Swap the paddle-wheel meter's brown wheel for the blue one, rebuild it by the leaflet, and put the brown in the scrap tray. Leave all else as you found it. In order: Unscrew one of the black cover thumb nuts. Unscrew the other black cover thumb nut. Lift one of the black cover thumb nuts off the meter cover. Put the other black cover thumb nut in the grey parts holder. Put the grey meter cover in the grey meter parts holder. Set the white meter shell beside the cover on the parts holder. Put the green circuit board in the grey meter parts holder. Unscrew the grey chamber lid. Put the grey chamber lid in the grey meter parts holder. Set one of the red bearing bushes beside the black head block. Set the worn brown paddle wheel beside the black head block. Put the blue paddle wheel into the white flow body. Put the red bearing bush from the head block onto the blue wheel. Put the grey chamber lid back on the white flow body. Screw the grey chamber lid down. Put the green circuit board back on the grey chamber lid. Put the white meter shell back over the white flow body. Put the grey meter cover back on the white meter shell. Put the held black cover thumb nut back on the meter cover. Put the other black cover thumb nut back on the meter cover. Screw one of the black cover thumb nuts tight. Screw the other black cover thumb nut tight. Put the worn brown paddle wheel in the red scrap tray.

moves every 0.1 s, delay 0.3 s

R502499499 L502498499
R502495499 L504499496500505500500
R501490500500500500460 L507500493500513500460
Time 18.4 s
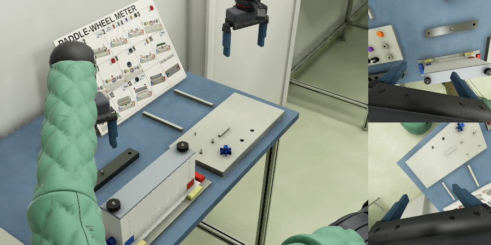C536 R545667574500600500414500450110e670628586 L450668458500600500586500550110e475633335

R498482494500504501460 L508500490500527500460
R494475486500509500460 L509499489500540500460e490528498
R490473477500520500460 L509499488500548500474e497514496
R486478469500534500474 L509499489500550501500e498511497
R486484467500543500500 L510498490500548501500e502503495
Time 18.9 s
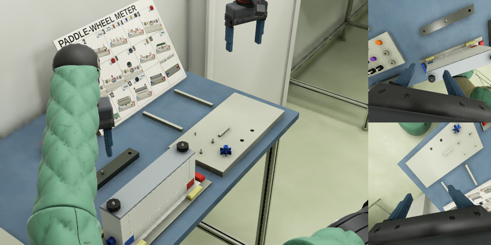C536 R543660572500600500411500455070e668625584 L452668454500600500599500515049e472643333

R485489467500547500500e478473480 L510500490500549500500e499510497
R485493469500547501500e479474479 L509498489499548500500e502503495
R485495469500546501500e479475478 L508499490500548500500e499510497
R485496468500547500500e478476477 L509498490500548500500e493522500
R484497467500549500500e476475474 L509499490500551500500e489532503
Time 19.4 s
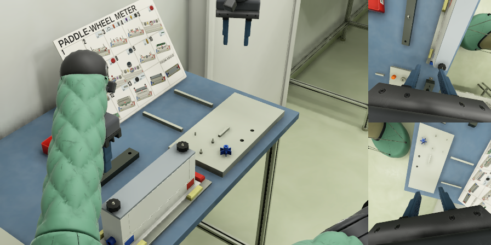C536 R535653555500600500405500530044e660610573 L457669449500600500572500431044e473648329

R483499466500550500500e476474472 L509500489500552500500e491529502
R485500467500549501500e477475471 L509500489500550500500e495521500
R486500467500549501500e477475468 L510499490500551501500e498513498
R486502467500548501500e475477466 L510500490500551501500e501509496
R485504467500549500500e474478463 L509503491500548500500e506499492
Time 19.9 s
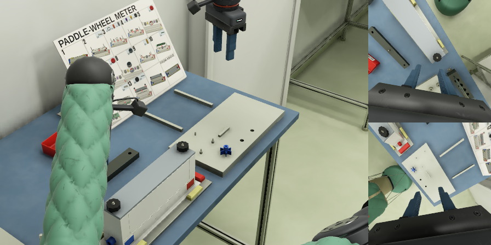C536 R525653537500600500464500593044e651594559 L460669444500600501487501401044e472659326

R484506467500549500500e473478461 L507508492500541500500e515480486
R484506468500549500500e473479459 L506511494499530500500e519471485
R485507468500549501500e473480456 L504508496500515500500e512481492
R486508469500548501500e473482454 L502505499e503496498
R484510467500550500500e471484450
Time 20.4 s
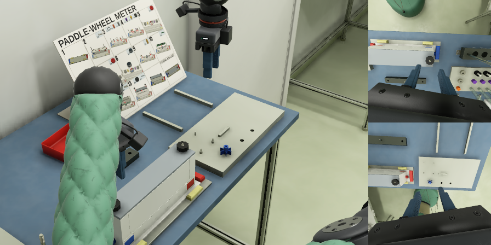C536 R516656519501600500553500585044e641580538 L464673439500600500420500440044e478652319

R484511468500549500500e471487448 L501499500
R485512468500549500500e471489446 L502498500500500501500
R486513469500547501500e472495456
R486517468500543501500e471508482
R487521471500534500500e471518504
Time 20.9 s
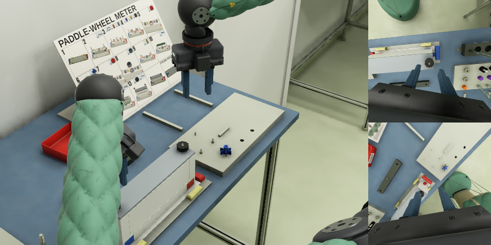C536 R507662502501600500599500510044e629570510 L464675439500600500418500443044e480651319

R489522477500521500500e473521513
R493517485500509500500e479518513
R499510492e485515513
R502505497e490511511
Re492508506
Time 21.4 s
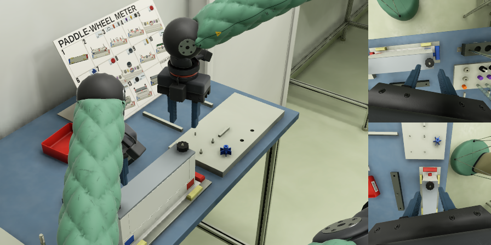C536 R500673489500600500592500460044e619575509 L464675440500600500418500443044e479651319

hold
hold
hold
hold
hold
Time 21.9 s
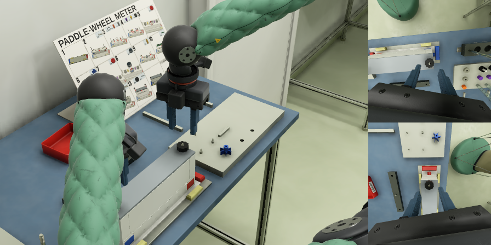C536 R501674488500600500591500460044e619577512 L464675439500600500418500443044e480651319

R503497500 L503496500
hold
hold
hold
R501503499500504500500 L501504500500501500500
R501507499500509501500 L501511500500503500500
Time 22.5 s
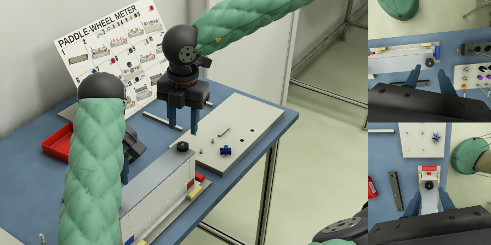C536 R501674488500600500591500460044e619576512 L465674439500600500418500443044e479651319

R501512499500517501500 L500520499500505500500
R501515500500523500500 L500526499500506500500
R501516500500523500500e486505489 L501524500500504500500
R501517499500520500500e486510502 L502519500500502500500
R501516501500512500500e486513509 L501511501
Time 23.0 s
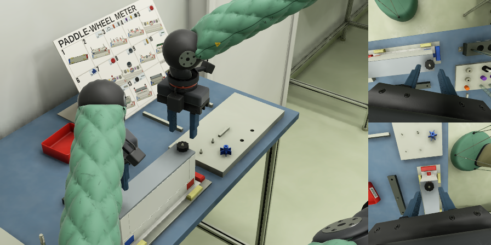C536 R501679488500600500583500444044e617575507 L464681439500600500415500447044e481651317

R501515501e487514513 L501505501500500500478
R502511500e489512510
R502506499500500500478 L502499499
hold
R501499499
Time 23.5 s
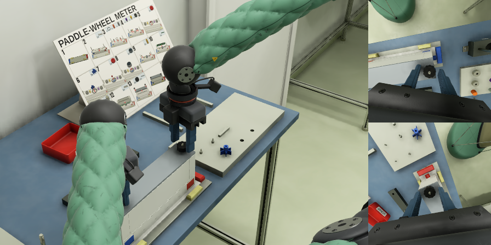C536 R500688489500600500567500426044e614579510 L464689440500600500414500450030e481651316

hold
L502498499500500500504
hold
hold
hold
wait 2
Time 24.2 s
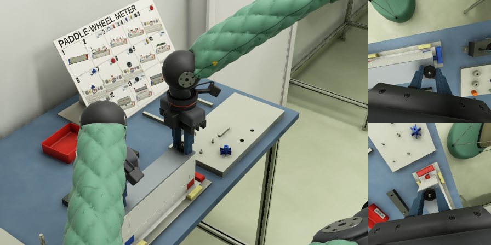C536 R500689488500600500567500426028e614579510 L464689439500600500414500450029e482651316

R502499499500477501500 L501498499500477500500
R502499499500453501500 L501498499500454500500
R502499500500443500500 L502498500500443500500
R501499500499444500500 L501498500500443501500
R501499499499443500500 L501498499500443501500e509475502
R501499499500442500500 L501498499500443500500
R501499499500441500500 L501498499500442500500e511471504
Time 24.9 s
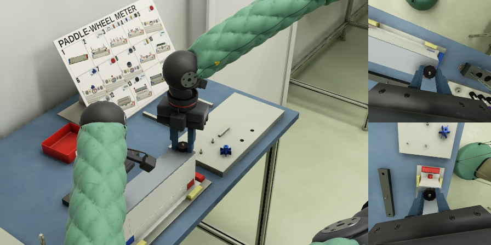C536 R500689488500600500600500490028e613588526 L464689439500600500471500404029e485643315

R501499499499441500500 L501498499500441500500
R502499499499440500500e489536527 L501498500500440500500e514465508
R501499499500440500500 L501498500500440500500
R501499499500439500500 L502498499500440500500e516461513
R501499499500441500500 L502498499500441500500
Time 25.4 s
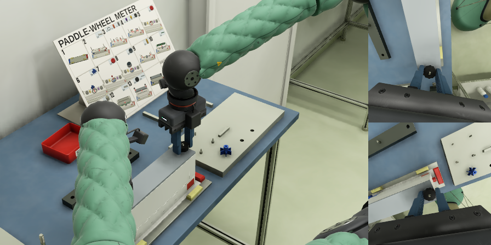C536 R500689489500600500556500583028e611604544 L464689439500600500570500429029e493626317

R501499499499440500500 L502498499500439500500e519457519
R502499499499441500500 L501498499500441500500e521456522
R502499498499442500500 L501498499500442500500
R501499498500443500500e489529509 L501498499500443499500e521458528
R501499499500443500500 L501497499500444499500
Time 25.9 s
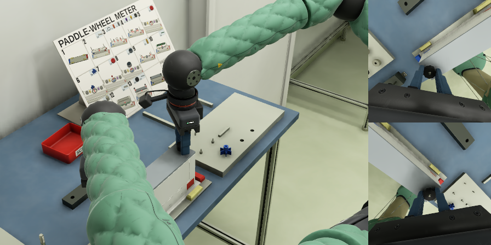C536 R500689489500600500450499586028e608621554 L464689440500600500595500532029e506603324

R501499499500444500500 L501497499500444500500e523458536
R501499499500445500500 L501497499500444500500e525458541
R502499499500444500500 L502497499500444500500e522463541
R502498499500445499500 L502497499500445500500e510480527
R501498498500446499500 L501497499499446500500e499494512
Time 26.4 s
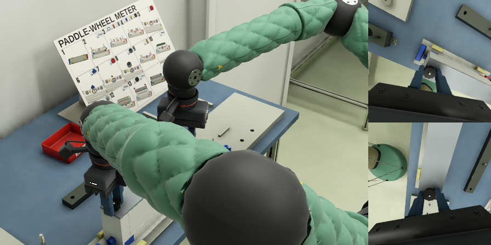C536 R500689489499600500400499500028e605634560 L464689440500600500520499598029e521579339

R501498498500446500500 L501497498500447500500e493501506
R502498498500447500500 L501497499500447500500e492501504
R502498499500448500510 L501497499500448500510e492501505
R502498499500466500500 L502497500500466500500e492502504
R502499499500486500500
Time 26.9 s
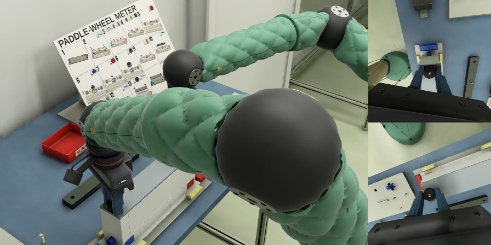C536 R500689488500600500447500415028e603645562 L464689439500600500428500569029e526573345

L501499499500498500500
L501499499
hold
hold
R501498500500523500500 L502498500500523501500
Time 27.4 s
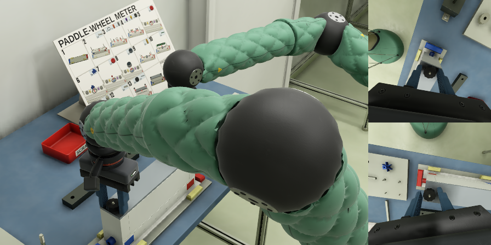C536 R500689488500600500475500403038e602648563 L464689439500600500410500544039e526574345

R501498500500547500500 L501498500500547501500
R501498499500557500500e502482494 L500499499500556500500e460546466
R501498499500557500500 L500499499500556500500
R502498501500557500500 L502498500500557500500e464546476
R502498500500556500500 L503498501500556500500
R502498500500557500500 L502498501499557501500
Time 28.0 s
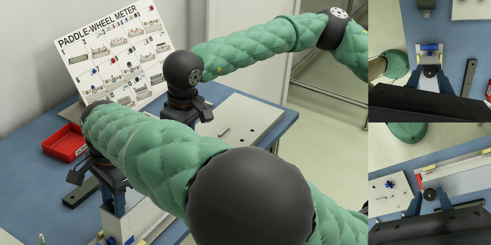C536 R500689488500600500421500438038e604640561 L464689439500600500455500589039e513591330

R502499500500556500500e501481491 L501499500500556501500e469545487
R501498500500557501500 L501499499500557500500
R502498499500556501500 L502498499499556500500
R502498499500558500500e501478487 L502498500499558500500e474542495
R501498500500559500500 L502498500500559500500
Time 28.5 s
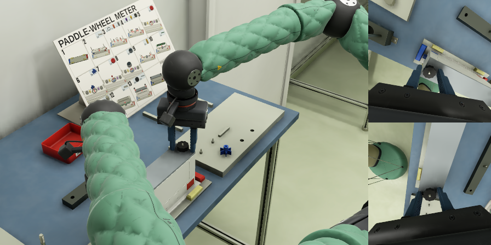C536 R500689488500600500407500537038e606629558 L464689440500600501555500584039e499614319

R501498500500558500500e501475483 L501499499500558500500
R502498500500559500500 L501499500500559501500
R502498500500559500500 L502499500500559501500
R501498500500557501500 L502498500499557500500
R501498500500556501500e499474476 L501498500499556500500
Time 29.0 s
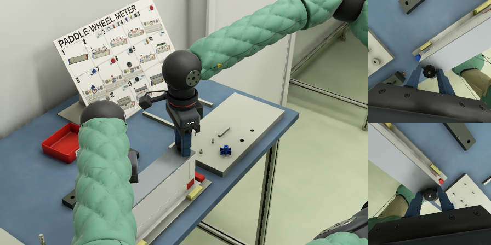C536 R500689488500600500489500599038e610614550 L464689439500600500600500490039e489635315

R502498500500557500500 L501499500500557500500
R502498499500555500500 L502498499500555501500
R501498499500557500500 L502498499500557501500
R501498500500557500500 L502498500500558500500
R501498500500557500500e496476463 L501498500500557500500
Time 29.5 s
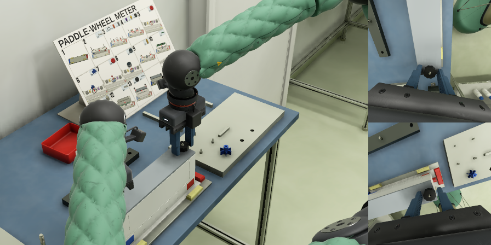C536 R500689488500600500581500558038e612598538 L464689439500600500540500409039e483649316

R502498500500556500500 L501499500500555500500
R502498499500557500500 L501498500500556500500
R502498500500553500484 L501498500500553501484
R501499500500534500500 L502498500500535501500
L502498500500512500500
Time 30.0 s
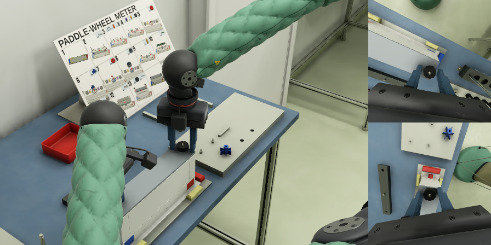C536 R500689488500600500591500458038e614584519 L464689439500600500441500419039e479657317

hold
hold
R502499500500500500493 L502498500500499500493
R502499500500500500504 L502498500500499500504
hold
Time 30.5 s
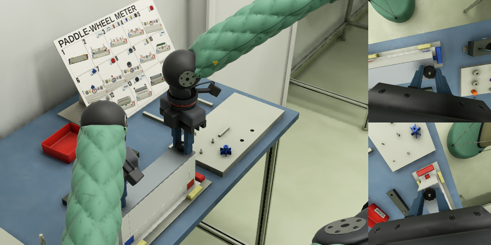C536 R500689488500600500567500426029e614580512 L464689439500600500413500450029e478659317

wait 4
R502499500500476500500 L501498500500477500500
R502499500500453500500 L501498500500453500500
R502499500500444500500 L501498500500444500500
R501499500500442500500 L501498500500442500500
R501499499500444500500 L501498499500444500500
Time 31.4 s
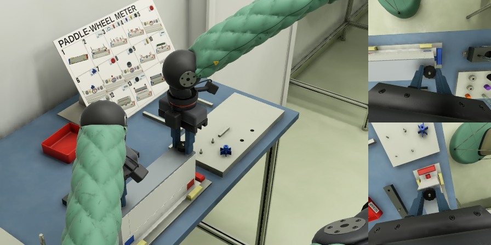C536 R500689488500600500587500451029e614584520 L464689439500600500434500425029e479657317

R501499499499443500500 L501498499500443500500
R501499499499443500500e489534530 L501498499500444500500
R501499499499442500500 L501498499500443500500
R501499499500442500500 L501498499500443500500
R501499499500442500500 L501498499500442500500
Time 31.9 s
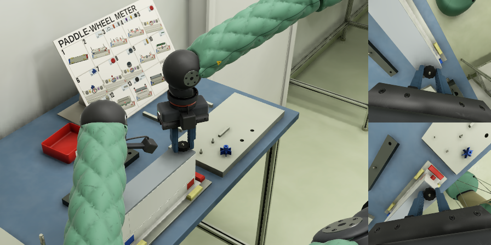C536 R501689489500600500586500551029e612599539 L464689440500600500533500405029e483648316

R501499499500442500500 L501498499500442500500
R501499499499441500500e489534518 L501498499500441500500
R501499499499440500500 L501498499500440500500
R501499499499439500500 L502498499500440500500
R501499499499441500500 L502498499500441500500
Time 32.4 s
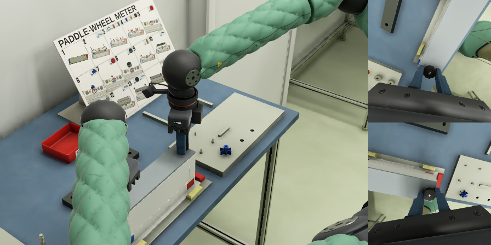C536 R500689489500600501497499600029e609615551 L464689440500600500598500482029e489634316

R501499499499443500500e490530510 L502498499500443500500e516463511
R502499498499443500500 L501498499500443500500
R502499498499444500500 L501498499500444500500
R501499499499442500500 L501498499500442500500e519459519
R501499499500442500500 L501498499500442500500
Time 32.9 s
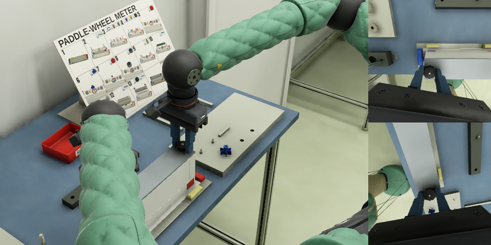C536 R501688489500600500410500544029e606629558 L464689440500600500562500578029e499614319

R501499499500442500500e490523503 L502498499500442500500e522456526
R501499499500444500500 L502498499500444500500
R501499499500443500500 L501498499500443500500e524456535
R501499499500443500500 L501498499500444500500
R501499499500447500510 L501498499500447500510e523460541
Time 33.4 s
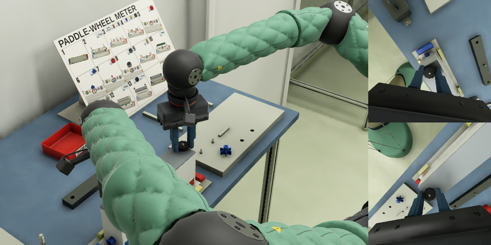C536 R500688489500600500418500443029e604641562 L464689440500600500461500592029e513591330

R501499499500466500500 L501498499500466500500
L501498499499487500500
R501499498
R501498498500500500500
hold
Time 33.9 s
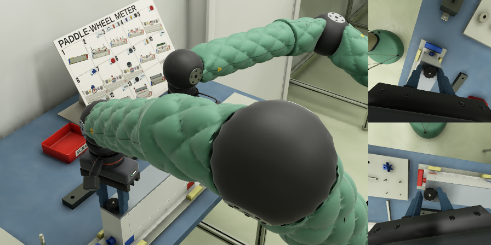C536 R500689489500600500475500403039e602648563 L464689440500600500410500544039e524575343

hold
hold
hold
R502499499500523500500 L501498499500524500500
R502498499500547500500 L502498499500547500500e466538470
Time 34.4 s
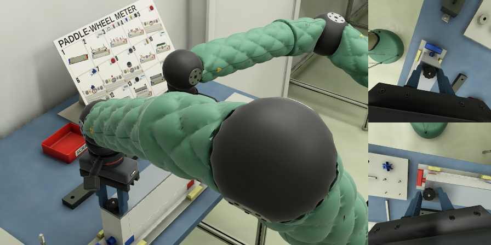C536 R500688488500600500475500403039e602648563 L464689439500600500410500544039e524575344

R501498499500556500500 L501499499501556500500
R501498499500557500500e502482494 L501499499500556500500e463546473
R502499501500557500500 L502498500500556501500
R502497501500556500500 L502498501500556501500e466545482
R502498500500556500500 L502499501500556500500
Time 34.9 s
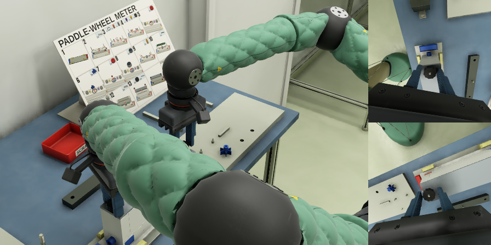C536 R500689488500600500416500446039e603641561 L464689439500600500465500594039e512593329

R501498499500557501500 L501499500499557500500
R501499500500557501500e502479490 L501499499499558500500e472544491
R501498500500556500500 L502498499500556500500
R502497500500557500500 L502498500500556500500
R502498499500558501500 L501498500500558501500
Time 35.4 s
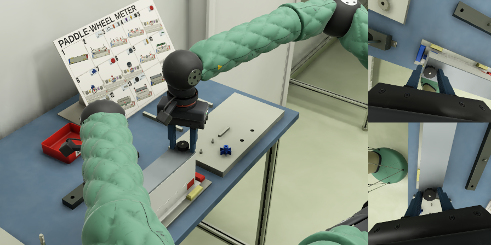C536 R500689488500600500412500547039e606629558 L464689439500600500565500576039e498616319

R502499500500560501500e501475484 L501499500500560501500e478537499
R501499500499559500500 L502499500499559500500
R501497499500559500500 L502498499499558500500
R501498499500559500500e499474478 L501498500500558500500
R502498499500557500500 L501498499500557501500
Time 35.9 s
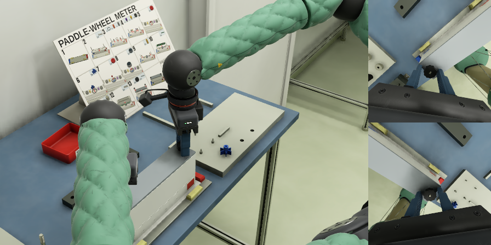C536 R500689488500600500499500600039e609615551 L464689439500600500598500480039e489636315

R502498500500556500500 L502499499500557501500
R502498501500556500500e499475472 L502498500500557500500
R501498500500556500500 L502498500499557500500
R501498499500557500500 L501499500500557500500
R502498499500556500500 L501498500500555500500
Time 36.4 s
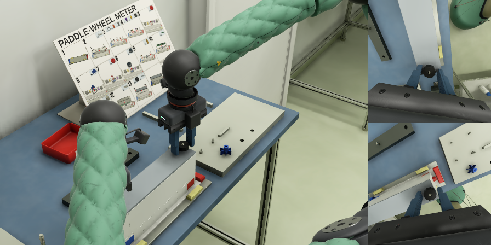C536 R501689488500600500587500549039e612599539 L464689439500600500530500405039e483649316

R502498500500556500500 L502498500500556501500
R502499500500556500500 L502498500500557501500
R501498500500553500483 L501499500500553500484
R501498500501534500500 L501499500500534500500
R501499500501513500500
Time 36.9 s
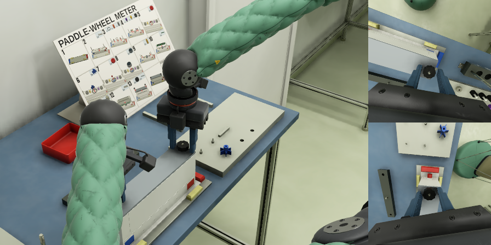C536 R501689488500600499586500449039e614585521 L464688439500600500432500426039e479657317

L501498500500502500500
hold
L502498500500500500493
L502498500500500500504
R502498500500499500504
hold
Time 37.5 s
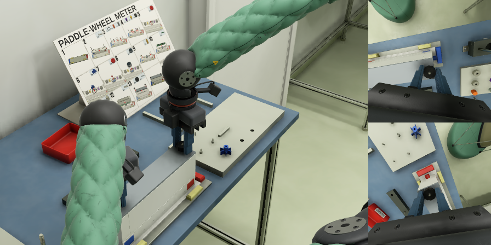C536 R500688488500600500567500425029e614581514 L464689439500600500413500450029e478659317

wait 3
R502499500500477500500 L501498499500476500500
R502499500500454500500 L501498499500453500500
R502498501499444500500 L501498500500444500500
R502498500499443500500 L501498500500444500500
R502498500500443500500 L501498499500443500500
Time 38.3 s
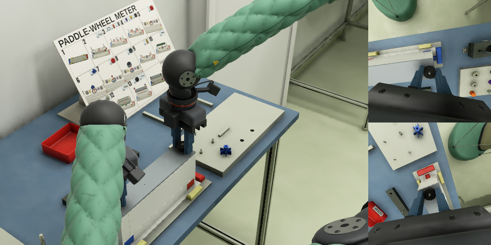C536 R500688488500600501582500443029e614585521 L464689439500600500427500431029e479657317

R501498500500443500500e489532529 L501498499500443500500
R501498499500443500500 L501498499500443500500e503488501
R501498499500444500500 L501498498500444500500
R501498499500444500500 L501498499500443500500
R502498499500444500500 L501498499500444500500
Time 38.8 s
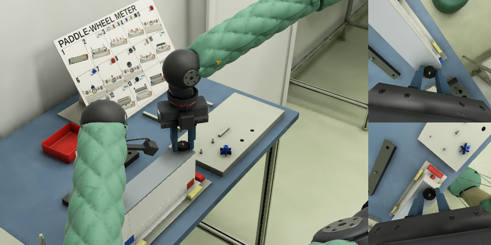C536 R500688488500600500590500543029e612600539 L464689440500600500523500403029e483649316

R502498499499442500500 L501498499500442500500
R501499499499442500500e489534517 L502498499500441500500
R501498499500441500500 L502498499500441500500e512468505
R501498499500440500500 L502498499500440500500
R501498499499440500500 L502498499500440499500
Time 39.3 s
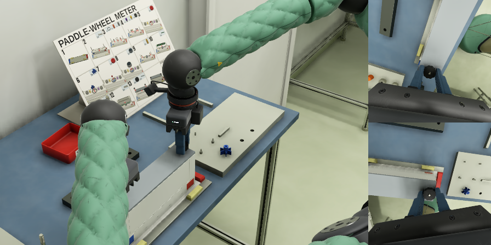C536 R501688488500600500508500600029e609616551 L464689440500600500596501472029e488636315

R501498499499442500500 L502498499500442500500
R502498498499443500500e490527507 L502498499500443500500e516463512
R502498498499444500500 L502498499501444500500
R502498498500444500500 L502498500501444500500e518460518
R501498499500443500500 L501498500500443500500
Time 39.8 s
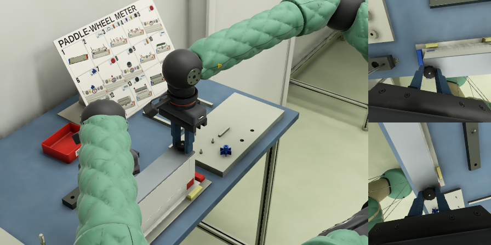C536 R500688489500600500415500552029e606630558 L464689439500600500569500573029e498616319

R501498498500443500500 L501498500500444500500
R501498498499443500500 L501498499500443500500e521458528
R501498498499443499500 L501498499500443500500
R501498498500443500500e491519500 L501498499500443500500e524456537
R501498498500447500510 L501498499500447500510
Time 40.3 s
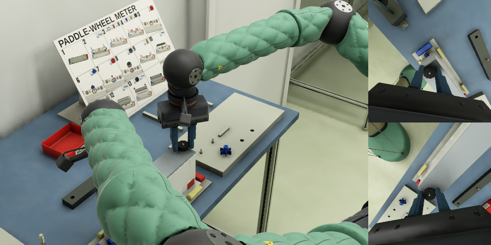C536 R501688489499600501412500452029e603642562 L464689439500600500472500596029e512593329

R502498499500467500500 L501498500500467500500
R502498499500487500500 L501498499500488500500
R501499498 L501498498
hold
hold
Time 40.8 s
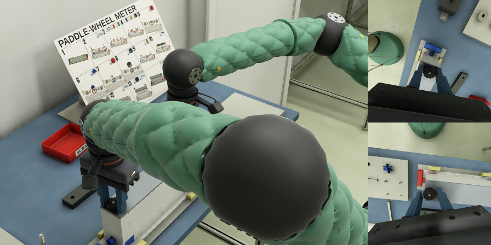C536 R501688489500600500475500403039e602649563 L464689440500600500410500544039e523577341

hold
R502499501500524500500 L502498500500523501500e481517490
R501499500500547500500 L501498500500546501500
R500498498500555500500 L501499499500556500500
R501498498500557500500 L501499499500558500500e462548474
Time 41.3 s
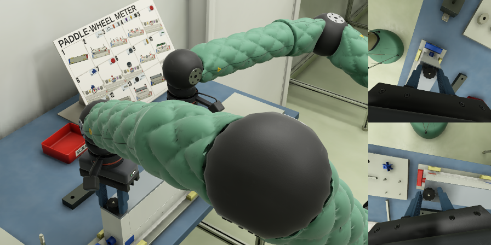C536 R501688488500600500472500404039e602647562 L464688439500600500412500548039e521580338

R502498500500557500500e503483495 L501498500500557500500
R503498502500556500500 L502497501499555500500
R502498501500557501500 L502498500499556501500
R501498500500558501500e501480491 L502499500500557501500e470545488
R501498498500556500500 L501499499500556500500
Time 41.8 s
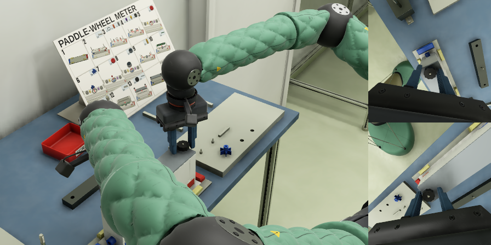C536 R500688488500600500403500474039e604638561 L464688439500600501495499600039e505604323

R502498499500556500500 L501498499499556500500
R502499500500556500500e502479488 L502499500499557500500
R501498500500558501500 L502499500500558500500e478538499
R501497500500559501500 L502498500500558500500
R502498499500558500500 L501498499500558501500
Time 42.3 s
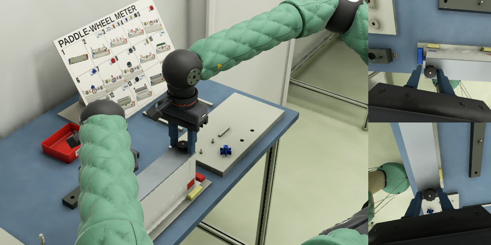C536 R501688488500600500431500572039e607625556 L464688439500600500585500553039e493627316

R502499500500558500500 L501499500500559501500
R501498500500558500500e500474479 L501498500500559500500
R501498500500557501500 L502498500499556500500
R501498499500557501500 L502498500500556501500
R502498500500556500500 L502498500500556501500
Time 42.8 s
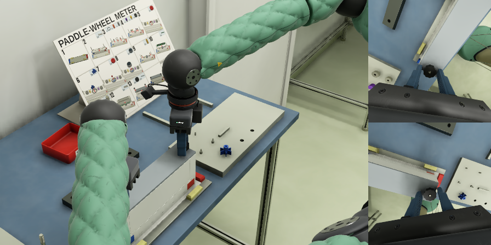C536 R500688488500600500532500595039e610610548 L464688439500600501586500449039e485643315

R502498500500557500500e498475470 L501499500500557500500
R501498500500556500500 L501499499499556500500
R501498499500556500500 L501498499500556501500
R502498499500556500500 L502498500500557500500
R502498499500556500500 L502498500500556500500
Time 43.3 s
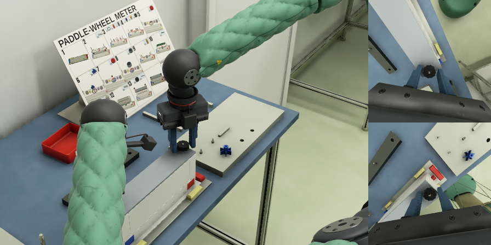C536 R500688488500600500598500519039e613594533 L464688440500600500499500400039e480654316

R501498500500552500483 L501499500500552500484
R501498500500534500500 L501498500500534500500
hold
hold
L502498500500500500500
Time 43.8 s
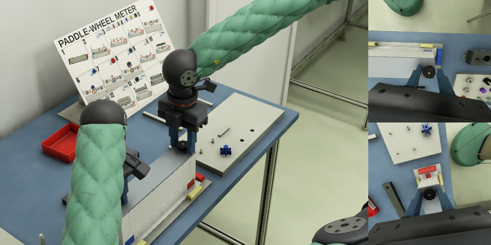C536 R500688488500600500570500429031e614582516 L464688439500600500416500446029e478660318

L502498500500500500493
R502498500500500500504 L502498500500500500504
hold
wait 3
R502498500500477500500 L502498500500476500500
R502498500500453500500 L502498500500453500500
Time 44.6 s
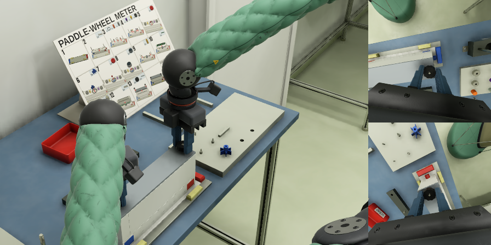C536 R500688488500600500567500426029e614582516 L464688439500600500413500450029e478660318

R502498500500443500500 L501498500500443500500
R501498500500444500500e490531534 L501498500500444500500
R501498499500443500500 L501498499500443500500
R501498499500443500500 L501498499500444500500
R501498499499444500500 L501498499500444500500
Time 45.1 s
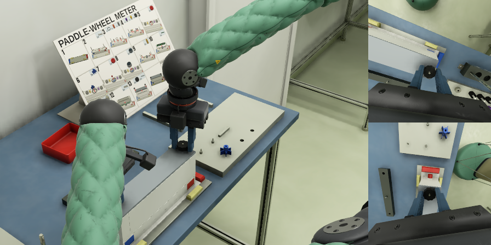C536 R501688488500600500600500492029e613592531 L464688440500600500471500404029e480655317

R501498499499444500500e489534525 L501498499500444500500e504486501
R501498499500443500500 L501498499500443500500
R501498499500444500500 L501498499500444500500
R502498499499443500500 L501498499500443500500
R502498499499443500500e490532516 L502498499500443500500
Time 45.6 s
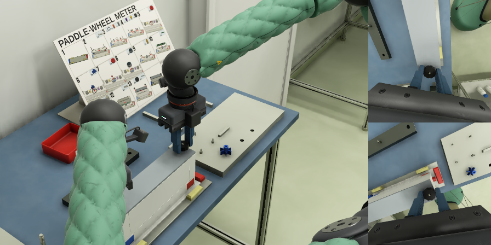C536 R500688488500600500557500582029e611607546 L464688440500600500568500427029e484645315

R502498499500443500500 L502498499500443500500
R502498499500442500500 L502498499500441500500
R501498499499441500500 L501498499500441500500
R501498499499443500500 L501498499500443500500e514464510
R501498499500442500500 L501498499500442500500
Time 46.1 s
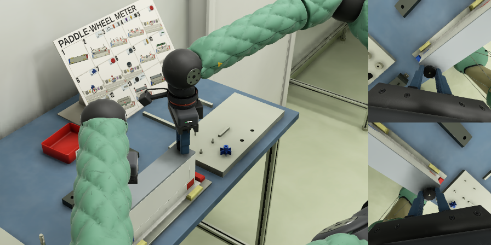C536 R501688488500600500455500589029e608623555 L464688439500600500597500525029e491630316

R502498499500444500500e490525505 L502498499500444500500
R501498499500443500500 L502498499500443500500
R501498499500443500500 L502498499500443500500e519459520
R501498499500444500500 L501498500501444500500
R502498498500443500500e491521501 L501498500501443500500e522457527
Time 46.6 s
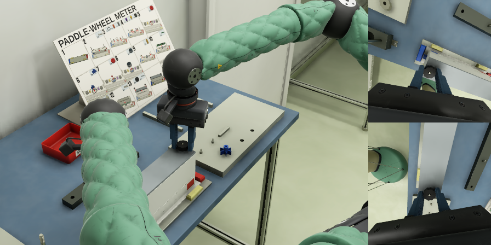C536 R500688489500600500400500505029e605636560 L464688439500600500525500597029e502609321

R502498498500443500500 L501498499500443500500
R501498498500443500500 L502498499500443500500
R501498499500446500510 L501498499500446500510e523460537
R501498499500464500500 L501498499500464500500
R502498499500486500500 L501498499500487501500
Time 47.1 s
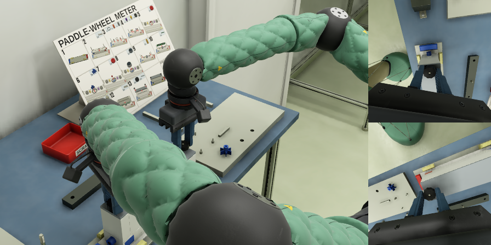C536 R500688489500600500446500416029e602646562 L464688439500600500429500570029e517586333

R501499498 L501498499
L501498499500500500500
hold
hold
R502498500500524500500 L502498500500524500500
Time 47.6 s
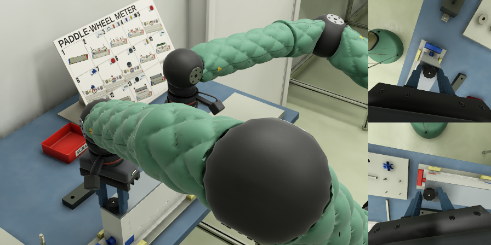C536 R500688488500600500476500403039e601649563 L464688439500600500410500544039e523578340

R502498500500547500500 L502498499500547500500e466538474
R500498498500556500500 L500499498500556500500
R501499499500557500500e502482495 L501499499500557501500
R502499500499558500500 L502499501500557501500
R502498501499558500500 L502498501500558500500e466547484
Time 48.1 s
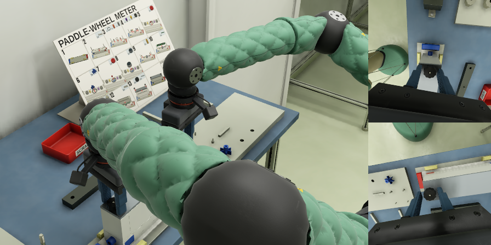C536 R501688488500600500437500422039e602647562 L464688439500600500437500578039e517586333

R502498500500556500500 L502498500499556500500
R502498500500557500500 L502498500499557500500
R501498499500556501500e501479490 L501498500500556500500
R501498500500556500500 L501498500500556500500
R502498500500556500500 L502498499500556501500e478538496
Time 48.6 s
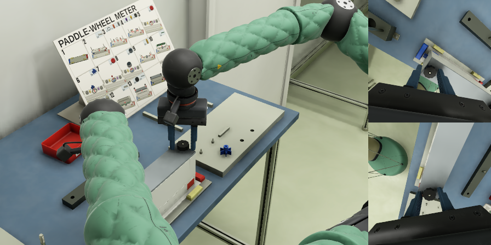C536 R501688488500600500404500528039e605634560 L464688439500600500547500588039e499615319

R502498500500559500500 L502499499500559501500
R502498500500559500500 L502499500499559500500
R501498500500558500500e500475483 L501499500499558500500
R501499499500557500500 L501498500500557500500
R501498499500556500500 L501498499500556501500
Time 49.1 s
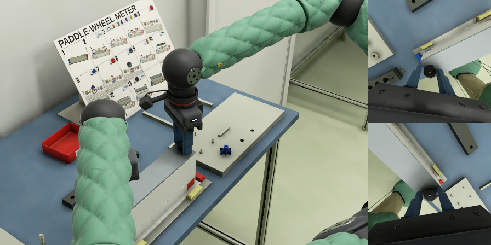C536 R501688488500600500477500597039e608621554 L464688439500600500600500502039e489635315

R502498499500557500500 L502498499500557501500
R502498500500556500500e500474476 L502498500500556500500
R502498500501556500500 L502498500499556500500
R501498500501557500500 L501499500500557501500
R501498500500556500500 L501499499500556501500
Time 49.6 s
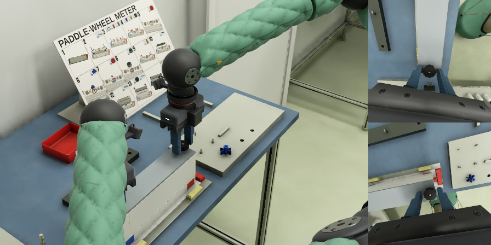C536 R501688488500600499573500568039e611605544 L464688439500600500551500414039e483649316

R502498500500556500500 L502498500500556500500
R502498500500556500500 L502498500500556500500
R501498500500556500500 L501498500500556500500
R501498499500553500483 L501499500500553500483
R501498500500535500500 L501498500500535500500
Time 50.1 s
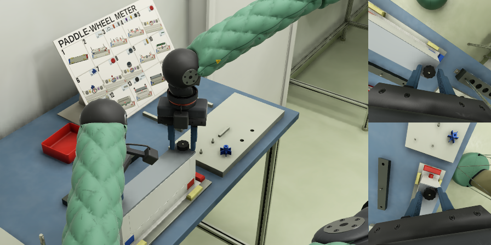C536 R501688488500600500595500469039e614589528 L464688439500600500450500413039e479657317

R502499500500513500500 L501498499500513501500
hold
hold
hold
R502499500501476500504 L501498500500477500504
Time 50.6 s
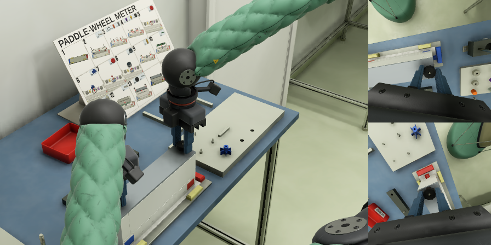C536 R500688488500600499567500426029e614583518 L464688439500600500413500450029e478660317

R502499500501453500500 L501498500500453500500
R502499501500444500500 L501498500500444500500
R502499500499442501500 L501498499500442500500
R502499500499443501500 L501498499500443500500
R501499500500442500500e490534529 L501498499500441500500e503489500
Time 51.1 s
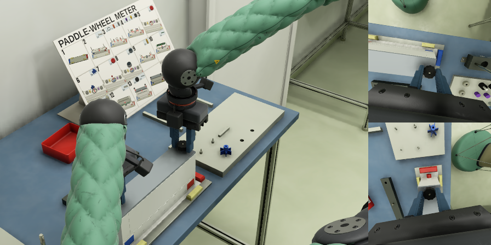C536 R500688488500600500596500471029e613590528 L464688440500600501451500413029e479657317

R501499500500442500500 L501498499500441500500
R501499499500443500500 L501498498500443500500
R501499499500442500500 L501498499500442500500
R501499500500443500500 L501498499500443500500
R501499499500442500500e489533518 L501498499500442500500
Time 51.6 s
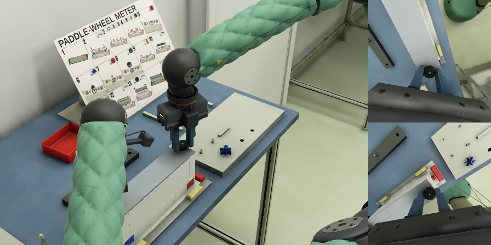C536 R500688488500600500573500569029e611605544 L464688440500600500552500415029e483649316

R501499499499444500500 L502498499500443500500
R501499499499442500500 L502498499500442500500
R501499499499441500500e489532512 L502498499500442500500
R501499499499440500500 L502498499500440500500
R501499498500442500500 L502498499500442500500
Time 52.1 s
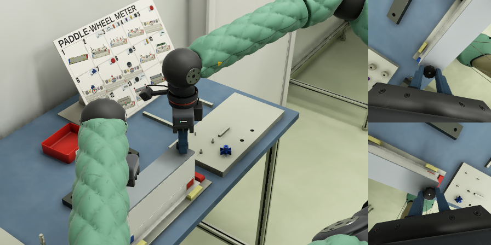C536 R501688489500600500477500597029e608621554 L464688439500600500600500502029e489635316

R501498498499442500500 L502498500500443500500e515463511
R502498498499442500500 L502498500501443500500
R502498498499443500500e491526505 L502498500501443500500
R501498498499443500500 L502498500500443500500e519459518
R501498498499442500500 L501498500500443500500
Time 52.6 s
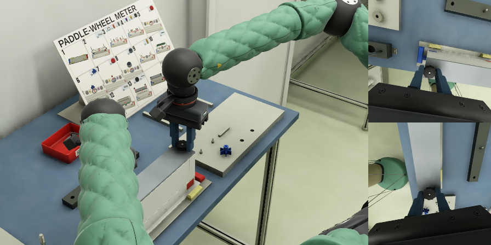C536 R501688489500600501403500526029e605634560 L464688439500600500545500589029e499615319

R501498498500443500500 L501498500500443500500e521457525
R501498498500444500500 L501497499500444500500
R502498498500442500500 L502497499500443500500
R502498499500446500500 L501496499500447501500e523460534
R502496499500465499500 L501495499501465501500e512477522
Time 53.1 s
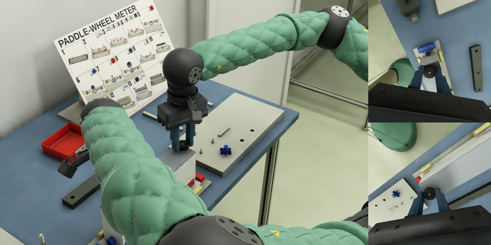C536 R500687489500600500430500429029e603645562 L464688439500600500444500583029e513592329

R502494499500486499500 L502493500501486500500e497498505
R501495498 Le489508499
L501497499500500500500
hold
hold
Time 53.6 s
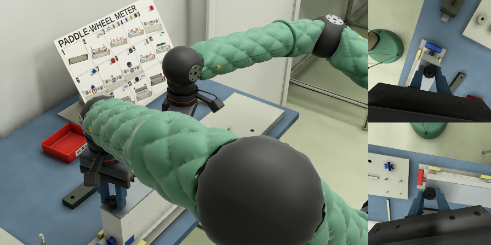C536 R500686488500600500476500403029e601649562 L464686439500600501410500544029e520582336

R502489500 L501489500e488511494
R502481500 L500479498e483522483
R504479505 L496468491e479535471
R508484513500502501500 L491462484e475548465
R513494526500507501500 L483460475e476552465
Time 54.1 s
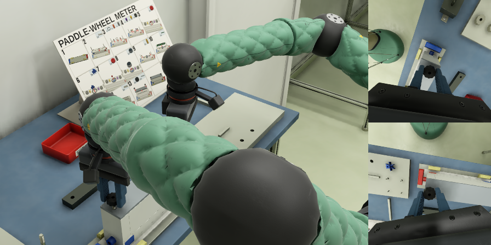C536 R500683489500600500475500403029e601647562 L464682439500600500410500544029e519586331

R517504537500512500500 L477462468e488536474
R519511544500516499500 L474468464e501516483
R520514545500518500500 L475474463e506506489
R521516545500519500500 L477484466
R521517544500519500500 L481493472
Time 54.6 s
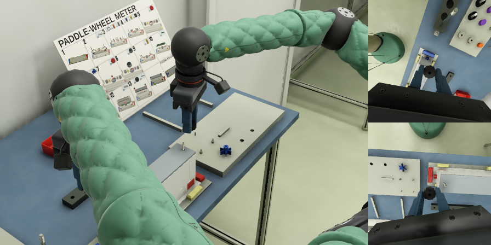C536 R507682503500600500460500408029e612648570 L454664426500600501410500544029e514605314

R519516542500519500500e528508517 L489500483
R519516544500519500500 L496502492
R520516545500519500500 L500501497
R520517544500519500500
R520517544500519500500
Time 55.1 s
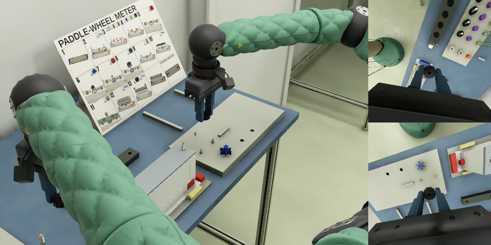C536 R517691527500600500431500428029e630652582 L445661414500600500410500544029e518608309

R520517543500518500500
R520519542501518500500
R518522540501517500500
R514524531500511500500
R510525522500506500500e510513505
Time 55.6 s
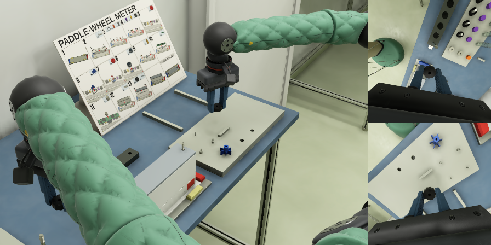C536 R527702551500600500410500456029e647658590 L445661414500600500410500544029e518608309

R505519510
R503511502
R501506499 L501498499
R501503500500500500515
hold
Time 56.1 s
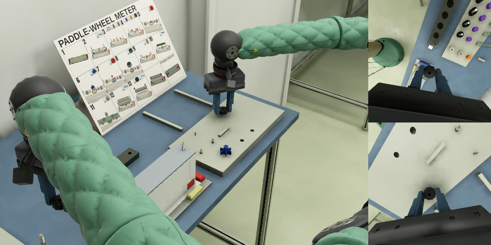C536 R531713561500600500406500466029e653663593 L445661414500600500410500544029e518608309

hold
hold
R501498499
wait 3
R501488500
R501477498
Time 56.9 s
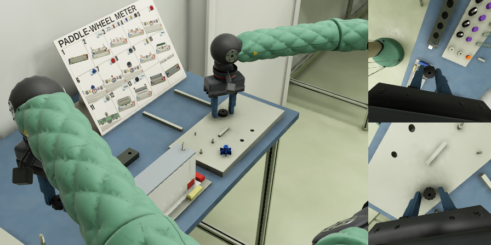C536 R531714561500600500406500466044e653664593 L445661414500600500410500544029e518608309

R497470491500501500500
R493472481500503500528
R486474470500507500500
R481477460500511500500
R479481456500513500500
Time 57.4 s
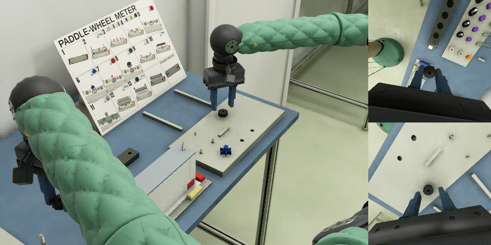C536 R529704557500600500405500468044e650659591 L445661414500600500410500544029e518608309

R479483454500514500500e464484483
R479485454500515500500
R479487454500515501500
R478488453500515501500
R479489454500515500500
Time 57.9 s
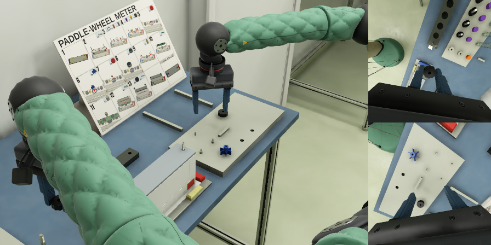C536 R518694535501600500400501491072e634650583 L445661414500600500410500544029e518608309

R478489453500515500500
R478490453500515501500
R479491454500515501500e465488472
R479490454500515501500e466487470
R478490453499515500500e464489467
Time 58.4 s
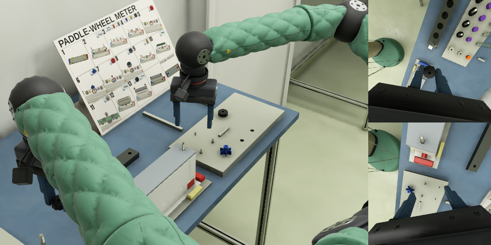C536 R505689510500600500402500520072e615643571 L445661414500600500410500544029e518607309

R478492453499515500500e464492466
R479493454500515501500
R479493453500515501500
R479493455500512501500
R481495459500509500500
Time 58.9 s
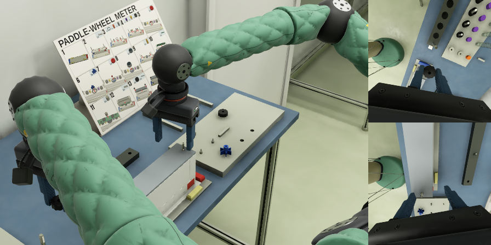C536 R493686485500600500412500547072e599635554 L445661414500600500410500544029e518608309

R486497468500505500500
R490499477500502501500
R495500487500501501500
R498501494
R500500498
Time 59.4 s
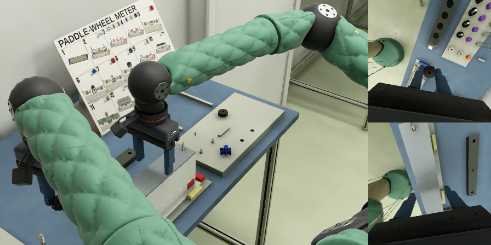C536 R484684466501600500419500559072e588632541 L445661413500600500410500544029e518607309

hold
hold
hold
R502504500
R502509501
R501511501
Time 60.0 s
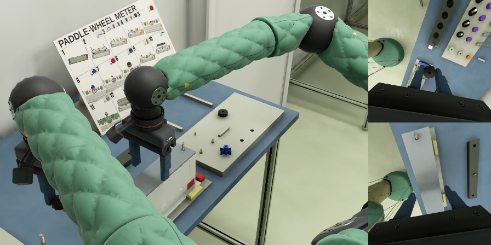C536 R482685464500600500419500559072e585633538 L445661414500600500410500544029e518607309

R501509500
R502506499
R502503499
hold
hold
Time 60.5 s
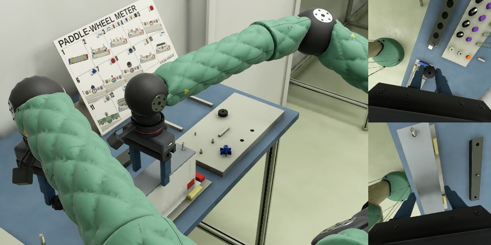C536 R482690464500600500419500559072e585635539 L445661414500600500410500544029e518607309

R501499500500500500478
hold
hold
hold
hold
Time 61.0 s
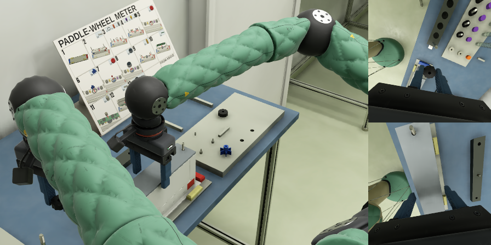C536 R482691464500600500420500559069e585636539 L445661414500600500410500544029e518607309

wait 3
R502493500
R502487500
R501479499
R502474500
R508475507
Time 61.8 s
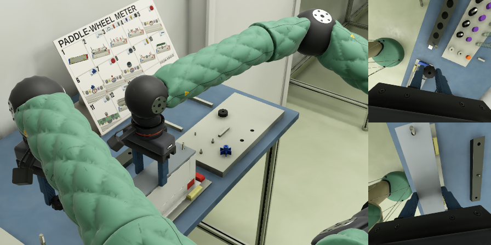C536 R482689464500600500419500559057e585635539 L445661414500600500410500544029e518607309

R514480515
R523488527
R531494536
R536499542
R535501541
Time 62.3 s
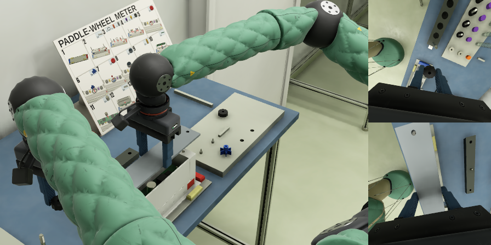C536 R488679470500600500419500559057e591630543 L445661414500600500410500544029e518607309

R535503541
R535503540e533505530
R536503540e535505529
R536503542e537507528
R535503541e536510526
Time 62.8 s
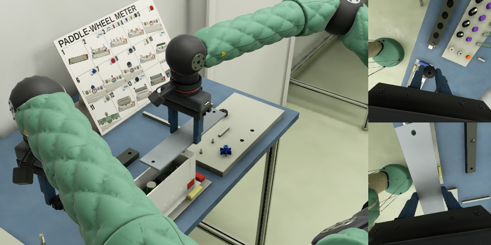C536 R506680493500600500419500559057e611632563 L445661414500600500410500544029e518608309

R535503541e537510525
R535503540e537510523
R535503541e539510522
R536503542e541511521
R535504541e540512519
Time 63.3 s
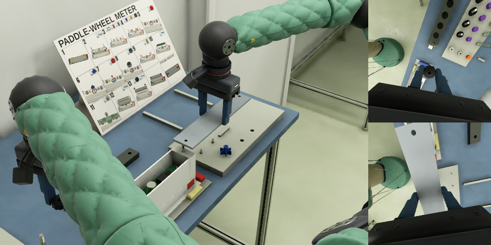C536 R524683515500600500419500559057e634635578 L445661414500600500410500544029e518608309

R535506541e540513517
R535507541e540513515
R535511540e540516514
R533516538e537519513
R526524529e527519510
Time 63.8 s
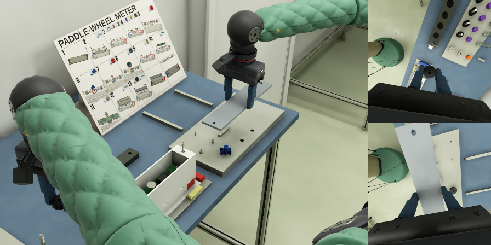C536 R542686537500600500419500559057e658641588 L445661414500600500410500544029e518608309

R517531519
R508536509
R503538503
R501535500
R501529499
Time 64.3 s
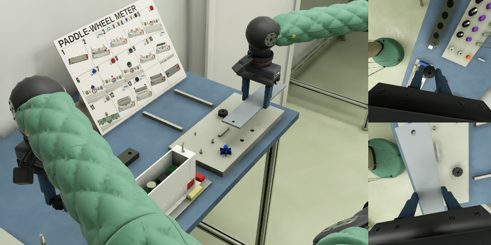C536 R553701551500600500419500559057e672651594 L445661414500600500410500544029e518608309

R502518499
R502509499500500501515e496504500
R501502499
R501499500500500500500
R501499500
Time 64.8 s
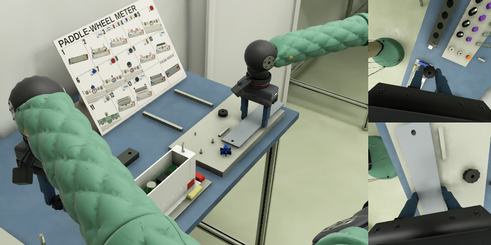C536 R553715551500600500420500559057e672658595 L445661414500600500410500544029e518608309

R501499500
hold
hold
R501491500
R500483498
R495475491
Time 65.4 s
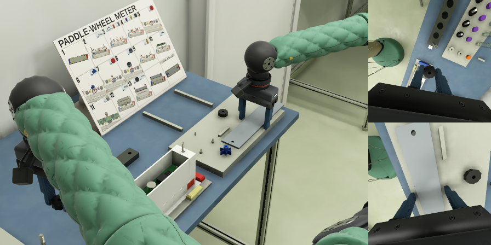C536 R553715551500600500420500559072e672657595 L445661414500600500410500544029e518608309

R488471483
R479471472
R472474465
R469479461e454484486
R469481460e454484484
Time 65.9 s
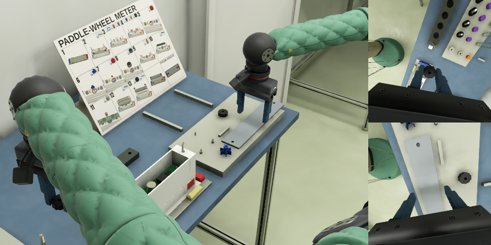C536 R549704546500600500420500559072e664651592 L445661414500600500410500544029e518608309

R469482459e453487482
R469484459e453490481
R468485459e453491479
R467485458e451491476
R467487458e452492474
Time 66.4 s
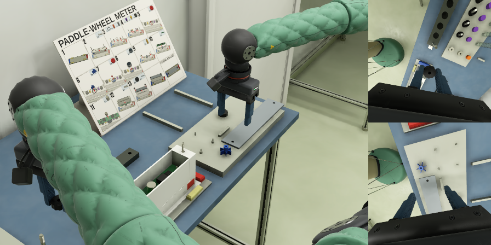C536 R532694525500600500420500559072e641642584 L445661414500600500410500544029e518608309

R467487458e454493473
R468489459e456493471
R469489459
R469490459
R467491457
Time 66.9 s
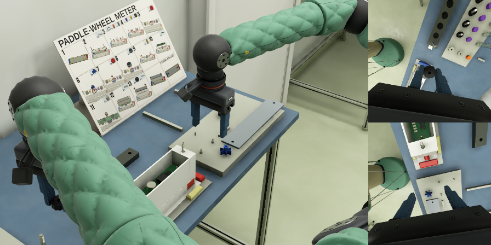C536 R514688503500600500420500559072e618636570 L445661414500600500410500544029e518608309

R467493458
R467495457
R468498458
R470502461
R476509469
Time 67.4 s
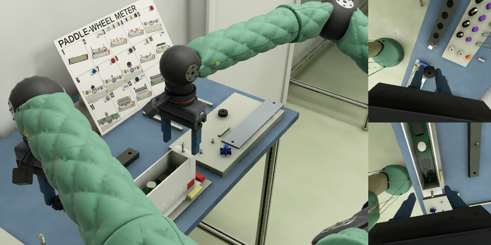C536 R496684480501600500420500559072e597634551 L445661414500600500410500544029e518608309

R484516479
R494523491
R499527497
R502520500
R502512500
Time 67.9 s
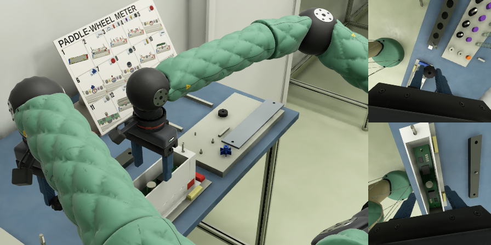C536 R482689464501600500420500559072e584637539 L445661414500600500410500544029e518607309

hold
hold
R501498499500500500478
hold
hold
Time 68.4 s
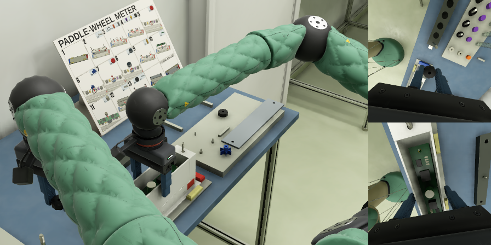C536 R482697464500600500419500559072e584640540 L445661414500600500410500544029e518607309

hold
hold
hold
R502498500500500501492
hold
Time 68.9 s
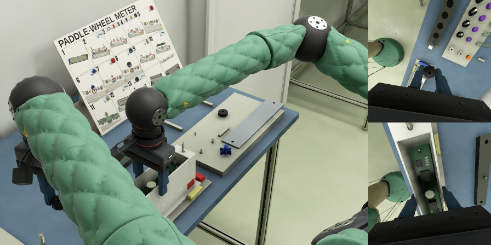C536 R482697464500600500419500559058e584640540 L445661414500600500410500544029e518607309

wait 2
R501492500
R501483500
R501473500500500500500
R502466499
R502463499
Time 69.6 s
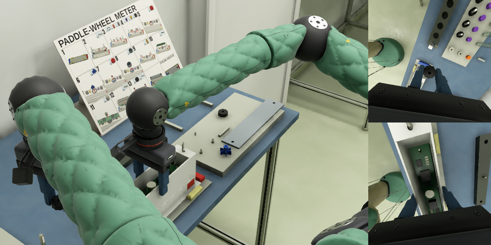C536 R482697464500600500419500559058e584640540 L445661414500600500410500544029e518607309

R502463499
R501465500
R503463500
R510463501
R520462502
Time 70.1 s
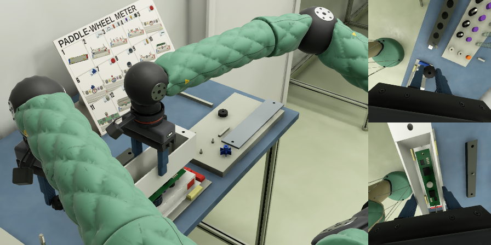C536 R482679464500600500419500559058e586631537 L445661414500600500410500544029e518607309

R533465505
R542470508e523485517
R547476512e528487522
R548482515
R547487518
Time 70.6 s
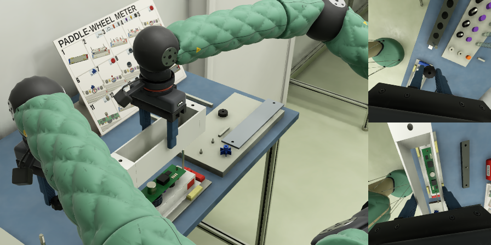C536 R492661466500600500420499559058e595622542 L445661414500600500410500544029e518607309

R548489522
R547493525
R545496528
R543499532
R541502535e537509528
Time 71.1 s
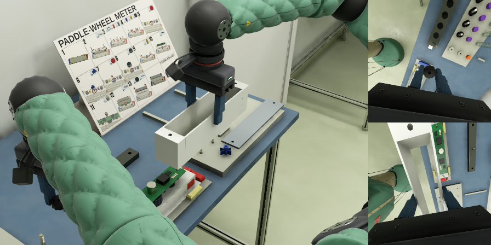C536 R517653475499600500419499559058e615619558 L445661414500600500410500544029e518607309

R537506538e537512527
R534508539e536515526
R531511542e535518525
R527513543e534520524
R523516543e531522521
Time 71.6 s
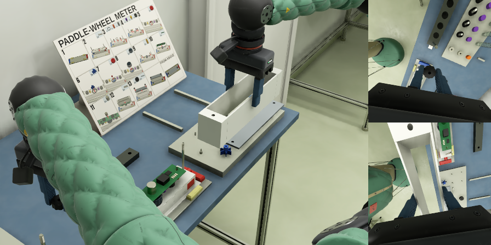C536 R538655494499600500419500559058e636624574 L445661414500600500410500544029e518608309

R520518543e530522519
R517520543
R513521543
R510524543
R508527542
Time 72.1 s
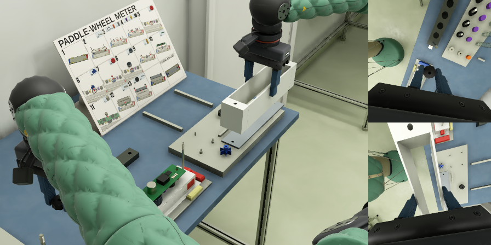C536 R550664517500600500419500559058e656635585 L445661414500600500410500544029e518608309

R506530539
R504533537
R501536534e510525508
R500537528e508523507
R500537519e504523506
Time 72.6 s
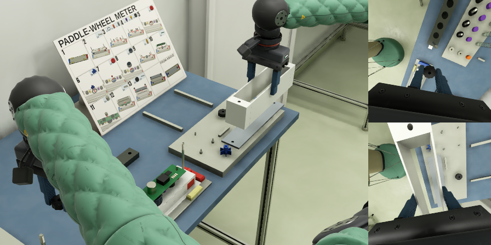C536 R554680540500600500419500559058e668649592 L445661414500600500410500544029e518608309

R500532510e500519504
R501522503
R501512500
R501505499
R501503500500500500514
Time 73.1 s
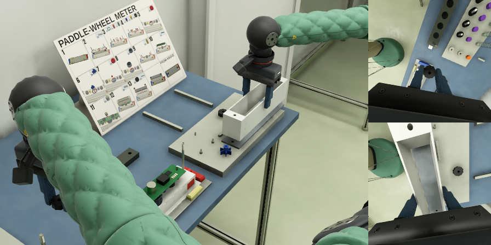C536 R553700551500600500419500559058e671659595 L445661414500600500410500544029e518608309

R502501500
hold
hold
hold
hold
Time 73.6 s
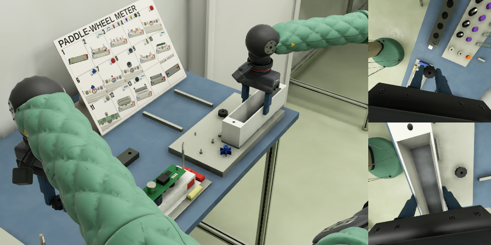C536 R553703551500600500419500559071e671660595 L445661414500600500410500544029e518608309

R501493499
R501487499
R501479500
R500473499
R495471492
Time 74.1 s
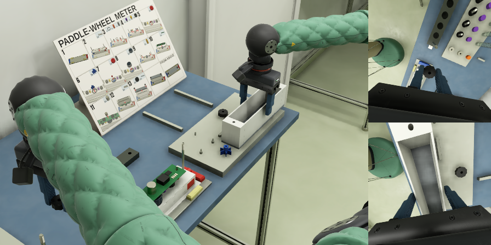C536 R553701551500600500419500559072e671659595 L445661414500600500410500544029e518608309

R488474483500500500486
R479480472
R472486464e458487489
R468489459e453487486
R468492459e451490484
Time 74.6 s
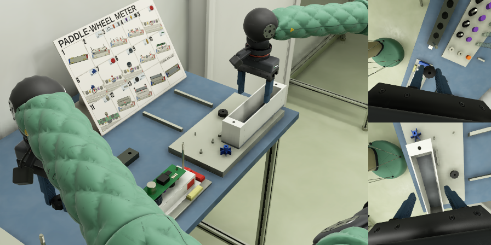C536 R548688545500600500420500559066e663652593 L445661414500600500410500544029e518608309

R468495458e451494483
R468496458e451494481
R468498459
R468499459
R467500458
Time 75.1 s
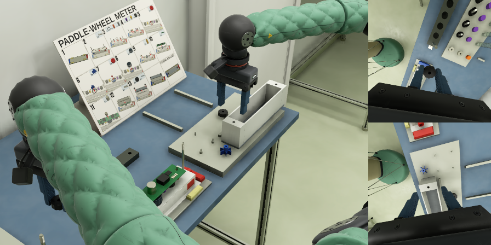C536 R530685522501600500420500559058e639646584 L445661414500600500410500544029e518608309

R467500457
R468501458
R468502459
R467503458
R468504459
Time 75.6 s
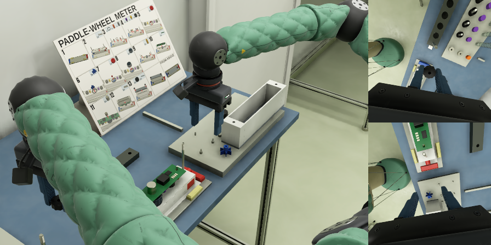C536 R512686500501600500420500559058e615643571 L445661414500600500410500544029e518608309

R468506458
R468507459
R468510459
R471513463
R477519470
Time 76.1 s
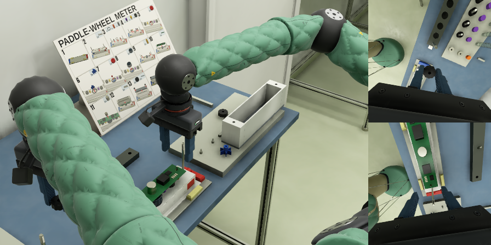C536 R493689478501600500419501559058e594644554 L445661414500600500410500544029e518608309

R485521479
R493519490
R499515497
R502510500
R502504500
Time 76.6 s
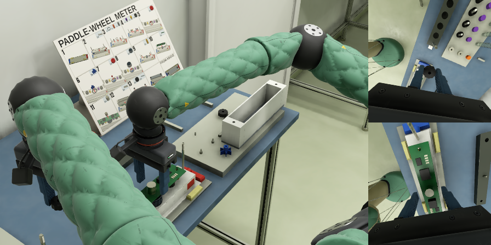C536 R482699464500600500420500559058e582648542 L445661414500600500410500544029e518607309

R501501499
hold
hold
R502498500500500500478
hold
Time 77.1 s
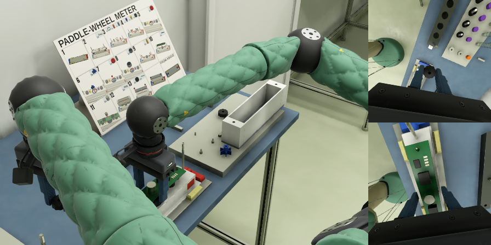C536 R482703464500600500419500559058e582650542 L445661413500600500410500544029e518607309

hold
hold
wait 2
R501490500500500501504
R501481500
R502472500500500500500
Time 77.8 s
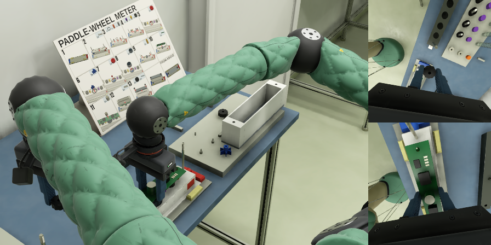C536 R482703464500600500420500559043e582650542 L445661414500600500410500544029e518607309

R502466499
R501463500
R501464501
R504470508
R506478518
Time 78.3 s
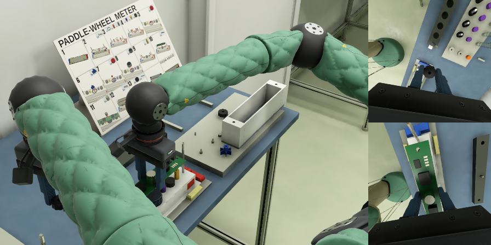C536 R482690464500600500419500559043e583643541 L445661414500600500410500544029e518607309

R509488533
R512496545
R513503550
R513506551
R513509551
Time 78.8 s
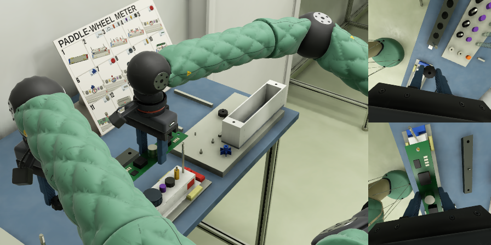C536 R485679474500600500419500559043e590640548 L445661414500600500410500544029e518607309

R513510549
R513510549
R514512549
R514514550
R513513549e519511518
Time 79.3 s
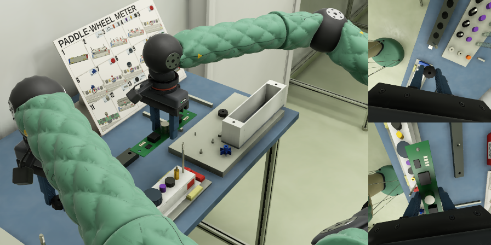C536 R491684502500600500419500559043e603645563 L445661414500600500410500544029e518608309

R512514549
R512515549
R513516548
R513516549
R513519548
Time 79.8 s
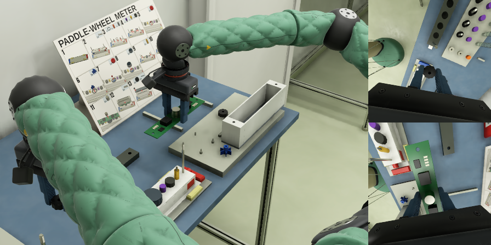C536 R497693528500600500419500559043e616651574 L445661414500600500410500544029e518607309

R512520547
R512522544
R512525543
R509526533
R506525522
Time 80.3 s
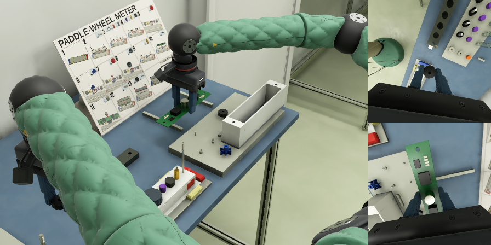C536 R503703554500600500419500559043e627659582 L445661414500600500410500544029e518608309

R504520511
R502511503
R502506500
R501503500500500500515
R501501500
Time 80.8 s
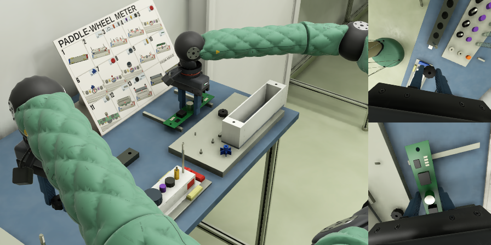C536 R506717568500600500419500559043e631666586 L445661414500600500410500544029e518608309

hold
hold
hold
hold
R502493499
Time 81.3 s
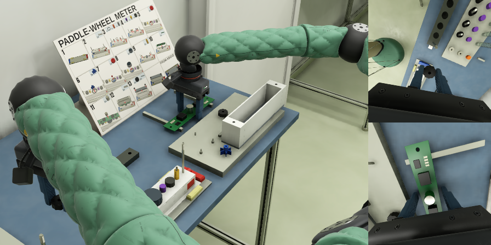C536 R506718568500600500419500559058e631667586 L445661414500600500410500544029e518608309

R502486500
R501476500
R501469498
R499464490
R497461482500502500500
R494463471500504500500
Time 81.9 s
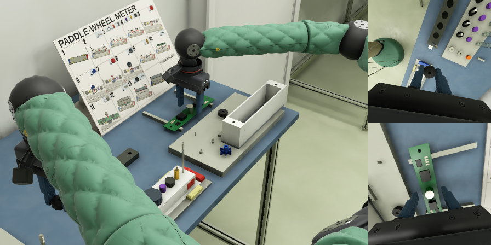C536 R506710567500600500419500559058e631663585 L445661414500600500410500544029e518608309

R492464462500506500500e480478485
R492468456500507500500
R491471454500508500500
R490476452500509500500
R490480451500509500500
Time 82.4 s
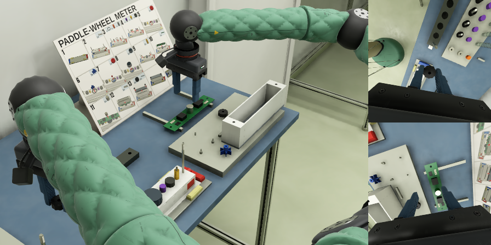C536 R502691551500600500425500566058e625651579 L445661414500600500410500544029e518608309

R490484449500508500500
R490486449500508501500
R490490448500508501500
R490494449500508500500
R489498448499508500500
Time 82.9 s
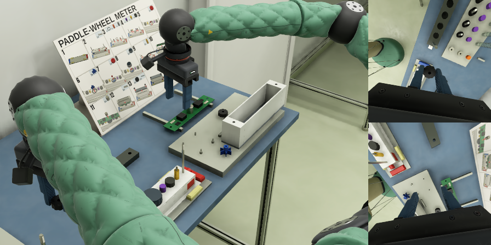C536 R497682527500600500435500576058e616644572 L445661414500600500410500544029e518608309

R489501447499508500500
R489504447500509500500
R490507449500508500500
R490511449500508501500
R490514450500508501500
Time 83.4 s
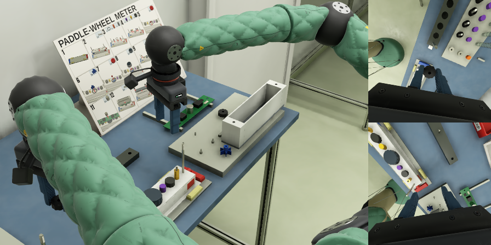C536 R490682497500600500449500586058e600639557 L445661414500600500410500544029e518607309

R491517453500507500500
R492520456499506500500
R493519466
R496514478500501501500
R499509487
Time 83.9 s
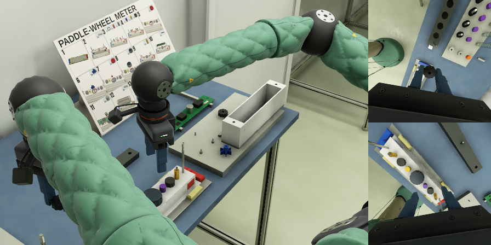C536 R484691471500600500461500592058e587640544 L445661414500600500410500544029e518607309

R501505493
hold
R501500499
hold
hold
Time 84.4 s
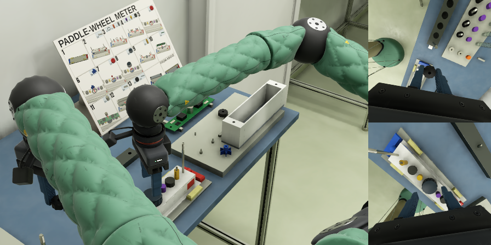C536 R482696464500600500462500592058e583642541 L445661414500600500410500544029e518607309

R501501500500507500500
R501504500500514500500
R501506500500521500500
R502507500500525500500
R502506500500525500500
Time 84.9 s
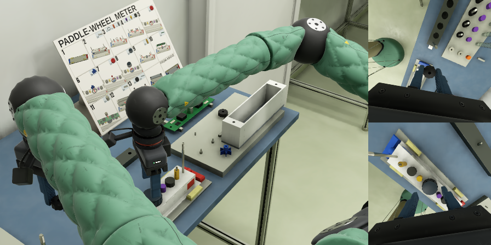C536 R482697464500600500471500596058e583642541 L445661414500600500410500544029e518607309

R501507500500522500500
R501511500500513500500
R501514499
R501511499
R502506500500499501481
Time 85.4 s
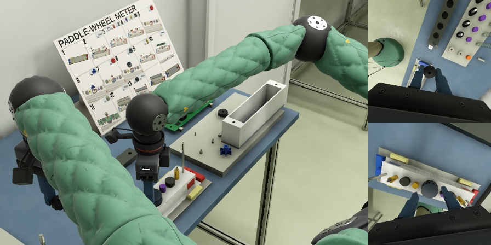C536 R482703464500600500510500600058e583641540 L445661414500600500410500544029e518607309

R502502500
R502499499500500500500
hold
hold
hold
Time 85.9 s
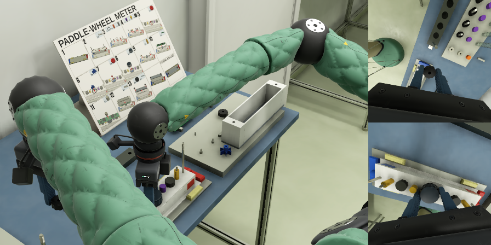C536 R482706464500600500510500600047e583643541 L445661414500600500410500544029e518607309

hold
R502499500500477500500
R502499500500454500500
R501498500500445500500
R501498500500445500500
R501498500500445500500
R501498500500444500500
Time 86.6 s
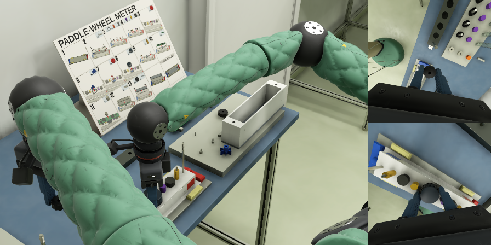C536 R482706464500600500467500594047e582647542 L445661413500600500410500544029e518607309

R501498500500444500500
R502498500500445500500
R502498500500445500500
R501498500500448500510
R501498500500467500500
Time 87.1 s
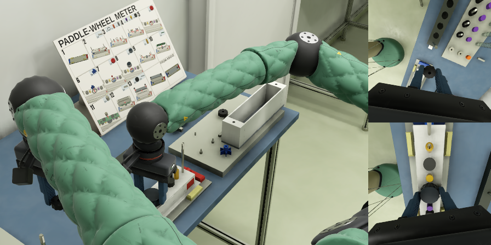C536 R482706464500600500402500520047e581655543 L445661414500600500410500544029e518607309

R501498500500488500500
hold
R501499499500504500500
R501499499500523500500
R502499499500543501500
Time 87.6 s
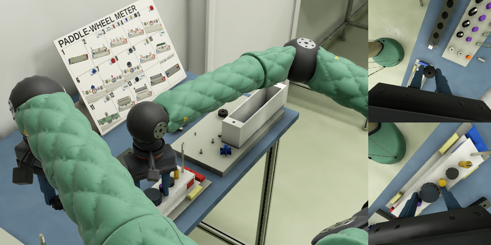C536 R482706464500600500408500462057e581658544 L445661414500600500410500544029e518607309

R502498500500554501500
R502498500500555500500e499488494
R501498500500556500500
R501498499500555500500
R501498500500557500500
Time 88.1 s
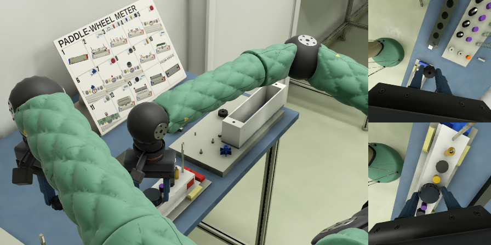C536 R482706464500600500403500524057e581653543 L445661414500600500410500544029e518607309

R502498499500556501500
R502498500500555501500
R502499500500552500482
R501498500500533500500
R501499499500512500500
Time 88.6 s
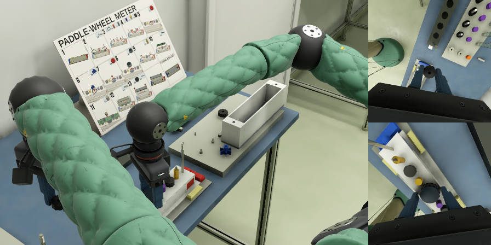C536 R482706464500600500470500596057e583645541 L445661414500600500410500544029e518607309

hold
R501498499500496500500
R501498499500476500500
R501498499500456500500
R501498499500447500500
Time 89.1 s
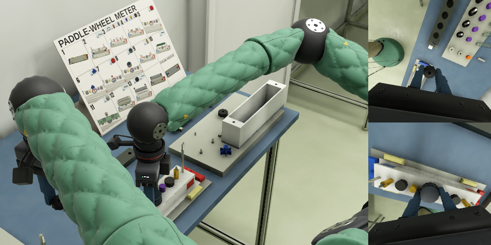C536 R482706464500600500510500600046e583642540 L445661414500600500410500544029e518607309

R501498499499445500500
R501498499499443500500
R502498499499444500500
R502498499499444500500
R502498499499445500500
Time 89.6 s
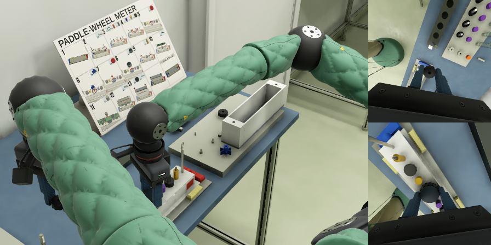C536 R482706464500600500433500574046e582650542 L445661414500600500410500544029e518607309

R502498499500444500500
R502498499500447500511
R501498500500467500500
hold
R501499500500498500500
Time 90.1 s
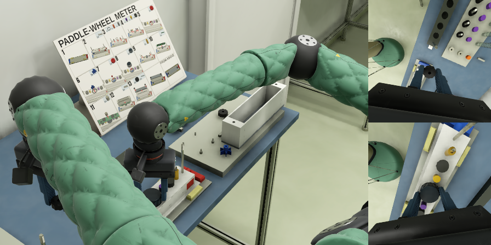C536 R482706464500600500402500481046e581657544 L445661414500600500410500544029e518607309

R502499499500504500500
R502499499500523500500
R501498500500544500500
R501498500500554500500
R502498500500554500500
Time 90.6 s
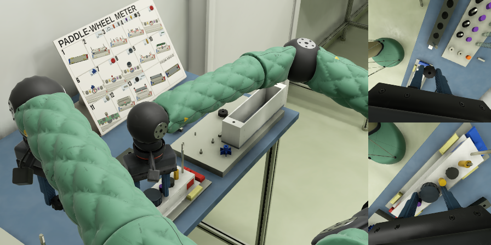C536 R482706464500600500405500468057e581657544 L445661414500600500410500544029e518607309

R502498500500555500500
R501498500500555501500
R501498500500556501500
R501498499500555500500
R502498499500555500500e499484491
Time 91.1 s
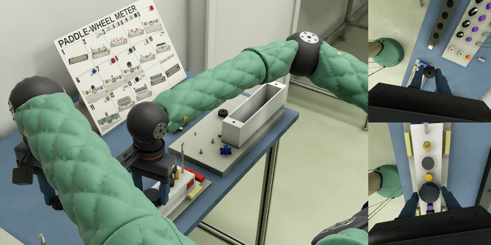C536 R482706464500600500421500561057e582650543 L445661414500600500410500544029e518607309

R502499500500551500482
R501498500500532500500
R501498500500513500500
hold
hold
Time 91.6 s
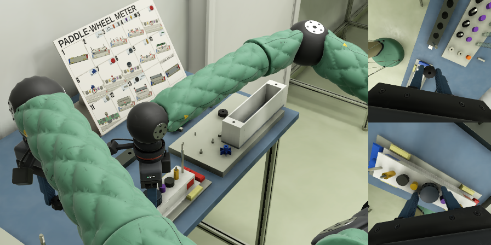C536 R482706464500600500505500600047e583642540 L445661414500600500410500544029e518607309

R501498500500499501492
hold
hold
R501498500500477500500
R501498500500454500500
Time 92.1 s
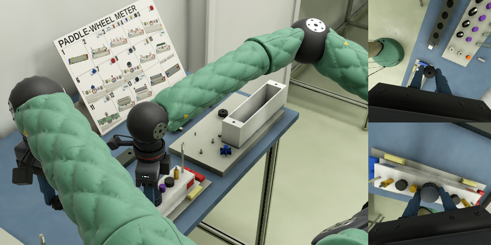C536 R482706464500600500510500600047e583642540 L445661414500600500410500544029e518607309

R501498499500445500500
R501498499500445500500
R501498499500444500500
R501498499500444500500
R502498499499444500500
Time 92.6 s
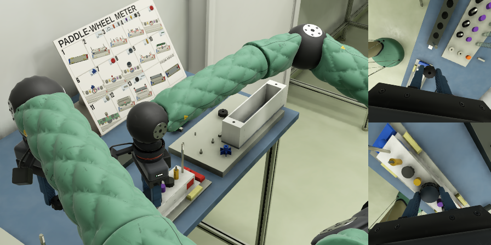C536 R482706464500600500441500581047e582648542 L445661414500600500410500544029e518607309

R502498499499444500500
R502498499500445500500
R502498499500448500510
R502498499500468500500
R501498499500488500500
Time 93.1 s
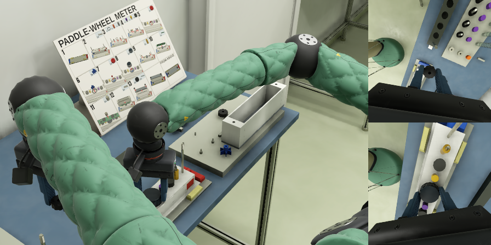C536 R482706464500600500401500490047e581656543 L445661414500600500410500544029e518607309

hold
R501499500500504500500
R502499500500523500500
R502499500500543500500
R501498499500553500500
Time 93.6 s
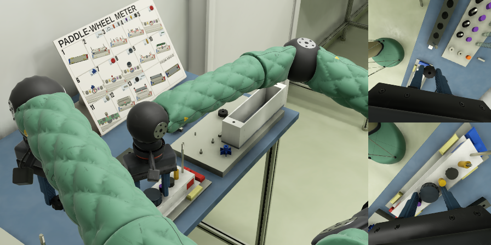C536 R482706464500600500407500464057e581657543 L445661414500600500410500544029e518607309

R501498499500555500500
R502498500500556500500
R502498500500555501500
R501498500500556501500
R501498500500555500500
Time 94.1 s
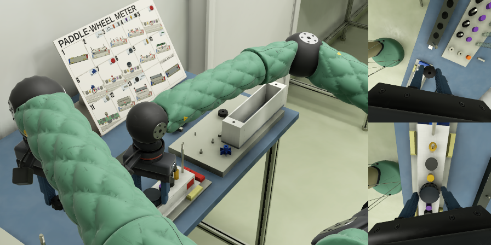C536 R482706464500600500415500552057e581652543 L445661414500600500410500544029e518607309

R501498500500555500500
R502499499500552500483
R502498499500532500500
R501498500500512500500
hold
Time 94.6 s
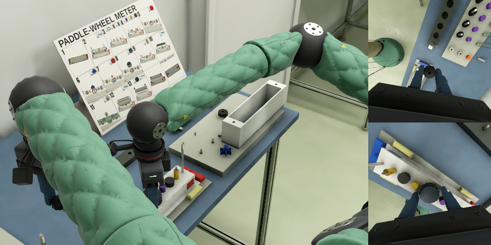C536 R482706464500600500499500600053e583644541 L445661414500600500410500544029e518607309

R501498500500496500500
R501498500500477500492
R501498500500456500500
R501498500500447500500
R502498500500444500500
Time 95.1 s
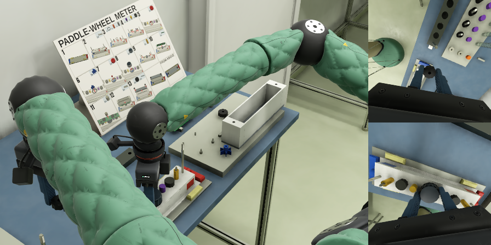C536 R482706464500600500496500600047e583644541 L445661414500600500410500544029e518607309

R502498499499443500500
R501498499499445500500
R501498499499445500500
R502498499500445500500
R502498499500445500500
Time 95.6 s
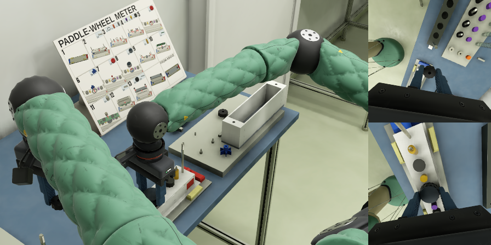C536 R482706464500600500413500549047e581652543 L445661414500600500410500544029e518607309

R501498499500448500510
R501498499500466500500
hold
hold
R502499500500504500500
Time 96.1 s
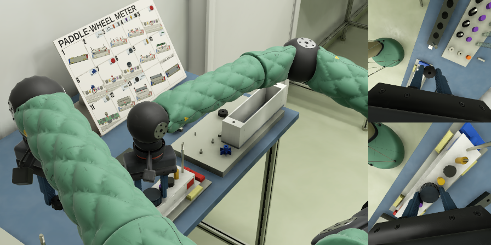C536 R482706464500600500407500463057e581658544 L445661414500600500410500544029e518607309

R502499500500523500500
R501498500500543500500
R501498500500554500500
R502498499500556500500
R502498500500556500500
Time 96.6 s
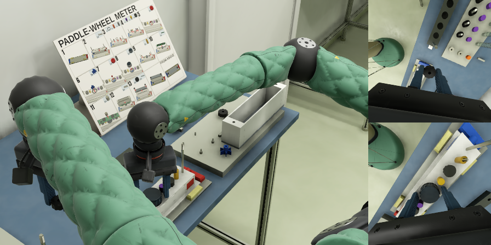C536 R482706464500600500400500493057e581656543 L445661414500600500410500544029e518607309

R501498500500555501500
R501498500500556501500
R502499499500556500500
R501498499500556500500
R501498500500553500482e499486492
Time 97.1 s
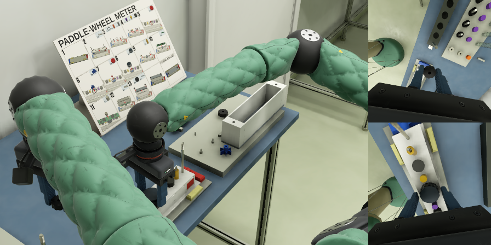C536 R482706464500600500443500582057e582649542 L445661414500600500410500544029e518607309

R502498500500532500500
R502498500500512501500
hold
R501498499500500500500
hold
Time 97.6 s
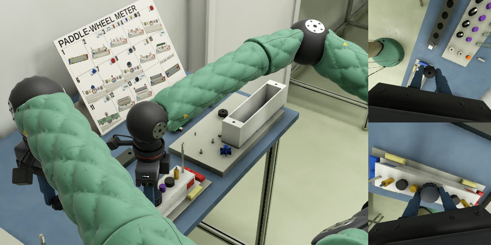C536 R482706464500600500510500599046e583643541 L445661414500600500410500544029e518607309

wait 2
R502498500500477500500
R502498500500454500500
R502498500500445500500
R501498499500445500500
R501498499500444500500
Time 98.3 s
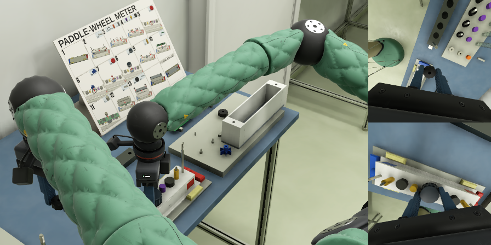C536 R482706464500600500487500599046e583646542 L445661414500600500410500544029e518607309

R501498499500444500500
R501498499500444500500
R501498499499444500500
R501498499499443500500
R502498500500447500511
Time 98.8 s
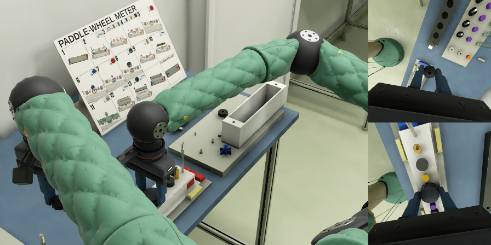C536 R482706464500600500409500541046e581653543 L445661414500600500410500544029e518607309

R502498500500467500500
R501498499500488500500
hold
R502499500500504500500
R502499500500523500500
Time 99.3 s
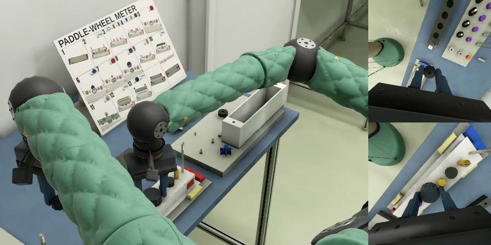C536 R482706464500600500407500463056e581658544 L445661414500600500410500544029e518607309

R501499500500543500500
R501498499500553500500
R502498499500555500500
R502498500500555500500
R501498500500555501500
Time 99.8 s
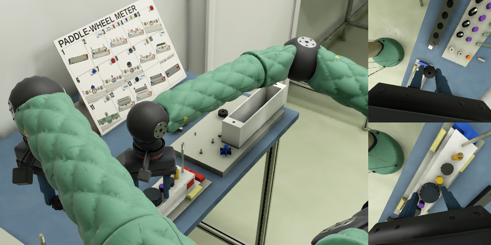C536 R482706464500600500400500504057e581655543 L445661414500600500410500544029e518607309

R501498500500555501500
R502499500500556500500
R501498500500555500500
R501498500500551500482
R501498499500532500500
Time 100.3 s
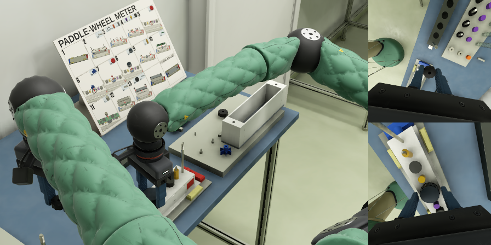C536 R482706464500600500452500588057e582648542 L445661414500600500410500544029e518607309

R502498499500511500500
hold
R502498500500496500500
R502498500500477500500
R502498500500457500504
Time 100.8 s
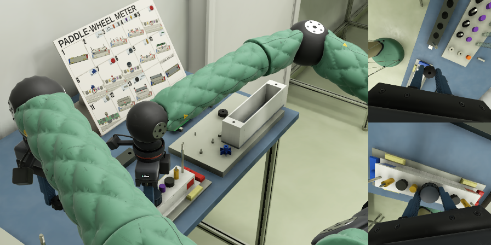C536 R482706464500600500510500600046e583644541 L445661414500600500410500544029e518607309

R501498499500446500500
R501498499500444500500
R501498499500444501500
R501498499499443501500
R501498499500444500500
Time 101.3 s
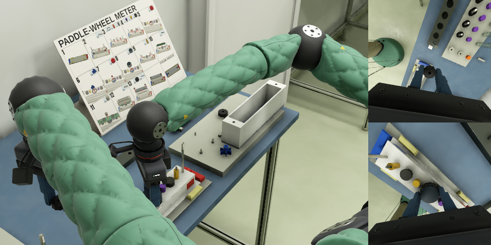C536 R482706464500600500450500587046e582650542 L445661414500600500410500544029e518607309

R501498499500445500500
R501498499500444500500
R502498500500449500511
R502498500500466500500
hold
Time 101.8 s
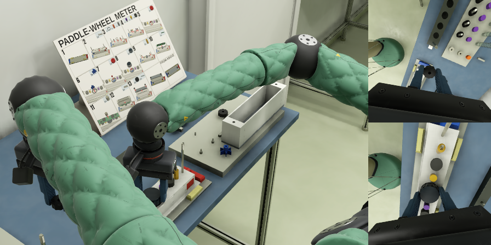C536 R482706464500600500400500501046e581657543 L445661414500600500410500544029e518607309

hold
R501498499500504500500
R501498499500523500500
R501499500500543500500
R501499500500554500500
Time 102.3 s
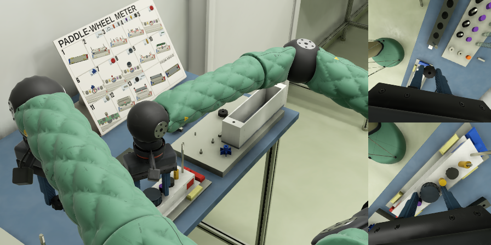C536 R482706464500600500407500462057e580658544 L445661414500600500410500544029e518607309

R502498500500556500500
R502498500500556501500
R501498500500556501500
R501498499500555500500
R501499499500555500500
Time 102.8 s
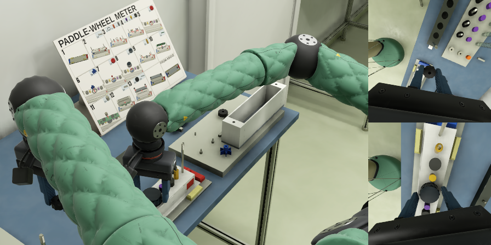C536 R482706464500600500410500544057e581653543 L445661414500600500410500544029e518607309

R501498499500556500500
R502498500500552500482
R502498500500532500500
R501498500500512501500
hold
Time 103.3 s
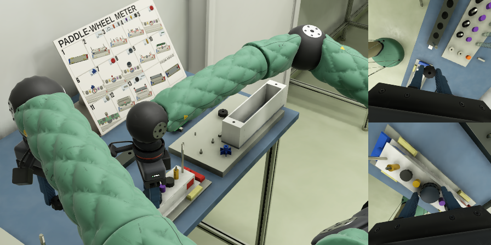C536 R482706464500600500490500600057e583645541 L445661414500600500410500544029e518607309

R501499500500500500500
hold
hold
R501499500500477500500
R501499500500454500500
R501498500500445500500
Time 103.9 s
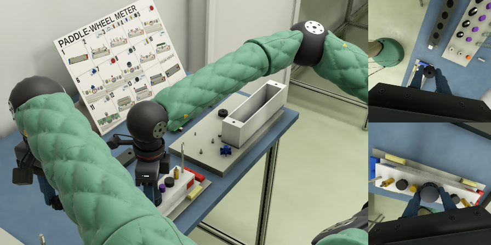C536 R482706464500600500510500600047e583644541 L445661414500600500410500544029e518607309

R502498500500444500500
R502498499500444501500
R502498499500443500500
R501498499500443500500
R501498499500445500500
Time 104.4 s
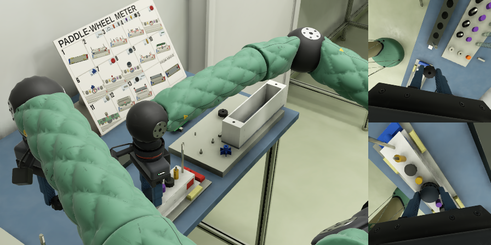C536 R482706464500600500433500574047e582651543 L445661414500600500410500544029e518607309

R501498499500444500500
R501498499499448500510
R502498499499468500500
R502498499500487500500
hold
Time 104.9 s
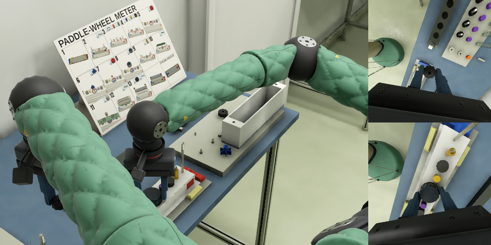C536 R482705464500600500402500481047e581658544 L445661414500600500410500544029e518607309

R501499500500504500500
R501499500500523500500
R501499500500544500500
R501498499500553500500
R502498499500556501500
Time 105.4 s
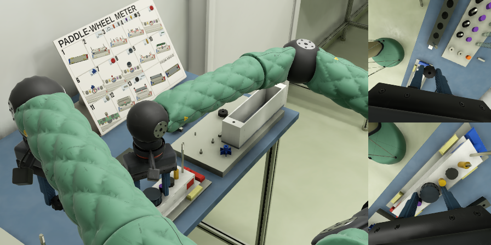C536 R482705464500600500407500464057e580658544 L445661414500600500410500544029e518607309

R502498500500556501500
R501498500500555500500
R501498500500555500500
R501499500500556500500
R502499500500555500500
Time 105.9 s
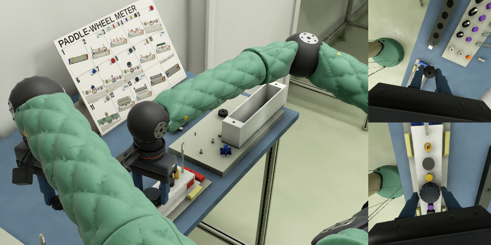C536 R482706464500600500421500561057e582651543 L445661414500600500410500544029e518607309

R502498499500552500482
R502498499500533500500
R501498500500513501500
R501498500
R501498500500496500500
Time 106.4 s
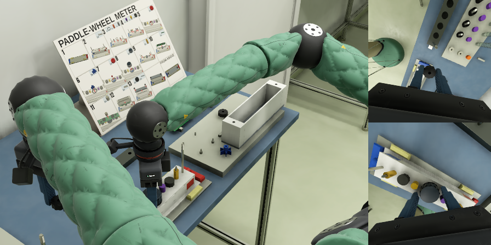C536 R482706464500600500506500600057e583644541 L445661414500600500410500544029e518607309

R501498500500477500500
R501498500500456500500
R501498500500447500500
R501498500500445501500
R501498499500444501500
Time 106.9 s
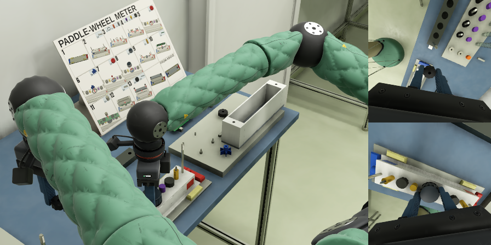C536 R482706464500600500487500599047e582647542 L445661414500600500410500544029e518607309

R501498499500444500500
R501498499500445500500
R502498499500445500500
R502498499500445500500
R502498499500448500510
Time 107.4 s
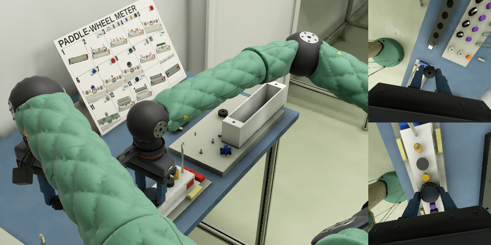C536 R482705464500600500408500540047e581655543 L445661414500600500410500544029e518607309

R502498499500468500500
R502498499500488500500
hold
R501499500500504500500
R501499500500523500500
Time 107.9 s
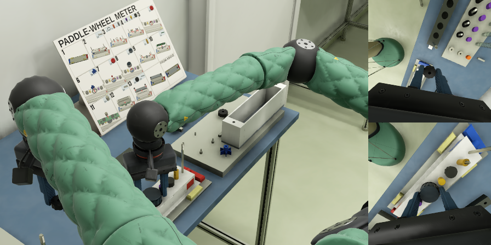C536 R482705464500600500407500462057e580658544 L445661414500600500410500544029e518607309

R501498499500543500500
R501498499500553500500
R502498500500555501500
R502498500500556501500
R501498500500555500500
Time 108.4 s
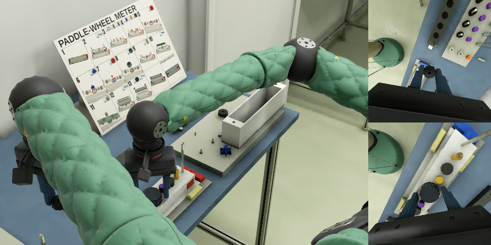C536 R482705464500600500400500503057e581656543 L445661414500600500410500544029e518607309

R501498499499556500500
R501499500500557500500
R502499500500555500500
R501498499500551500482
R502498500500532500500
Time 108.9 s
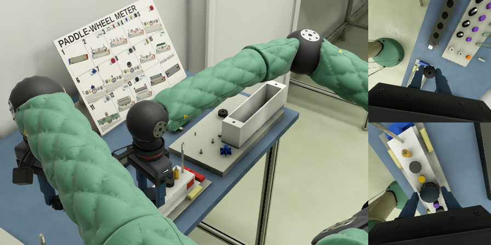C536 R482705464500600500453500588057e582649542 L445661414500600500410500544029e518607309

R501498500500512500500
R501498500
hold
hold
hold
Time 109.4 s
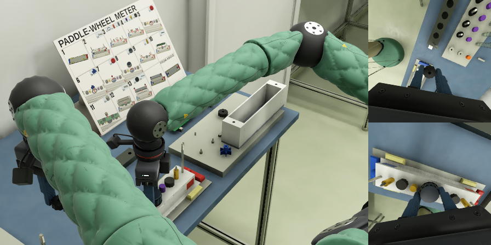C536 R482705464500600500510500600046e583645541 L445661414500600500410500544029e518607309

hold
R501498500500477501500
R501498500500454501500
R501498500500445500500
R501498499500444500500
R501498499500444501500
R501498499500445501500
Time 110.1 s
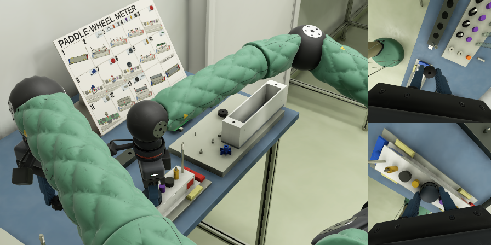C536 R482705464500600500459500591046e582649542 L445661414500600500410500544029e518607309

R502498499500445500500
R502498499500443500500
R502498499500444500500
R502498499500448500511
R502498499500466500500
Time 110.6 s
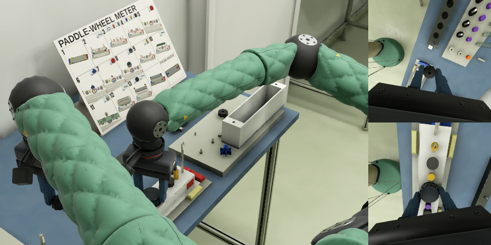C536 R482705464500600500401500511046e581656543 L445661414500600500410500544029e518607309

hold
hold
R501499500500504500500
R501499500500523500500
R501499500500544500500
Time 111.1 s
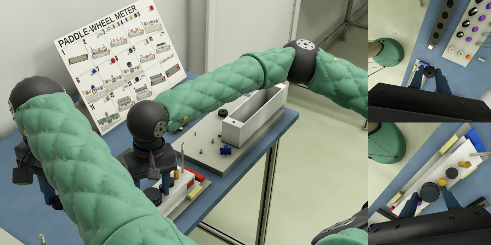C536 R482705464500600500408500462057e580659544 L445661414500600500410500544029e518607309

R501498500500554501500
R502498499500555501500
R502498499500556500500
R501498500500556500500
R501498500500555500500
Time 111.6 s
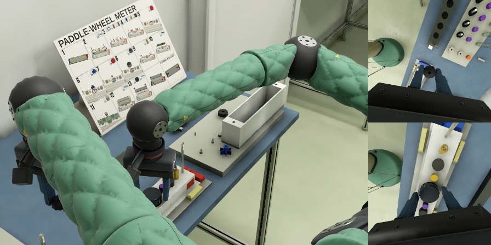C536 R482705464500600500406500534057e581654543 L445661414500600500410500544029e518607309

R501498500500556501500
R502499500500556501500
R502498499500551500482
R501498500500533500500
R501498500500511500500
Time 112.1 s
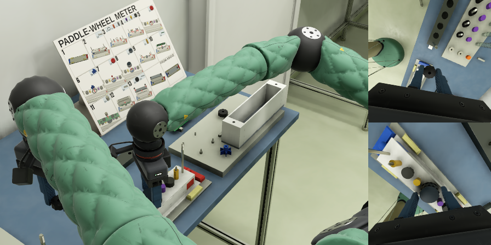C536 R482705464500600500480500598057e582647542 L445661414500600500410500544029e518607309

hold
R501498500500496500500
R501498500500477500500
R501498500500457500493
R501498500500446500504
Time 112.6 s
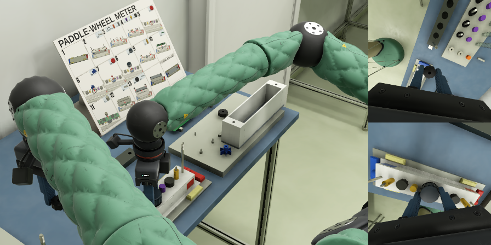C536 R482705464500600500508500600046e583645541 L445661414500600500410500544029e518607309

R502498499500444500500
R502498499500444500500
R502498499500443500500
R501498499500444500500
R501498499500445500500
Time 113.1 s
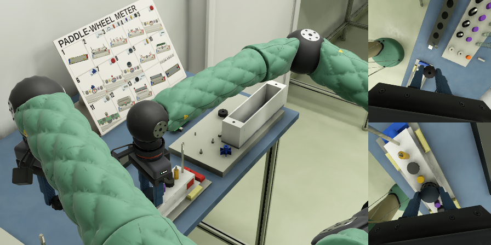C536 R482705464500600500426500567046e581652543 L445661414500600500410500544029e518607309

R502497499500445500500
R502497500500448500500
R501495500500468500500
R501495499500488500500
R502496499
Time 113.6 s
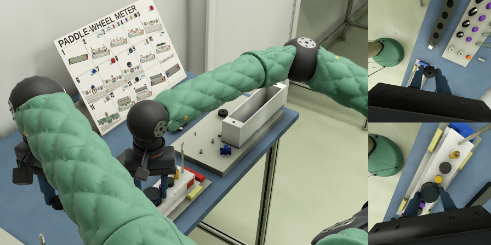C536 R482705464500600500404500472046e581658544 L445661414500600500410500544029e518607309

hold
R501498500
hold
hold
hold
R502487500
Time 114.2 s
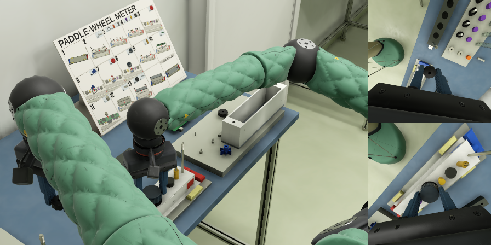C536 R482704464500600500407500462046e580658543 L445661414500600500410500544029e518607309

R502475501
R502466508
R503465518
R506472534
R509482546
R513491553
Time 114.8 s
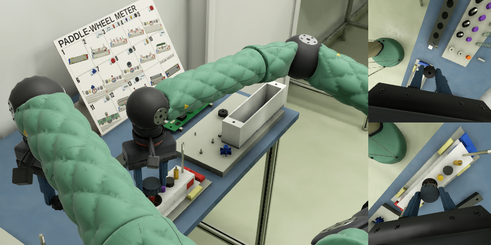C536 R482693466500600500407500462046e583652544 L445661414500600500410500544029e518607309

R516497554
R518502553
R520505552
R522508551
R524509550
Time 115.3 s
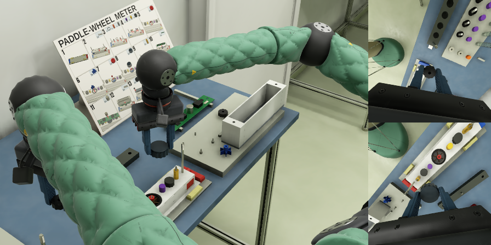C536 R488688492499600500407499462046e596652559 L445661414500600500410500544029e518607309

R527510549
R528511547
R529513546
R531514544
R532517542
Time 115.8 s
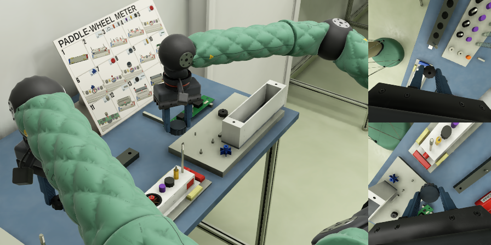C536 R500693519499600500407499462046e615658575 L445661414500600500410500544029e518608309

R532520538
R527524530
R520525519
R511520508
R504511503
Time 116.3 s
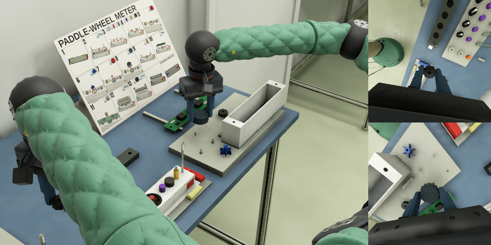C536 R516703542499600500407499462046e635666587 L445661414500600500410500544029e518608309

R501505499
R501503499500500500512
hold
hold
hold
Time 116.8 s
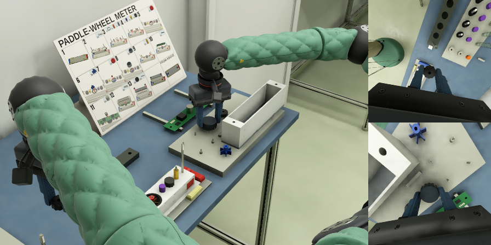C536 R519712545500600500407500462046e638670589 L445661414500600500410500544029e518608309

hold
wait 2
R501488500
R500478499
R494471492
R486472483500500500468
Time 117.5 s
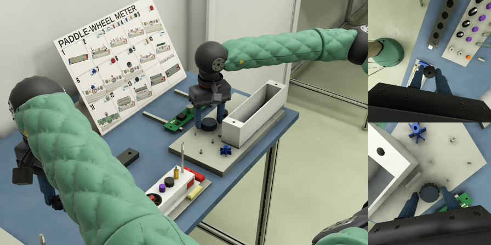C536 R519711545500600500407500462058e638669588 L445661414500600500410500544029e518608309

R477474472e465483482
R471480463
R470485458
R471489456
R473492453
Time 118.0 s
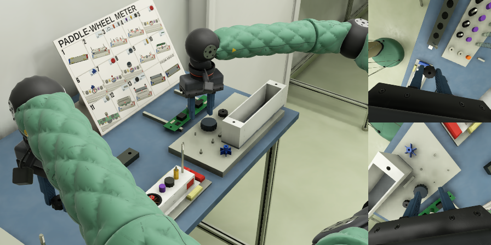C536 R510698534500600500408500462026e625661582 L445661413500600500410500544029e518608309

R476494453
R477495451
R478496450
R480498449
R482500448
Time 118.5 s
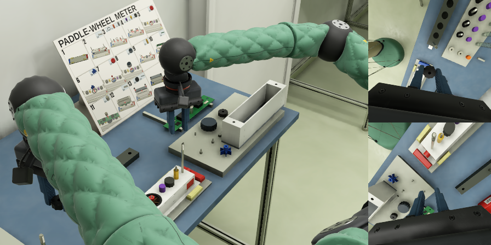C536 R495694509500600500407500462026e605657568 L445661414500600500410500544029e518608309

R485501447
R487502448
R490505448
R492508450
R495510462
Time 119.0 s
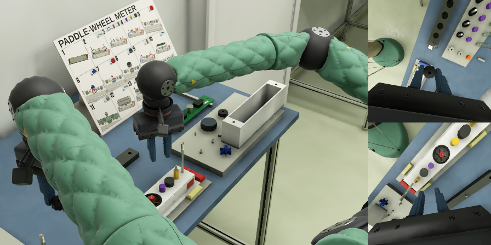C536 R485695482500600500407500462026e589655553 L445661414500600500410500544029e518607309

R498512474
R501510488
R502506496
hold
hold
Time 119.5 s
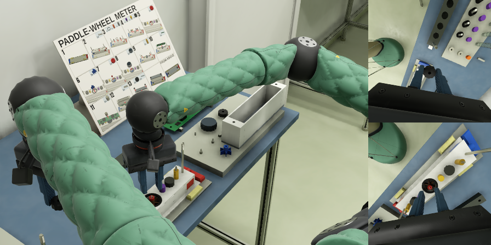C536 R482701464500600500407500462026e581657543 L445661414500600500410500544029e518607309

hold
hold
R501505500
R501510500
R501511499
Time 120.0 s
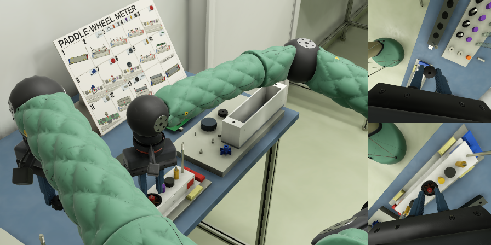C536 R482702464500600500407500462026e580658543 L445661413500600500410500544029e518607309

R501509499
R501506499
R501503500
hold
hold
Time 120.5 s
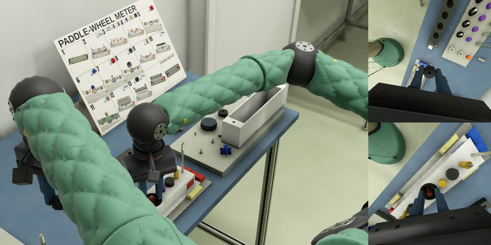C536 R482707464500600500407500462026e580661544 L445661414500600500410500544029e518607309

R502498500500500500483
hold
hold
hold
hold
R501499499
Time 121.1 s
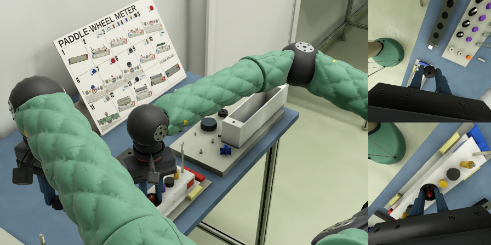C536 R482708464500600500407500462012e580661544 L445661414500600500410500544029e518607309

R501499499500500500497
R501499499500500500505
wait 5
R502490500
R502480500
R501471499
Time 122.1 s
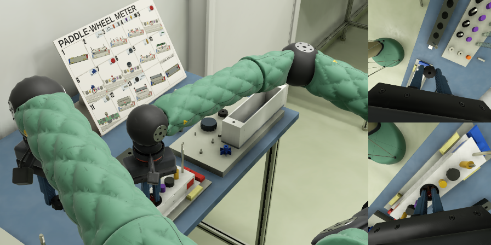C536 R482708464500600500407500462012e580661544 L445661414500600500410500544029e518607309

R501468501
R501473508
R501484517
R499494530
R498500541
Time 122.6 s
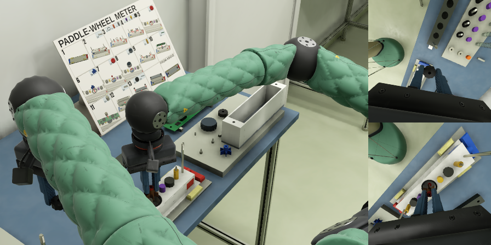C536 R482696464500600500408500462012e581654543 L445661413500600500410500544029e518607309

R498505548
R499508549
R499510548
R498512548
R498513547
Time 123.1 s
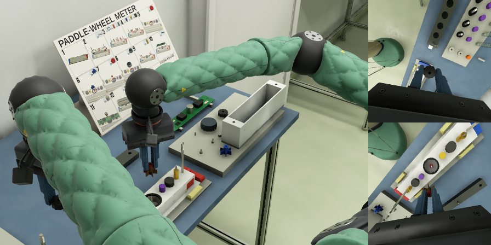C536 R481696484500600499407500462012e588656552 L445661414500600500410500544029e518607309

R498514547
R499517546
R499518543
R499520534
R500519522
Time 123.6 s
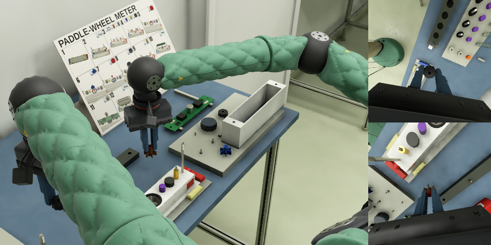C536 R479703509500600500407500462012e595662561 L445661414500600500410500544029e518608309

R500515510
R501510502
R501505499
R502503500500500500514
hold
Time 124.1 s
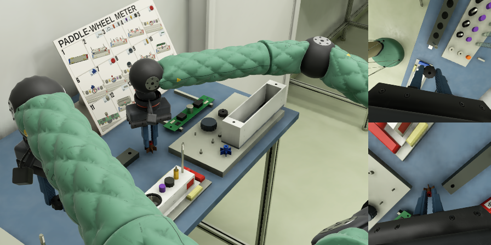C536 R478714523500600500407500462012e598667564 L445661414500600500410500544029e518608309

hold
hold
hold
R501498499
hold
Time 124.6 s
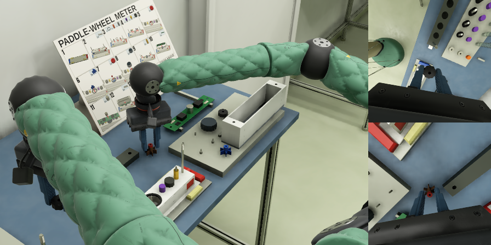C536 R478715523500600500407500462026e598668564 L445661414500600500410500544029e518608309

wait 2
R501489500
R503478499
R510469498500503501500
R519468497500507501500
R532471497500512500500
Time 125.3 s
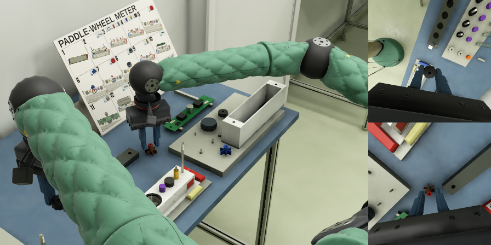C536 R478711523500600500407500462026e598666564 L445661414500600500410500544029e518608309

R543477495500516500500
R549485494500518500500
R551491493500518499500
R553496493499518499500
R550500493499517500500
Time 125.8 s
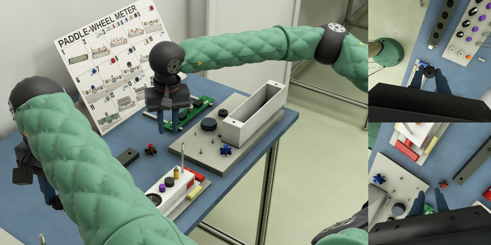C536 R495699521499600500401499484026e610658572 L445661414500600500410500544029e518608309

R549503493499517500500
R547504493500516499500
R538505495500511499500
R527504496500505499500
R517503498499502499500
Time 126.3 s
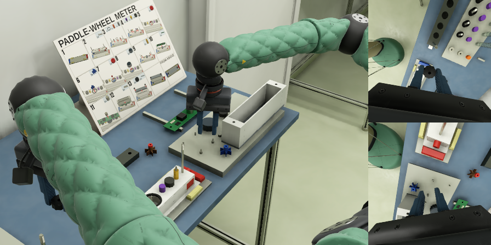C536 R522699517499600500401499516026e629657583 L445661414500600500410500544029e518608309

R510502499
hold
hold
hold
R502505499
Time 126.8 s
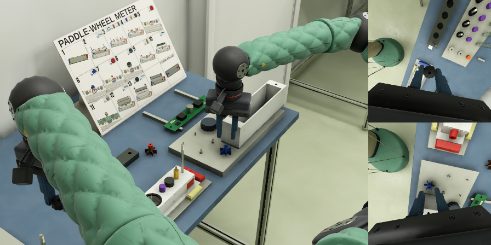C536 R530701516500600500402500521026e635658585 L445661414500600500410500544029e518608309

R502511498
R502516499
R501517499
R501513500
R502507500e497503499
hold
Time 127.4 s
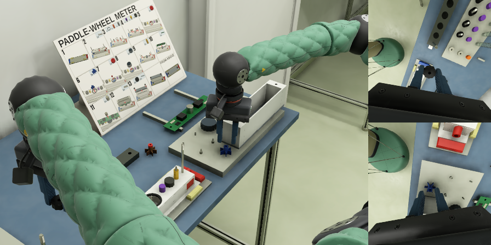C536 R530707516500600500402500521026e634662586 L445661414500600500410500544029e518608309

hold
hold
R501499500500500501483
hold
hold
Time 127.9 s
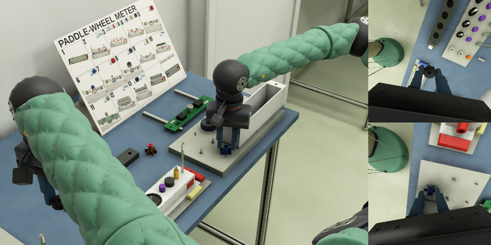C536 R530710516500600500402500520026e635662586 L445661414500600500410500544029e518608309

hold
hold
R501498499500500500497
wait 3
R501494500
R500488500
R492477498
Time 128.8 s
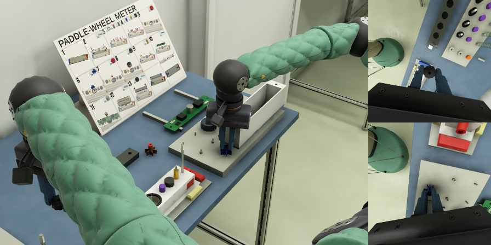C536 R530710516500600500402500520012e635662586 L445661414500600500410500544029e518608309

R481469496
R468466492
R460469488
R457475483
R456479478
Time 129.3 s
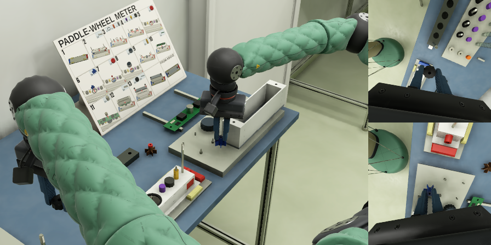C536 R522698514500600500402500520012e628656582 L445661414500600500410500544029e518608309

R457484472
R461489467
R464494462
R467498457
R473503453
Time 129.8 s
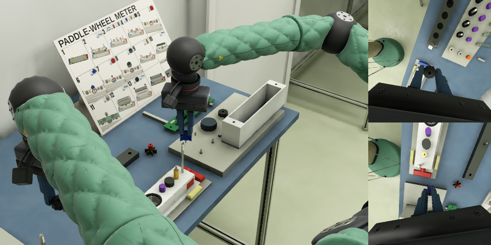C536 R498689502500600499402501520012e606650567 L445661414500600500410500544029e518608309

R478507451
R484510453
R489511454
R495510462
R499507473
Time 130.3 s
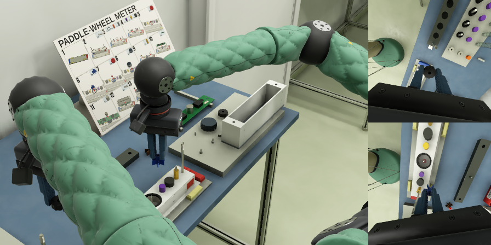C536 R484691477500600500402500520012e588649549 L445661414500600500410500544029e518608309

R501504483
R502502491
R502500496
hold
hold
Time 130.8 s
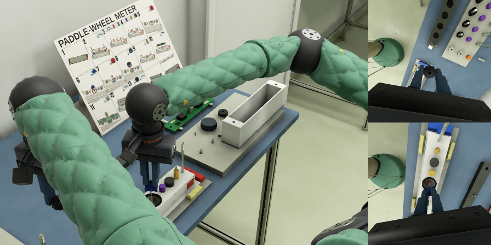C536 R482695464500600500402500520012e582651542 L445661414500600500410500544029e518607309

hold
R501499500
R501501500500501500500
R501502499
R501503499
R501504500
R501504500
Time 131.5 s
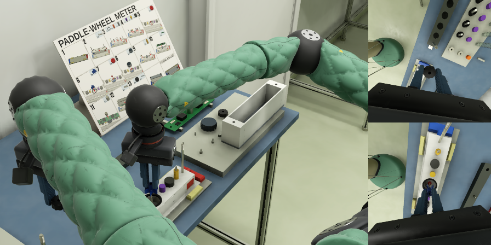C536 R482696464500600500402500521012e581651542 L445661414500600500410500544029e518608309

R501503500
R502503500
R502504500
R502504499
R501504499
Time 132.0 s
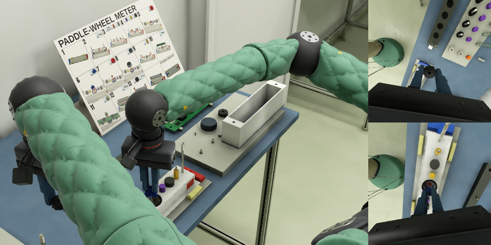C536 R482699464500600500402500521012e581653542 L445661414500600500410500544029e518608309

R501504499
R501504500
R501503500
R501503500
R502504499
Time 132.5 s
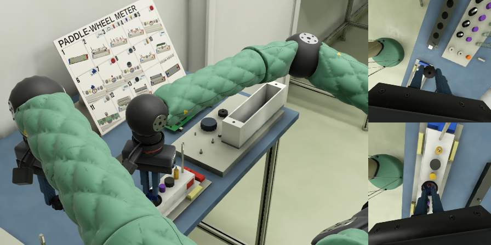C536 R482702464500600500402500521012e581654543 L445661414500600500410500544029e518608309

R501504499
R501504500
R501504499
R501504499
R501504499
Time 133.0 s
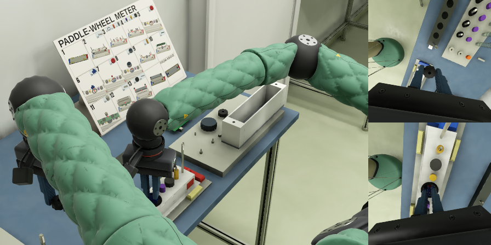C536 R482705464500600500402500521012e581655543 L445661414500600500410500544029e518608309

R501504499
R502503499
hold
hold
R501499500500500500514
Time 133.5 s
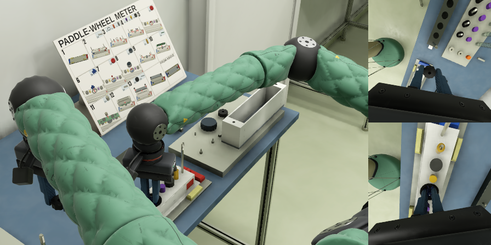C536 R482708464500600500402500521012e581657543 L445661414500600500410500544029e518608309

hold
hold
hold
hold
hold
R502494500
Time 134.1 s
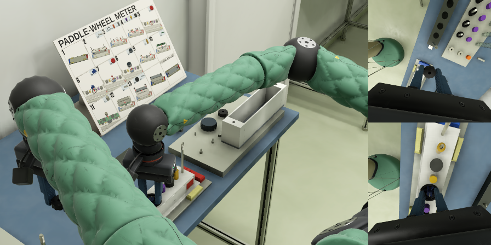C536 R482708464500600500402500521026e581657543 L445661414500600500410500544029e518608309

R502490500
R502483499
R501478501
R500473509
R500471521
R500479537
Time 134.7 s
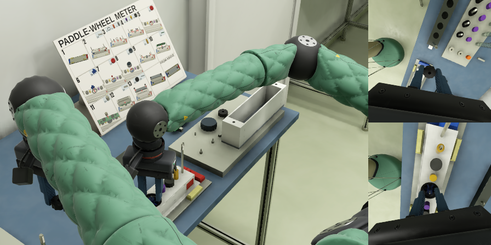C536 R482703464500600500402500521026e581654543 L445661414500600500410500544029e518608309

R499488550
R498498555
R497504556
R498509554
R498511554
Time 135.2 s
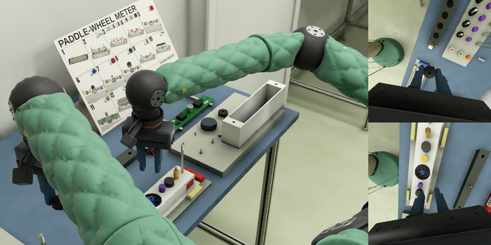C536 R481693482500600499402500521026e588651551 L445661414500600500410500544029e518608309

R498513552
R498515550
R499514542
R500511530
R500505517
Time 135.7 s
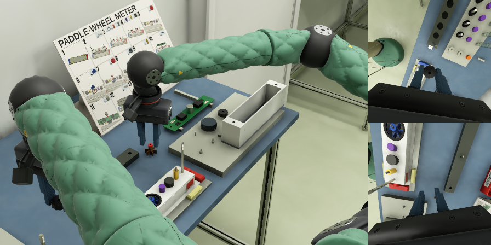C536 R479699507500600499402500521026e595656559 L445661414500600500410500544029e518608309

R501502509
hold
R501499501
hold
hold
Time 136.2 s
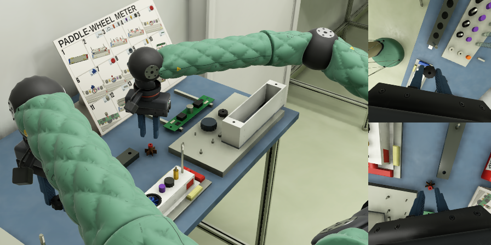C536 R478705522500600500402500521026e598660563 L445661414500600500410500544029e518608309

hold
hold
R502498499
hold
R501498499
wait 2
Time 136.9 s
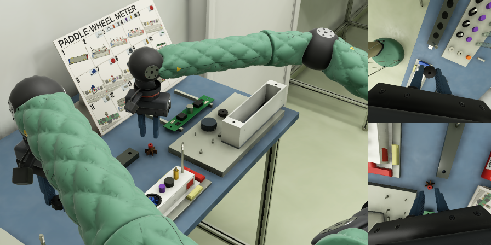C536 R478705523500600500402500521026e598659563 L445661414500600500410500544029e518608309

hold
R502505500
R502512501
R501517501
R501517500
R502512499
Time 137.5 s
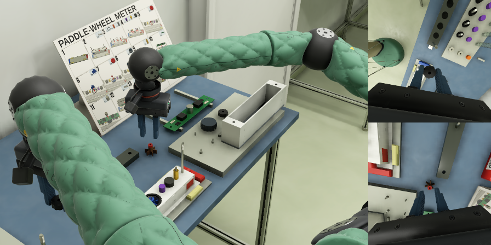C536 R478706522500600500402500521026e598661563 L445661414500600500410500544029e518608309

R502506499
hold
R501499500
R501498500500500500483
hold
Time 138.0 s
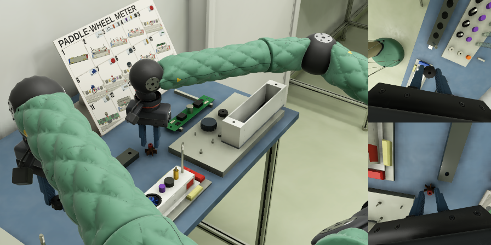C536 R478714523500600500402500521026e598664564 L445661414500600500410500544029e518608309

hold
hold
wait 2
R501494500
R501489498
R502481488
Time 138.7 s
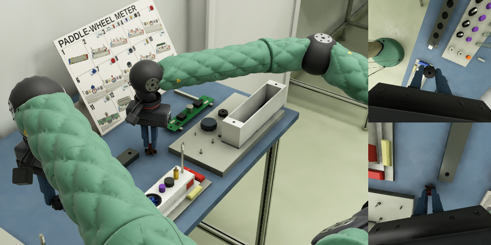C536 R478714523500600500402500521012e598664564 L445661414500600500410500544029e518608309

R503476477
R504475463
R505478452
R505483447
R505487445
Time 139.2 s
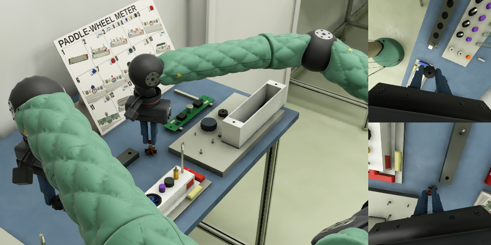C536 R479705513500600500402500521012e596659561 L445661414500600500410500544029e518608309

R505491444
R505494445
R505497445
R505499449
R504501458
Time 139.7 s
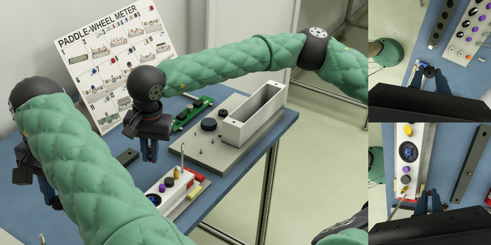C536 R481699484500600500402500521012e588654551 L445661414500600500410500544029e518608309

R504502469
R503501481
R502500491
R501499496
hold
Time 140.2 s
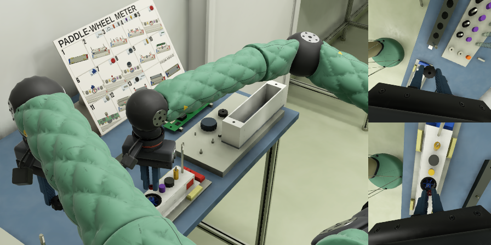C536 R482700465500600500402500521012e581653543 L445661414500600500410500544029e518608309

hold
hold
R502499500
R501501500
R501502500
R501503499
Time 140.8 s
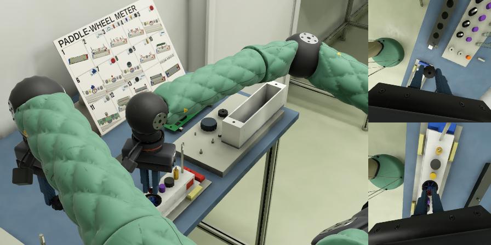C536 R482700464500600500402500521012e581653543 L445661414500600500410500544029e518608309

R501504499
R501504500
R502503500
R502503500
R501504499
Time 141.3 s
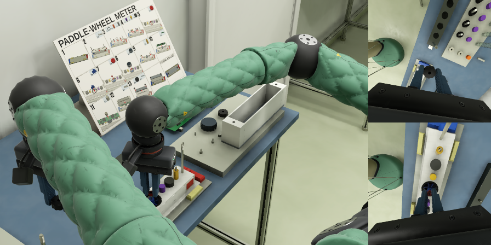C536 R482703464500600500402500521012e581655543 L445661414500600500410500544029e518608309

R501504499
R501504500
R502504500
R502503500
hold
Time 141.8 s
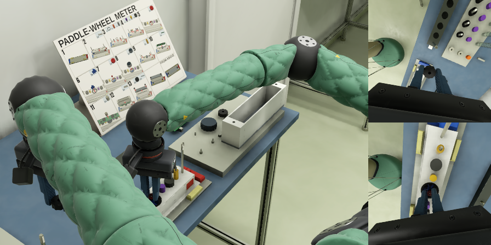C536 R482705464500600500402500521012e581656543 L445661414500600500410500544029e518608309

hold
R501499499500500500515
hold
hold
hold
hold
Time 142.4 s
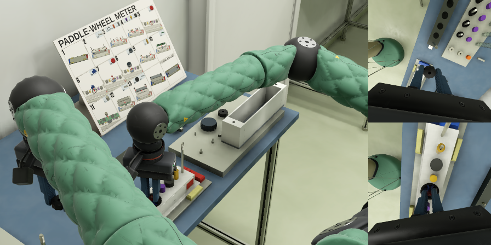C536 R482706464500600500402500521012e581657543 L445661414500600500410500544029e518608309

hold
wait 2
R502487500
R502475501500500500532
R505466508
R509463516
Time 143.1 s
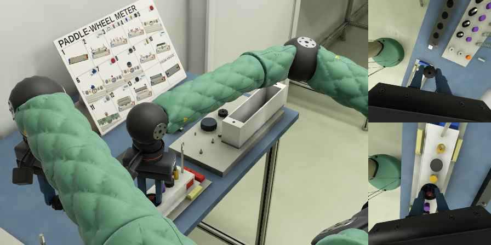C536 R482705464500600500402500521027e581656543 L445661414500600500410500544029e518608309

R514463527
R518467535
R520474541
R521479542
R522485544
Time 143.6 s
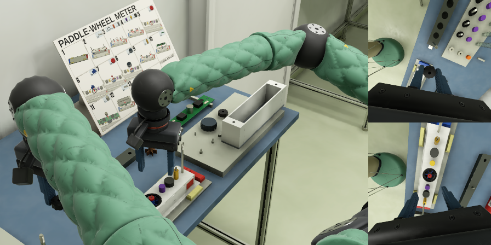C536 R487687475500600500402500521059e589648549 L445661414500600500410500544029e518608309

R523490545501500500500
R522496545
R523500547
R523505547
R523509545
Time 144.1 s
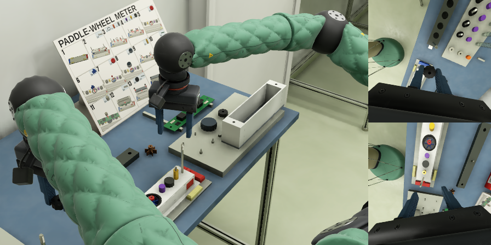C536 R498681498500600500402500521059e604646564 L445661414500600500410500544029e518608309

R522513544
R522516544e528514521
R522520543e527514519
R521523541
R519525538
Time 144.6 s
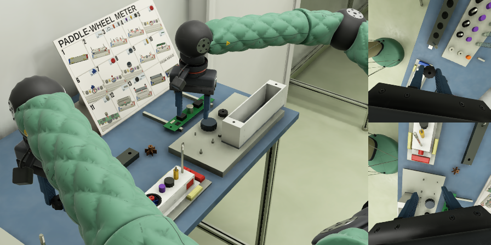C536 R509687523500600500402500521059e622652578 L445661414500600500410500544029e518608309

R516524534
R513521525
R510516518
R506509510
R504504505
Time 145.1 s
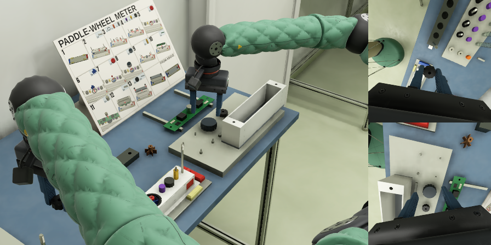C536 R518700542500600500402500521059e635660586 L445661414500600500410500544029e518608309

hold
hold
hold
R501506500
R501513500
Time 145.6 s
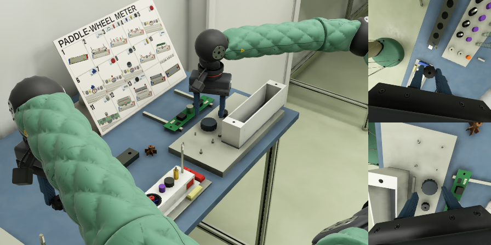C536 R519703545500600500402500521059e638662588 L445661414500600500410500544029e518608309

R502517500
R502517500
R501513500
R501507500
hold
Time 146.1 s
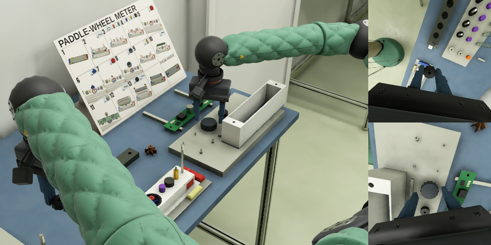C536 R520710545500600500402500521059e638666588 L445661414500600500410500544029e518608309

hold
R501498499500500500481
hold
hold
hold
hold
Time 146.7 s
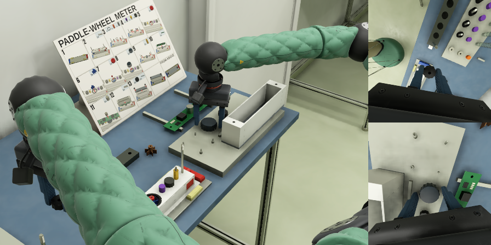C536 R519713545500600500402500521050e638667588 L445661414500600500410500544029e518608309

hold
R502494500500500501492
R501488499
R494477492500499500500
R486468484500497500500
R478467474500493500500
R474470466500491500500
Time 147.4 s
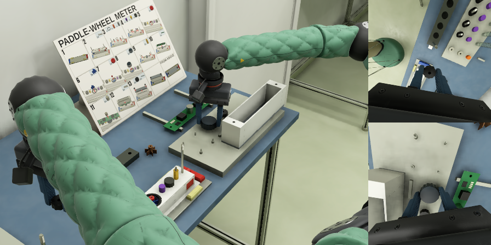C536 R519710545500600500402500521046e637665588 L445661414500600500410500544029e518608309

R471475460500489500500
R471479457500488500500
R473483454500489500500
R475487453500489501500
R476491451500489501500
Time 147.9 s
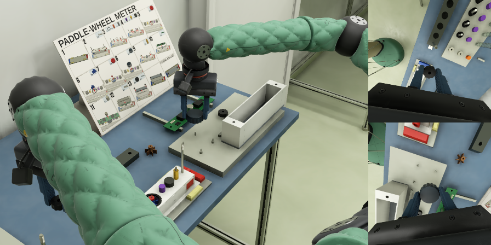C536 R506695528500600500400500506046e618657577 L445661414500600500410500544029e518608309

R478494450500489501500
R479496448500488500500
R482499449500488500500
R484502448500489501500
R486505448500489501500
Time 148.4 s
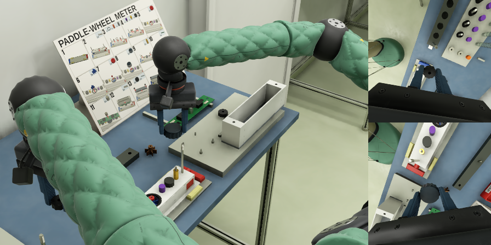C536 R492690502500600500401500485046e599654562 L445661414500600500410500544029e518608309

R489508448500490500500
R492511451500491500500
R495511461
R498509473500498501500
R500507484
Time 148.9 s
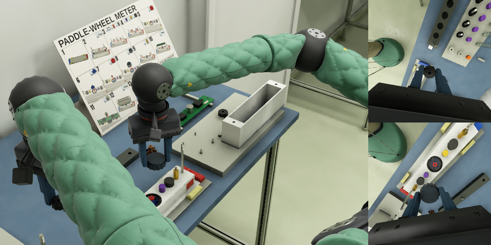C536 R483693474501600500406501466046e584655547 L445661414500600500410500544029e518607309

R501504492
R501501497499499500500
hold
R501499500500500500500
hold
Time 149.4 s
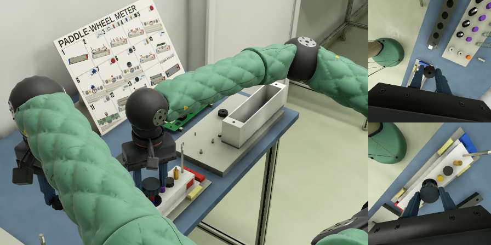C536 R482698464500600500407500462046e580657543 L445661414500600500410500544029e518607309

hold
R502499501
R502501501
R502503500500501500500
R502504500
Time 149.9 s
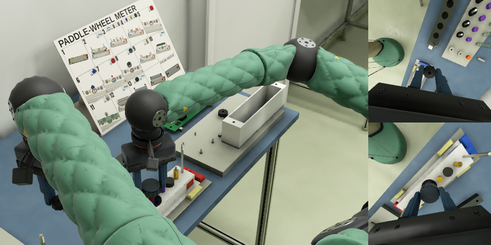C536 R482698464500600500408500462046e580657543 L445661414500600500410500544029e518607309

R502504500
R501504500
R501503499
R501504499
R502504500
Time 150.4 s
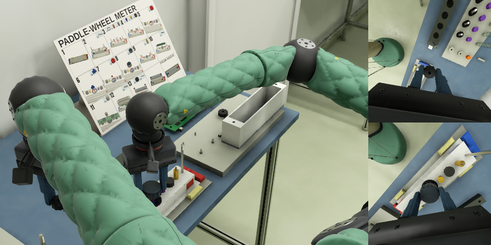C536 R482701464500600500407500463046e580658543 L445661414500600500410500544029e518607309

R502503500
R502503500
R501504499
R501504499
R501503499
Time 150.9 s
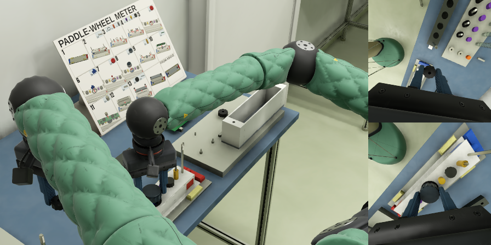C536 R482704464500600500407500463046e580660544 L445661414500600500410500544029e518607309

hold
R502500500
hold
R501498500
hold
hold
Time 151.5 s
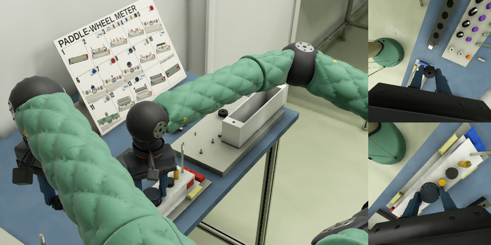C536 R482706464500600500407500463046e580661544 L445661414500600500410500544029e518607309

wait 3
R502498500500523501500
R502498500500545501500
R502498500500554500500
R501499499500555500500
R501499499500556500500
R501499499500556500500
R502499500500556500500
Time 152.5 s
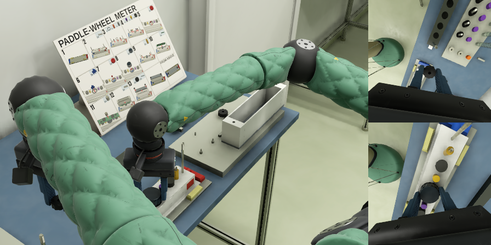C536 R482706464500600500403500525046e581657543 L445661414500600500410500544029e518607309

R502499500500556500500
R502499500500555500500
R502499499500551500511
R501499499500533500500
hold
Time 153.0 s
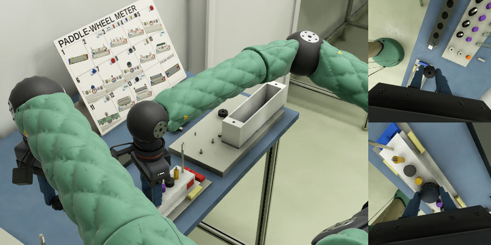C536 R482706464500600500471500596046e582650543 L445661414500600500410500544029e518607309

R501499499500502500500
R502498500500496500500
R502498500500477500500
R502498500500457500500
R501498500500447500500
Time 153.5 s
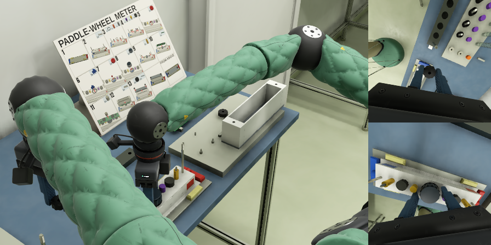C536 R482706464500600500510500599057e582648542 L445661414500600500410500544029e518607309

R501498500500444500500
R501499500500444500500
R502499499500444501500
R502498499500444501500
R502498500500444500500
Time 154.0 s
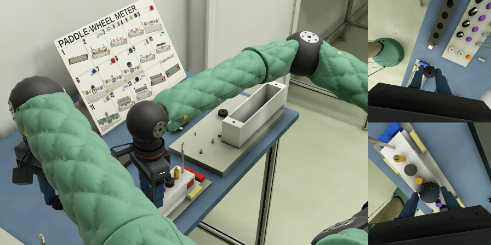C536 R482706464500600500433500574057e581654543 L445661414500600500410500544029e518607309

R501498499500445500500
R501499499500449500482
R501499500500468500500
R501499500500489500500
hold
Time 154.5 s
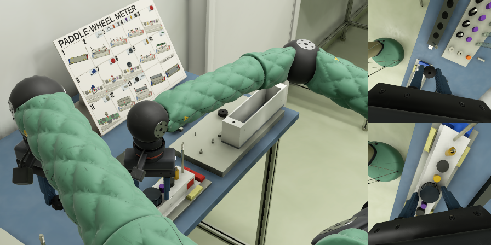C536 R482706464500600500402500481057e580660544 L445661414500600500410500544029e518607309

hold
hold
R502498499500503500492
R502498499500523500500
R502498499500544500500
R502499499500553500500
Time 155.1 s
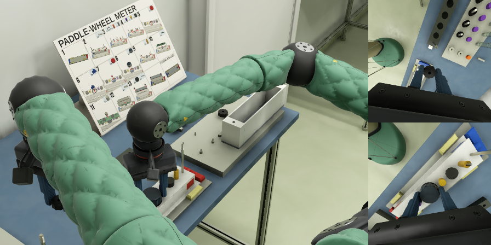C536 R482706464500600500407500463047e580661544 L445661414500600500410500544029e518607309

R502499499500555500500
R501499500500555500500
R501499500500554500500
R501499500500556500500
R501499499500557500500
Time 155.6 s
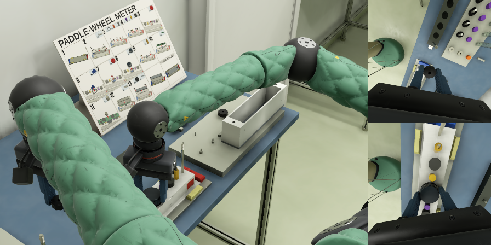C536 R482706464500600500410500544047e581655543 L445661414500600500410500544029e518607309

R501499499500555500500
R501499500500551500510e497494494
R502499500500532500500
hold
R501498500
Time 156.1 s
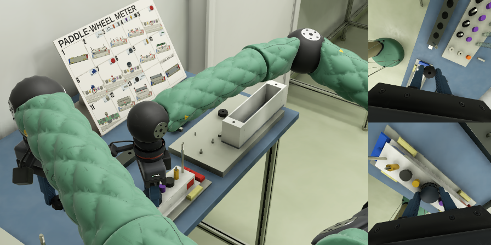C536 R482706464500600500491500600047e582649542 L445661414500600500410500544029e518607309

R501497500500496500500
R502498499500477500500
R502498499500457500500
R501499499500446500500
R501499500500444500500
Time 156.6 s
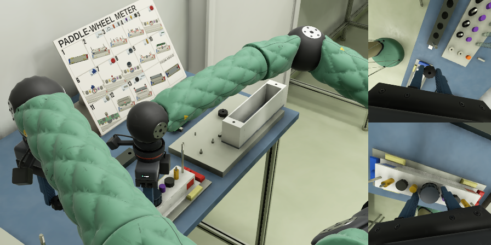C536 R482706464500600500505500600057e582649542 L445661414500600500410500544029e518607309

R502499500500445500500
R502498499500445500500
R501498499500444501500
R501498500500445501500
R501499500500444500500
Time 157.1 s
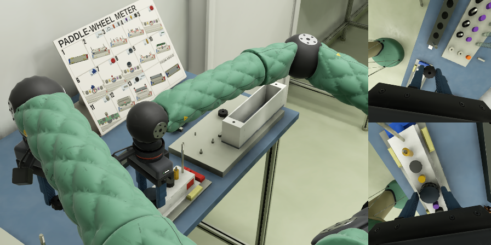C536 R482706464500600500419500559057e581656543 L445661414500600500410500544029e518607309

R501499500500447500482
R502499499500468500500
R502498500500489500500
hold
hold
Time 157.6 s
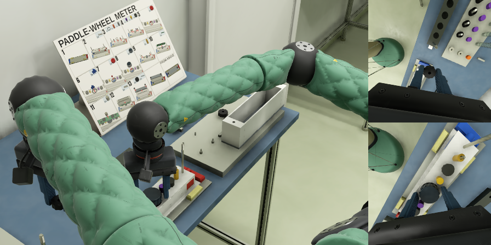C536 R482706464500600499406500466051e580661544 L445661414500600500410500544029e518607309

hold
R502498499500523500500
R502498499500546500500
R502498499500554500500
R501498500500555500500
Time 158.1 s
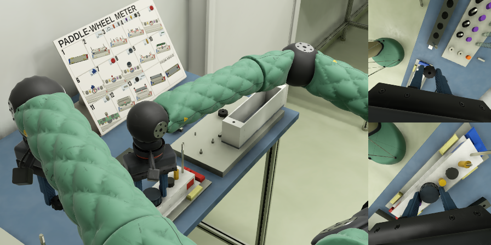C536 R482706464500600499403500475047e580660544 L445661414500600500410500544029e518607309

R501498500500556500500
R501498500500555500500
R501498500500555500500
R501498500500555500500
R501498500500556500500
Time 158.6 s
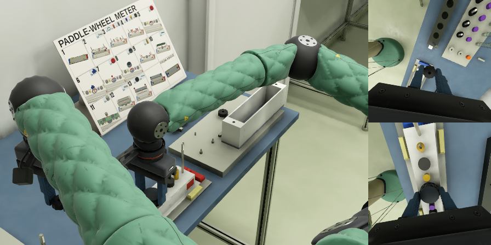C536 R482706464500600500421500562047e581656544 L445661414500600500410500544029e518607309

R501498500500552500510
R501498500500534500500
hold
R502499499
R502499499500496500500
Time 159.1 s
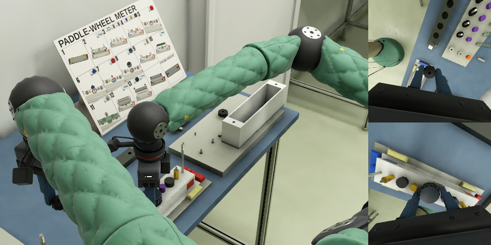C536 R482706464500600500509500600057e582648542 L445661414500600500410500544029e518607309

R502498500500477500500
R502498500500456500500
R501499500500447500500
R501499499500444500500
R501499499500445500500
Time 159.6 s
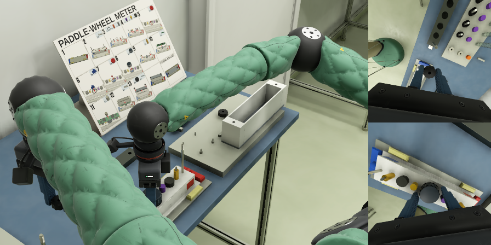C536 R482706464500600500478500598057e582650543 L445661414500600500410500544029e518607309

R502498499500445500500
R502498500500445500500
R502498500500445500500
R501499499500445500500
R501499499500447500482
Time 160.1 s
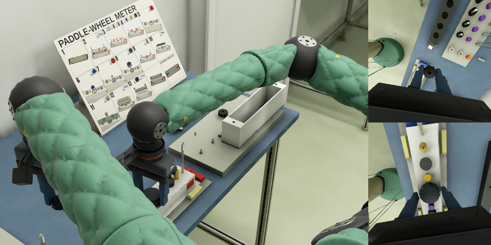C536 R482706464500600500405500531057e581657544 L445661414500600500410500544029e518607309

R501498500500467500500
R501498500
hold
hold
hold
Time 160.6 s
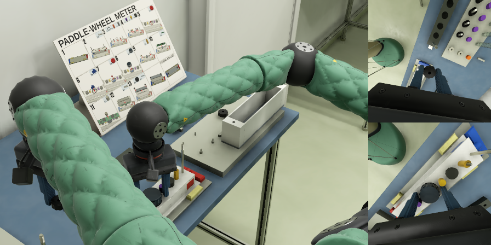C536 R482706464500600500407500462057e580661544 L445661414500600500410500544029e518607309

hold
hold
R502498500500504501500
R502498500500523501504
R501499500500543500500
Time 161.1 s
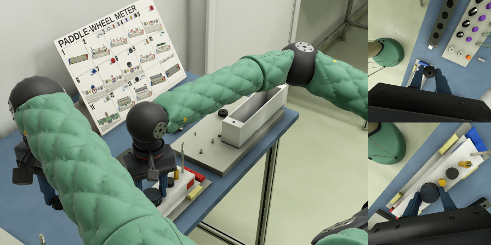C536 R482706464500600500407500462046e580661544 L445661414500600500410500544029e518607309

R501499499500554500500
R501499499500556500500e498497496
R501499500500555500500
R501499500500556500500
R501499500500555500500
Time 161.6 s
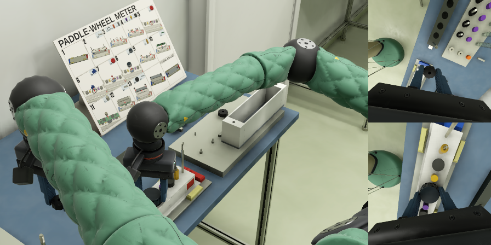C536 R482706464500600500406500534046e581657543 L445661414500600500410500544029e518607309

R501499500500556500500
R501499500500555500500
R502499500500551500511
R502499500500533500500
R501499499500512500500
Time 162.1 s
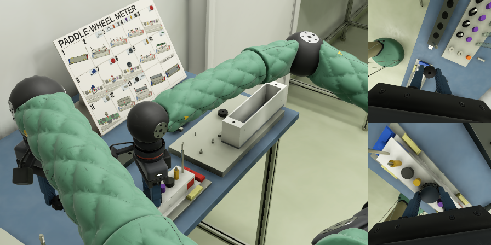C536 R482706464500600500481500598046e582651543 L445661414500600500410500544029e518607309

R501498500
R502497500500496500500
R502498500500477500500
R502498499500456500500
R501498499500446500500
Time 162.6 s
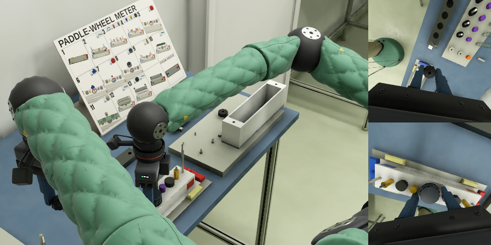C536 R482706464500600500508500600057e582649542 L445661414500600500410500544029e518607309

R501499500501445500500
R501499500501444500500
R502498499500445500500
R502499499500445500500
R501499500500444500500
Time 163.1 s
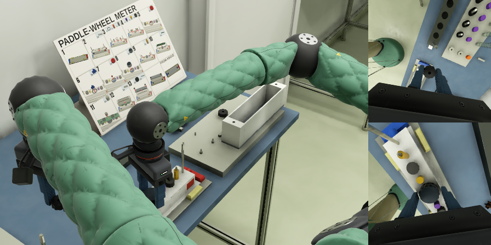C536 R482706464500600500425500566057e581655543 L445661414500600500410500544029e518607309

R501499500500444500500
R501498499500449500482
R502498499500468500500
R502498500500488500500
hold
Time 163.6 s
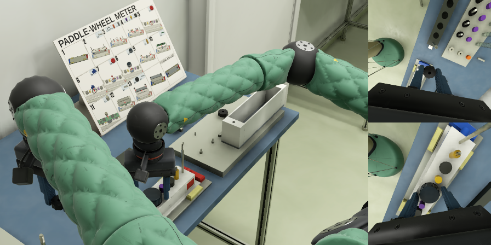C536 R482706464500600500404500472057e580661544 L445661414500600500410500544029e518607309

R501499500
hold
R501499500500501500504
hold
hold
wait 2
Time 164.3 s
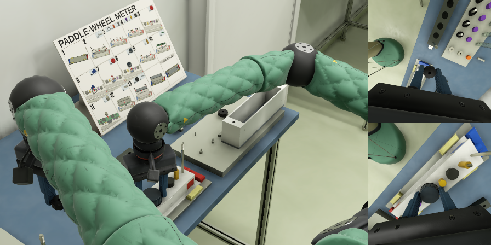C536 R482706464500600500407500462046e580661544 L445661414500600500410500544029e518607309

hold
R501499500500523500500
R501499500500546500500
R501499500500555500500
R502499500500556500500
R502499500500556500500
R502499500500556500500
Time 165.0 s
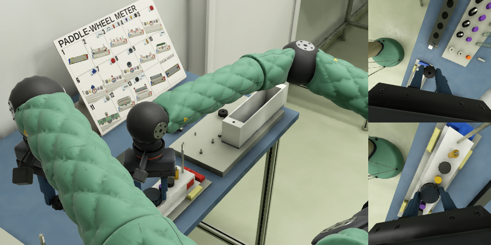C536 R482706464500600500401500514046e580658543 L445661414500600500410500544029e518607309

R502499500500556500500
R502499500500555500500e498495495
R502499500500556500500
R502499500500553500511
R502499500500533500500
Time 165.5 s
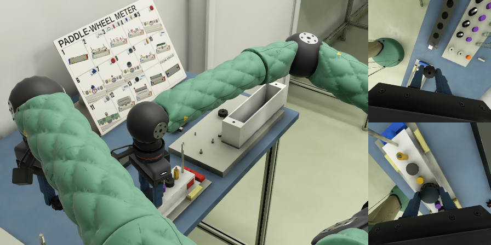C536 R482706464500600500461500592046e581653543 L445661414500600500410500544029e518607309

R502499499500512500500
hold
R502498499500496500500
R502498500500477500500
R501498500500457500500
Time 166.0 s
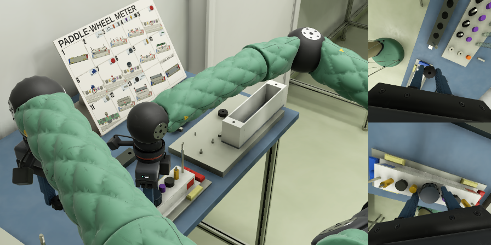C536 R482706464500600500511500599057e582649542 L445661414500600500410500544029e518608309

R501498499500447500500
R501499499500444500500
R502499500500444500500
R502499500500445500500
R501499500500445500500
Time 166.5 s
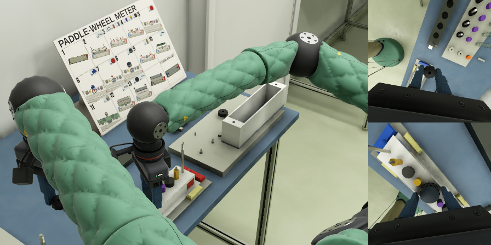C536 R482706464500600500440500580057e581655543 L445661414500600500410500544029e518608309

R501498499500445501500
R501498499500444501500
R502498500500448500482
R502499500500468500500
R501499499500489500500
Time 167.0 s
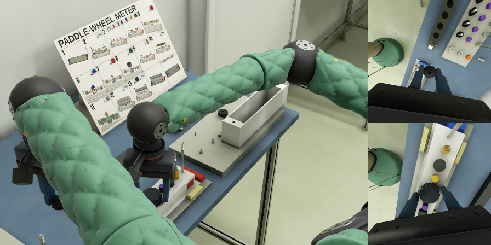C536 R482706464500600500401499490057e580660544 L445661414500600500410500544029e518608309

hold
hold
hold
R501498500500504500500
R501498500500523500500
R501498500500544500500
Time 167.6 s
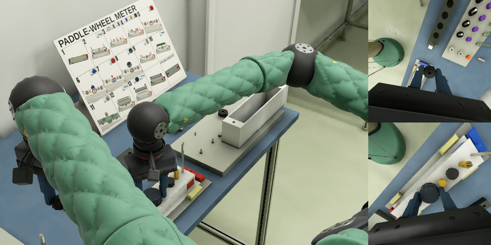C536 R482706464500600500407500462047e580662544 L445661414500600500410500544029e518608309

R501498500500554500500
R501499500500555500500
R501499500500555500500
R502499500500556500500
R502499500500556500500
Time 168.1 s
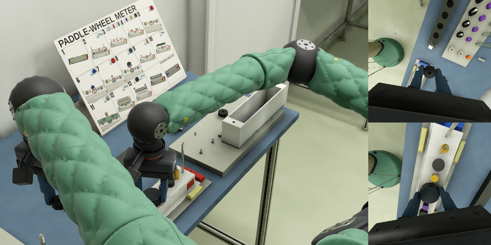C536 R482706464500600500403500524047e580659544 L445661414500600500410500544029e518608309

R502499500500555500500
R502499499500557500500
R502499499500551500511
R502499499499533500500
R502498500499511500500
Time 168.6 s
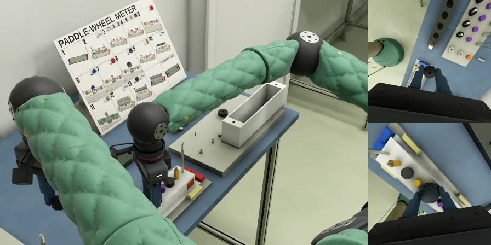C536 R482706464500600500481500598047e582651543 L445661414500600500410500544029e518608309

R501498500500502500500
R501498500501496500500
R501498499500477500500
R501498499500457500500
R502499500500447500500
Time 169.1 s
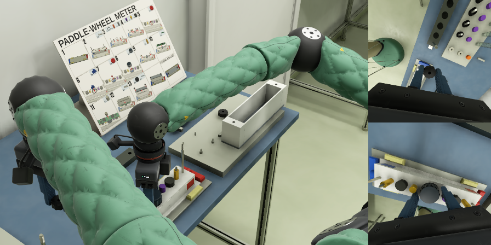C536 R482706464500600500508500600058e582649542 L445661414500600500410500544029e518608309

R502499500500445500500
R501499500500444500500
R501498499500445500500
R502498499500444500500
R502499500500444500500
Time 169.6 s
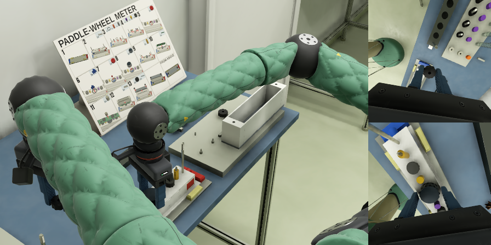C536 R482706464500600500426500567058e581655543 L445661414500600500410500544029e518608309

R501499500500445501500
R501498500500449501482
R501498499500467500500
hold
R501499499500498500500
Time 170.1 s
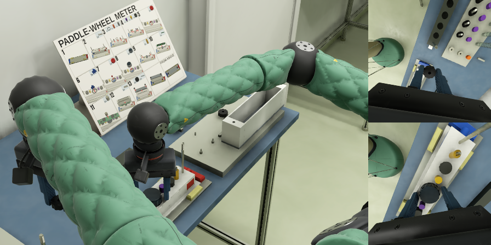C536 R482706464500600500404499472058e580661544 L445661414500600500410500544029e518608309

hold
R502499499500500500492
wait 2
R501499499500523500500
R501499499500546500500
R501499499500556500500
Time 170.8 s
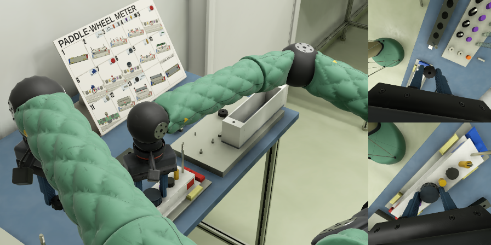C536 R482706464500600500408500462047e580661544 L445661414500600500410500544029e518608309

R502499500500557500500e497498496
R502499500500555500500
R501499500500556500500
R501499499500557500500
R501499499500556500500
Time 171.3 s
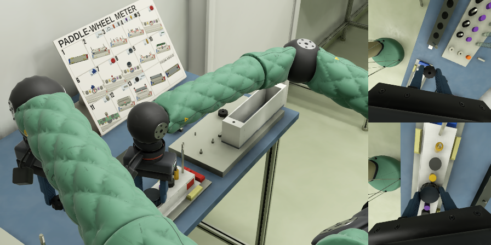C536 R482706464500600500410500543047e581658544 L445661414500600500410500544029e518607309

R501499500500555500500
R501499500500551500510
R501499500500532500500
R501499500499512500500
hold
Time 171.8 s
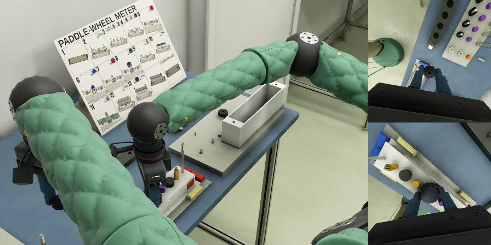C536 R482706464500600500491500600047e582651542 L445661414500600500410500544029e518607309

R502498500500496500500
R502498499501477500500
R502498499500457500500
R501499500500447500500
R501499500500445500500
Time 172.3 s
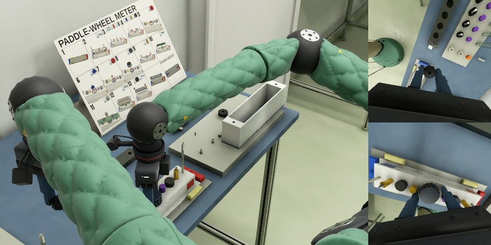C536 R482706464500600500504500600057e581651543 L445661414500600500410500544029e518607309

R501498499500444501500
R502498500500445501500
R502498500500446500500
R501499499500444500500
R501499499500445500500
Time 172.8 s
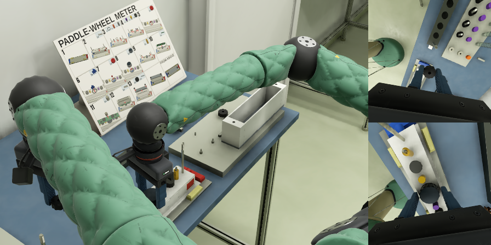C536 R482706464500600500419500559057e581658544 L445661414500600500410500544029e518607309

R502499500500449500482
R502498500500468500500
R501498500500487500500
hold
R501498500500504500500
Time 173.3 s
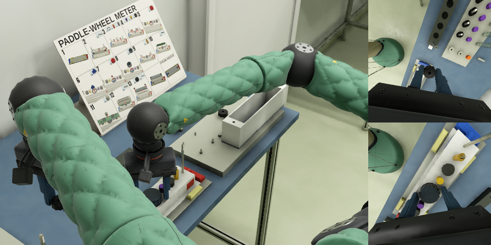C536 R482707464500600500406500467047e580662544 L445661414500600500410500544029e518607309

R501498500500523500500
R501498500500544500500
R501498500501554500500
R502498500501555500500
R502498500500555500500
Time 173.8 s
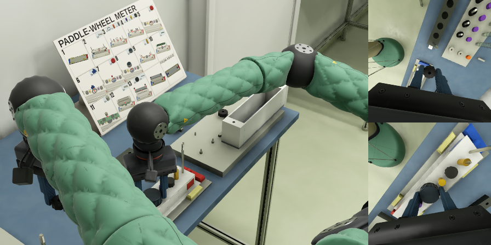C536 R482707464500600499403500475046e580662544 L445661414500600500410500544029e518607309

R501498500500555500500
R501498500500555500500
R501498500500556500500
R502498500500555500500
R502498500500552500511
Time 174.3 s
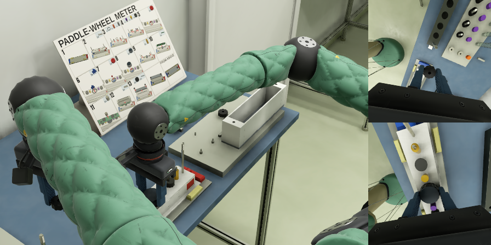C536 R482707464500600500436500576046e581655543 L445661414500600500410500544029e518607309

R502498500500532500500
R501498499500512500500
hold
R502498499500496500500
R502499500500477500500
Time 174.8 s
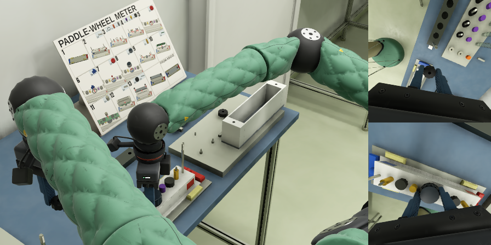C536 R482707464500600500510500600058e582650542 L445661414500600500410500544029e518607309

R501499500500456500500
R501499500500446500500
R502499500500445500500
R502498499500444500500
R501498499500445500500
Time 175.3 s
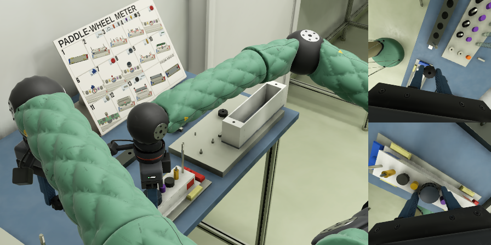C536 R482707464500600500468500595057e581653543 L445661414500600500410500544029e518607309

R501498499500445500500
R501499500500444500500
R501499500500444501500
R502499500500447500482
R502498500500468500500
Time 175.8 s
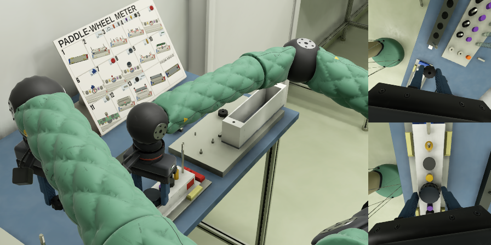C536 R482706464500600500402500522057e580659544 L445661414500600500410500544029e518607309

R501498499500489500500
hold
hold
R501498500500500500500
hold
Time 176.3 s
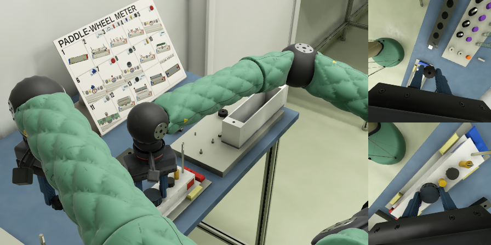C536 R482707464500600500407500462046e580662544 L445661414500600500410500544029e518607309

hold
R501499500500523500500
R501499500500546500500e497500496
R501499499500555500500
R501499499500555500500
R501499499500556500500
R501499500500555500500
R501499500500556500500
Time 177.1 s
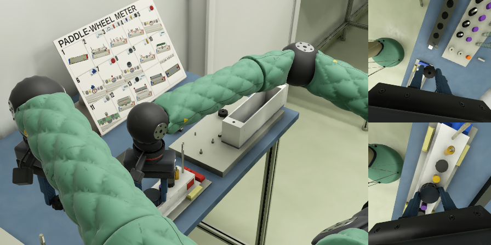C536 R482707464500600500403500525046e580659544 L445661414500600500410500544029e518607309

R501499500500556500500
R501499500500555500500
R501499500500552500511
R501499500500533500500
R501498500500511500500
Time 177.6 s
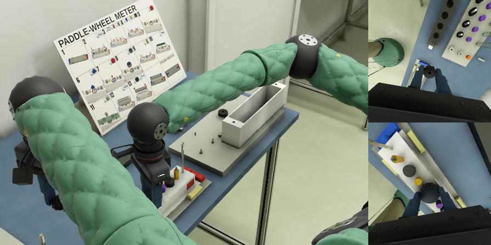C536 R482707464500600500471500596046e581653543 L445661414500600500410500544029e518607309

R502498499500502500500
R502498499500496500500
R502498499500477500500
R502498500500456500500
R501499500500447500500
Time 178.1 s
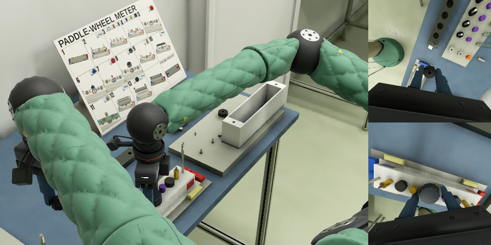C536 R482707464500600500510500599057e582651543 L445661414500600500410500544029e518607309

R501499500500445500500
R501498499500445500500
R502498499500445500500
R502498499500444500500
R501499500500445501500
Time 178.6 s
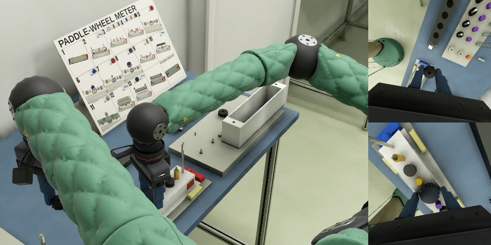C536 R482707464500600500433500574057e581657543 L445661414500600500410500544029e518607309

R501499500500444501500
R502498500500448500482
R502498500500467500500
R501499500500489500500
hold
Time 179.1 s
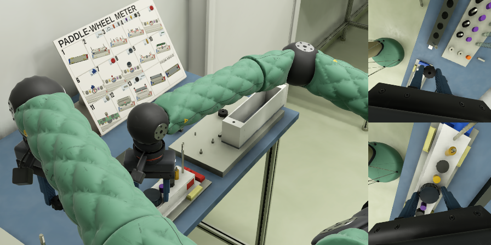C536 R482707464500600500402500481057e580662544 L445661414500600500410500544029e518607309

R501499499500500500500
hold
hold
R501499500500507500500
R501499500500514500500
R501499500500517500500
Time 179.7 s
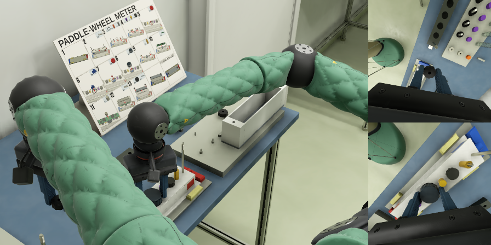C536 R482707464500600500407500462047e580662544 L445661414500600500410500544029e518607309

R501499500500517500500
R501499500500517500500
R501499499500517500500
R501499499500517500500
R501499499500517500500
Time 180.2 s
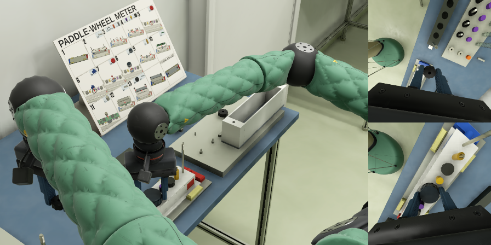C536 R482707464500600500400500490047e580661544 L445661414500600500410500544029e518607309

R501499500500517500500
R501499500500517500500
R501499500500517500500
R501499499500517500500
R501499499500517500500
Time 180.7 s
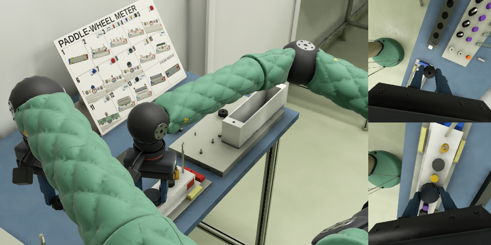C536 R482707464500600500402500521047e580659544 L445661414500600500410500544029e518607309

R501499499500517500500
R501499500500517500500e496504496
R501499500500517500500
R501499500500517500500
R501499499500517500500
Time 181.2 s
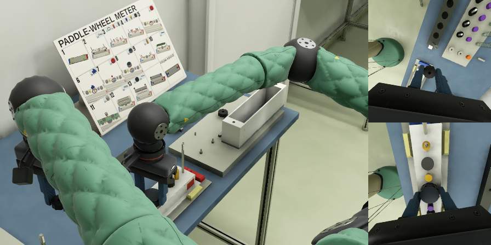C536 R482707464500600500414500551047e581658544 L445661414500600500410500544029e518607309

R501499499500517500500
R501499499500517500500
R501498500500499500500
hold
hold
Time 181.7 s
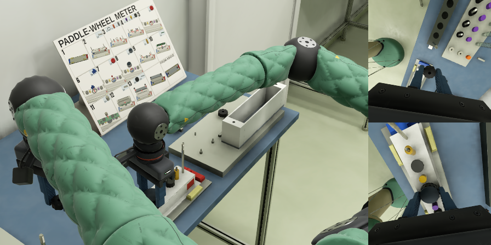C536 R482707464500600500433500574047e581656543 L445661414500600500410500544029e518607309

hold
hold
R502498499500499500511
hold
hold
hold
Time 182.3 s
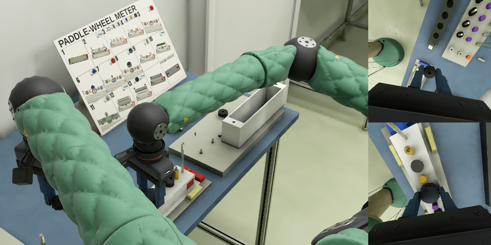C536 R482707464500600500429500570053e581657543 L445661414500600500410500544029e518607309

hold
R501499500
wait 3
R502487499
R502474500
R503462505
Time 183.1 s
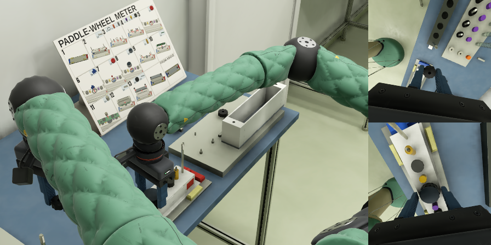C536 R482707464500600500428500570058e581657543 L445661414500600500410500544029e518607309

R504456512
R507457524500499500500
R510464536
R512475545500498500500
R513484550500498500500
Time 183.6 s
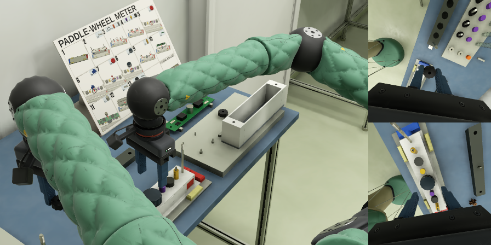C536 R484688469500600500428500569058e584648545 L445661413500600500410500544029e518607309

R513493551500498500500
R514498552500498500500
R514503551500498500500
R513506551500498500500
R513509551500498500500
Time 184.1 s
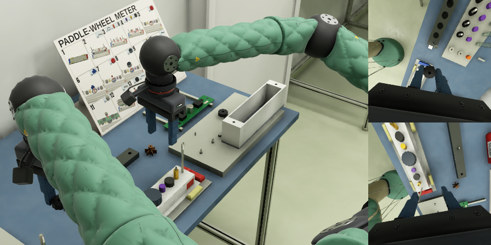C536 R490681496500600500425500566058e598647559 L445661414500600500410500544029e518607309

R514511552501498500500
R514512550501498500500
R513513549500498500500
R513516549500498500500
R513517549500498500500
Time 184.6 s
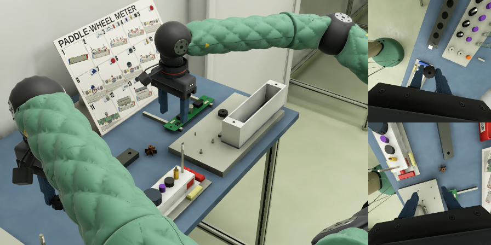C536 R496687523500600500423500563058e612652572 L445661414500600500410500544029e518608309

R513518549500498500500
R512518547501498500500
R512519547
R511519543500499500500
R510517536
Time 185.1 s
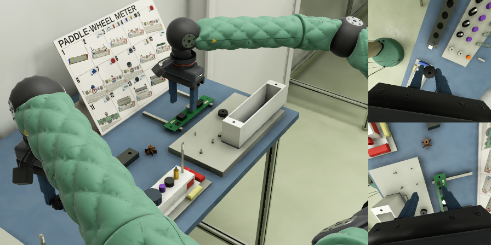C536 R502697550500600500420500560058e624660581 L445661414500600500410500544029e518608309

R508512526
R505506515
R503503508
hold
hold
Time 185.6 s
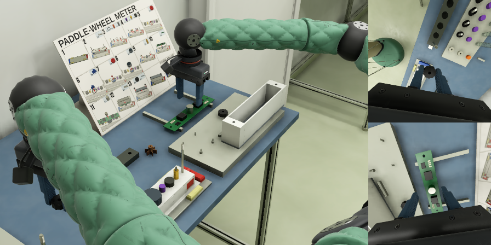C536 R506705567500600499420500560058e631665585 L445661414500600500410500544029e518608309

hold
R502505500
R502513501500499500500
R501522501
R501526500
R501521499
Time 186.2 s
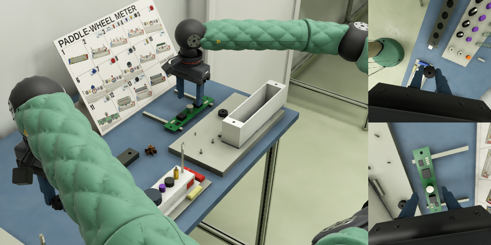C536 R506708568500600500420500560058e631667585 L445661414500600500410500544029e518608309

R501511499
R501502499
hold
R502498500500500501478
hold
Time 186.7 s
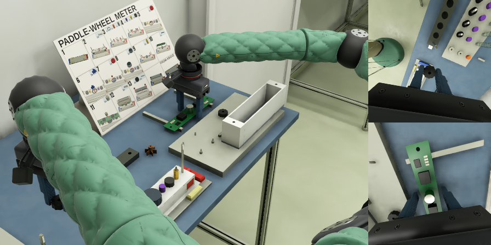C536 R506718568500600500419500559058e631672586 L445661414500600500410500544029e518608309

hold
hold
hold
hold
R501494499
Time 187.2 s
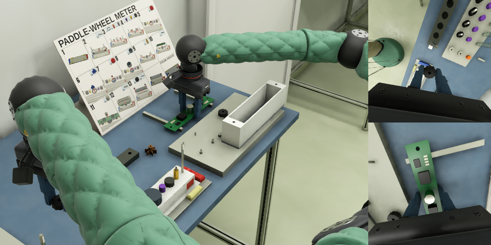C536 R506718568499600500419500559043e632672586 L445661414500600500410500544029e518608309

R501488498500500500504
R499478490
R497470480
R494467468
R492470459
R490473453
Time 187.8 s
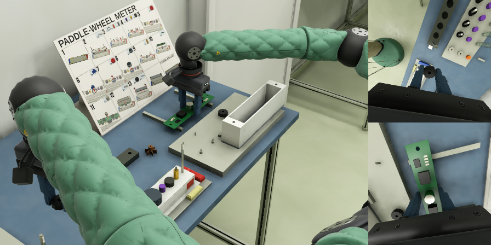C536 R505712565499600500419500559043e630668585 L445661414500600500410500544029e518608309

R490476452
R490477451
R490479452
R490481452
R490481451
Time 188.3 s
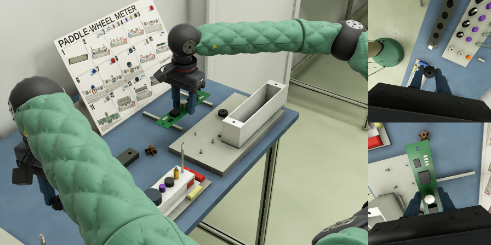C536 R500698542500600500419500559043e619660578 L445661414500600500410500544029e518608309

R490481450500500500500
R490482450
R490483450
R490484451
R490485450
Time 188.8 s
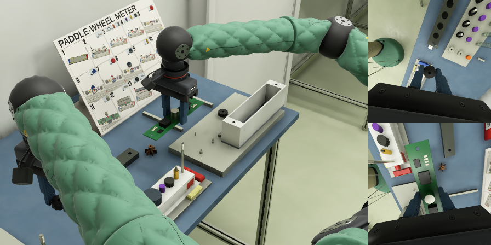C536 R494689516500600500419500559043e606653568 L445661414500600500410500544029e518608309

R490486449e472488470
R490487448e475473465
R490489450e477474465
R490492450
R491498454
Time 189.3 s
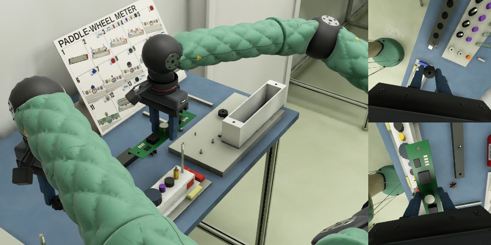C536 R488681489500600500419500559043e593643553 L445661414500600500410500544029e518607309

R493506463
R496513476
R499523488
R501529497
R501528500
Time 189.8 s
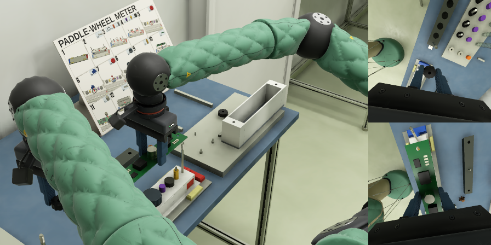C536 R483682466500600500419500559043e584640540 L445661414500600500410500544029e518607309

R501522499
R502514499
R502507499
hold
R501499500
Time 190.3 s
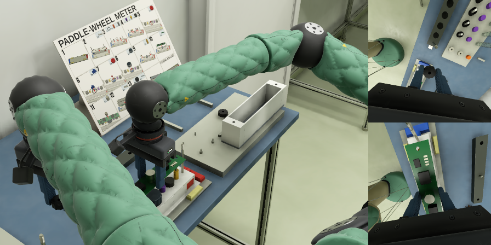C536 R482695464500600500419500559043e582647542 L445661414500600500410500544029e518607309

hold
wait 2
R502500500
R502501500
R501502500
R501503500
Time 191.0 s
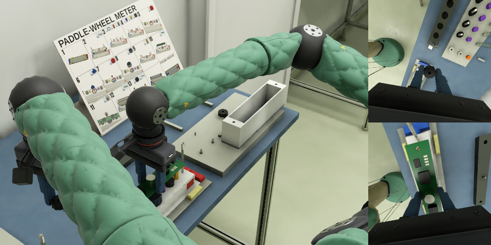C536 R482697464500600500419500559043e582647542 L445661414500600500410500544029e518607309

R501503500
R502503500
R502503500
R501503500
R501503499
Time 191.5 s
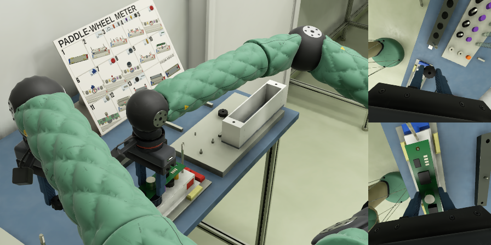C536 R482699464500600500419500559043e582649542 L445661414500600500410500544029e518607309

R502503499
R502503500
R501502500
R501501499
hold
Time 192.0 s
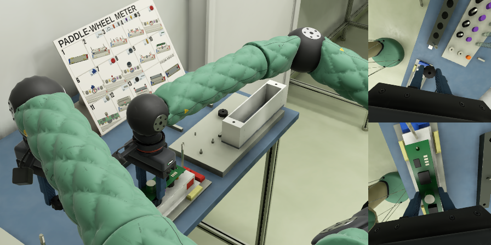C536 R482702464500600500419500559043e582650543 L445661414500600500410500544029e518607309

hold
hold
R502499500500500500515
hold
hold
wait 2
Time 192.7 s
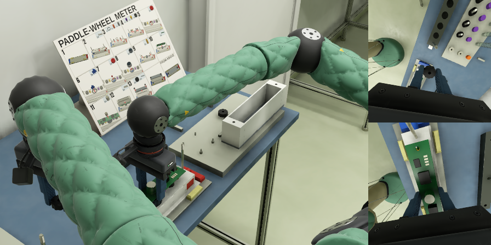C536 R482703464500600500419500559049e582650543 L445661414500600500410500544029e518607309

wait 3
R501490499
R502481501
R507476506
R514476515500500500514
R523479526
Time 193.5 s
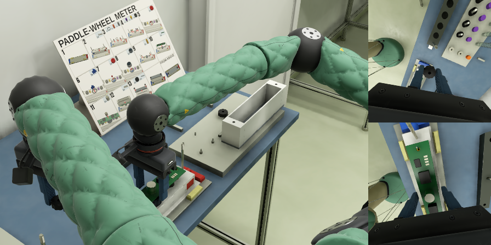C536 R482700464500600500419500559058e582650543 L445661414500600500410500544029e518607309

R530485534
R534490539
R534493538
R534495539
R535497539
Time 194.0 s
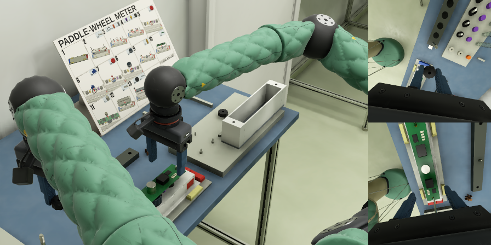C536 R494690479499600500419500559072e595645556 L445661414500600500410500544029e518607309

R534498538
R534498539
R535499539
R535500540
R534500539
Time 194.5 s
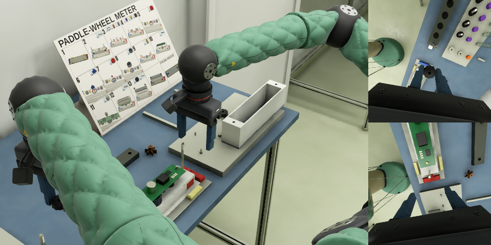C536 R510689498499600500419500559072e611646569 L445661414500600500410500544029e518607309

R534500540
R534501539e539505518
R535501539e539505516
R534500538
R531501535
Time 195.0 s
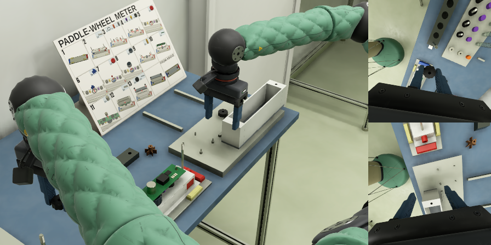C536 R530690522499600499419500559072e639649585 L445661414500600500410500544029e518608309

R524501528
R518500519
R512500512
R507499507
hold
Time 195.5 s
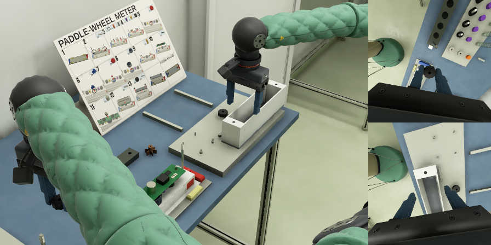C536 R544691538500600499419500559072e657653592 L445661414500600500410500544029e518608309

hold
hold
R505500505
R509501511
R516503519
R520504524500501500500
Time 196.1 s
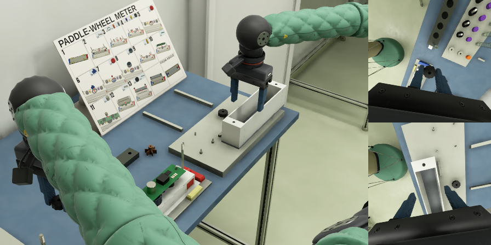C536 R545692540500600500419500559072e660653592 L445661414500600500410500544029e518608309

R517505521
R512507515
R507511507
R503514502e500506501
R501514499
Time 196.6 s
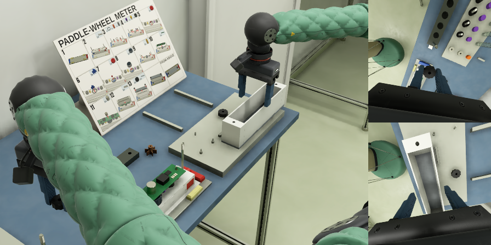C536 R553694550500600499420500560072e670657595 L445661414500600500410500544029e518608309

R501513499
R501509500
R501505500
hold
hold
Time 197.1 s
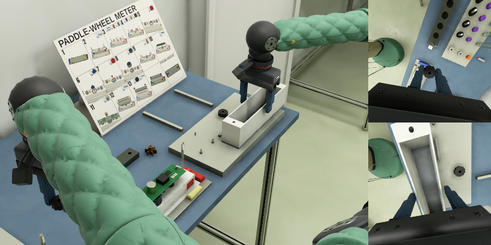C536 R553702551500600500420500560072e671660595 L445661414500600500410500544029e518608309

R502498499501500500478
hold
R501499500
hold
hold
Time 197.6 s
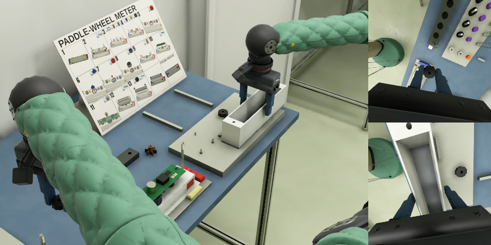C536 R553703551500600500420500560058e671660595 L445661414500600500410500544029e518608309

hold
R501495500
R501488499
R499474496
R496462493
R489456485
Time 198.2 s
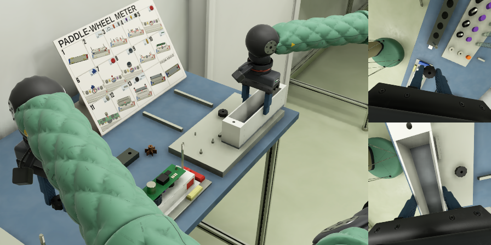C536 R553702552500600500420500560058e671659595 L445661414500600500410500544029e518608309

R483458477
R477464469e464477488
R474471465e461479486
R471477463e456483484
R470482462e456487483
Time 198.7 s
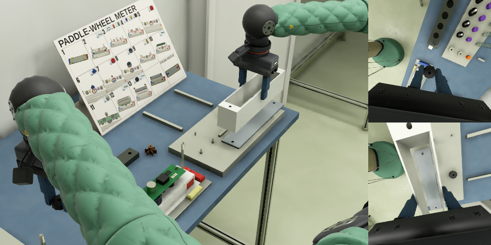C536 R547683544500600500420500560058e660648591 L445661413500600500410500544029e518608309

R470484461e455487481
R469486459e454489479
R469489459e455491478
R469491460e456493477
R469492460e456493475
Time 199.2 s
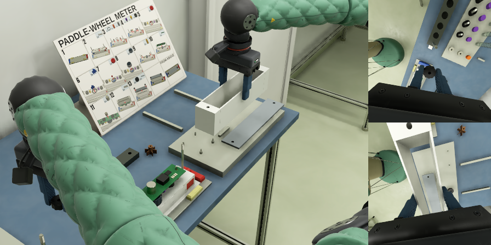C536 R531673524500600500420500560058e638639581 L445661414500600500410500544029e518608309

R469494460e457494473
R468495459e457495471
R468495458e457497469
R468496459e458497467
R469497460e460498466
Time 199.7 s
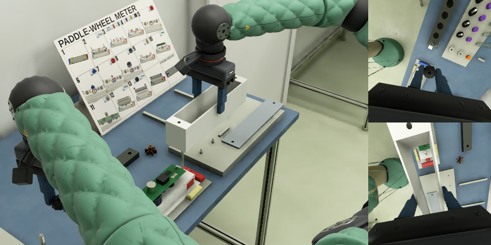C536 R513670502500600500420500560058e616634567 L445661414500600500410500544029e518608309

R469498460e460501465
R469499460e461501463
R470500460e463502462
R472501464e467503463
R478502472e474504470
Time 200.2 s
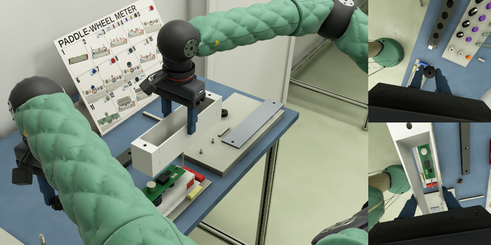C536 R495670480500600500420500560058e596632550 L445661414500600500410500544029e518607309

R486502481e482504479
R493501489
R498501495
hold
R501498499
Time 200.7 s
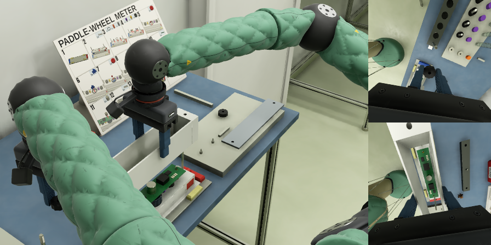C536 R483672465500600500420500560058e585632537 L445661414500600500410500544029e518607309

hold
hold
hold
R502499500
R501501499500499500500
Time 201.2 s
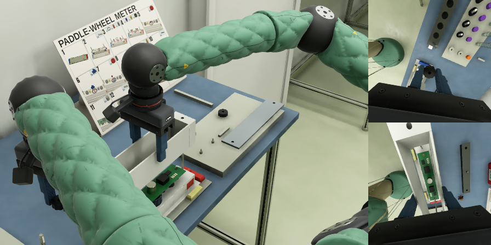C536 R482672464500600500420500560058e585632537 L445661414500600500410500544029e518607309

R501502499
R501501499
R502501500
R502501500
R502502500
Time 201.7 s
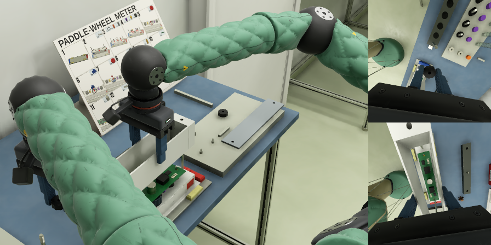C536 R482674464500600500419500559058e584633537 L445661414500600500410500544029e518607309

R502502499
hold
hold
hold
R501498500
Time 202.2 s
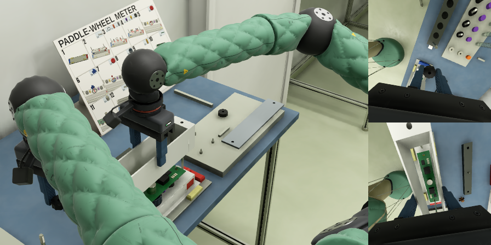C536 R482676464500600501419500559058e584634537 L445661414500600500410500544029e518607309

R501500500
R501501499
R502502499
R502502499499500501500
R501502500
R501502500
R501503499
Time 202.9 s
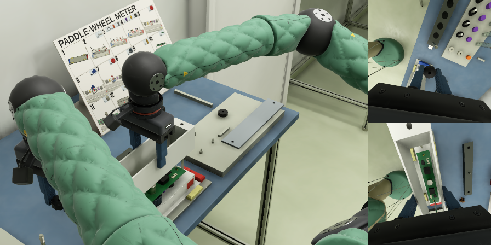C536 R482677464500600500419500559058e584635538 L445661414500600500410500544029e518607309

R501502499
R501502499
hold
R502498500
hold
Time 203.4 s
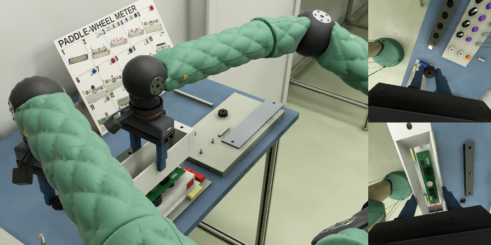C536 R482679464500600500419500559058e584636538 L445661414500600500410500544029e518607309

hold
hold
R501497499
hold
R501498499
hold
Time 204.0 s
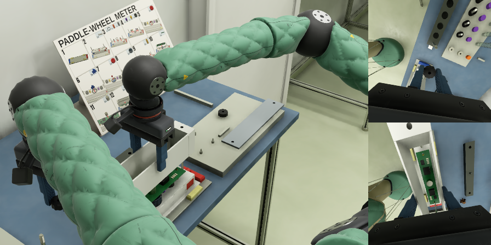C536 R482679464500600500419500559058e584636538 L445661414500600500410500544029e518607309

R502499498
R502499498500501500500
R502499499
R502499500
hold
R501499501
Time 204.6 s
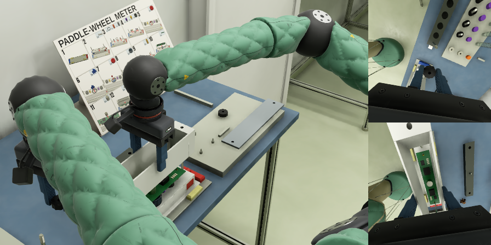C536 R482679464500600500420500560058e584636538 L445661414500600500410500544029e518607309

hold
R500499500
R501498498
R502499499
R502500499
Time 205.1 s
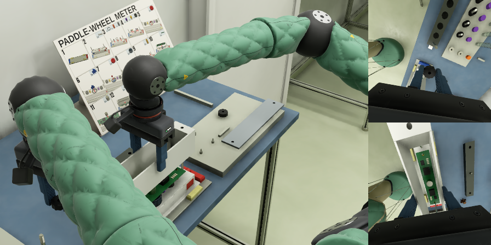C536 R482679464500600500420500560058e584636538 L445661414500600500410500544029e518607309

hold
hold
hold
hold
R502500499
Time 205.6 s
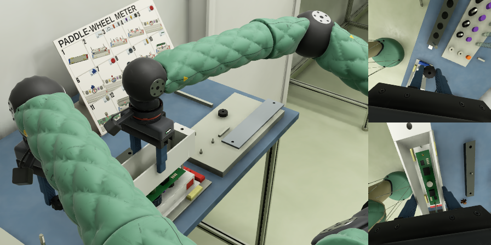C536 R482680464500600500420500560058e584636538 L445661414500600500410500544029e518607309

R502508499
R501517500
R501525500
R501529500
R502525499
R502517499
R502510499
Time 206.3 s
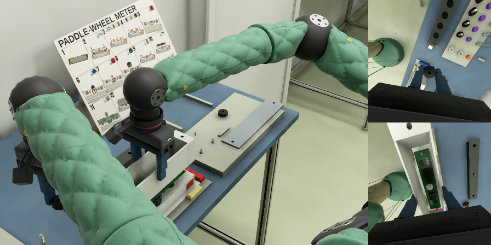C536 R482689464500600500420500560058e583641540 L445661414500600500410500544029e518607309

R501505500500500500514
R501501500
hold
hold
hold
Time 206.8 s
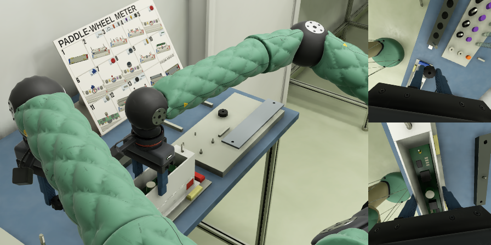C536 R482697464500600500420500560072e583644541 L445661414500600500410500544029e518607309

hold
R502493499
R502487499
R501479500
R502474501
R507474506
R514478514
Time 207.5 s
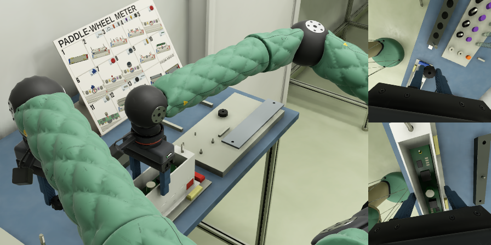C536 R482694464500600500420500560072e583642540 L445661414500600500410500544029e518607309

R524487527
R531496536
R534503540
R535506540
R535508539
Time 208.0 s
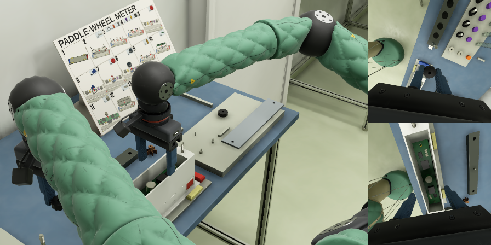C536 R489684472500600500420500560072e593639550 L445661414500600500410500544029e518607309

R534509538
R534510539
R534511539
R535512539
R535512540
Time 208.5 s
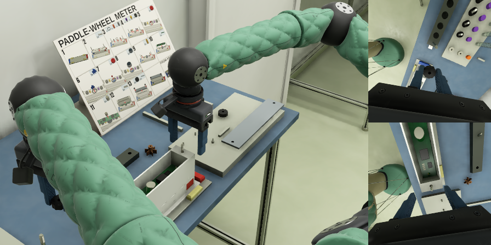C536 R505689492500600500420500560072e608642565 L445661414500600500410500544029e518608309

R535512540e539511524
R534512538e538510521
R533513538
R533513538
R533513538
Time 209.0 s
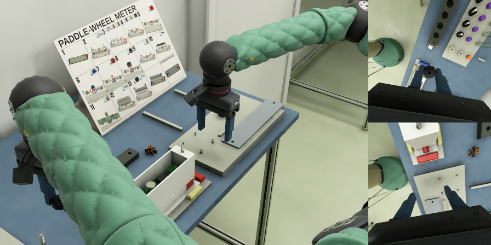C536 R525696515500600500420500560072e635648583 L445661414500600500410500544029e518608309

R531512536
R525510528
R519507520500499500500
R512503512
R506501506
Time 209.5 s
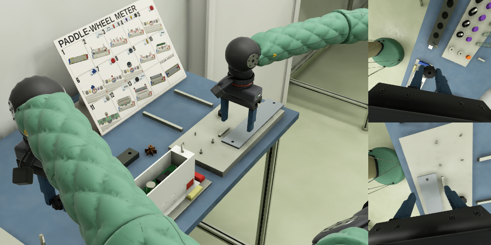C536 R541704535500600500420500560072e655655592 L445661414500600500410500544029e518608309

R503499502
hold
hold
hold
R505500504
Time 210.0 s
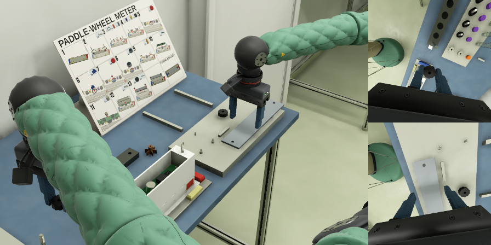C536 R545706540500600500419500559072e660657593 L445661414500600500410500544029e518608309

R509501510e508502502
R515503518e517504504
R519504523500501500500e523505505
R518506522
R513507515
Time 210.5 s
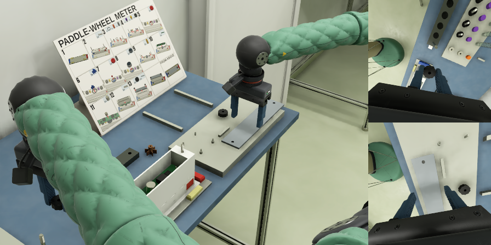C536 R547706543500600500419500559072e665657594 L445661414500600500410500544029e518608309

R507511507
R502514501
R501512499
R501507500
R502503500
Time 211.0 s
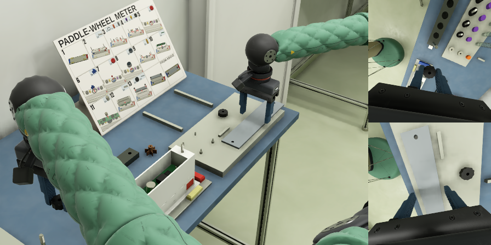C536 R554711551500600500420500560072e672661596 L445661414500600500410500544029e518608309

hold
hold
R501498500500500500478
hold
hold
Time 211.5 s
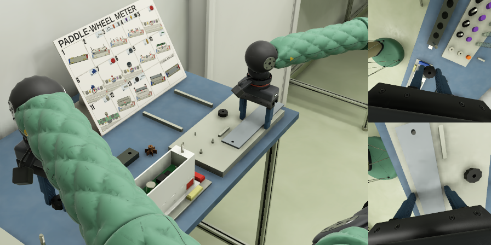C536 R554715551500600500420500560072e672662596 L445661414500600500410500544029e518608309

hold
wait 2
R501494500
R500488499
R499475496
R496463493
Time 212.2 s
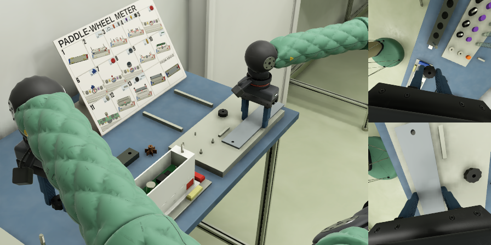C536 R554714551500600500420500560057e672662596 L445661414500600500410500544029e518608309

R490457485
R482458476e470475490
R476463470
R473469466
R472475463
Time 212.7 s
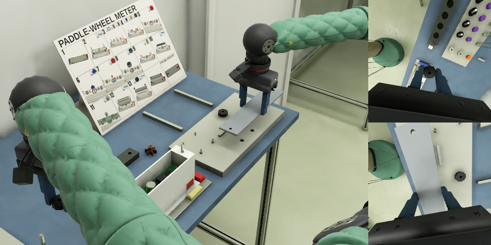C536 R549697545500600500420500560057e665652593 L445661414500600500410500544029e518608309

R471479462
R469483461
R469486460e454487479
R468487458
R468489459
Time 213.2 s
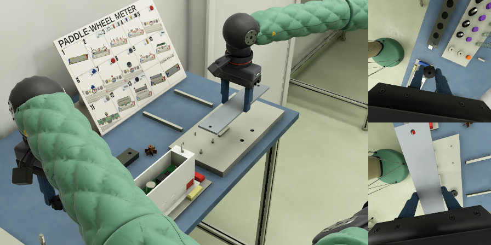C536 R533684526501600500420501560057e643643585 L445661414500600500410500544029e518608309

R468491458500499501500
R468492459
R468493459
R467495459
R468496459
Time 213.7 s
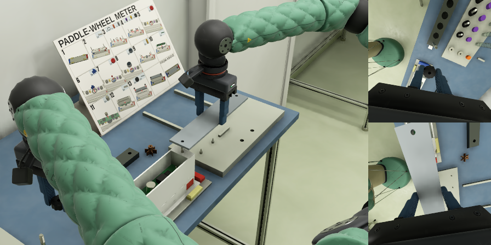C536 R515680504500600500420500559057e621637572 L445661414500600500410500544029e518608309

R469496459
R468497459
R468499458e460498461
R469501460
R472503464
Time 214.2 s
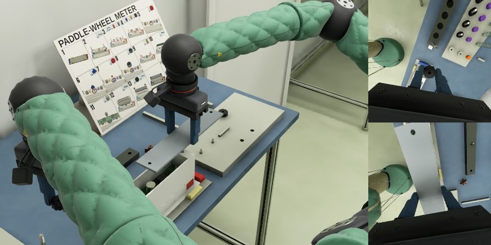C536 R497678482500600500420501559057e599635555 L445661414500600500410500544029e518608309

R478505472
R486506481
R494505490
R499503497
R501501499
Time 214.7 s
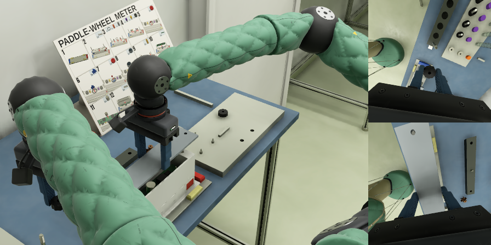C536 R483681465500600500420500559057e585635539 L445661414500600500410500544029e518607309

hold
hold
hold
R501498500
R501499500
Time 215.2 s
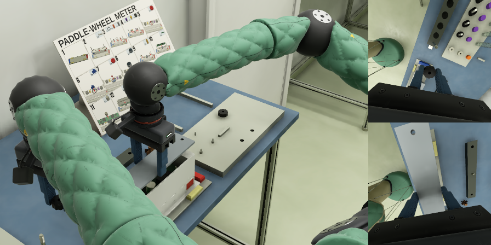C536 R482683464500600500419500559057e584636538 L445661414500600500410500544029e518607309

R501501500
R501502500
R502502500
R502502499
R502502499
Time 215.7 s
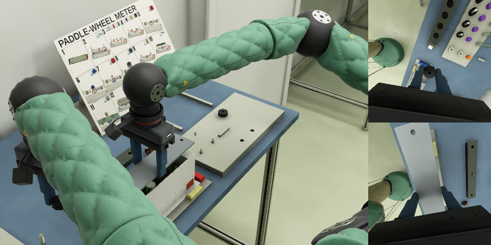C536 R482684464500600500419500559057e584636538 L445661414500600500410500544029e518607309

R501502500
R501502500
hold
hold
hold
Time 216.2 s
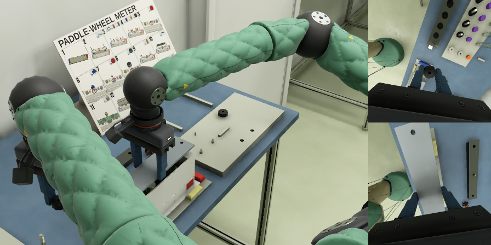C536 R482686464500600500420500559057e584637539 L445661414500600500410500544029e518607309

R502498499
R502500499
R502502500
R502503500
R501503500
R501503500
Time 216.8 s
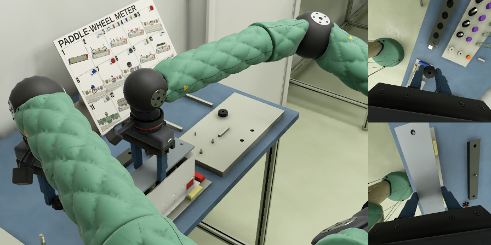C536 R482687464500600500419500559057e584637539 L445661414500600500410500544029e518607309

R501503500
R502503499
R502503499
R502498500
hold
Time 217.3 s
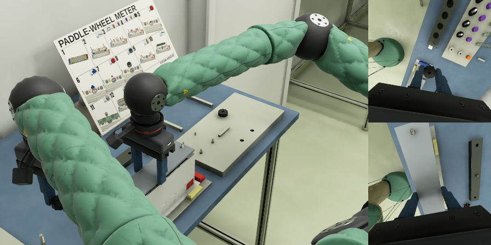C536 R482689464500600500419500559057e584639540 L445661414500600500410500544029e518607309

R501498500
hold
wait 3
R502499499
hold
R502499499
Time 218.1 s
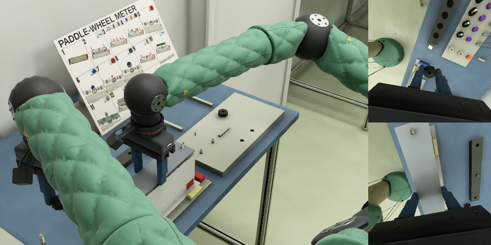C536 R482689464500600500419500559057e584639540 L445661414500600500410500544029e518607309

R502498500
hold
R501498501
R500499500
hold
R501498499
R501498498
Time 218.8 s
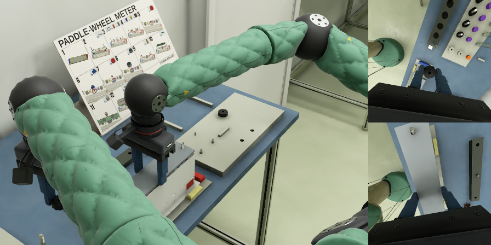C536 R482690464500600500420500559057e584639540 L445661414500600500410500544029e518607309

R502499498
R502502499
R501503500
R501501500
hold
hold
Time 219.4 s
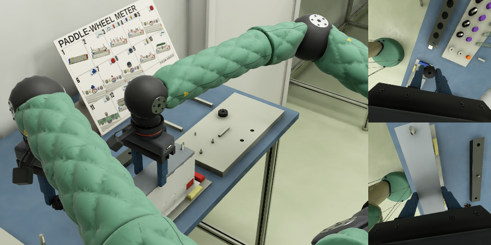C536 R482691464500600500419500559057e584639540 L445661414500600500410500544029e518607309

R502499499500500500515
hold
hold
hold
hold
hold
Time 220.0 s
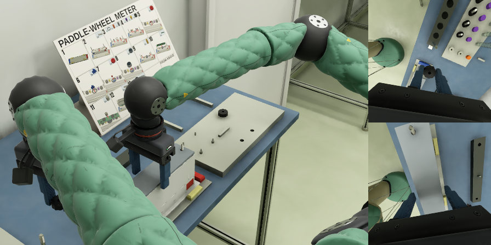C536 R482691464500600500419500559072e584640540 L445661414500600500410500544029e518607309

R501491500
R502483501
R506477509500499501500
R511475519500497501472
R518477532500492500500
R523484541500488500500
R525491547500484500500
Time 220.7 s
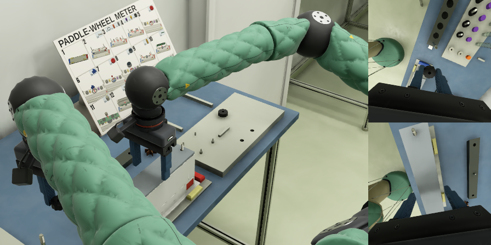C536 R484683468499600500418500558072e587636542 L445661414500600500410500544029e518607309

R525496547501482500500
R525500546501482499500
R525502546500482499500
R525505546500481500500
R525508547500481500500
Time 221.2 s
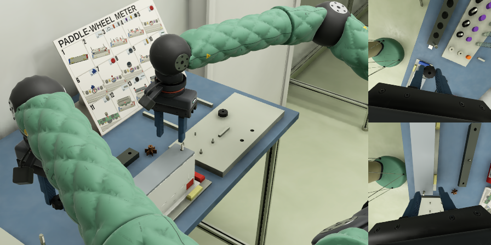C536 R495679489499600500406499535044e599638556 L445661414500600500410500544029e518607309

R526510547500481500500
R525512546500481499500
R525513546501482499500
R524514545501482500500
R525516545500481500500
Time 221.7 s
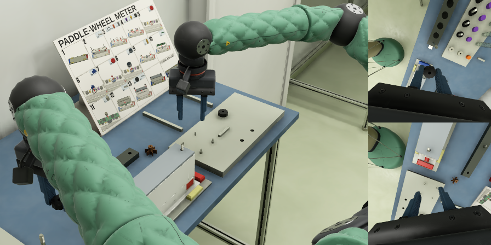C536 R509684517500600499400500497044e620648575 L445661414500600500410500544029e518608309

R524517543500482500500e528517517
R523519543500482500500
R523519543500482500500
R522521542500484500500
R520520537501488500500
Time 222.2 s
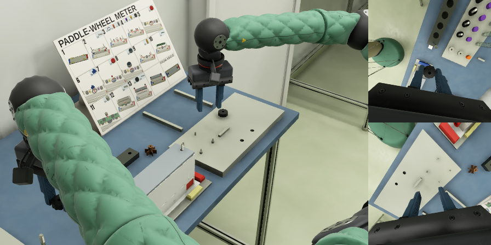C536 R521694541500600500407499464044e637657586 L445661414500600500410500544029e518608309

R517518530501493500500
R513512521500497500500
R508507513
R505504507
hold
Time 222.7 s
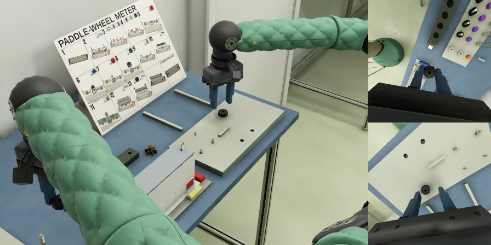C536 R530704559500600500415499447044e651666592 L445661414500600500410500544029e518608309

hold
R501498500
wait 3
R502505499
R502512498
R502517499500499500500
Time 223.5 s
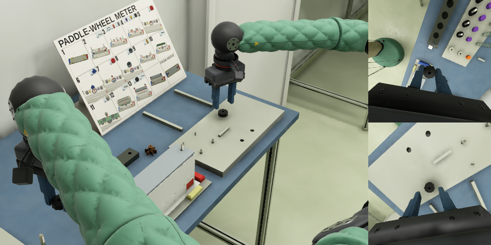C536 R531705561500600500415500447044e652667593 L445661414500600500410500544029e518608309

R501517500
R501513500
R501507499
hold
hold
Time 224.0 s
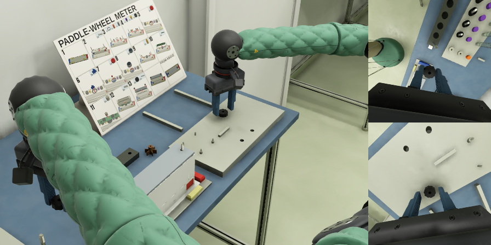C536 R531713561500600500416500446044e652671593 L445661414500600500410500544029e518608309

R501498500500500500478
hold
hold
hold
hold
hold
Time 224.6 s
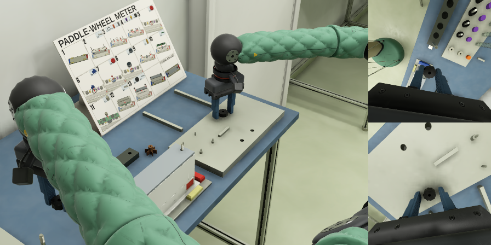C536 R531714561500600500416500446032e652672593 L445661414500600500410500544029e518608309

R501499499500500500494
hold
hold
hold
R502498500
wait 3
R501494499 L506497506500499500500
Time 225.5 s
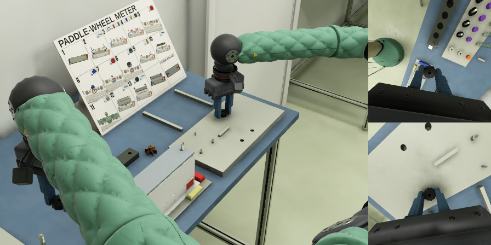C536 R531714561500600500416500446028e652672593 L445661414500600500410500544029e518608309

R500488498 L512497514500498500500
R497477491500497500500 L522500526500495500500
R493467481500492500500 L529506536500491500500
R488465469501485501500 L531514540500489500500
R484467459500478501500 L530521539501490500500
R481471453500474500500e463485485 L525523531501492500500
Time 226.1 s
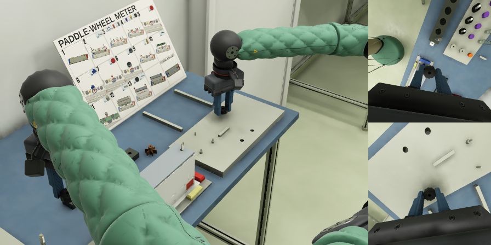C536 R530708558500600500418500443028e649667592 L451661422500600500408500539029e516603314

R481474453500474500500e464485484 L518519521501494500500
R481475451500473500500e462487482 L512512513501496500500
R482477452500473500500e463489481 L507506506
R481478451500473500500e465475477
R481478451500473500500e466473475 L502499500
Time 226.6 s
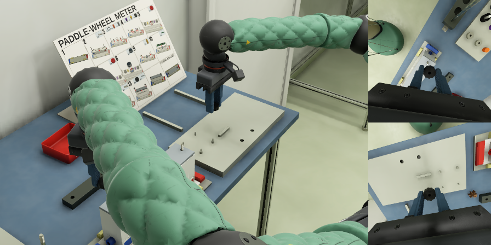C536 R521693538500600500445500417028e636660586 L463671438500600500403500525029e513598322

R481479452500474500500e464485475
R480480450500473501500e460493473
R481481453500475501500
R482482455500478500500
R485485462500485500500
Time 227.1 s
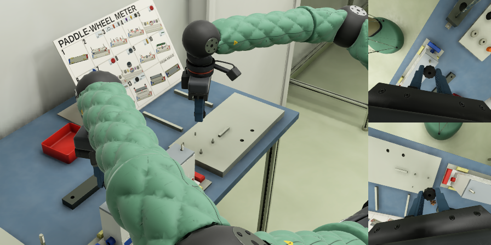C536 R509681510500600500496500400028e614647572 L464673439500600500403500524029e512597323

R489489471500492500500
R495492483
R498495490
hold
R501498499
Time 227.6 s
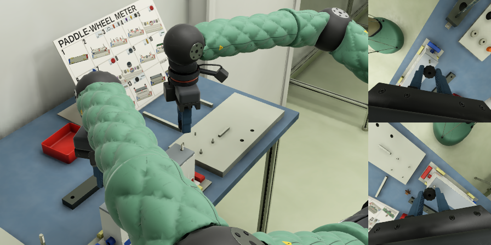C536 R501674490500600500525500403028e601644561 L464673439500600500403500524029e512597324

hold
hold
hold
R502500500 L501500500
R502502500 L501501500
R501503499 L501502499
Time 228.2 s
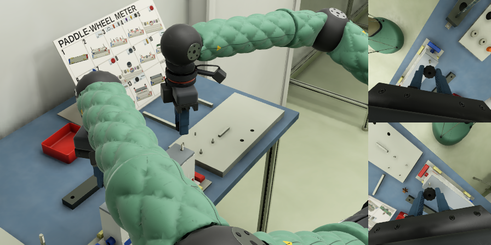C536 R500674488500600500525500403028e601644560 L464673439500600500403500524029e512597323

R501502499 L501502499
R501502499 L502502499
R502502499 L502502499
R502503499 L501503499
R502503500 L501504500
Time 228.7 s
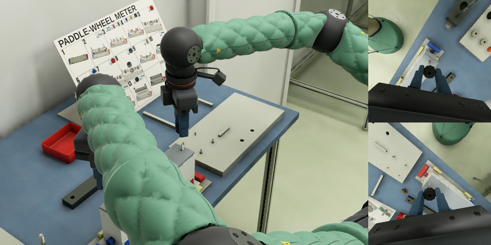C536 R500676488500600500525500403028e601645560 L464675439500600500403500524029e511598323

R501504500 L502504500
R501504500 L502504500
R501504500 L501504499
R502504500 L501504499
R502504499 L501504500
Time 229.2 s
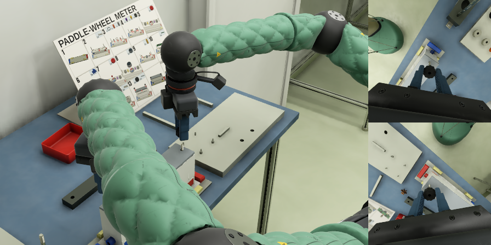C536 R500678488500600500525500403028e600647561 L464678439500600500403500524029e510598324

R501504499 L502504500
R501504500 L502504500
R502504500 L501504499
R502504500 L501504499
R501504499 L502504500
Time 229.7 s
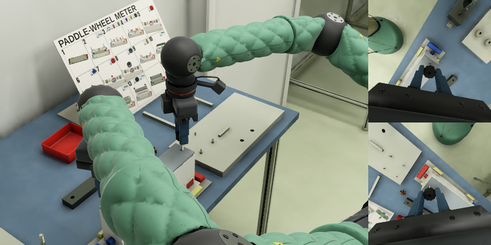C536 R500681488500600500525500403028e600648561 L464681439500600500403500524029e509599324

R501504499 L502504500
R502504499 L502504499
R502504500 L501504499
R502504500 L501504500
R501504500 L501504500
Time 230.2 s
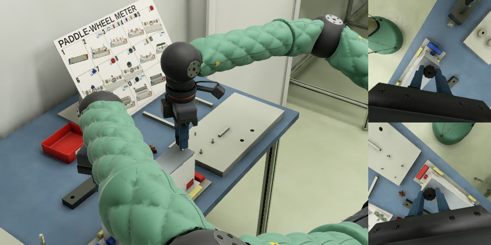C536 R500685488500600500525500403028e600650562 L464685439500600500403500524029e509600324

R501504500 L501504500
R501504499 L502503499
R502503499 L502503499
hold
L501498499
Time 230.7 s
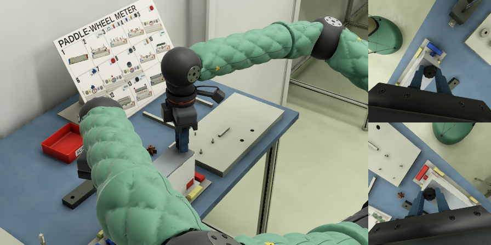C536 R500687488500600500525500403028e600651562 L464688439500600500403500524029e508600324

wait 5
R501498499500523501500 L501498500500523500500
R501499499500547501500 L501499500500547500500
R500499499500556500500 L501499499500557500500
R501499499500556501500 L501499499500556500500
R501499499500557501500e501484495 L501499500500557500500
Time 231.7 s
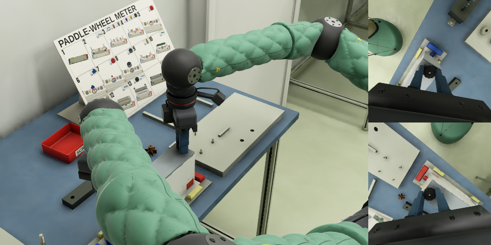C536 R500688488500600500502500400028e601649562 L464688439500600500411500546029e503608321

R501499499500557500500 L502499500501558500500
R501499499500556501500 L502499500501557500500
R501499499500556501500 L502499499500556500500
R500499499500557500500e501481492 L502499499500557500500
R500499499500558500500 L502499499500557500500
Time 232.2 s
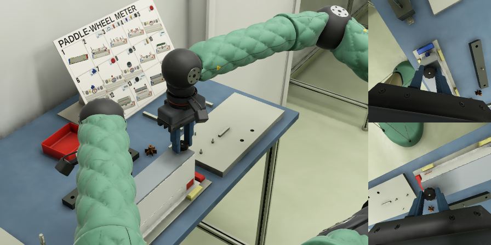C536 R500688488500600500415500448028e603640561 L464688439500600500495500600029e492629316

R500499499500557501500 L502499499500557500500
R500499499500557501500 L502499499500558500500
R500499499500557501500e501478488 L502499499500558500500
R500499499500557501500 L501499498500557500500
R500499499500557501500 L501499498500557500500
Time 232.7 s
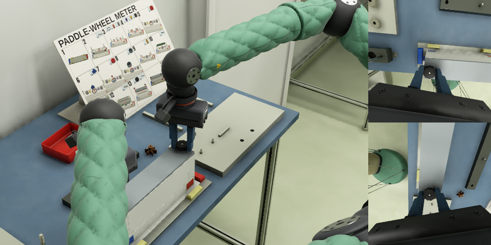C536 R500688489500600500412500548028e606628557 L464688440500600500584500554029e485645315

R500499499500557500500 L501499498500557500500
R500499499500556500500e500475481 L501499498500556501500
R500499499500557500500 L501499498500557501500
R500499499501556500500 L501499498500557501500
R500499499501556500500 L500499499499556501500
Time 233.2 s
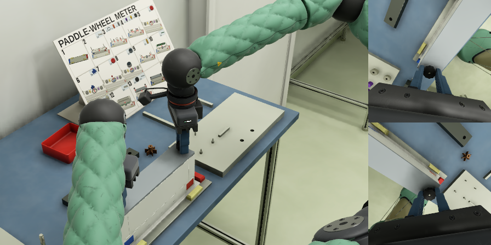C536 R500688488500600499499501600028e609614550 L464688440500600501589500454029e481654316

R500499499501557500500 L500499499500557501500
R500499499501557500500 L500499499500557501500
R500499499501556500500e499473468 L500499499500556501500
R500499499500556500500 L500499499500556501500
R500499499500555500510 L500499499500555501510
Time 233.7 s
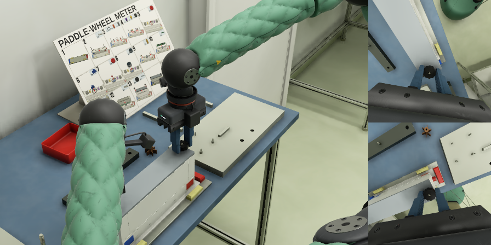C536 R500688488500600500581500559028e611602541 L464688439501600500514500401029e479659317

R501499500501538500500 L500499499500539500500
R501499500501515500500 L500499499500516500500
R501498500500503500500
L503497501
hold
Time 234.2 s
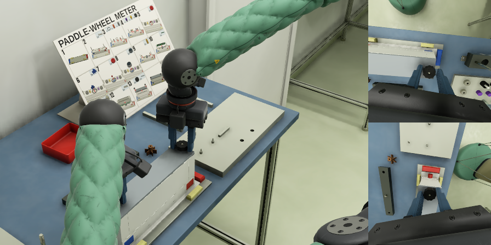C536 R500688488500600500595500468038e613588525 L464688439501600500427500432039e477663318

hold
hold
hold
hold
R502499500
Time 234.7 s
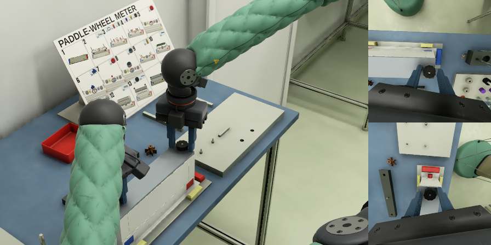C536 R500688488500600500594500467038e613588525 L464688439500600500426500433039e477663318

hold
R503499501
hold
hold
R501499499
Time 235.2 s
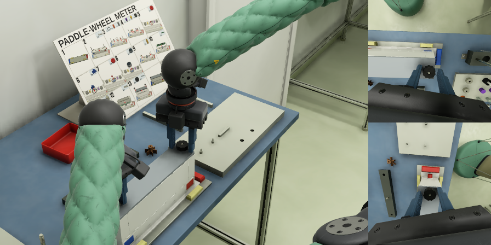C536 R500688488500600500594500467038e614588526 L464688439500600500426500433039e477663318

hold
R501499499500491500500 L501499500500491500500
R501498500500470501500 L502498500500470500500e499500501
R502499500500452501500 L502498500500452500500
R502499500500445500500 L502498501500445500500
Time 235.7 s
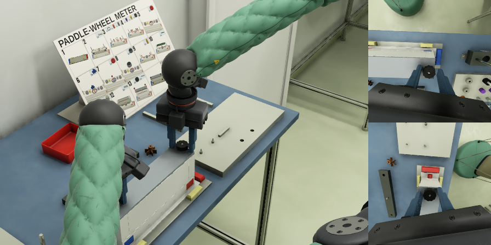C536 R500688488500600500596500472038e613589527 L464688439500600500430500429039e477663318

R502499500501443500500 L501499500500443500500
R501499499500443500500e489533524 L501499499500443500500e502493499
R501499499500443500500 L501498499500443500500
R501498499500443500500 L502498499500443500500
R502498500500443500500 L502498500500443500500
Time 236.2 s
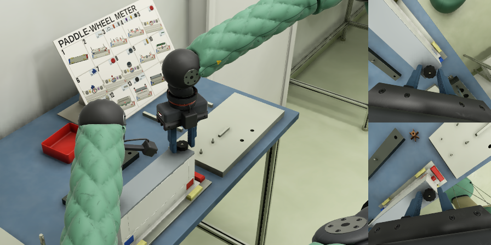C536 R500688489500600500577500564038e612603542 L464688439500600500519500402039e479659317

R502499500500444500500 L501498500500444500500
R502499499500443500500e489530514 L501498500500442500500e502489501
R501499499500443501500 L501498499500442500500
R501498499500443501500 L502498499500443500500
R502499500500443500500 L502498499500443500500
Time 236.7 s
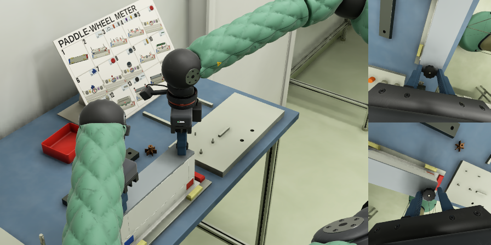C536 R500688489500600500483500599038e609619553 L464688439500600500595500468039e481652316

R502499500500443500500e489527506 L502498500500443500500
R501499499500443500500 L501498500500443500500
R501498499500444500500 L501498500501444500500
R501499500501444500500 L501498499501444500500
R502499499501443500500 L502498499500443500500
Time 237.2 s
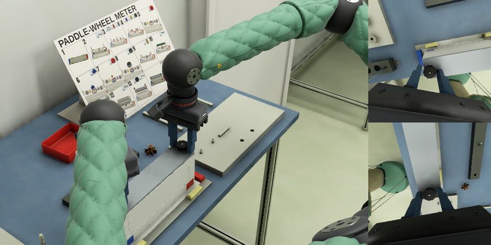C536 R500688489500600500406500533038e606632559 L464688439500600500574500567039e486642315

R502499499500444500500e491521502 L502498500500444500500
R501499500500443500500 L501498500501443500500
R501499500500443500500 L501498500501443500500
R502499499500444500500 L502498499500444500500
R501498499500444500500 L501498499500444500500
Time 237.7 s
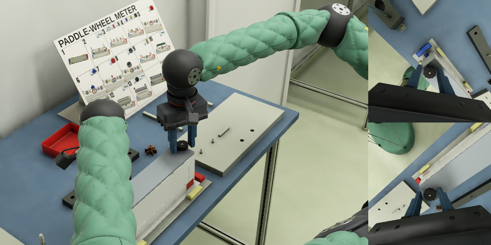C536 R500688489500600500424500435038e603643562 L464688439500600500478500598039e494624317

R501498500500444500500 L501498500501444500500
R501499500500448500484e493514498 L501498500501449500484
R502499500501470500500 L502498499500470500500
R502498499501489500500
R501498499
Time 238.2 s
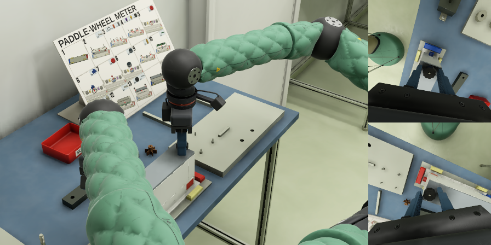C536 R500688489500600499515499401038e601652563 L464688439500600500406500534039e505604323

hold
L500498500500500500500
R501499500500500500494 L501498500500500500494
hold
R501499500500500501500
hold
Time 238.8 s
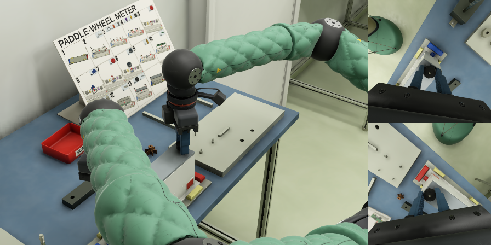C536 R500688489500600500525500403028e600652563 L464688439500600500403500524028e506602324

hold
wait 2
R500499499500524500500 L501498499500523500500
R500499499500547500500 L501499499500547500500
R500499499500557501500 L500499499501557500500
R501499500500557501500 L501499500501556500500
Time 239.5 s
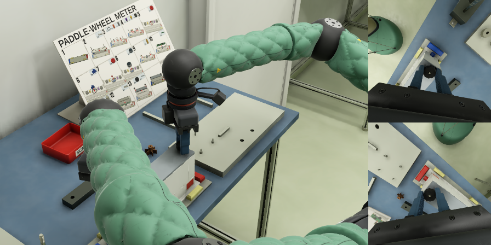C536 R500688489500600500513500401028e600652563 L464688439500600500406500535028e505605323

R501499500500559501500 L501499500501558501500
R501499501500558500500e502482495 L501499500500557500500
R501499501500558500500 L501499499500557500500
R501499501500557501500 L501499499500556500500
R501499501500558501500 L501499499500557501500
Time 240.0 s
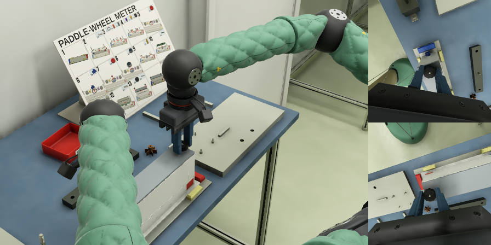C536 R500688488500600500421500439028e603643561 L464688439500600500485500599028e493627316

R501499501500558500500 L501499499500558500500
R501499501500559500500e501479490 L501499499500558500500
R501499501501559500500 L501499499500558500500
R502499501501557500500 L501499499500556500500
R502499501500557500500 L500499499500556500500
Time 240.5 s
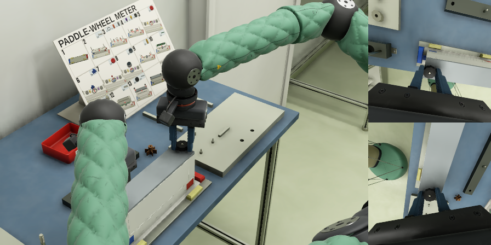C536 R500688488500600499408500539028e606632559 L464688439500600500578500562028e485643315

R502499501500559500500e501475486 L500499499500558500500
R502499500500559500500 L500499499500558500500
R502499500500558499500 L500499499500557500500
R502499500500557499500 L501499499500557500500
R502499500500558500500e500474478 L501499499500557500500e493516503
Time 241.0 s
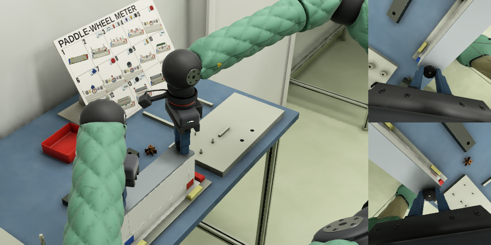C536 R500688488499600500488500599028e609618553 L464688439500600500593500463028e481653316

R502499500500557500500 L501499499501556500500
R502499500500556499500 L501499499501556500500
R502499499500557500500 L501499499500557501500
R502499499500556500500 L500499499500556501500
R502499499500557499500e497473466 L501499499500557500500
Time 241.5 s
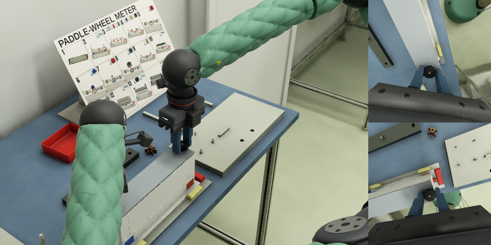C536 R500689489500600499581501559028e611603543 L464688439500600500513500401028e478659317

R501499499500554500510 L501499499500554500510
R501499499501538500500 L501499499501538500500
R501499500501515499500 L501499500500515500500
R501498501500503500500 L501498500e497504502
Le497505502
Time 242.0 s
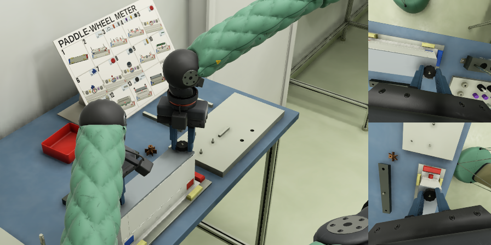C536 R500689488500600500595500470038e613589527 L464689439500600500428500430038e477663318

hold
hold
hold
hold
hold
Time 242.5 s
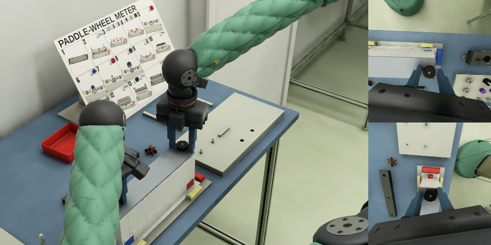C536 R500689489500600500594500467038e614589527 L464689439500600500426500432038e477664318

hold
hold
R501498499
hold
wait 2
R502499500500477500500 L501498500500477500500
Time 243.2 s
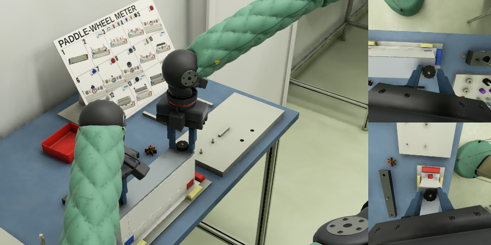C536 R500689489500600500594500467038e613589527 L464689439500600500426500432038e477664318

R502499500500454500500 L502498500500454500500
R501499501500445500500 L502499501500445500500
R501498500500444500500 L501499501500444501500
R502498499500444500500 L501498499500444500500
R502499499500444500500e489532522 L502498498500443500500e502494499
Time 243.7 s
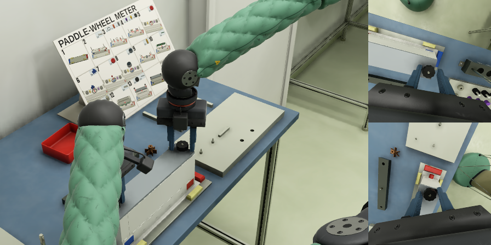C536 R500689489500600500599500511038e612597537 L464689439501600500462500407038e478662318

R501499499500443501500 L502498499500443500500
R501499499500443501500 L501498500500444500500
R502499500500443500500 L501498500500443500500
R502499500501444500500 L502498500500444500500
R501499499500443500500e489529510 L502498500500443500500
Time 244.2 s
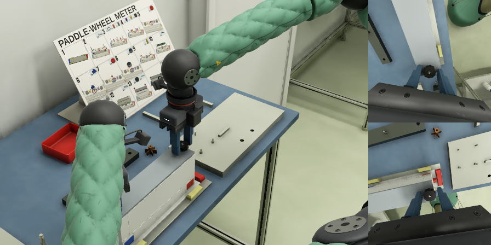C536 R500688488500600500540500592038e610613550 L464689439500600500562500421038e480656316

R501498499500444500500 L501498499500444500500
R501498499500443500500 L501499499500443500500
R502499499500443500500 L502498500500442500500
R502499500500444500500 L502498500500444500500e504484502
R501499500500443500500 L501498499500443500500
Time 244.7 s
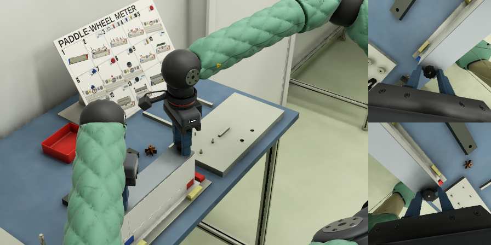C536 R500689489500600500450500586038e607624556 L464689439500600500600500503038e482650316

R501499499500443500500e490523503 L501498500501443500500
R501499499500443500500 L501498500500443500500
R502498499500443500500 L502498499500443500500
R502498500500444500500 L502498500500444500500
R502499500500442500500 L502498500501442500500
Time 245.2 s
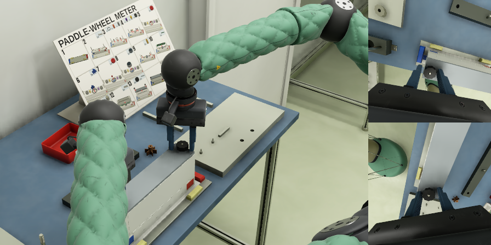C536 R500689489500600500401500488038e604639561 L464689439500600500537500593038e489635316

R501499500500444501500e492518500 L501498500501444501500
R501499499500443500500 L501498499500443500500
R501498499501443500500 L501498499500443500500
R501499499500445500484 L501498499500445500484
R502498500500462500500 L502498500500462500500
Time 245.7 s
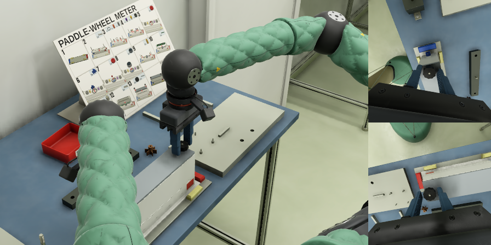C536 R500688489500600500461500408038e601649563 L464689439500600500438500578038e498616319

R502499500500484500500 L502498500501484500500
hold
hold
R501498500500501501493 L501498499500501501493
R501498500500501501504 L501498500500500501504
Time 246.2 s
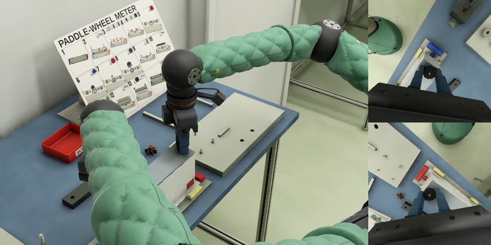C536 R500689489500600500525500403029e600654563 L464689439500600500403500523029e505604323

hold
R501498500500500500500
hold
hold
hold
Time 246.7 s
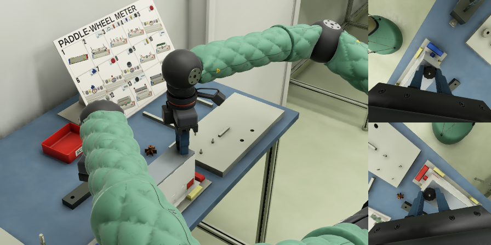C536 R500689489500600500525500403029e600654563 L464689439500600500403500524029e505604323

R501499500500523500500 L501498499500524500500
R501499500500547500500 L501498499500547500500
R501499499500557500500 L501498499500556501500
R501499500500556500500e502483496 L501498500500556501500
R501499500501557500500 L502498500500557500500
R501499500501557500500 L502498500501556500500
R501499500500558500500 L502498500501557500500
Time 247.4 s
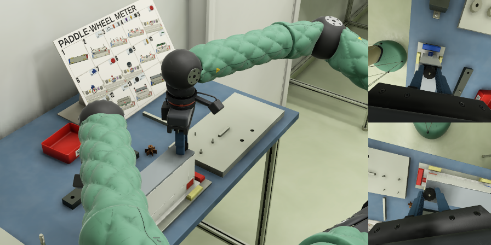C536 R500689489500600499461500408029e602648562 L464689439500600500437500578029e496620317

R501499499500557500500 L502498500500557500500
R501499500500557500500 L502498499500556500500
R501499499501557500500 L502498499500556500500
R501499499501558500500e501478490 L502498499500557500500
R500499499500557501500 L501498499500557500500
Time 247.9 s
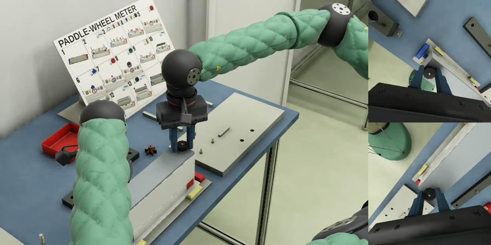C536 R500689489500600500401500486029e604638561 L464689439500600500536500593029e487638315

R500499500500558501500 L501498499500557500500
R500499500501557500500 L501498499500556500500
R500499500501558500500e501476485 L501498498500557500500
R500499500501558501500 L501498498500558500500
R500499500501557501500 L501498498500557501500
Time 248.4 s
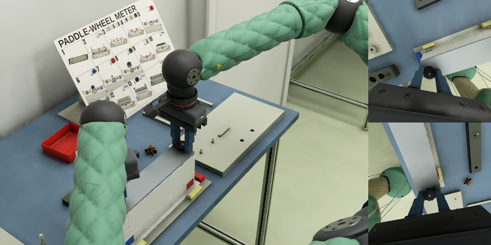C536 R500689489500600499439501579029e607626556 L464689440500600500599500516029e482650316

R500499500501557500500 L500498498500556501500
R500499500501557500500e500473479 L500498498500556501500
R500499500501557500500 L500498498500556501500
R500499500501558500500 L500498499500557501500
R500499500501557500500 L500498499500557501500
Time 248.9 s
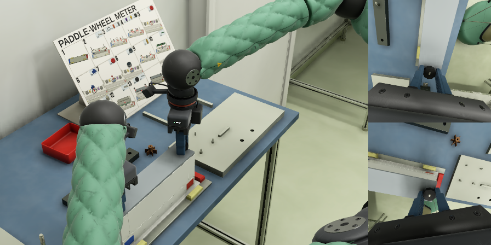C536 R500689488500600499539501592028e610611548 L464689440501600501562500421029e479657316

R500499500501557500500e499473470 L500498499500556501500e494512504
R501499500501558500500 L500499499500557501500
R501499500501556500510 L500499499500555501510
R501499500501539500500 L500498499500538501500
L500498499500516500500
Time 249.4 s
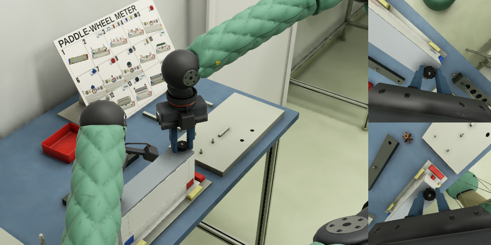C536 R500689488500600499599500512028e612596535 L464689439500600500463500407029e477663318

R501499501500503500500
R502498501
hold
L502498500
hold
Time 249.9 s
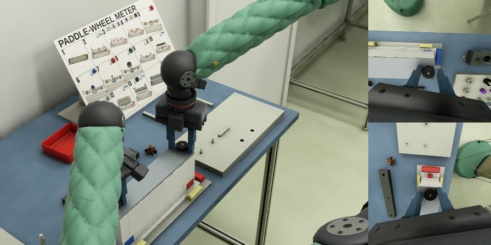C536 R500689489500600500594500467038e613591529 L464689439501600500426501433039e477664318

hold
R501499499500477501500 L501499500500476500500
R501499499500454501500 L502498500500453500500
R502499501500444500500 L502498500500444500500e501495501
R502498501500443500500 L502498500500443500500
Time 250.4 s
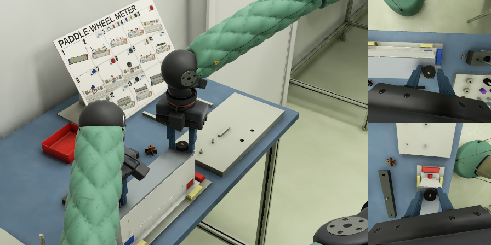C536 R500689488500600500596500470038e613592531 L464689439501600500428500430039e477663318

R501499499500442500500e489533523 L501498499500442500500
R501499498501444500500 L501498499500444500500
R501498499501444501500 L501498499500444500500
R502498500500444500500 L502498500500444500500
R502499501500443500500 L502499500500443500500
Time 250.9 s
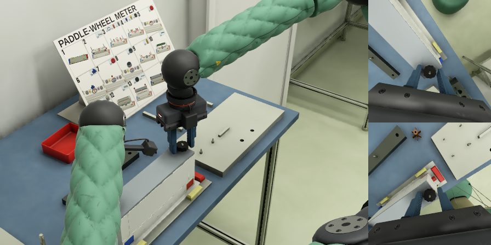C536 R500689489500600500574500568038e610608546 L464689439500600500525500403039e479659317

R501500500500444500500 L501498500500444500500e502491501
R502499499500444500500e489529510 L501498499500444500500
R501499499500444500500 L502498499500444500500
R501498499500444500500 L502498499500443500500
R502499500500443500500 L502498500500442500500
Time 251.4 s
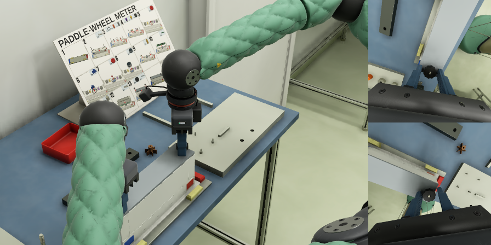C536 R500689489500600500488500599038e608621554 L464689439500600500593500463039e481654316

R502499500500443500500e490525506 L501498501500443500500e504484502
R501499500500444500500 L501498500500444500500
R501498499500443500500 L501498499501444500500
R502499499500444500500 L502498499501444500500
R502499499500444500500 L502498500500444500500
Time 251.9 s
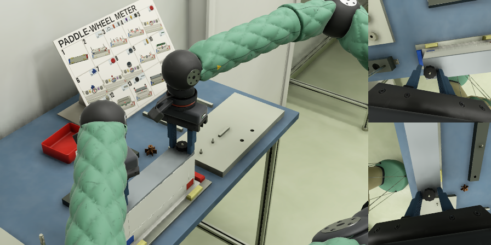C536 R500689489500600500405500530038e605636560 L464689439500600500571500570039e486642316

R501499499500443500500e491519500 L501498500500443500500
R501498500500443500500 L501498500501443500500
R502499499500443500500 L501498499501443500500
R502499499500443501500 L502498499500443500500
R501499500500444501500 L502498500500444500500e513467513
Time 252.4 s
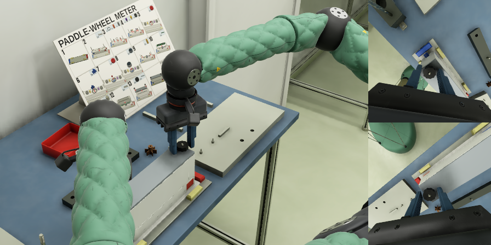C536 R500689489500600500426500432038e602646562 L464689439500600500475500597039e494625317

R501498500501445500484 L501498500500445500483
R501499500501462500500 L501498499501462500500
R501498499500484500500 L501498499501484500500
hold
R501498500
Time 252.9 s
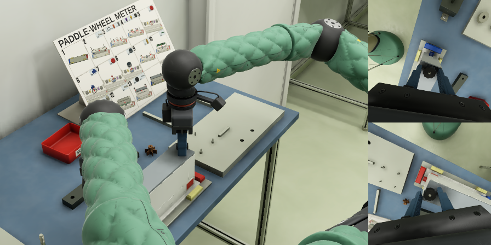C536 R500689488500600500519500402038e600654563 L464689439500600500405500530033e503607322

hold
R501498500500500500493 L501498500500501500504
R501498500500500500504
hold
L501499499500500501500
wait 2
R501498500500524500500 L501498499500523500500
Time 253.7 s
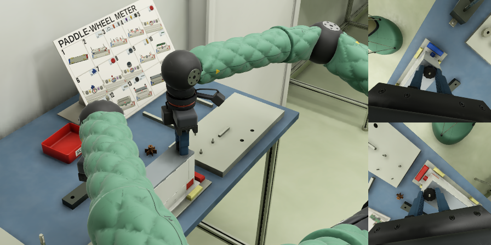C536 R500689488500600499525499403028e600655563 L464689439501600500403500524029e504607322

R501498500500547500500 L501499499500547500500
R501498500500557500500e502484497 L501499499500557501500
R501498500500557500500 L501499500500556501500
R501498500500557500500 L501499500500557500500
R501498500500557500500 L501499500500557500500
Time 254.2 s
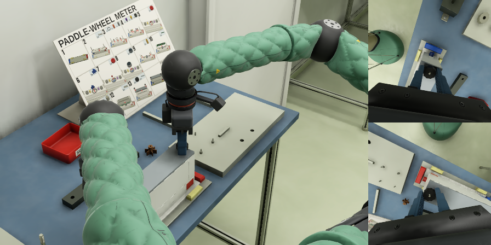C536 R500689489500600500482500402028e601650563 L464689439500600500422500563029e497618318

R501498500501557500500 L501499499501557500500
R501498500501558500500 L501499499501557500500
R501498500500557500500e501480492 L501499499500556500500
R501498500500558500500 L501499499500557500500
R501498500501557500500 L501499499500556500500
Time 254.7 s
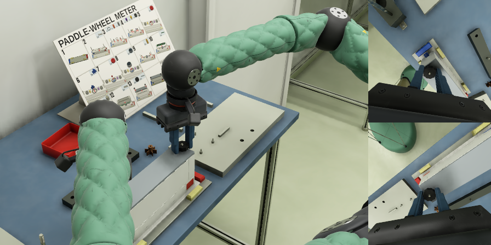C536 R500689489500600500406500466028e603641561 L464689439500600500516500599029e488636315

R501498500501557500500 L501499499500556501500
R500498500500557500500 L501499499500556501500
R500498500500558500500e501477488 L501499499500558500500
R500498500500557500500 L501499499500556500500
R500498500501556500500 L501499499500556501500
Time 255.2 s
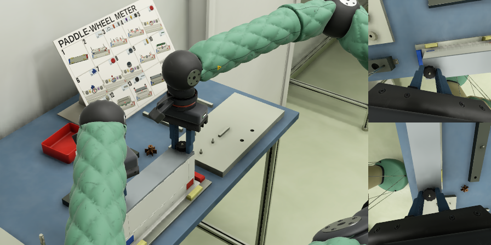C536 R500689489500600500425500566028e606629558 L464689439500600500594500535029e483649315

R500498500501558500500 L501499499500557501500
R500498500501557500500 L501499499500556501500e492517504
R500498500501557501500 L501499499500556501500
R500498500501558501500e501472477 L501499499500557501500
R501498500501557500500 L501499499500556501500
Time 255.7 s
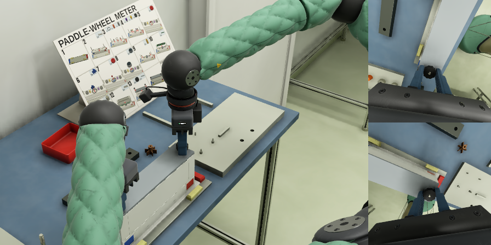C536 R500689488500600499519501598028e609616551 L464689439501600500577500436029e479657317

R500498500500558500500 L501499499500557500500
R500498500500557500500 L500499499500556500500
R501498500501558500500e498472468 L501499499500558500500
R501498500501555500510 L501499499501555501510
R501498500501538500500 L501499499501537501500
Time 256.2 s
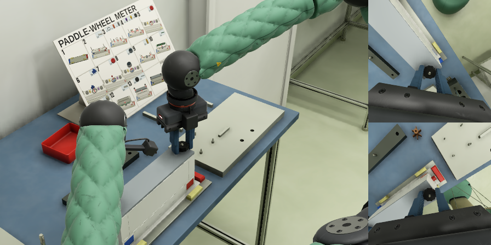C536 R500689488500600499595500532028e611601540 L464689439500600500483500401029e477662318

L501499499500516500500
R502499501500503500500
R502499501
hold
hold
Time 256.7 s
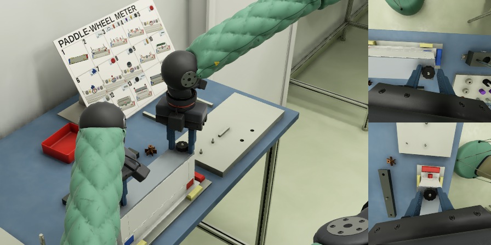C536 R500689488500600500594500467038e613592531 L464689439500600500426500432039e477663318

hold
L501498500
R501499500500499500500 L501498500500499500500
R502499500500481500500 L501498500500482500500
R502498500500459500500 L502498500500459500500e499499502
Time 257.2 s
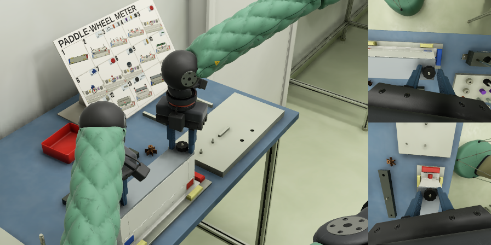C536 R500689488500600500594500467038e613592531 L464689439500600500427500432039e477663318

R502498500500447501500 L502499501500447500500
R501499500500444501500 L501499500500444500500
R501499499500444500500e489532521 L501498499500444500500
R501498499501444500500 L502498499500444500500
R501498499501444501500 L502498499500444500500
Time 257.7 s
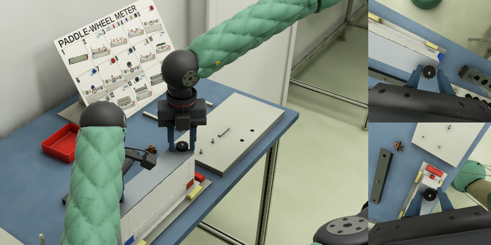C536 R500689489500600500596500528038e611603542 L464689439500600500478501402039e478661317

R502499500500444500500 L501498499500444500500
R502499500500444500500 L501498500500444500500
R501499500500444500500 L502498500500443500500e501493501
R501499499500444500500 L502498500500444500500
R502499499500443500500e489527508 L501498499500443500500
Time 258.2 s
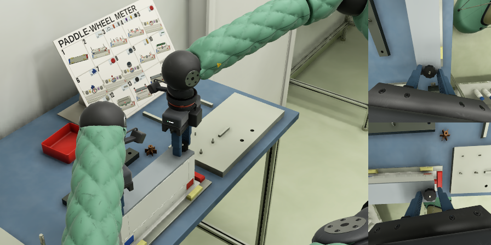C536 R500689489500600500524500597038e609618553 L464689439500600500574500433039e480655316

R502499499500444500500 L501498499500444500500
R502498499500444500500 L502498500501444500500
R501499500500445500500 L502498500501444500500
R501499500500444500500 L501498500500444500500
R501499500500443500500e491523503 L501498500500444499500e505482503
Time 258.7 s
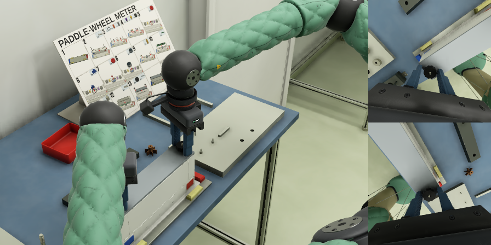C536 R500689488500600500428500569038e606632559 L464689439500600500595500531039e483648315

R502499499500444500500 L501498500501444500500
R502498499500444501500 L502498499500443500500
R502499499500442500500 L502498499500442500500
R501498500501443500500 L501498500500443500500
R501499499501443500500 L501498499501443500500e511472507
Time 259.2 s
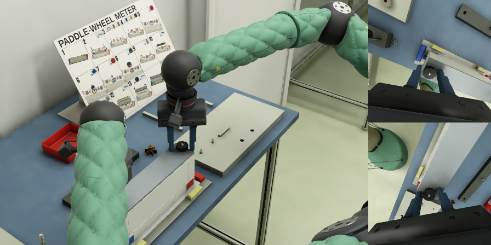C536 R500689488500600500404500472038e603643562 L464689439500600500521500598039e489634316

R501498500500444500500 L501498499501444500500
R501499500500443500500 L502498499500444500500
R502499500500444500484e494514499 L502498500500445500483
R502499500500458500500 L502498500500458500500
R501498499500480500500 L501498500500480500500
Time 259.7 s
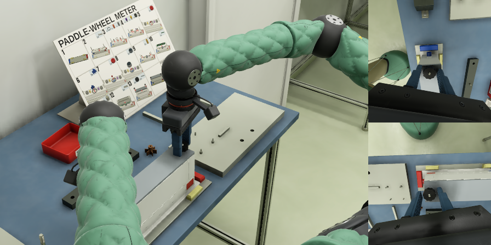C536 R500689489500600500477500403038e600653563 L464689439500600500425500566039e498616319

L501498500501495500500
hold
hold
R501499500500521501493 L501498500500521501504
R501499500500541501504 L501499500500542501500
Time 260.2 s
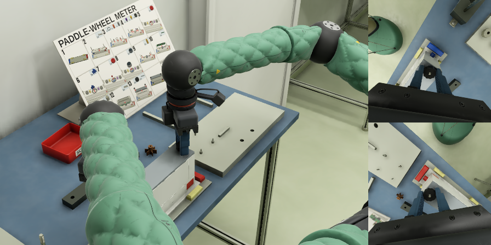C536 R500689489500600500526500403029e600655563 L464689439500600500403500523029e502608321

R501499500500550500500 L501498499500550500500
R501499500500551500500 L501498500500550500500
R501499500500551500500 L501498500501550500500
R501499500500551500500 L501498500501550500500
R501499500500550500500 L501498499500549500500
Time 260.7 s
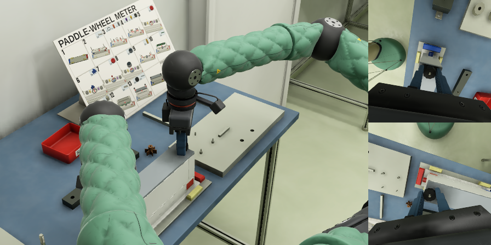C536 R500689488500600500471500404029e601650563 L464689439500600500430500572029e495622317

R501499500500551500500e500484494 L501498499500550501500
R501499500500552500500 L501498499501550501500
R501499500501550500500 L501498499501548500500
R501498500501551500500 L501498499500549500500
R501498500500551500500 L501498499500550500500
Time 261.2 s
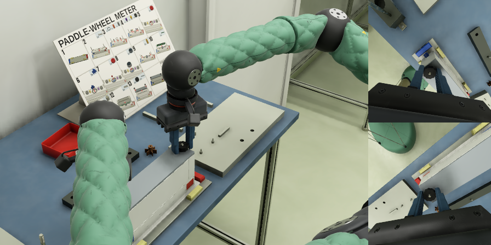C536 R500689488500600499406500465029e603642562 L464689439500600500515500599029e488637315

R501498500500550500500 L501498499500549500500
R501498500500551500500e500481490 L501498499500550500500
R501498500500550500500 L501498499500549500500
R501498500500552500500 L501498499500550500500
R501498500500551500500 L501498499500550500500
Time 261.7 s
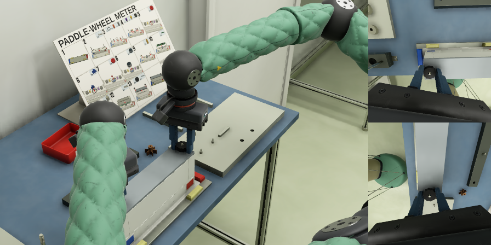C536 R500689488500600500415500553029e605632559 L464689439500600500587500549029e483648315

R501498500500549500500 L501498499500548501500
R501498500501538500500 L501498499500537501500
R501498500501528500500e497488490 L501498499500527500500
R501498500500522500500 L501498499500521500500
R501498500500521500500 L501498499500521500500e496507501
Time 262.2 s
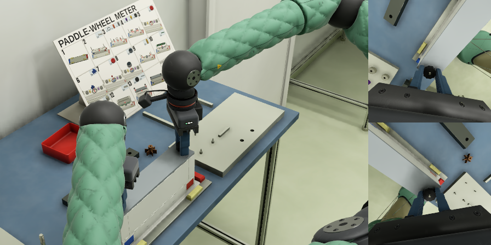C536 R500689488500600500489500599029e608622555 L464689439500600500593500462029e480655316

R501498500500521500500 L501498499500520500500
R501498500500521500500 L500498499500521500500
R501498500500520500500 L500498499500520501500
R501498500500521500500 L501498499500520501500
R501498500500521500500 L501498499501520501500
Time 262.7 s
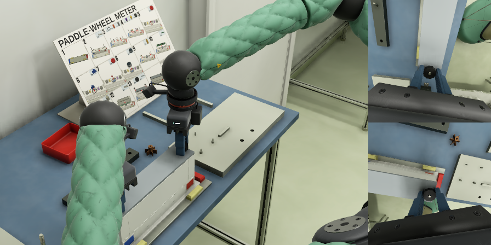C536 R500689488500600500530500596029e609616552 L464689439500600500570500428029e479657317

R501498500501521500500 L501498499501520500500
R501498500501521500500 L500498499500521500500
R501498500500520500500e497491489 L500498499500520501500
R501498500500521500500 L500498499500520501500
R501498500500521501500 L501498499500521501500
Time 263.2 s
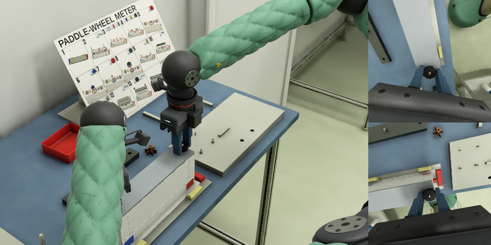C536 R500689488500600500563500578029e610611548 L464689439501600500538500408029e479659317

R501498500501521501500 L501498499500520500500
R501498500501521500500 L501498499500520500500
R501498500500521500500 L500498499500520501500
R501498500500520500500 L500498499500520501500
R501498500500516500500 L501498499500515500500
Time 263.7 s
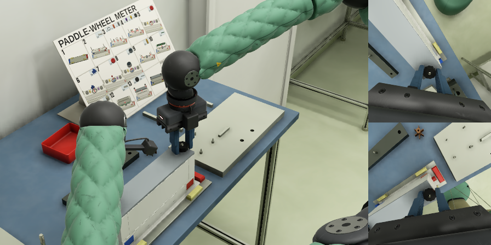C536 R500689488500600500587500549029e611604543 L464689439501600500501500400029e478661317

R501498500500511500500 L501498499500510500500
R501498500500508500500 L501498499500507500500e497505502
R502498500500498500500 L501498500500498500500
hold
hold
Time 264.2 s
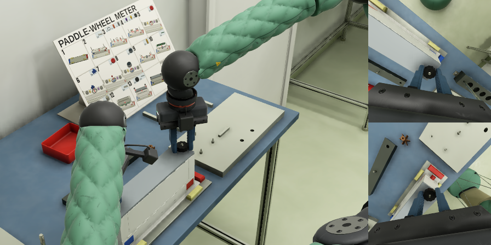C536 R500689489500600500597500523029e611601540 L464689439500600500473500404029e477662318

hold
hold
R501498499 L501498500500507501500
L501498500500516501500
L501498500500520501500
L501498500500519500500
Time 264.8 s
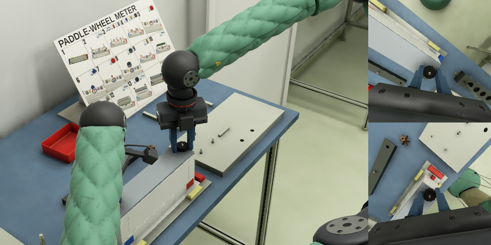C536 R500689489500600500597500525029e611601541 L464689439500600500475500403029e477663318

L502498500500514500500
L502498500500510500500
L502498500500507500500
L502498500500507500500
L502498500500507500500
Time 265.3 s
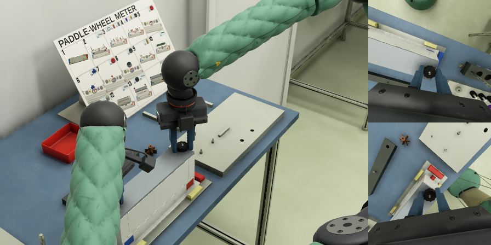C536 R500689489500600500597500526029e611601541 L464689439500600500449500414029e477663318

L501498500500498500500
hold
hold
hold
hold
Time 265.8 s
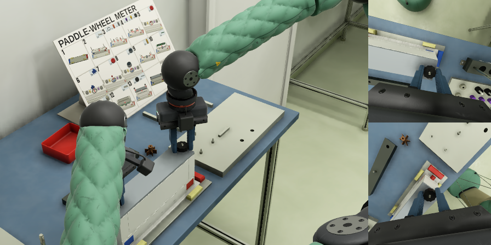C536 R500689489500600500597500526029e611601541 L464689439500600500443500418029e477663318

R502498500500500500515 L502498500500499500516
hold
hold
hold
R501499499
hold
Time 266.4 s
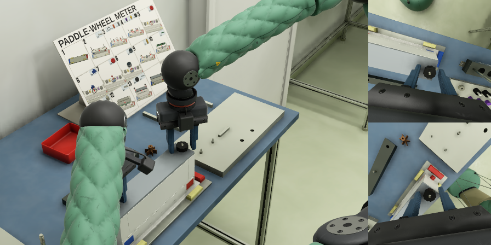C536 R500689489500600500597500526044e612601541 L464689440500600500444500417045e477663318

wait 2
R502495500 L501495499
R502490500 L501490499
R501484500 L501484500
R502478501 L502479501
R508474508 L503477508500499500500
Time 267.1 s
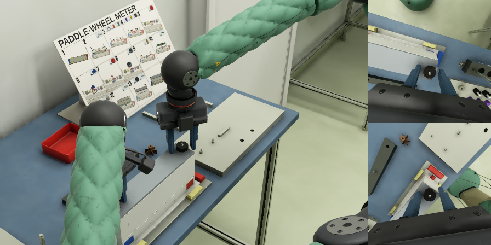C536 R500688489500600500597500526044e612601541 L464688439500600500444500417045e477663318

R514474514 L505479515500498500482
R513483514 L504488516
R509491509 L503495512500498500500
R506496505 L503498507500498500500
R506496505 L503499507500498500500
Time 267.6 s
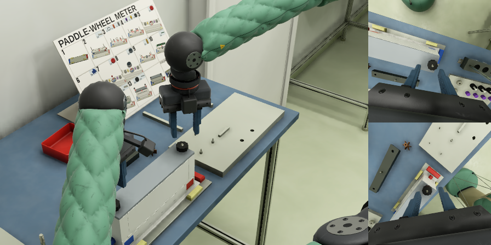C536 R503677493500600500597500526044e619597543 L465679444500600500446500416041e469670328

R507496506 L503499508500498500500
R507496507 L503498509
R507497507 L503498508500498501500
R507497506 L503499508
R507496506 L503499507500498500500
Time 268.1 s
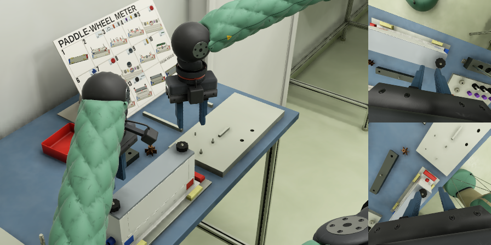C536 R506676496500600500597500526044e622597545 L465679448500600500449500414027e464674334

R507496506 L503499507500498500500
R507496507 L503499508500498500500
R507497507 L503498508500498500500
R509497508e497504502 L503499511500497500500e494504513
R511497511e505502505 L504501514500496500500e493501514
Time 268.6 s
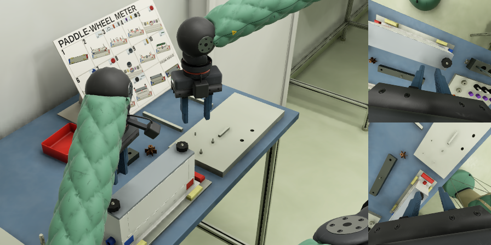C536 R509675500500600500597500526044e626596547 L466679453500600500452500413027e461678341

R513496513e507502507 L505501518500495500500
R513497514e507504509 L506502523500494500500
R512498514 L506503524500494500500
R512498514 L504504519500495500500
R518496519 L505505522500493501500
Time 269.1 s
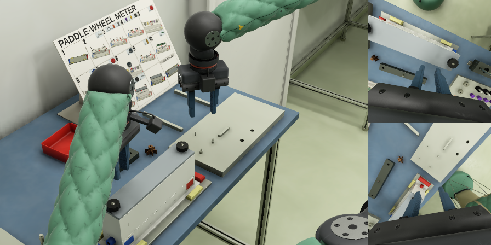C536 R514673506500600500597500526044e632595551 L467680458500600500456500410027e457680348

R528496530 L508509536500489501500
R534497540 L510514547500487500500
R536499544 L511517551500486500500
R489500487 L498501500500500500500
hold
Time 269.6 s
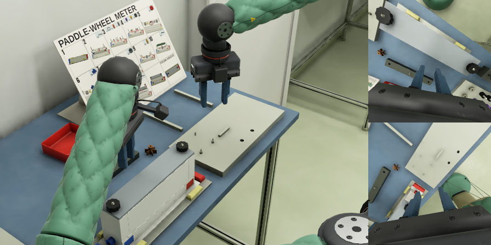C536 R524673518500600500597500526044e645597559 L470683472499600500470500405027e452682361

R484499475
hold
hold
L502498502
Re494504501 Le500497500
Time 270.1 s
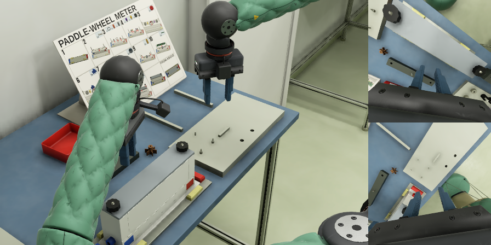C536 R523673517501600500597499525044e642597557 L469684472500600500469500405027e452682361

hold
Le502494497
Le502493497
hold
Le501495498
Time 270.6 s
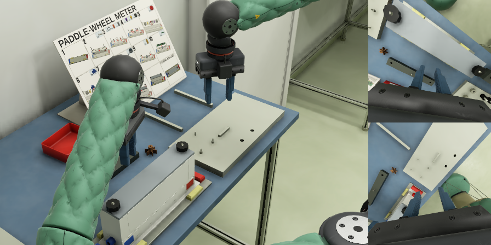C536 R523673517500600500597500526044e642596557 L469684473499600499469499405027e453681360

hold
L501498500e502493498
Le501495498
hold
Le501495498
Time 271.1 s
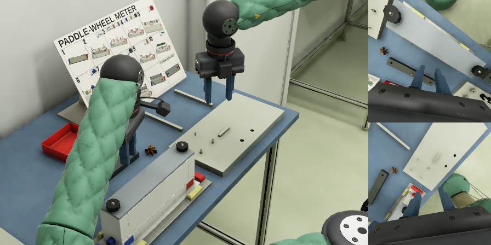C536 R523673517500600500597500526044e642596558 L469683473499600500469499405027e453677359

hold
Le501494499
hold
Le502492498
Re494503498
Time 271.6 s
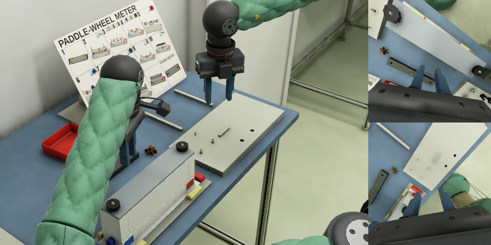C536 R523673517500600500597500526044e642597557 L469683473499600500469499405027e454674357

hold
Le501493499
hold
Le501494499
hold
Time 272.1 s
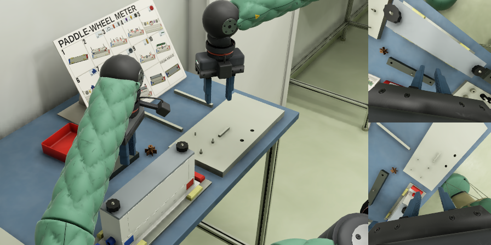C536 R523673517500600500597500526044e642596557 L469683473499600500469499405027e455671356

Le501494500
hold
Le501494499
hold
Le501494499
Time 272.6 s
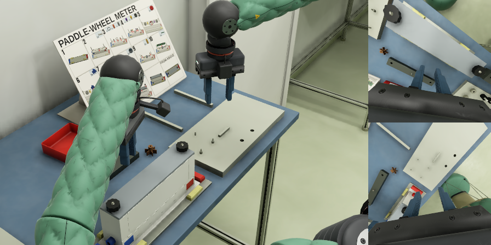C536 R523673517500600500597500526044e642596557 L469683473499600499469499405027e455668355

hold
Le501494500
Le502491498
hold
Le501494500
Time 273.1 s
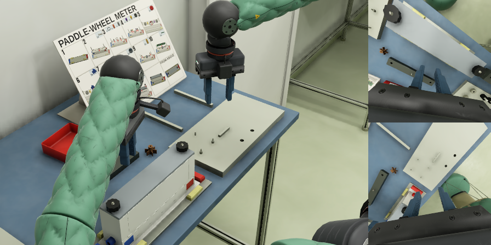C536 R523673517500600500597500526044e642596557 L469683473499600500469499405027e456665354

Le501493499
Le502490500
hold
Le502491499
Le503488498
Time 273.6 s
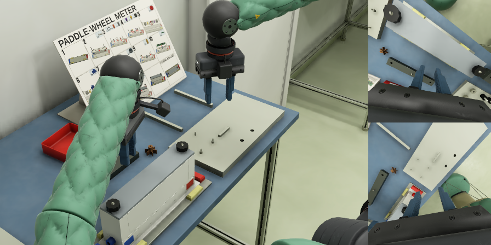C536 R523673517500600500597500526044e642596557 L469683473499600500469499405027e457661352

hold
Le502492499
hold
hold
hold
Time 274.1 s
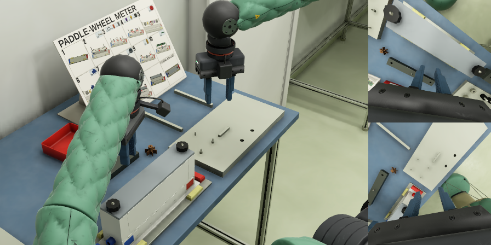C536 R523673517500600500597500526044e642596557 L469683473499600500469499405027e459657351

R506499506500500501500 L503499506500499500500
R512499513 L505500515500497500500e496490515
R522499526 L507500528500493500500e496477526
R530500535 L508501539500487500500
R535500541 L510501546500483500500
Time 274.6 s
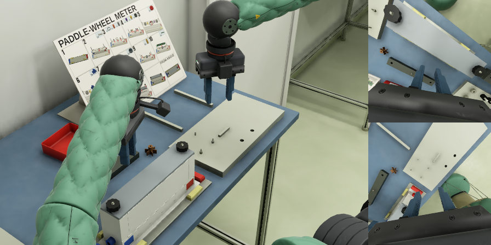C536 R524673519500600500597500526044e645596559 L470684474500600500470500404027e458654354

R536500542 L511502550501481500500
R534500540 L510502549501481500500
R532500538 L509502548501480500500e499476552
R526500530 L509501546501481500500e494495551
R520499523 L508502544501482500500e491508551
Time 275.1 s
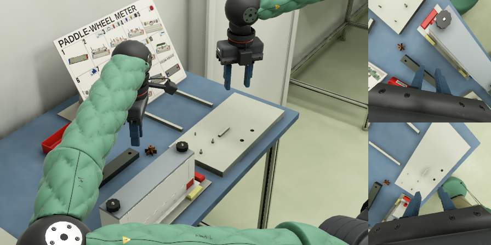C536 R540674539499600499597501526044e665601568 L474685497500600499498499400027e458634375

R513499515 L507502536501488500500e494506542
R508499508 L506501526501493500500
R505498502 L505498515
L504498508
L502498503
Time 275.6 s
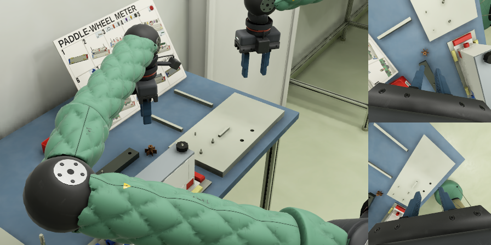C536 R550674552500600499597501526044e676604572 L477687520500600499526499403027e456633396

hold
hold
R501499500
hold
hold
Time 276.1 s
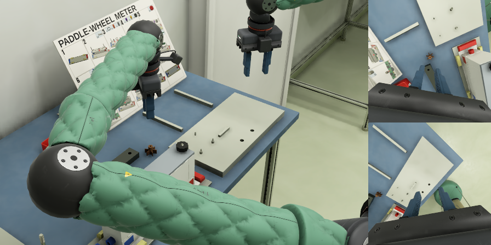C536 R551674553500600500597500526044e676604572 L478687523500600500527500404027e456632399

hold
R501498498 L501498499
hold
hold
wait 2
R502498500e494500501
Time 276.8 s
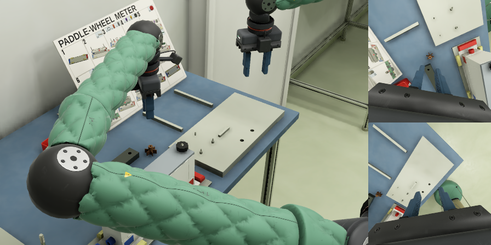C536 R551674552500600500597500526044e676603572 L478687523500600500527500404027e456632398

R501495500e494497501 L502499499
R501492499e494495501
R501489499e494495502 Le498495507
R502487500e495493503 L501499500e498493507
R502484500e495489503 Le498491507
R502482500e494487502 Le497490507
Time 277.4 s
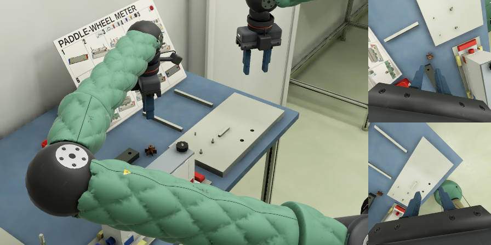C536 R551672552500600500597500526044e676601571 L478687523500600500527500404027e456631398

R501481499e494486502 Le497489507
R501479499e494485502 Le497488507
R501478499e494484502 Le497488508
R502477500e494483502 Le497488508
R502477500e494483502 Le497487508
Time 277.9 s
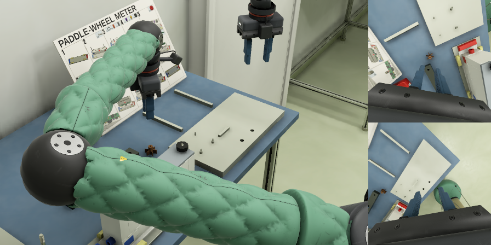C536 R551662553500600500597500526044e676591571 L478687523500600500527500404027e454625399

R502477500e494484502 Le497487508
R501477499e494484502 Le497488508
R501478499e494484502 Le497488508
R502480499e494484503 Le497487509
R502481500e494484504 Le498486509
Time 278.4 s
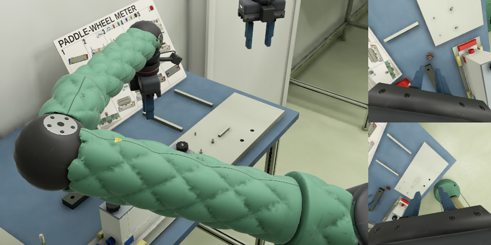C536 R551650553500600500597500526044e676580571 L478687523500600500527500404027e453617400

R502484500e493487503 Le498488509
R502485500e493490503 Le498491509
R501488499e493493502 L502498499e499493508
R501490499e493496502 Le499495508
R502493499e494499502 L501497499
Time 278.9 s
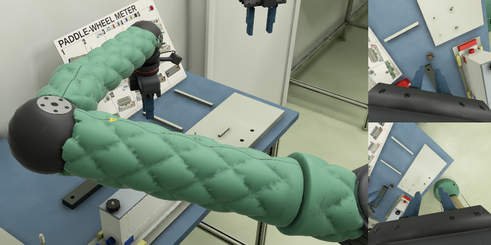C536 R551641553500600500597500526044e676570571 L478688523500600500527500404027e452610401

hold
hold
hold
R501498500 L502504500e497510508
L502512500e494521508
L501525500e494522509
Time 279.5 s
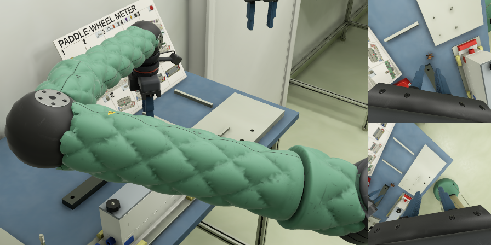C536 R551639553500600500597500526044e676568571 L478687523500600500527500404027e452609401

L501533500e496516511
L502531499e498511512
L502524499
L502515499
L501507500
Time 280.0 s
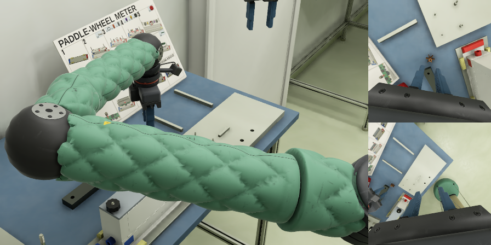C536 R551639553500600500597500526044e676568571 L478699523500600500527500404027e450617403

hold
hold
hold
L502505498
L502513497e497514506
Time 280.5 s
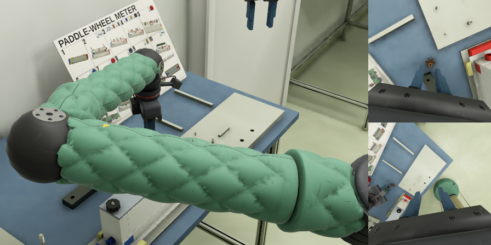C536 R551639553500600500597500526044e676568571 L478706523500600500527500404027e449619404

L501517498e496520506
L501517499e497517507
L501512499
L502505500
L502501500
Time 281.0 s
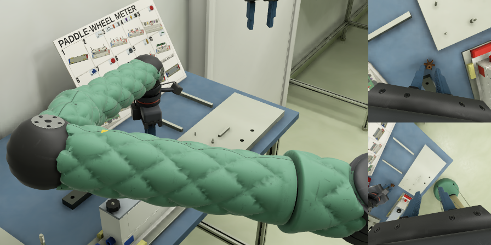C536 R551639553500600500597500526044e676568571 L478712523500600500527500404027e448625404

hold
hold
L501498499500499500482
hold
L501498500
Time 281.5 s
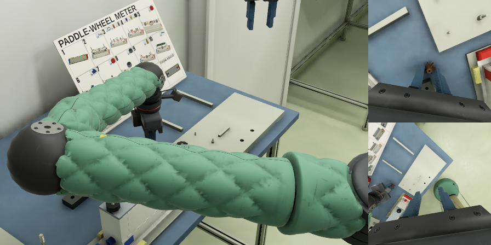C536 R551639553500600500597500526044e676568571 L478715523500600500527500404027e448625404

hold
hold
hold
hold
hold
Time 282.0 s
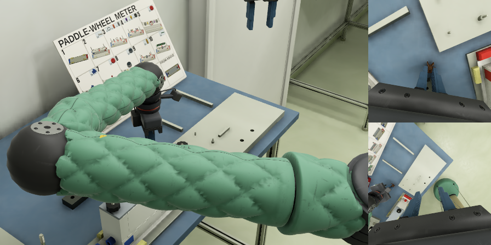C536 R551639553500600500597500526044e676568571 L478715523500600500528500404012e448626404

L501494499
L501487499
L499474500500498501500
L495464501500495501500e502489501
L486462502500492500500e502488499
L475467502500489500500
L462481503499486500500
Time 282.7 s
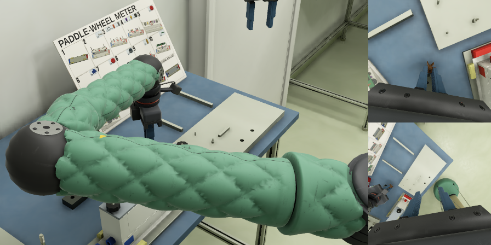C536 R551639553500600500597500526044e676568571 L477708523500600500530500405012e448624403

L453494505500485500500
L450503505500485500500e499504506
L451506505500485501500e500502510
L450507505500485501500e499505513
L452506504500485501500e499506514
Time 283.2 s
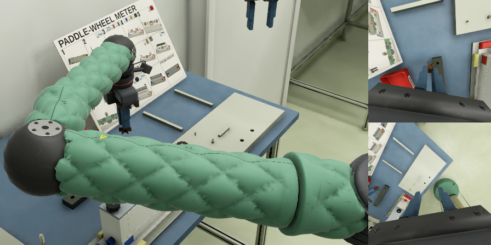C536 R551639553500600500597500526044e676567571 L456698525501600500554499416012e449622400

L452505504500486501500e499505517
L455503504500488501500e500504518
L465501504501492501500e500503517
L475498503501495501500
L486497502
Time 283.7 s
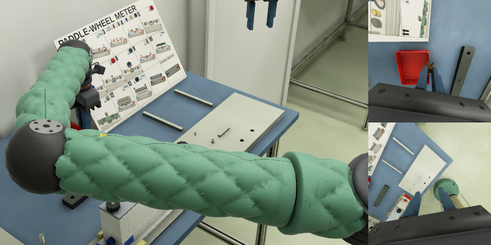C536 R551639553500600500597500526044e676567571 L429702527501600499574499432012e448623404

L493497500
L497497500
hold
hold
hold
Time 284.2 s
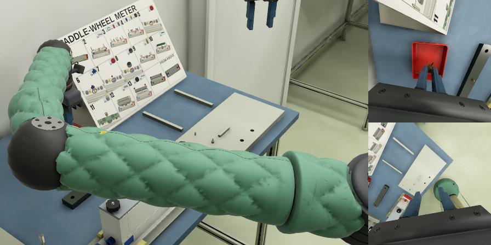C536 R551639553500600500597500526044e676568571 L421702528500600500577500436012e448624405

L502505499
L502512499
L502521499
L501526499e499509514
L501521500
L502510500500500500514
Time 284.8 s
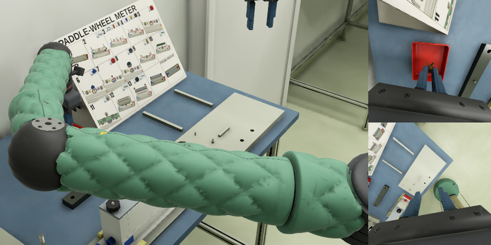C536 R551639553500600500597500526044e676568571 L421705528500600500577500436012e448625406

hold
hold
hold
hold
hold
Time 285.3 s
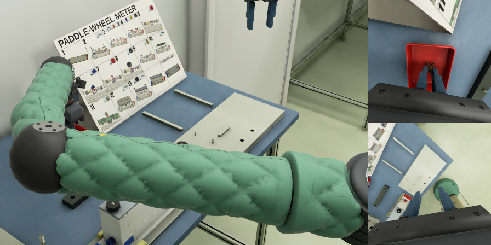C536 R551639553500600500597500526044e676567571 L421714528500600500577500436012e448628407

hold
hold
hold
L501498499
hold
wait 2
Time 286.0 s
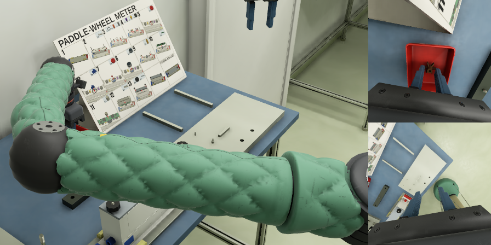C536 R551639553500600500597500526044e676567571 L421714528500600500577500436026e448628407

L501491500
L501483500
L502471500
L502462499e502490505
L502459499e503486505
L502461499
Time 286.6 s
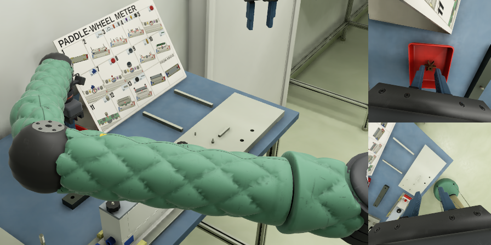C536 R551639553500600500597500526044e676567571 L421708529500600500577500436026e448626406

L501471500
L501483500
L501492500
L501496499
hold
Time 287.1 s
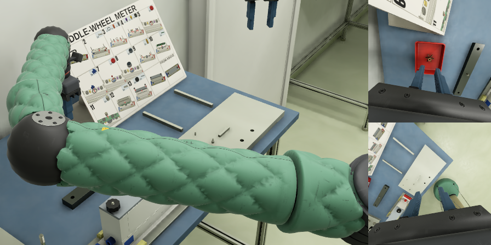C536 R551639553500600500597500526044e676568571 L421692529500600500577500436026e449621405

hold
hold
hold
hold
hold
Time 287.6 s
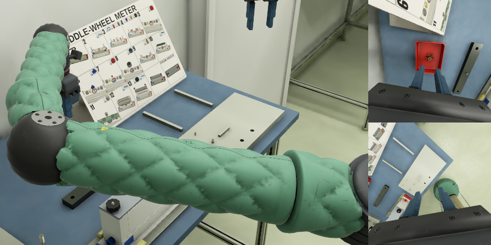C536 R551639553500600500597500526044e676568571 L421692528500600500577500436026e449621405

hold
hold
hold
hold
hold
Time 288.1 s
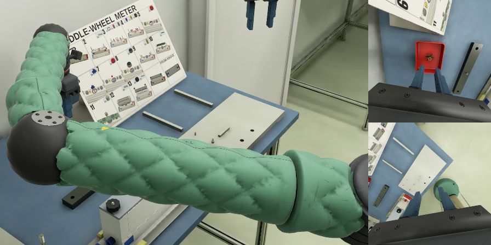C536 R551639553500600500597500526044e676568571 L421692528500600500577500436026e449621405

done
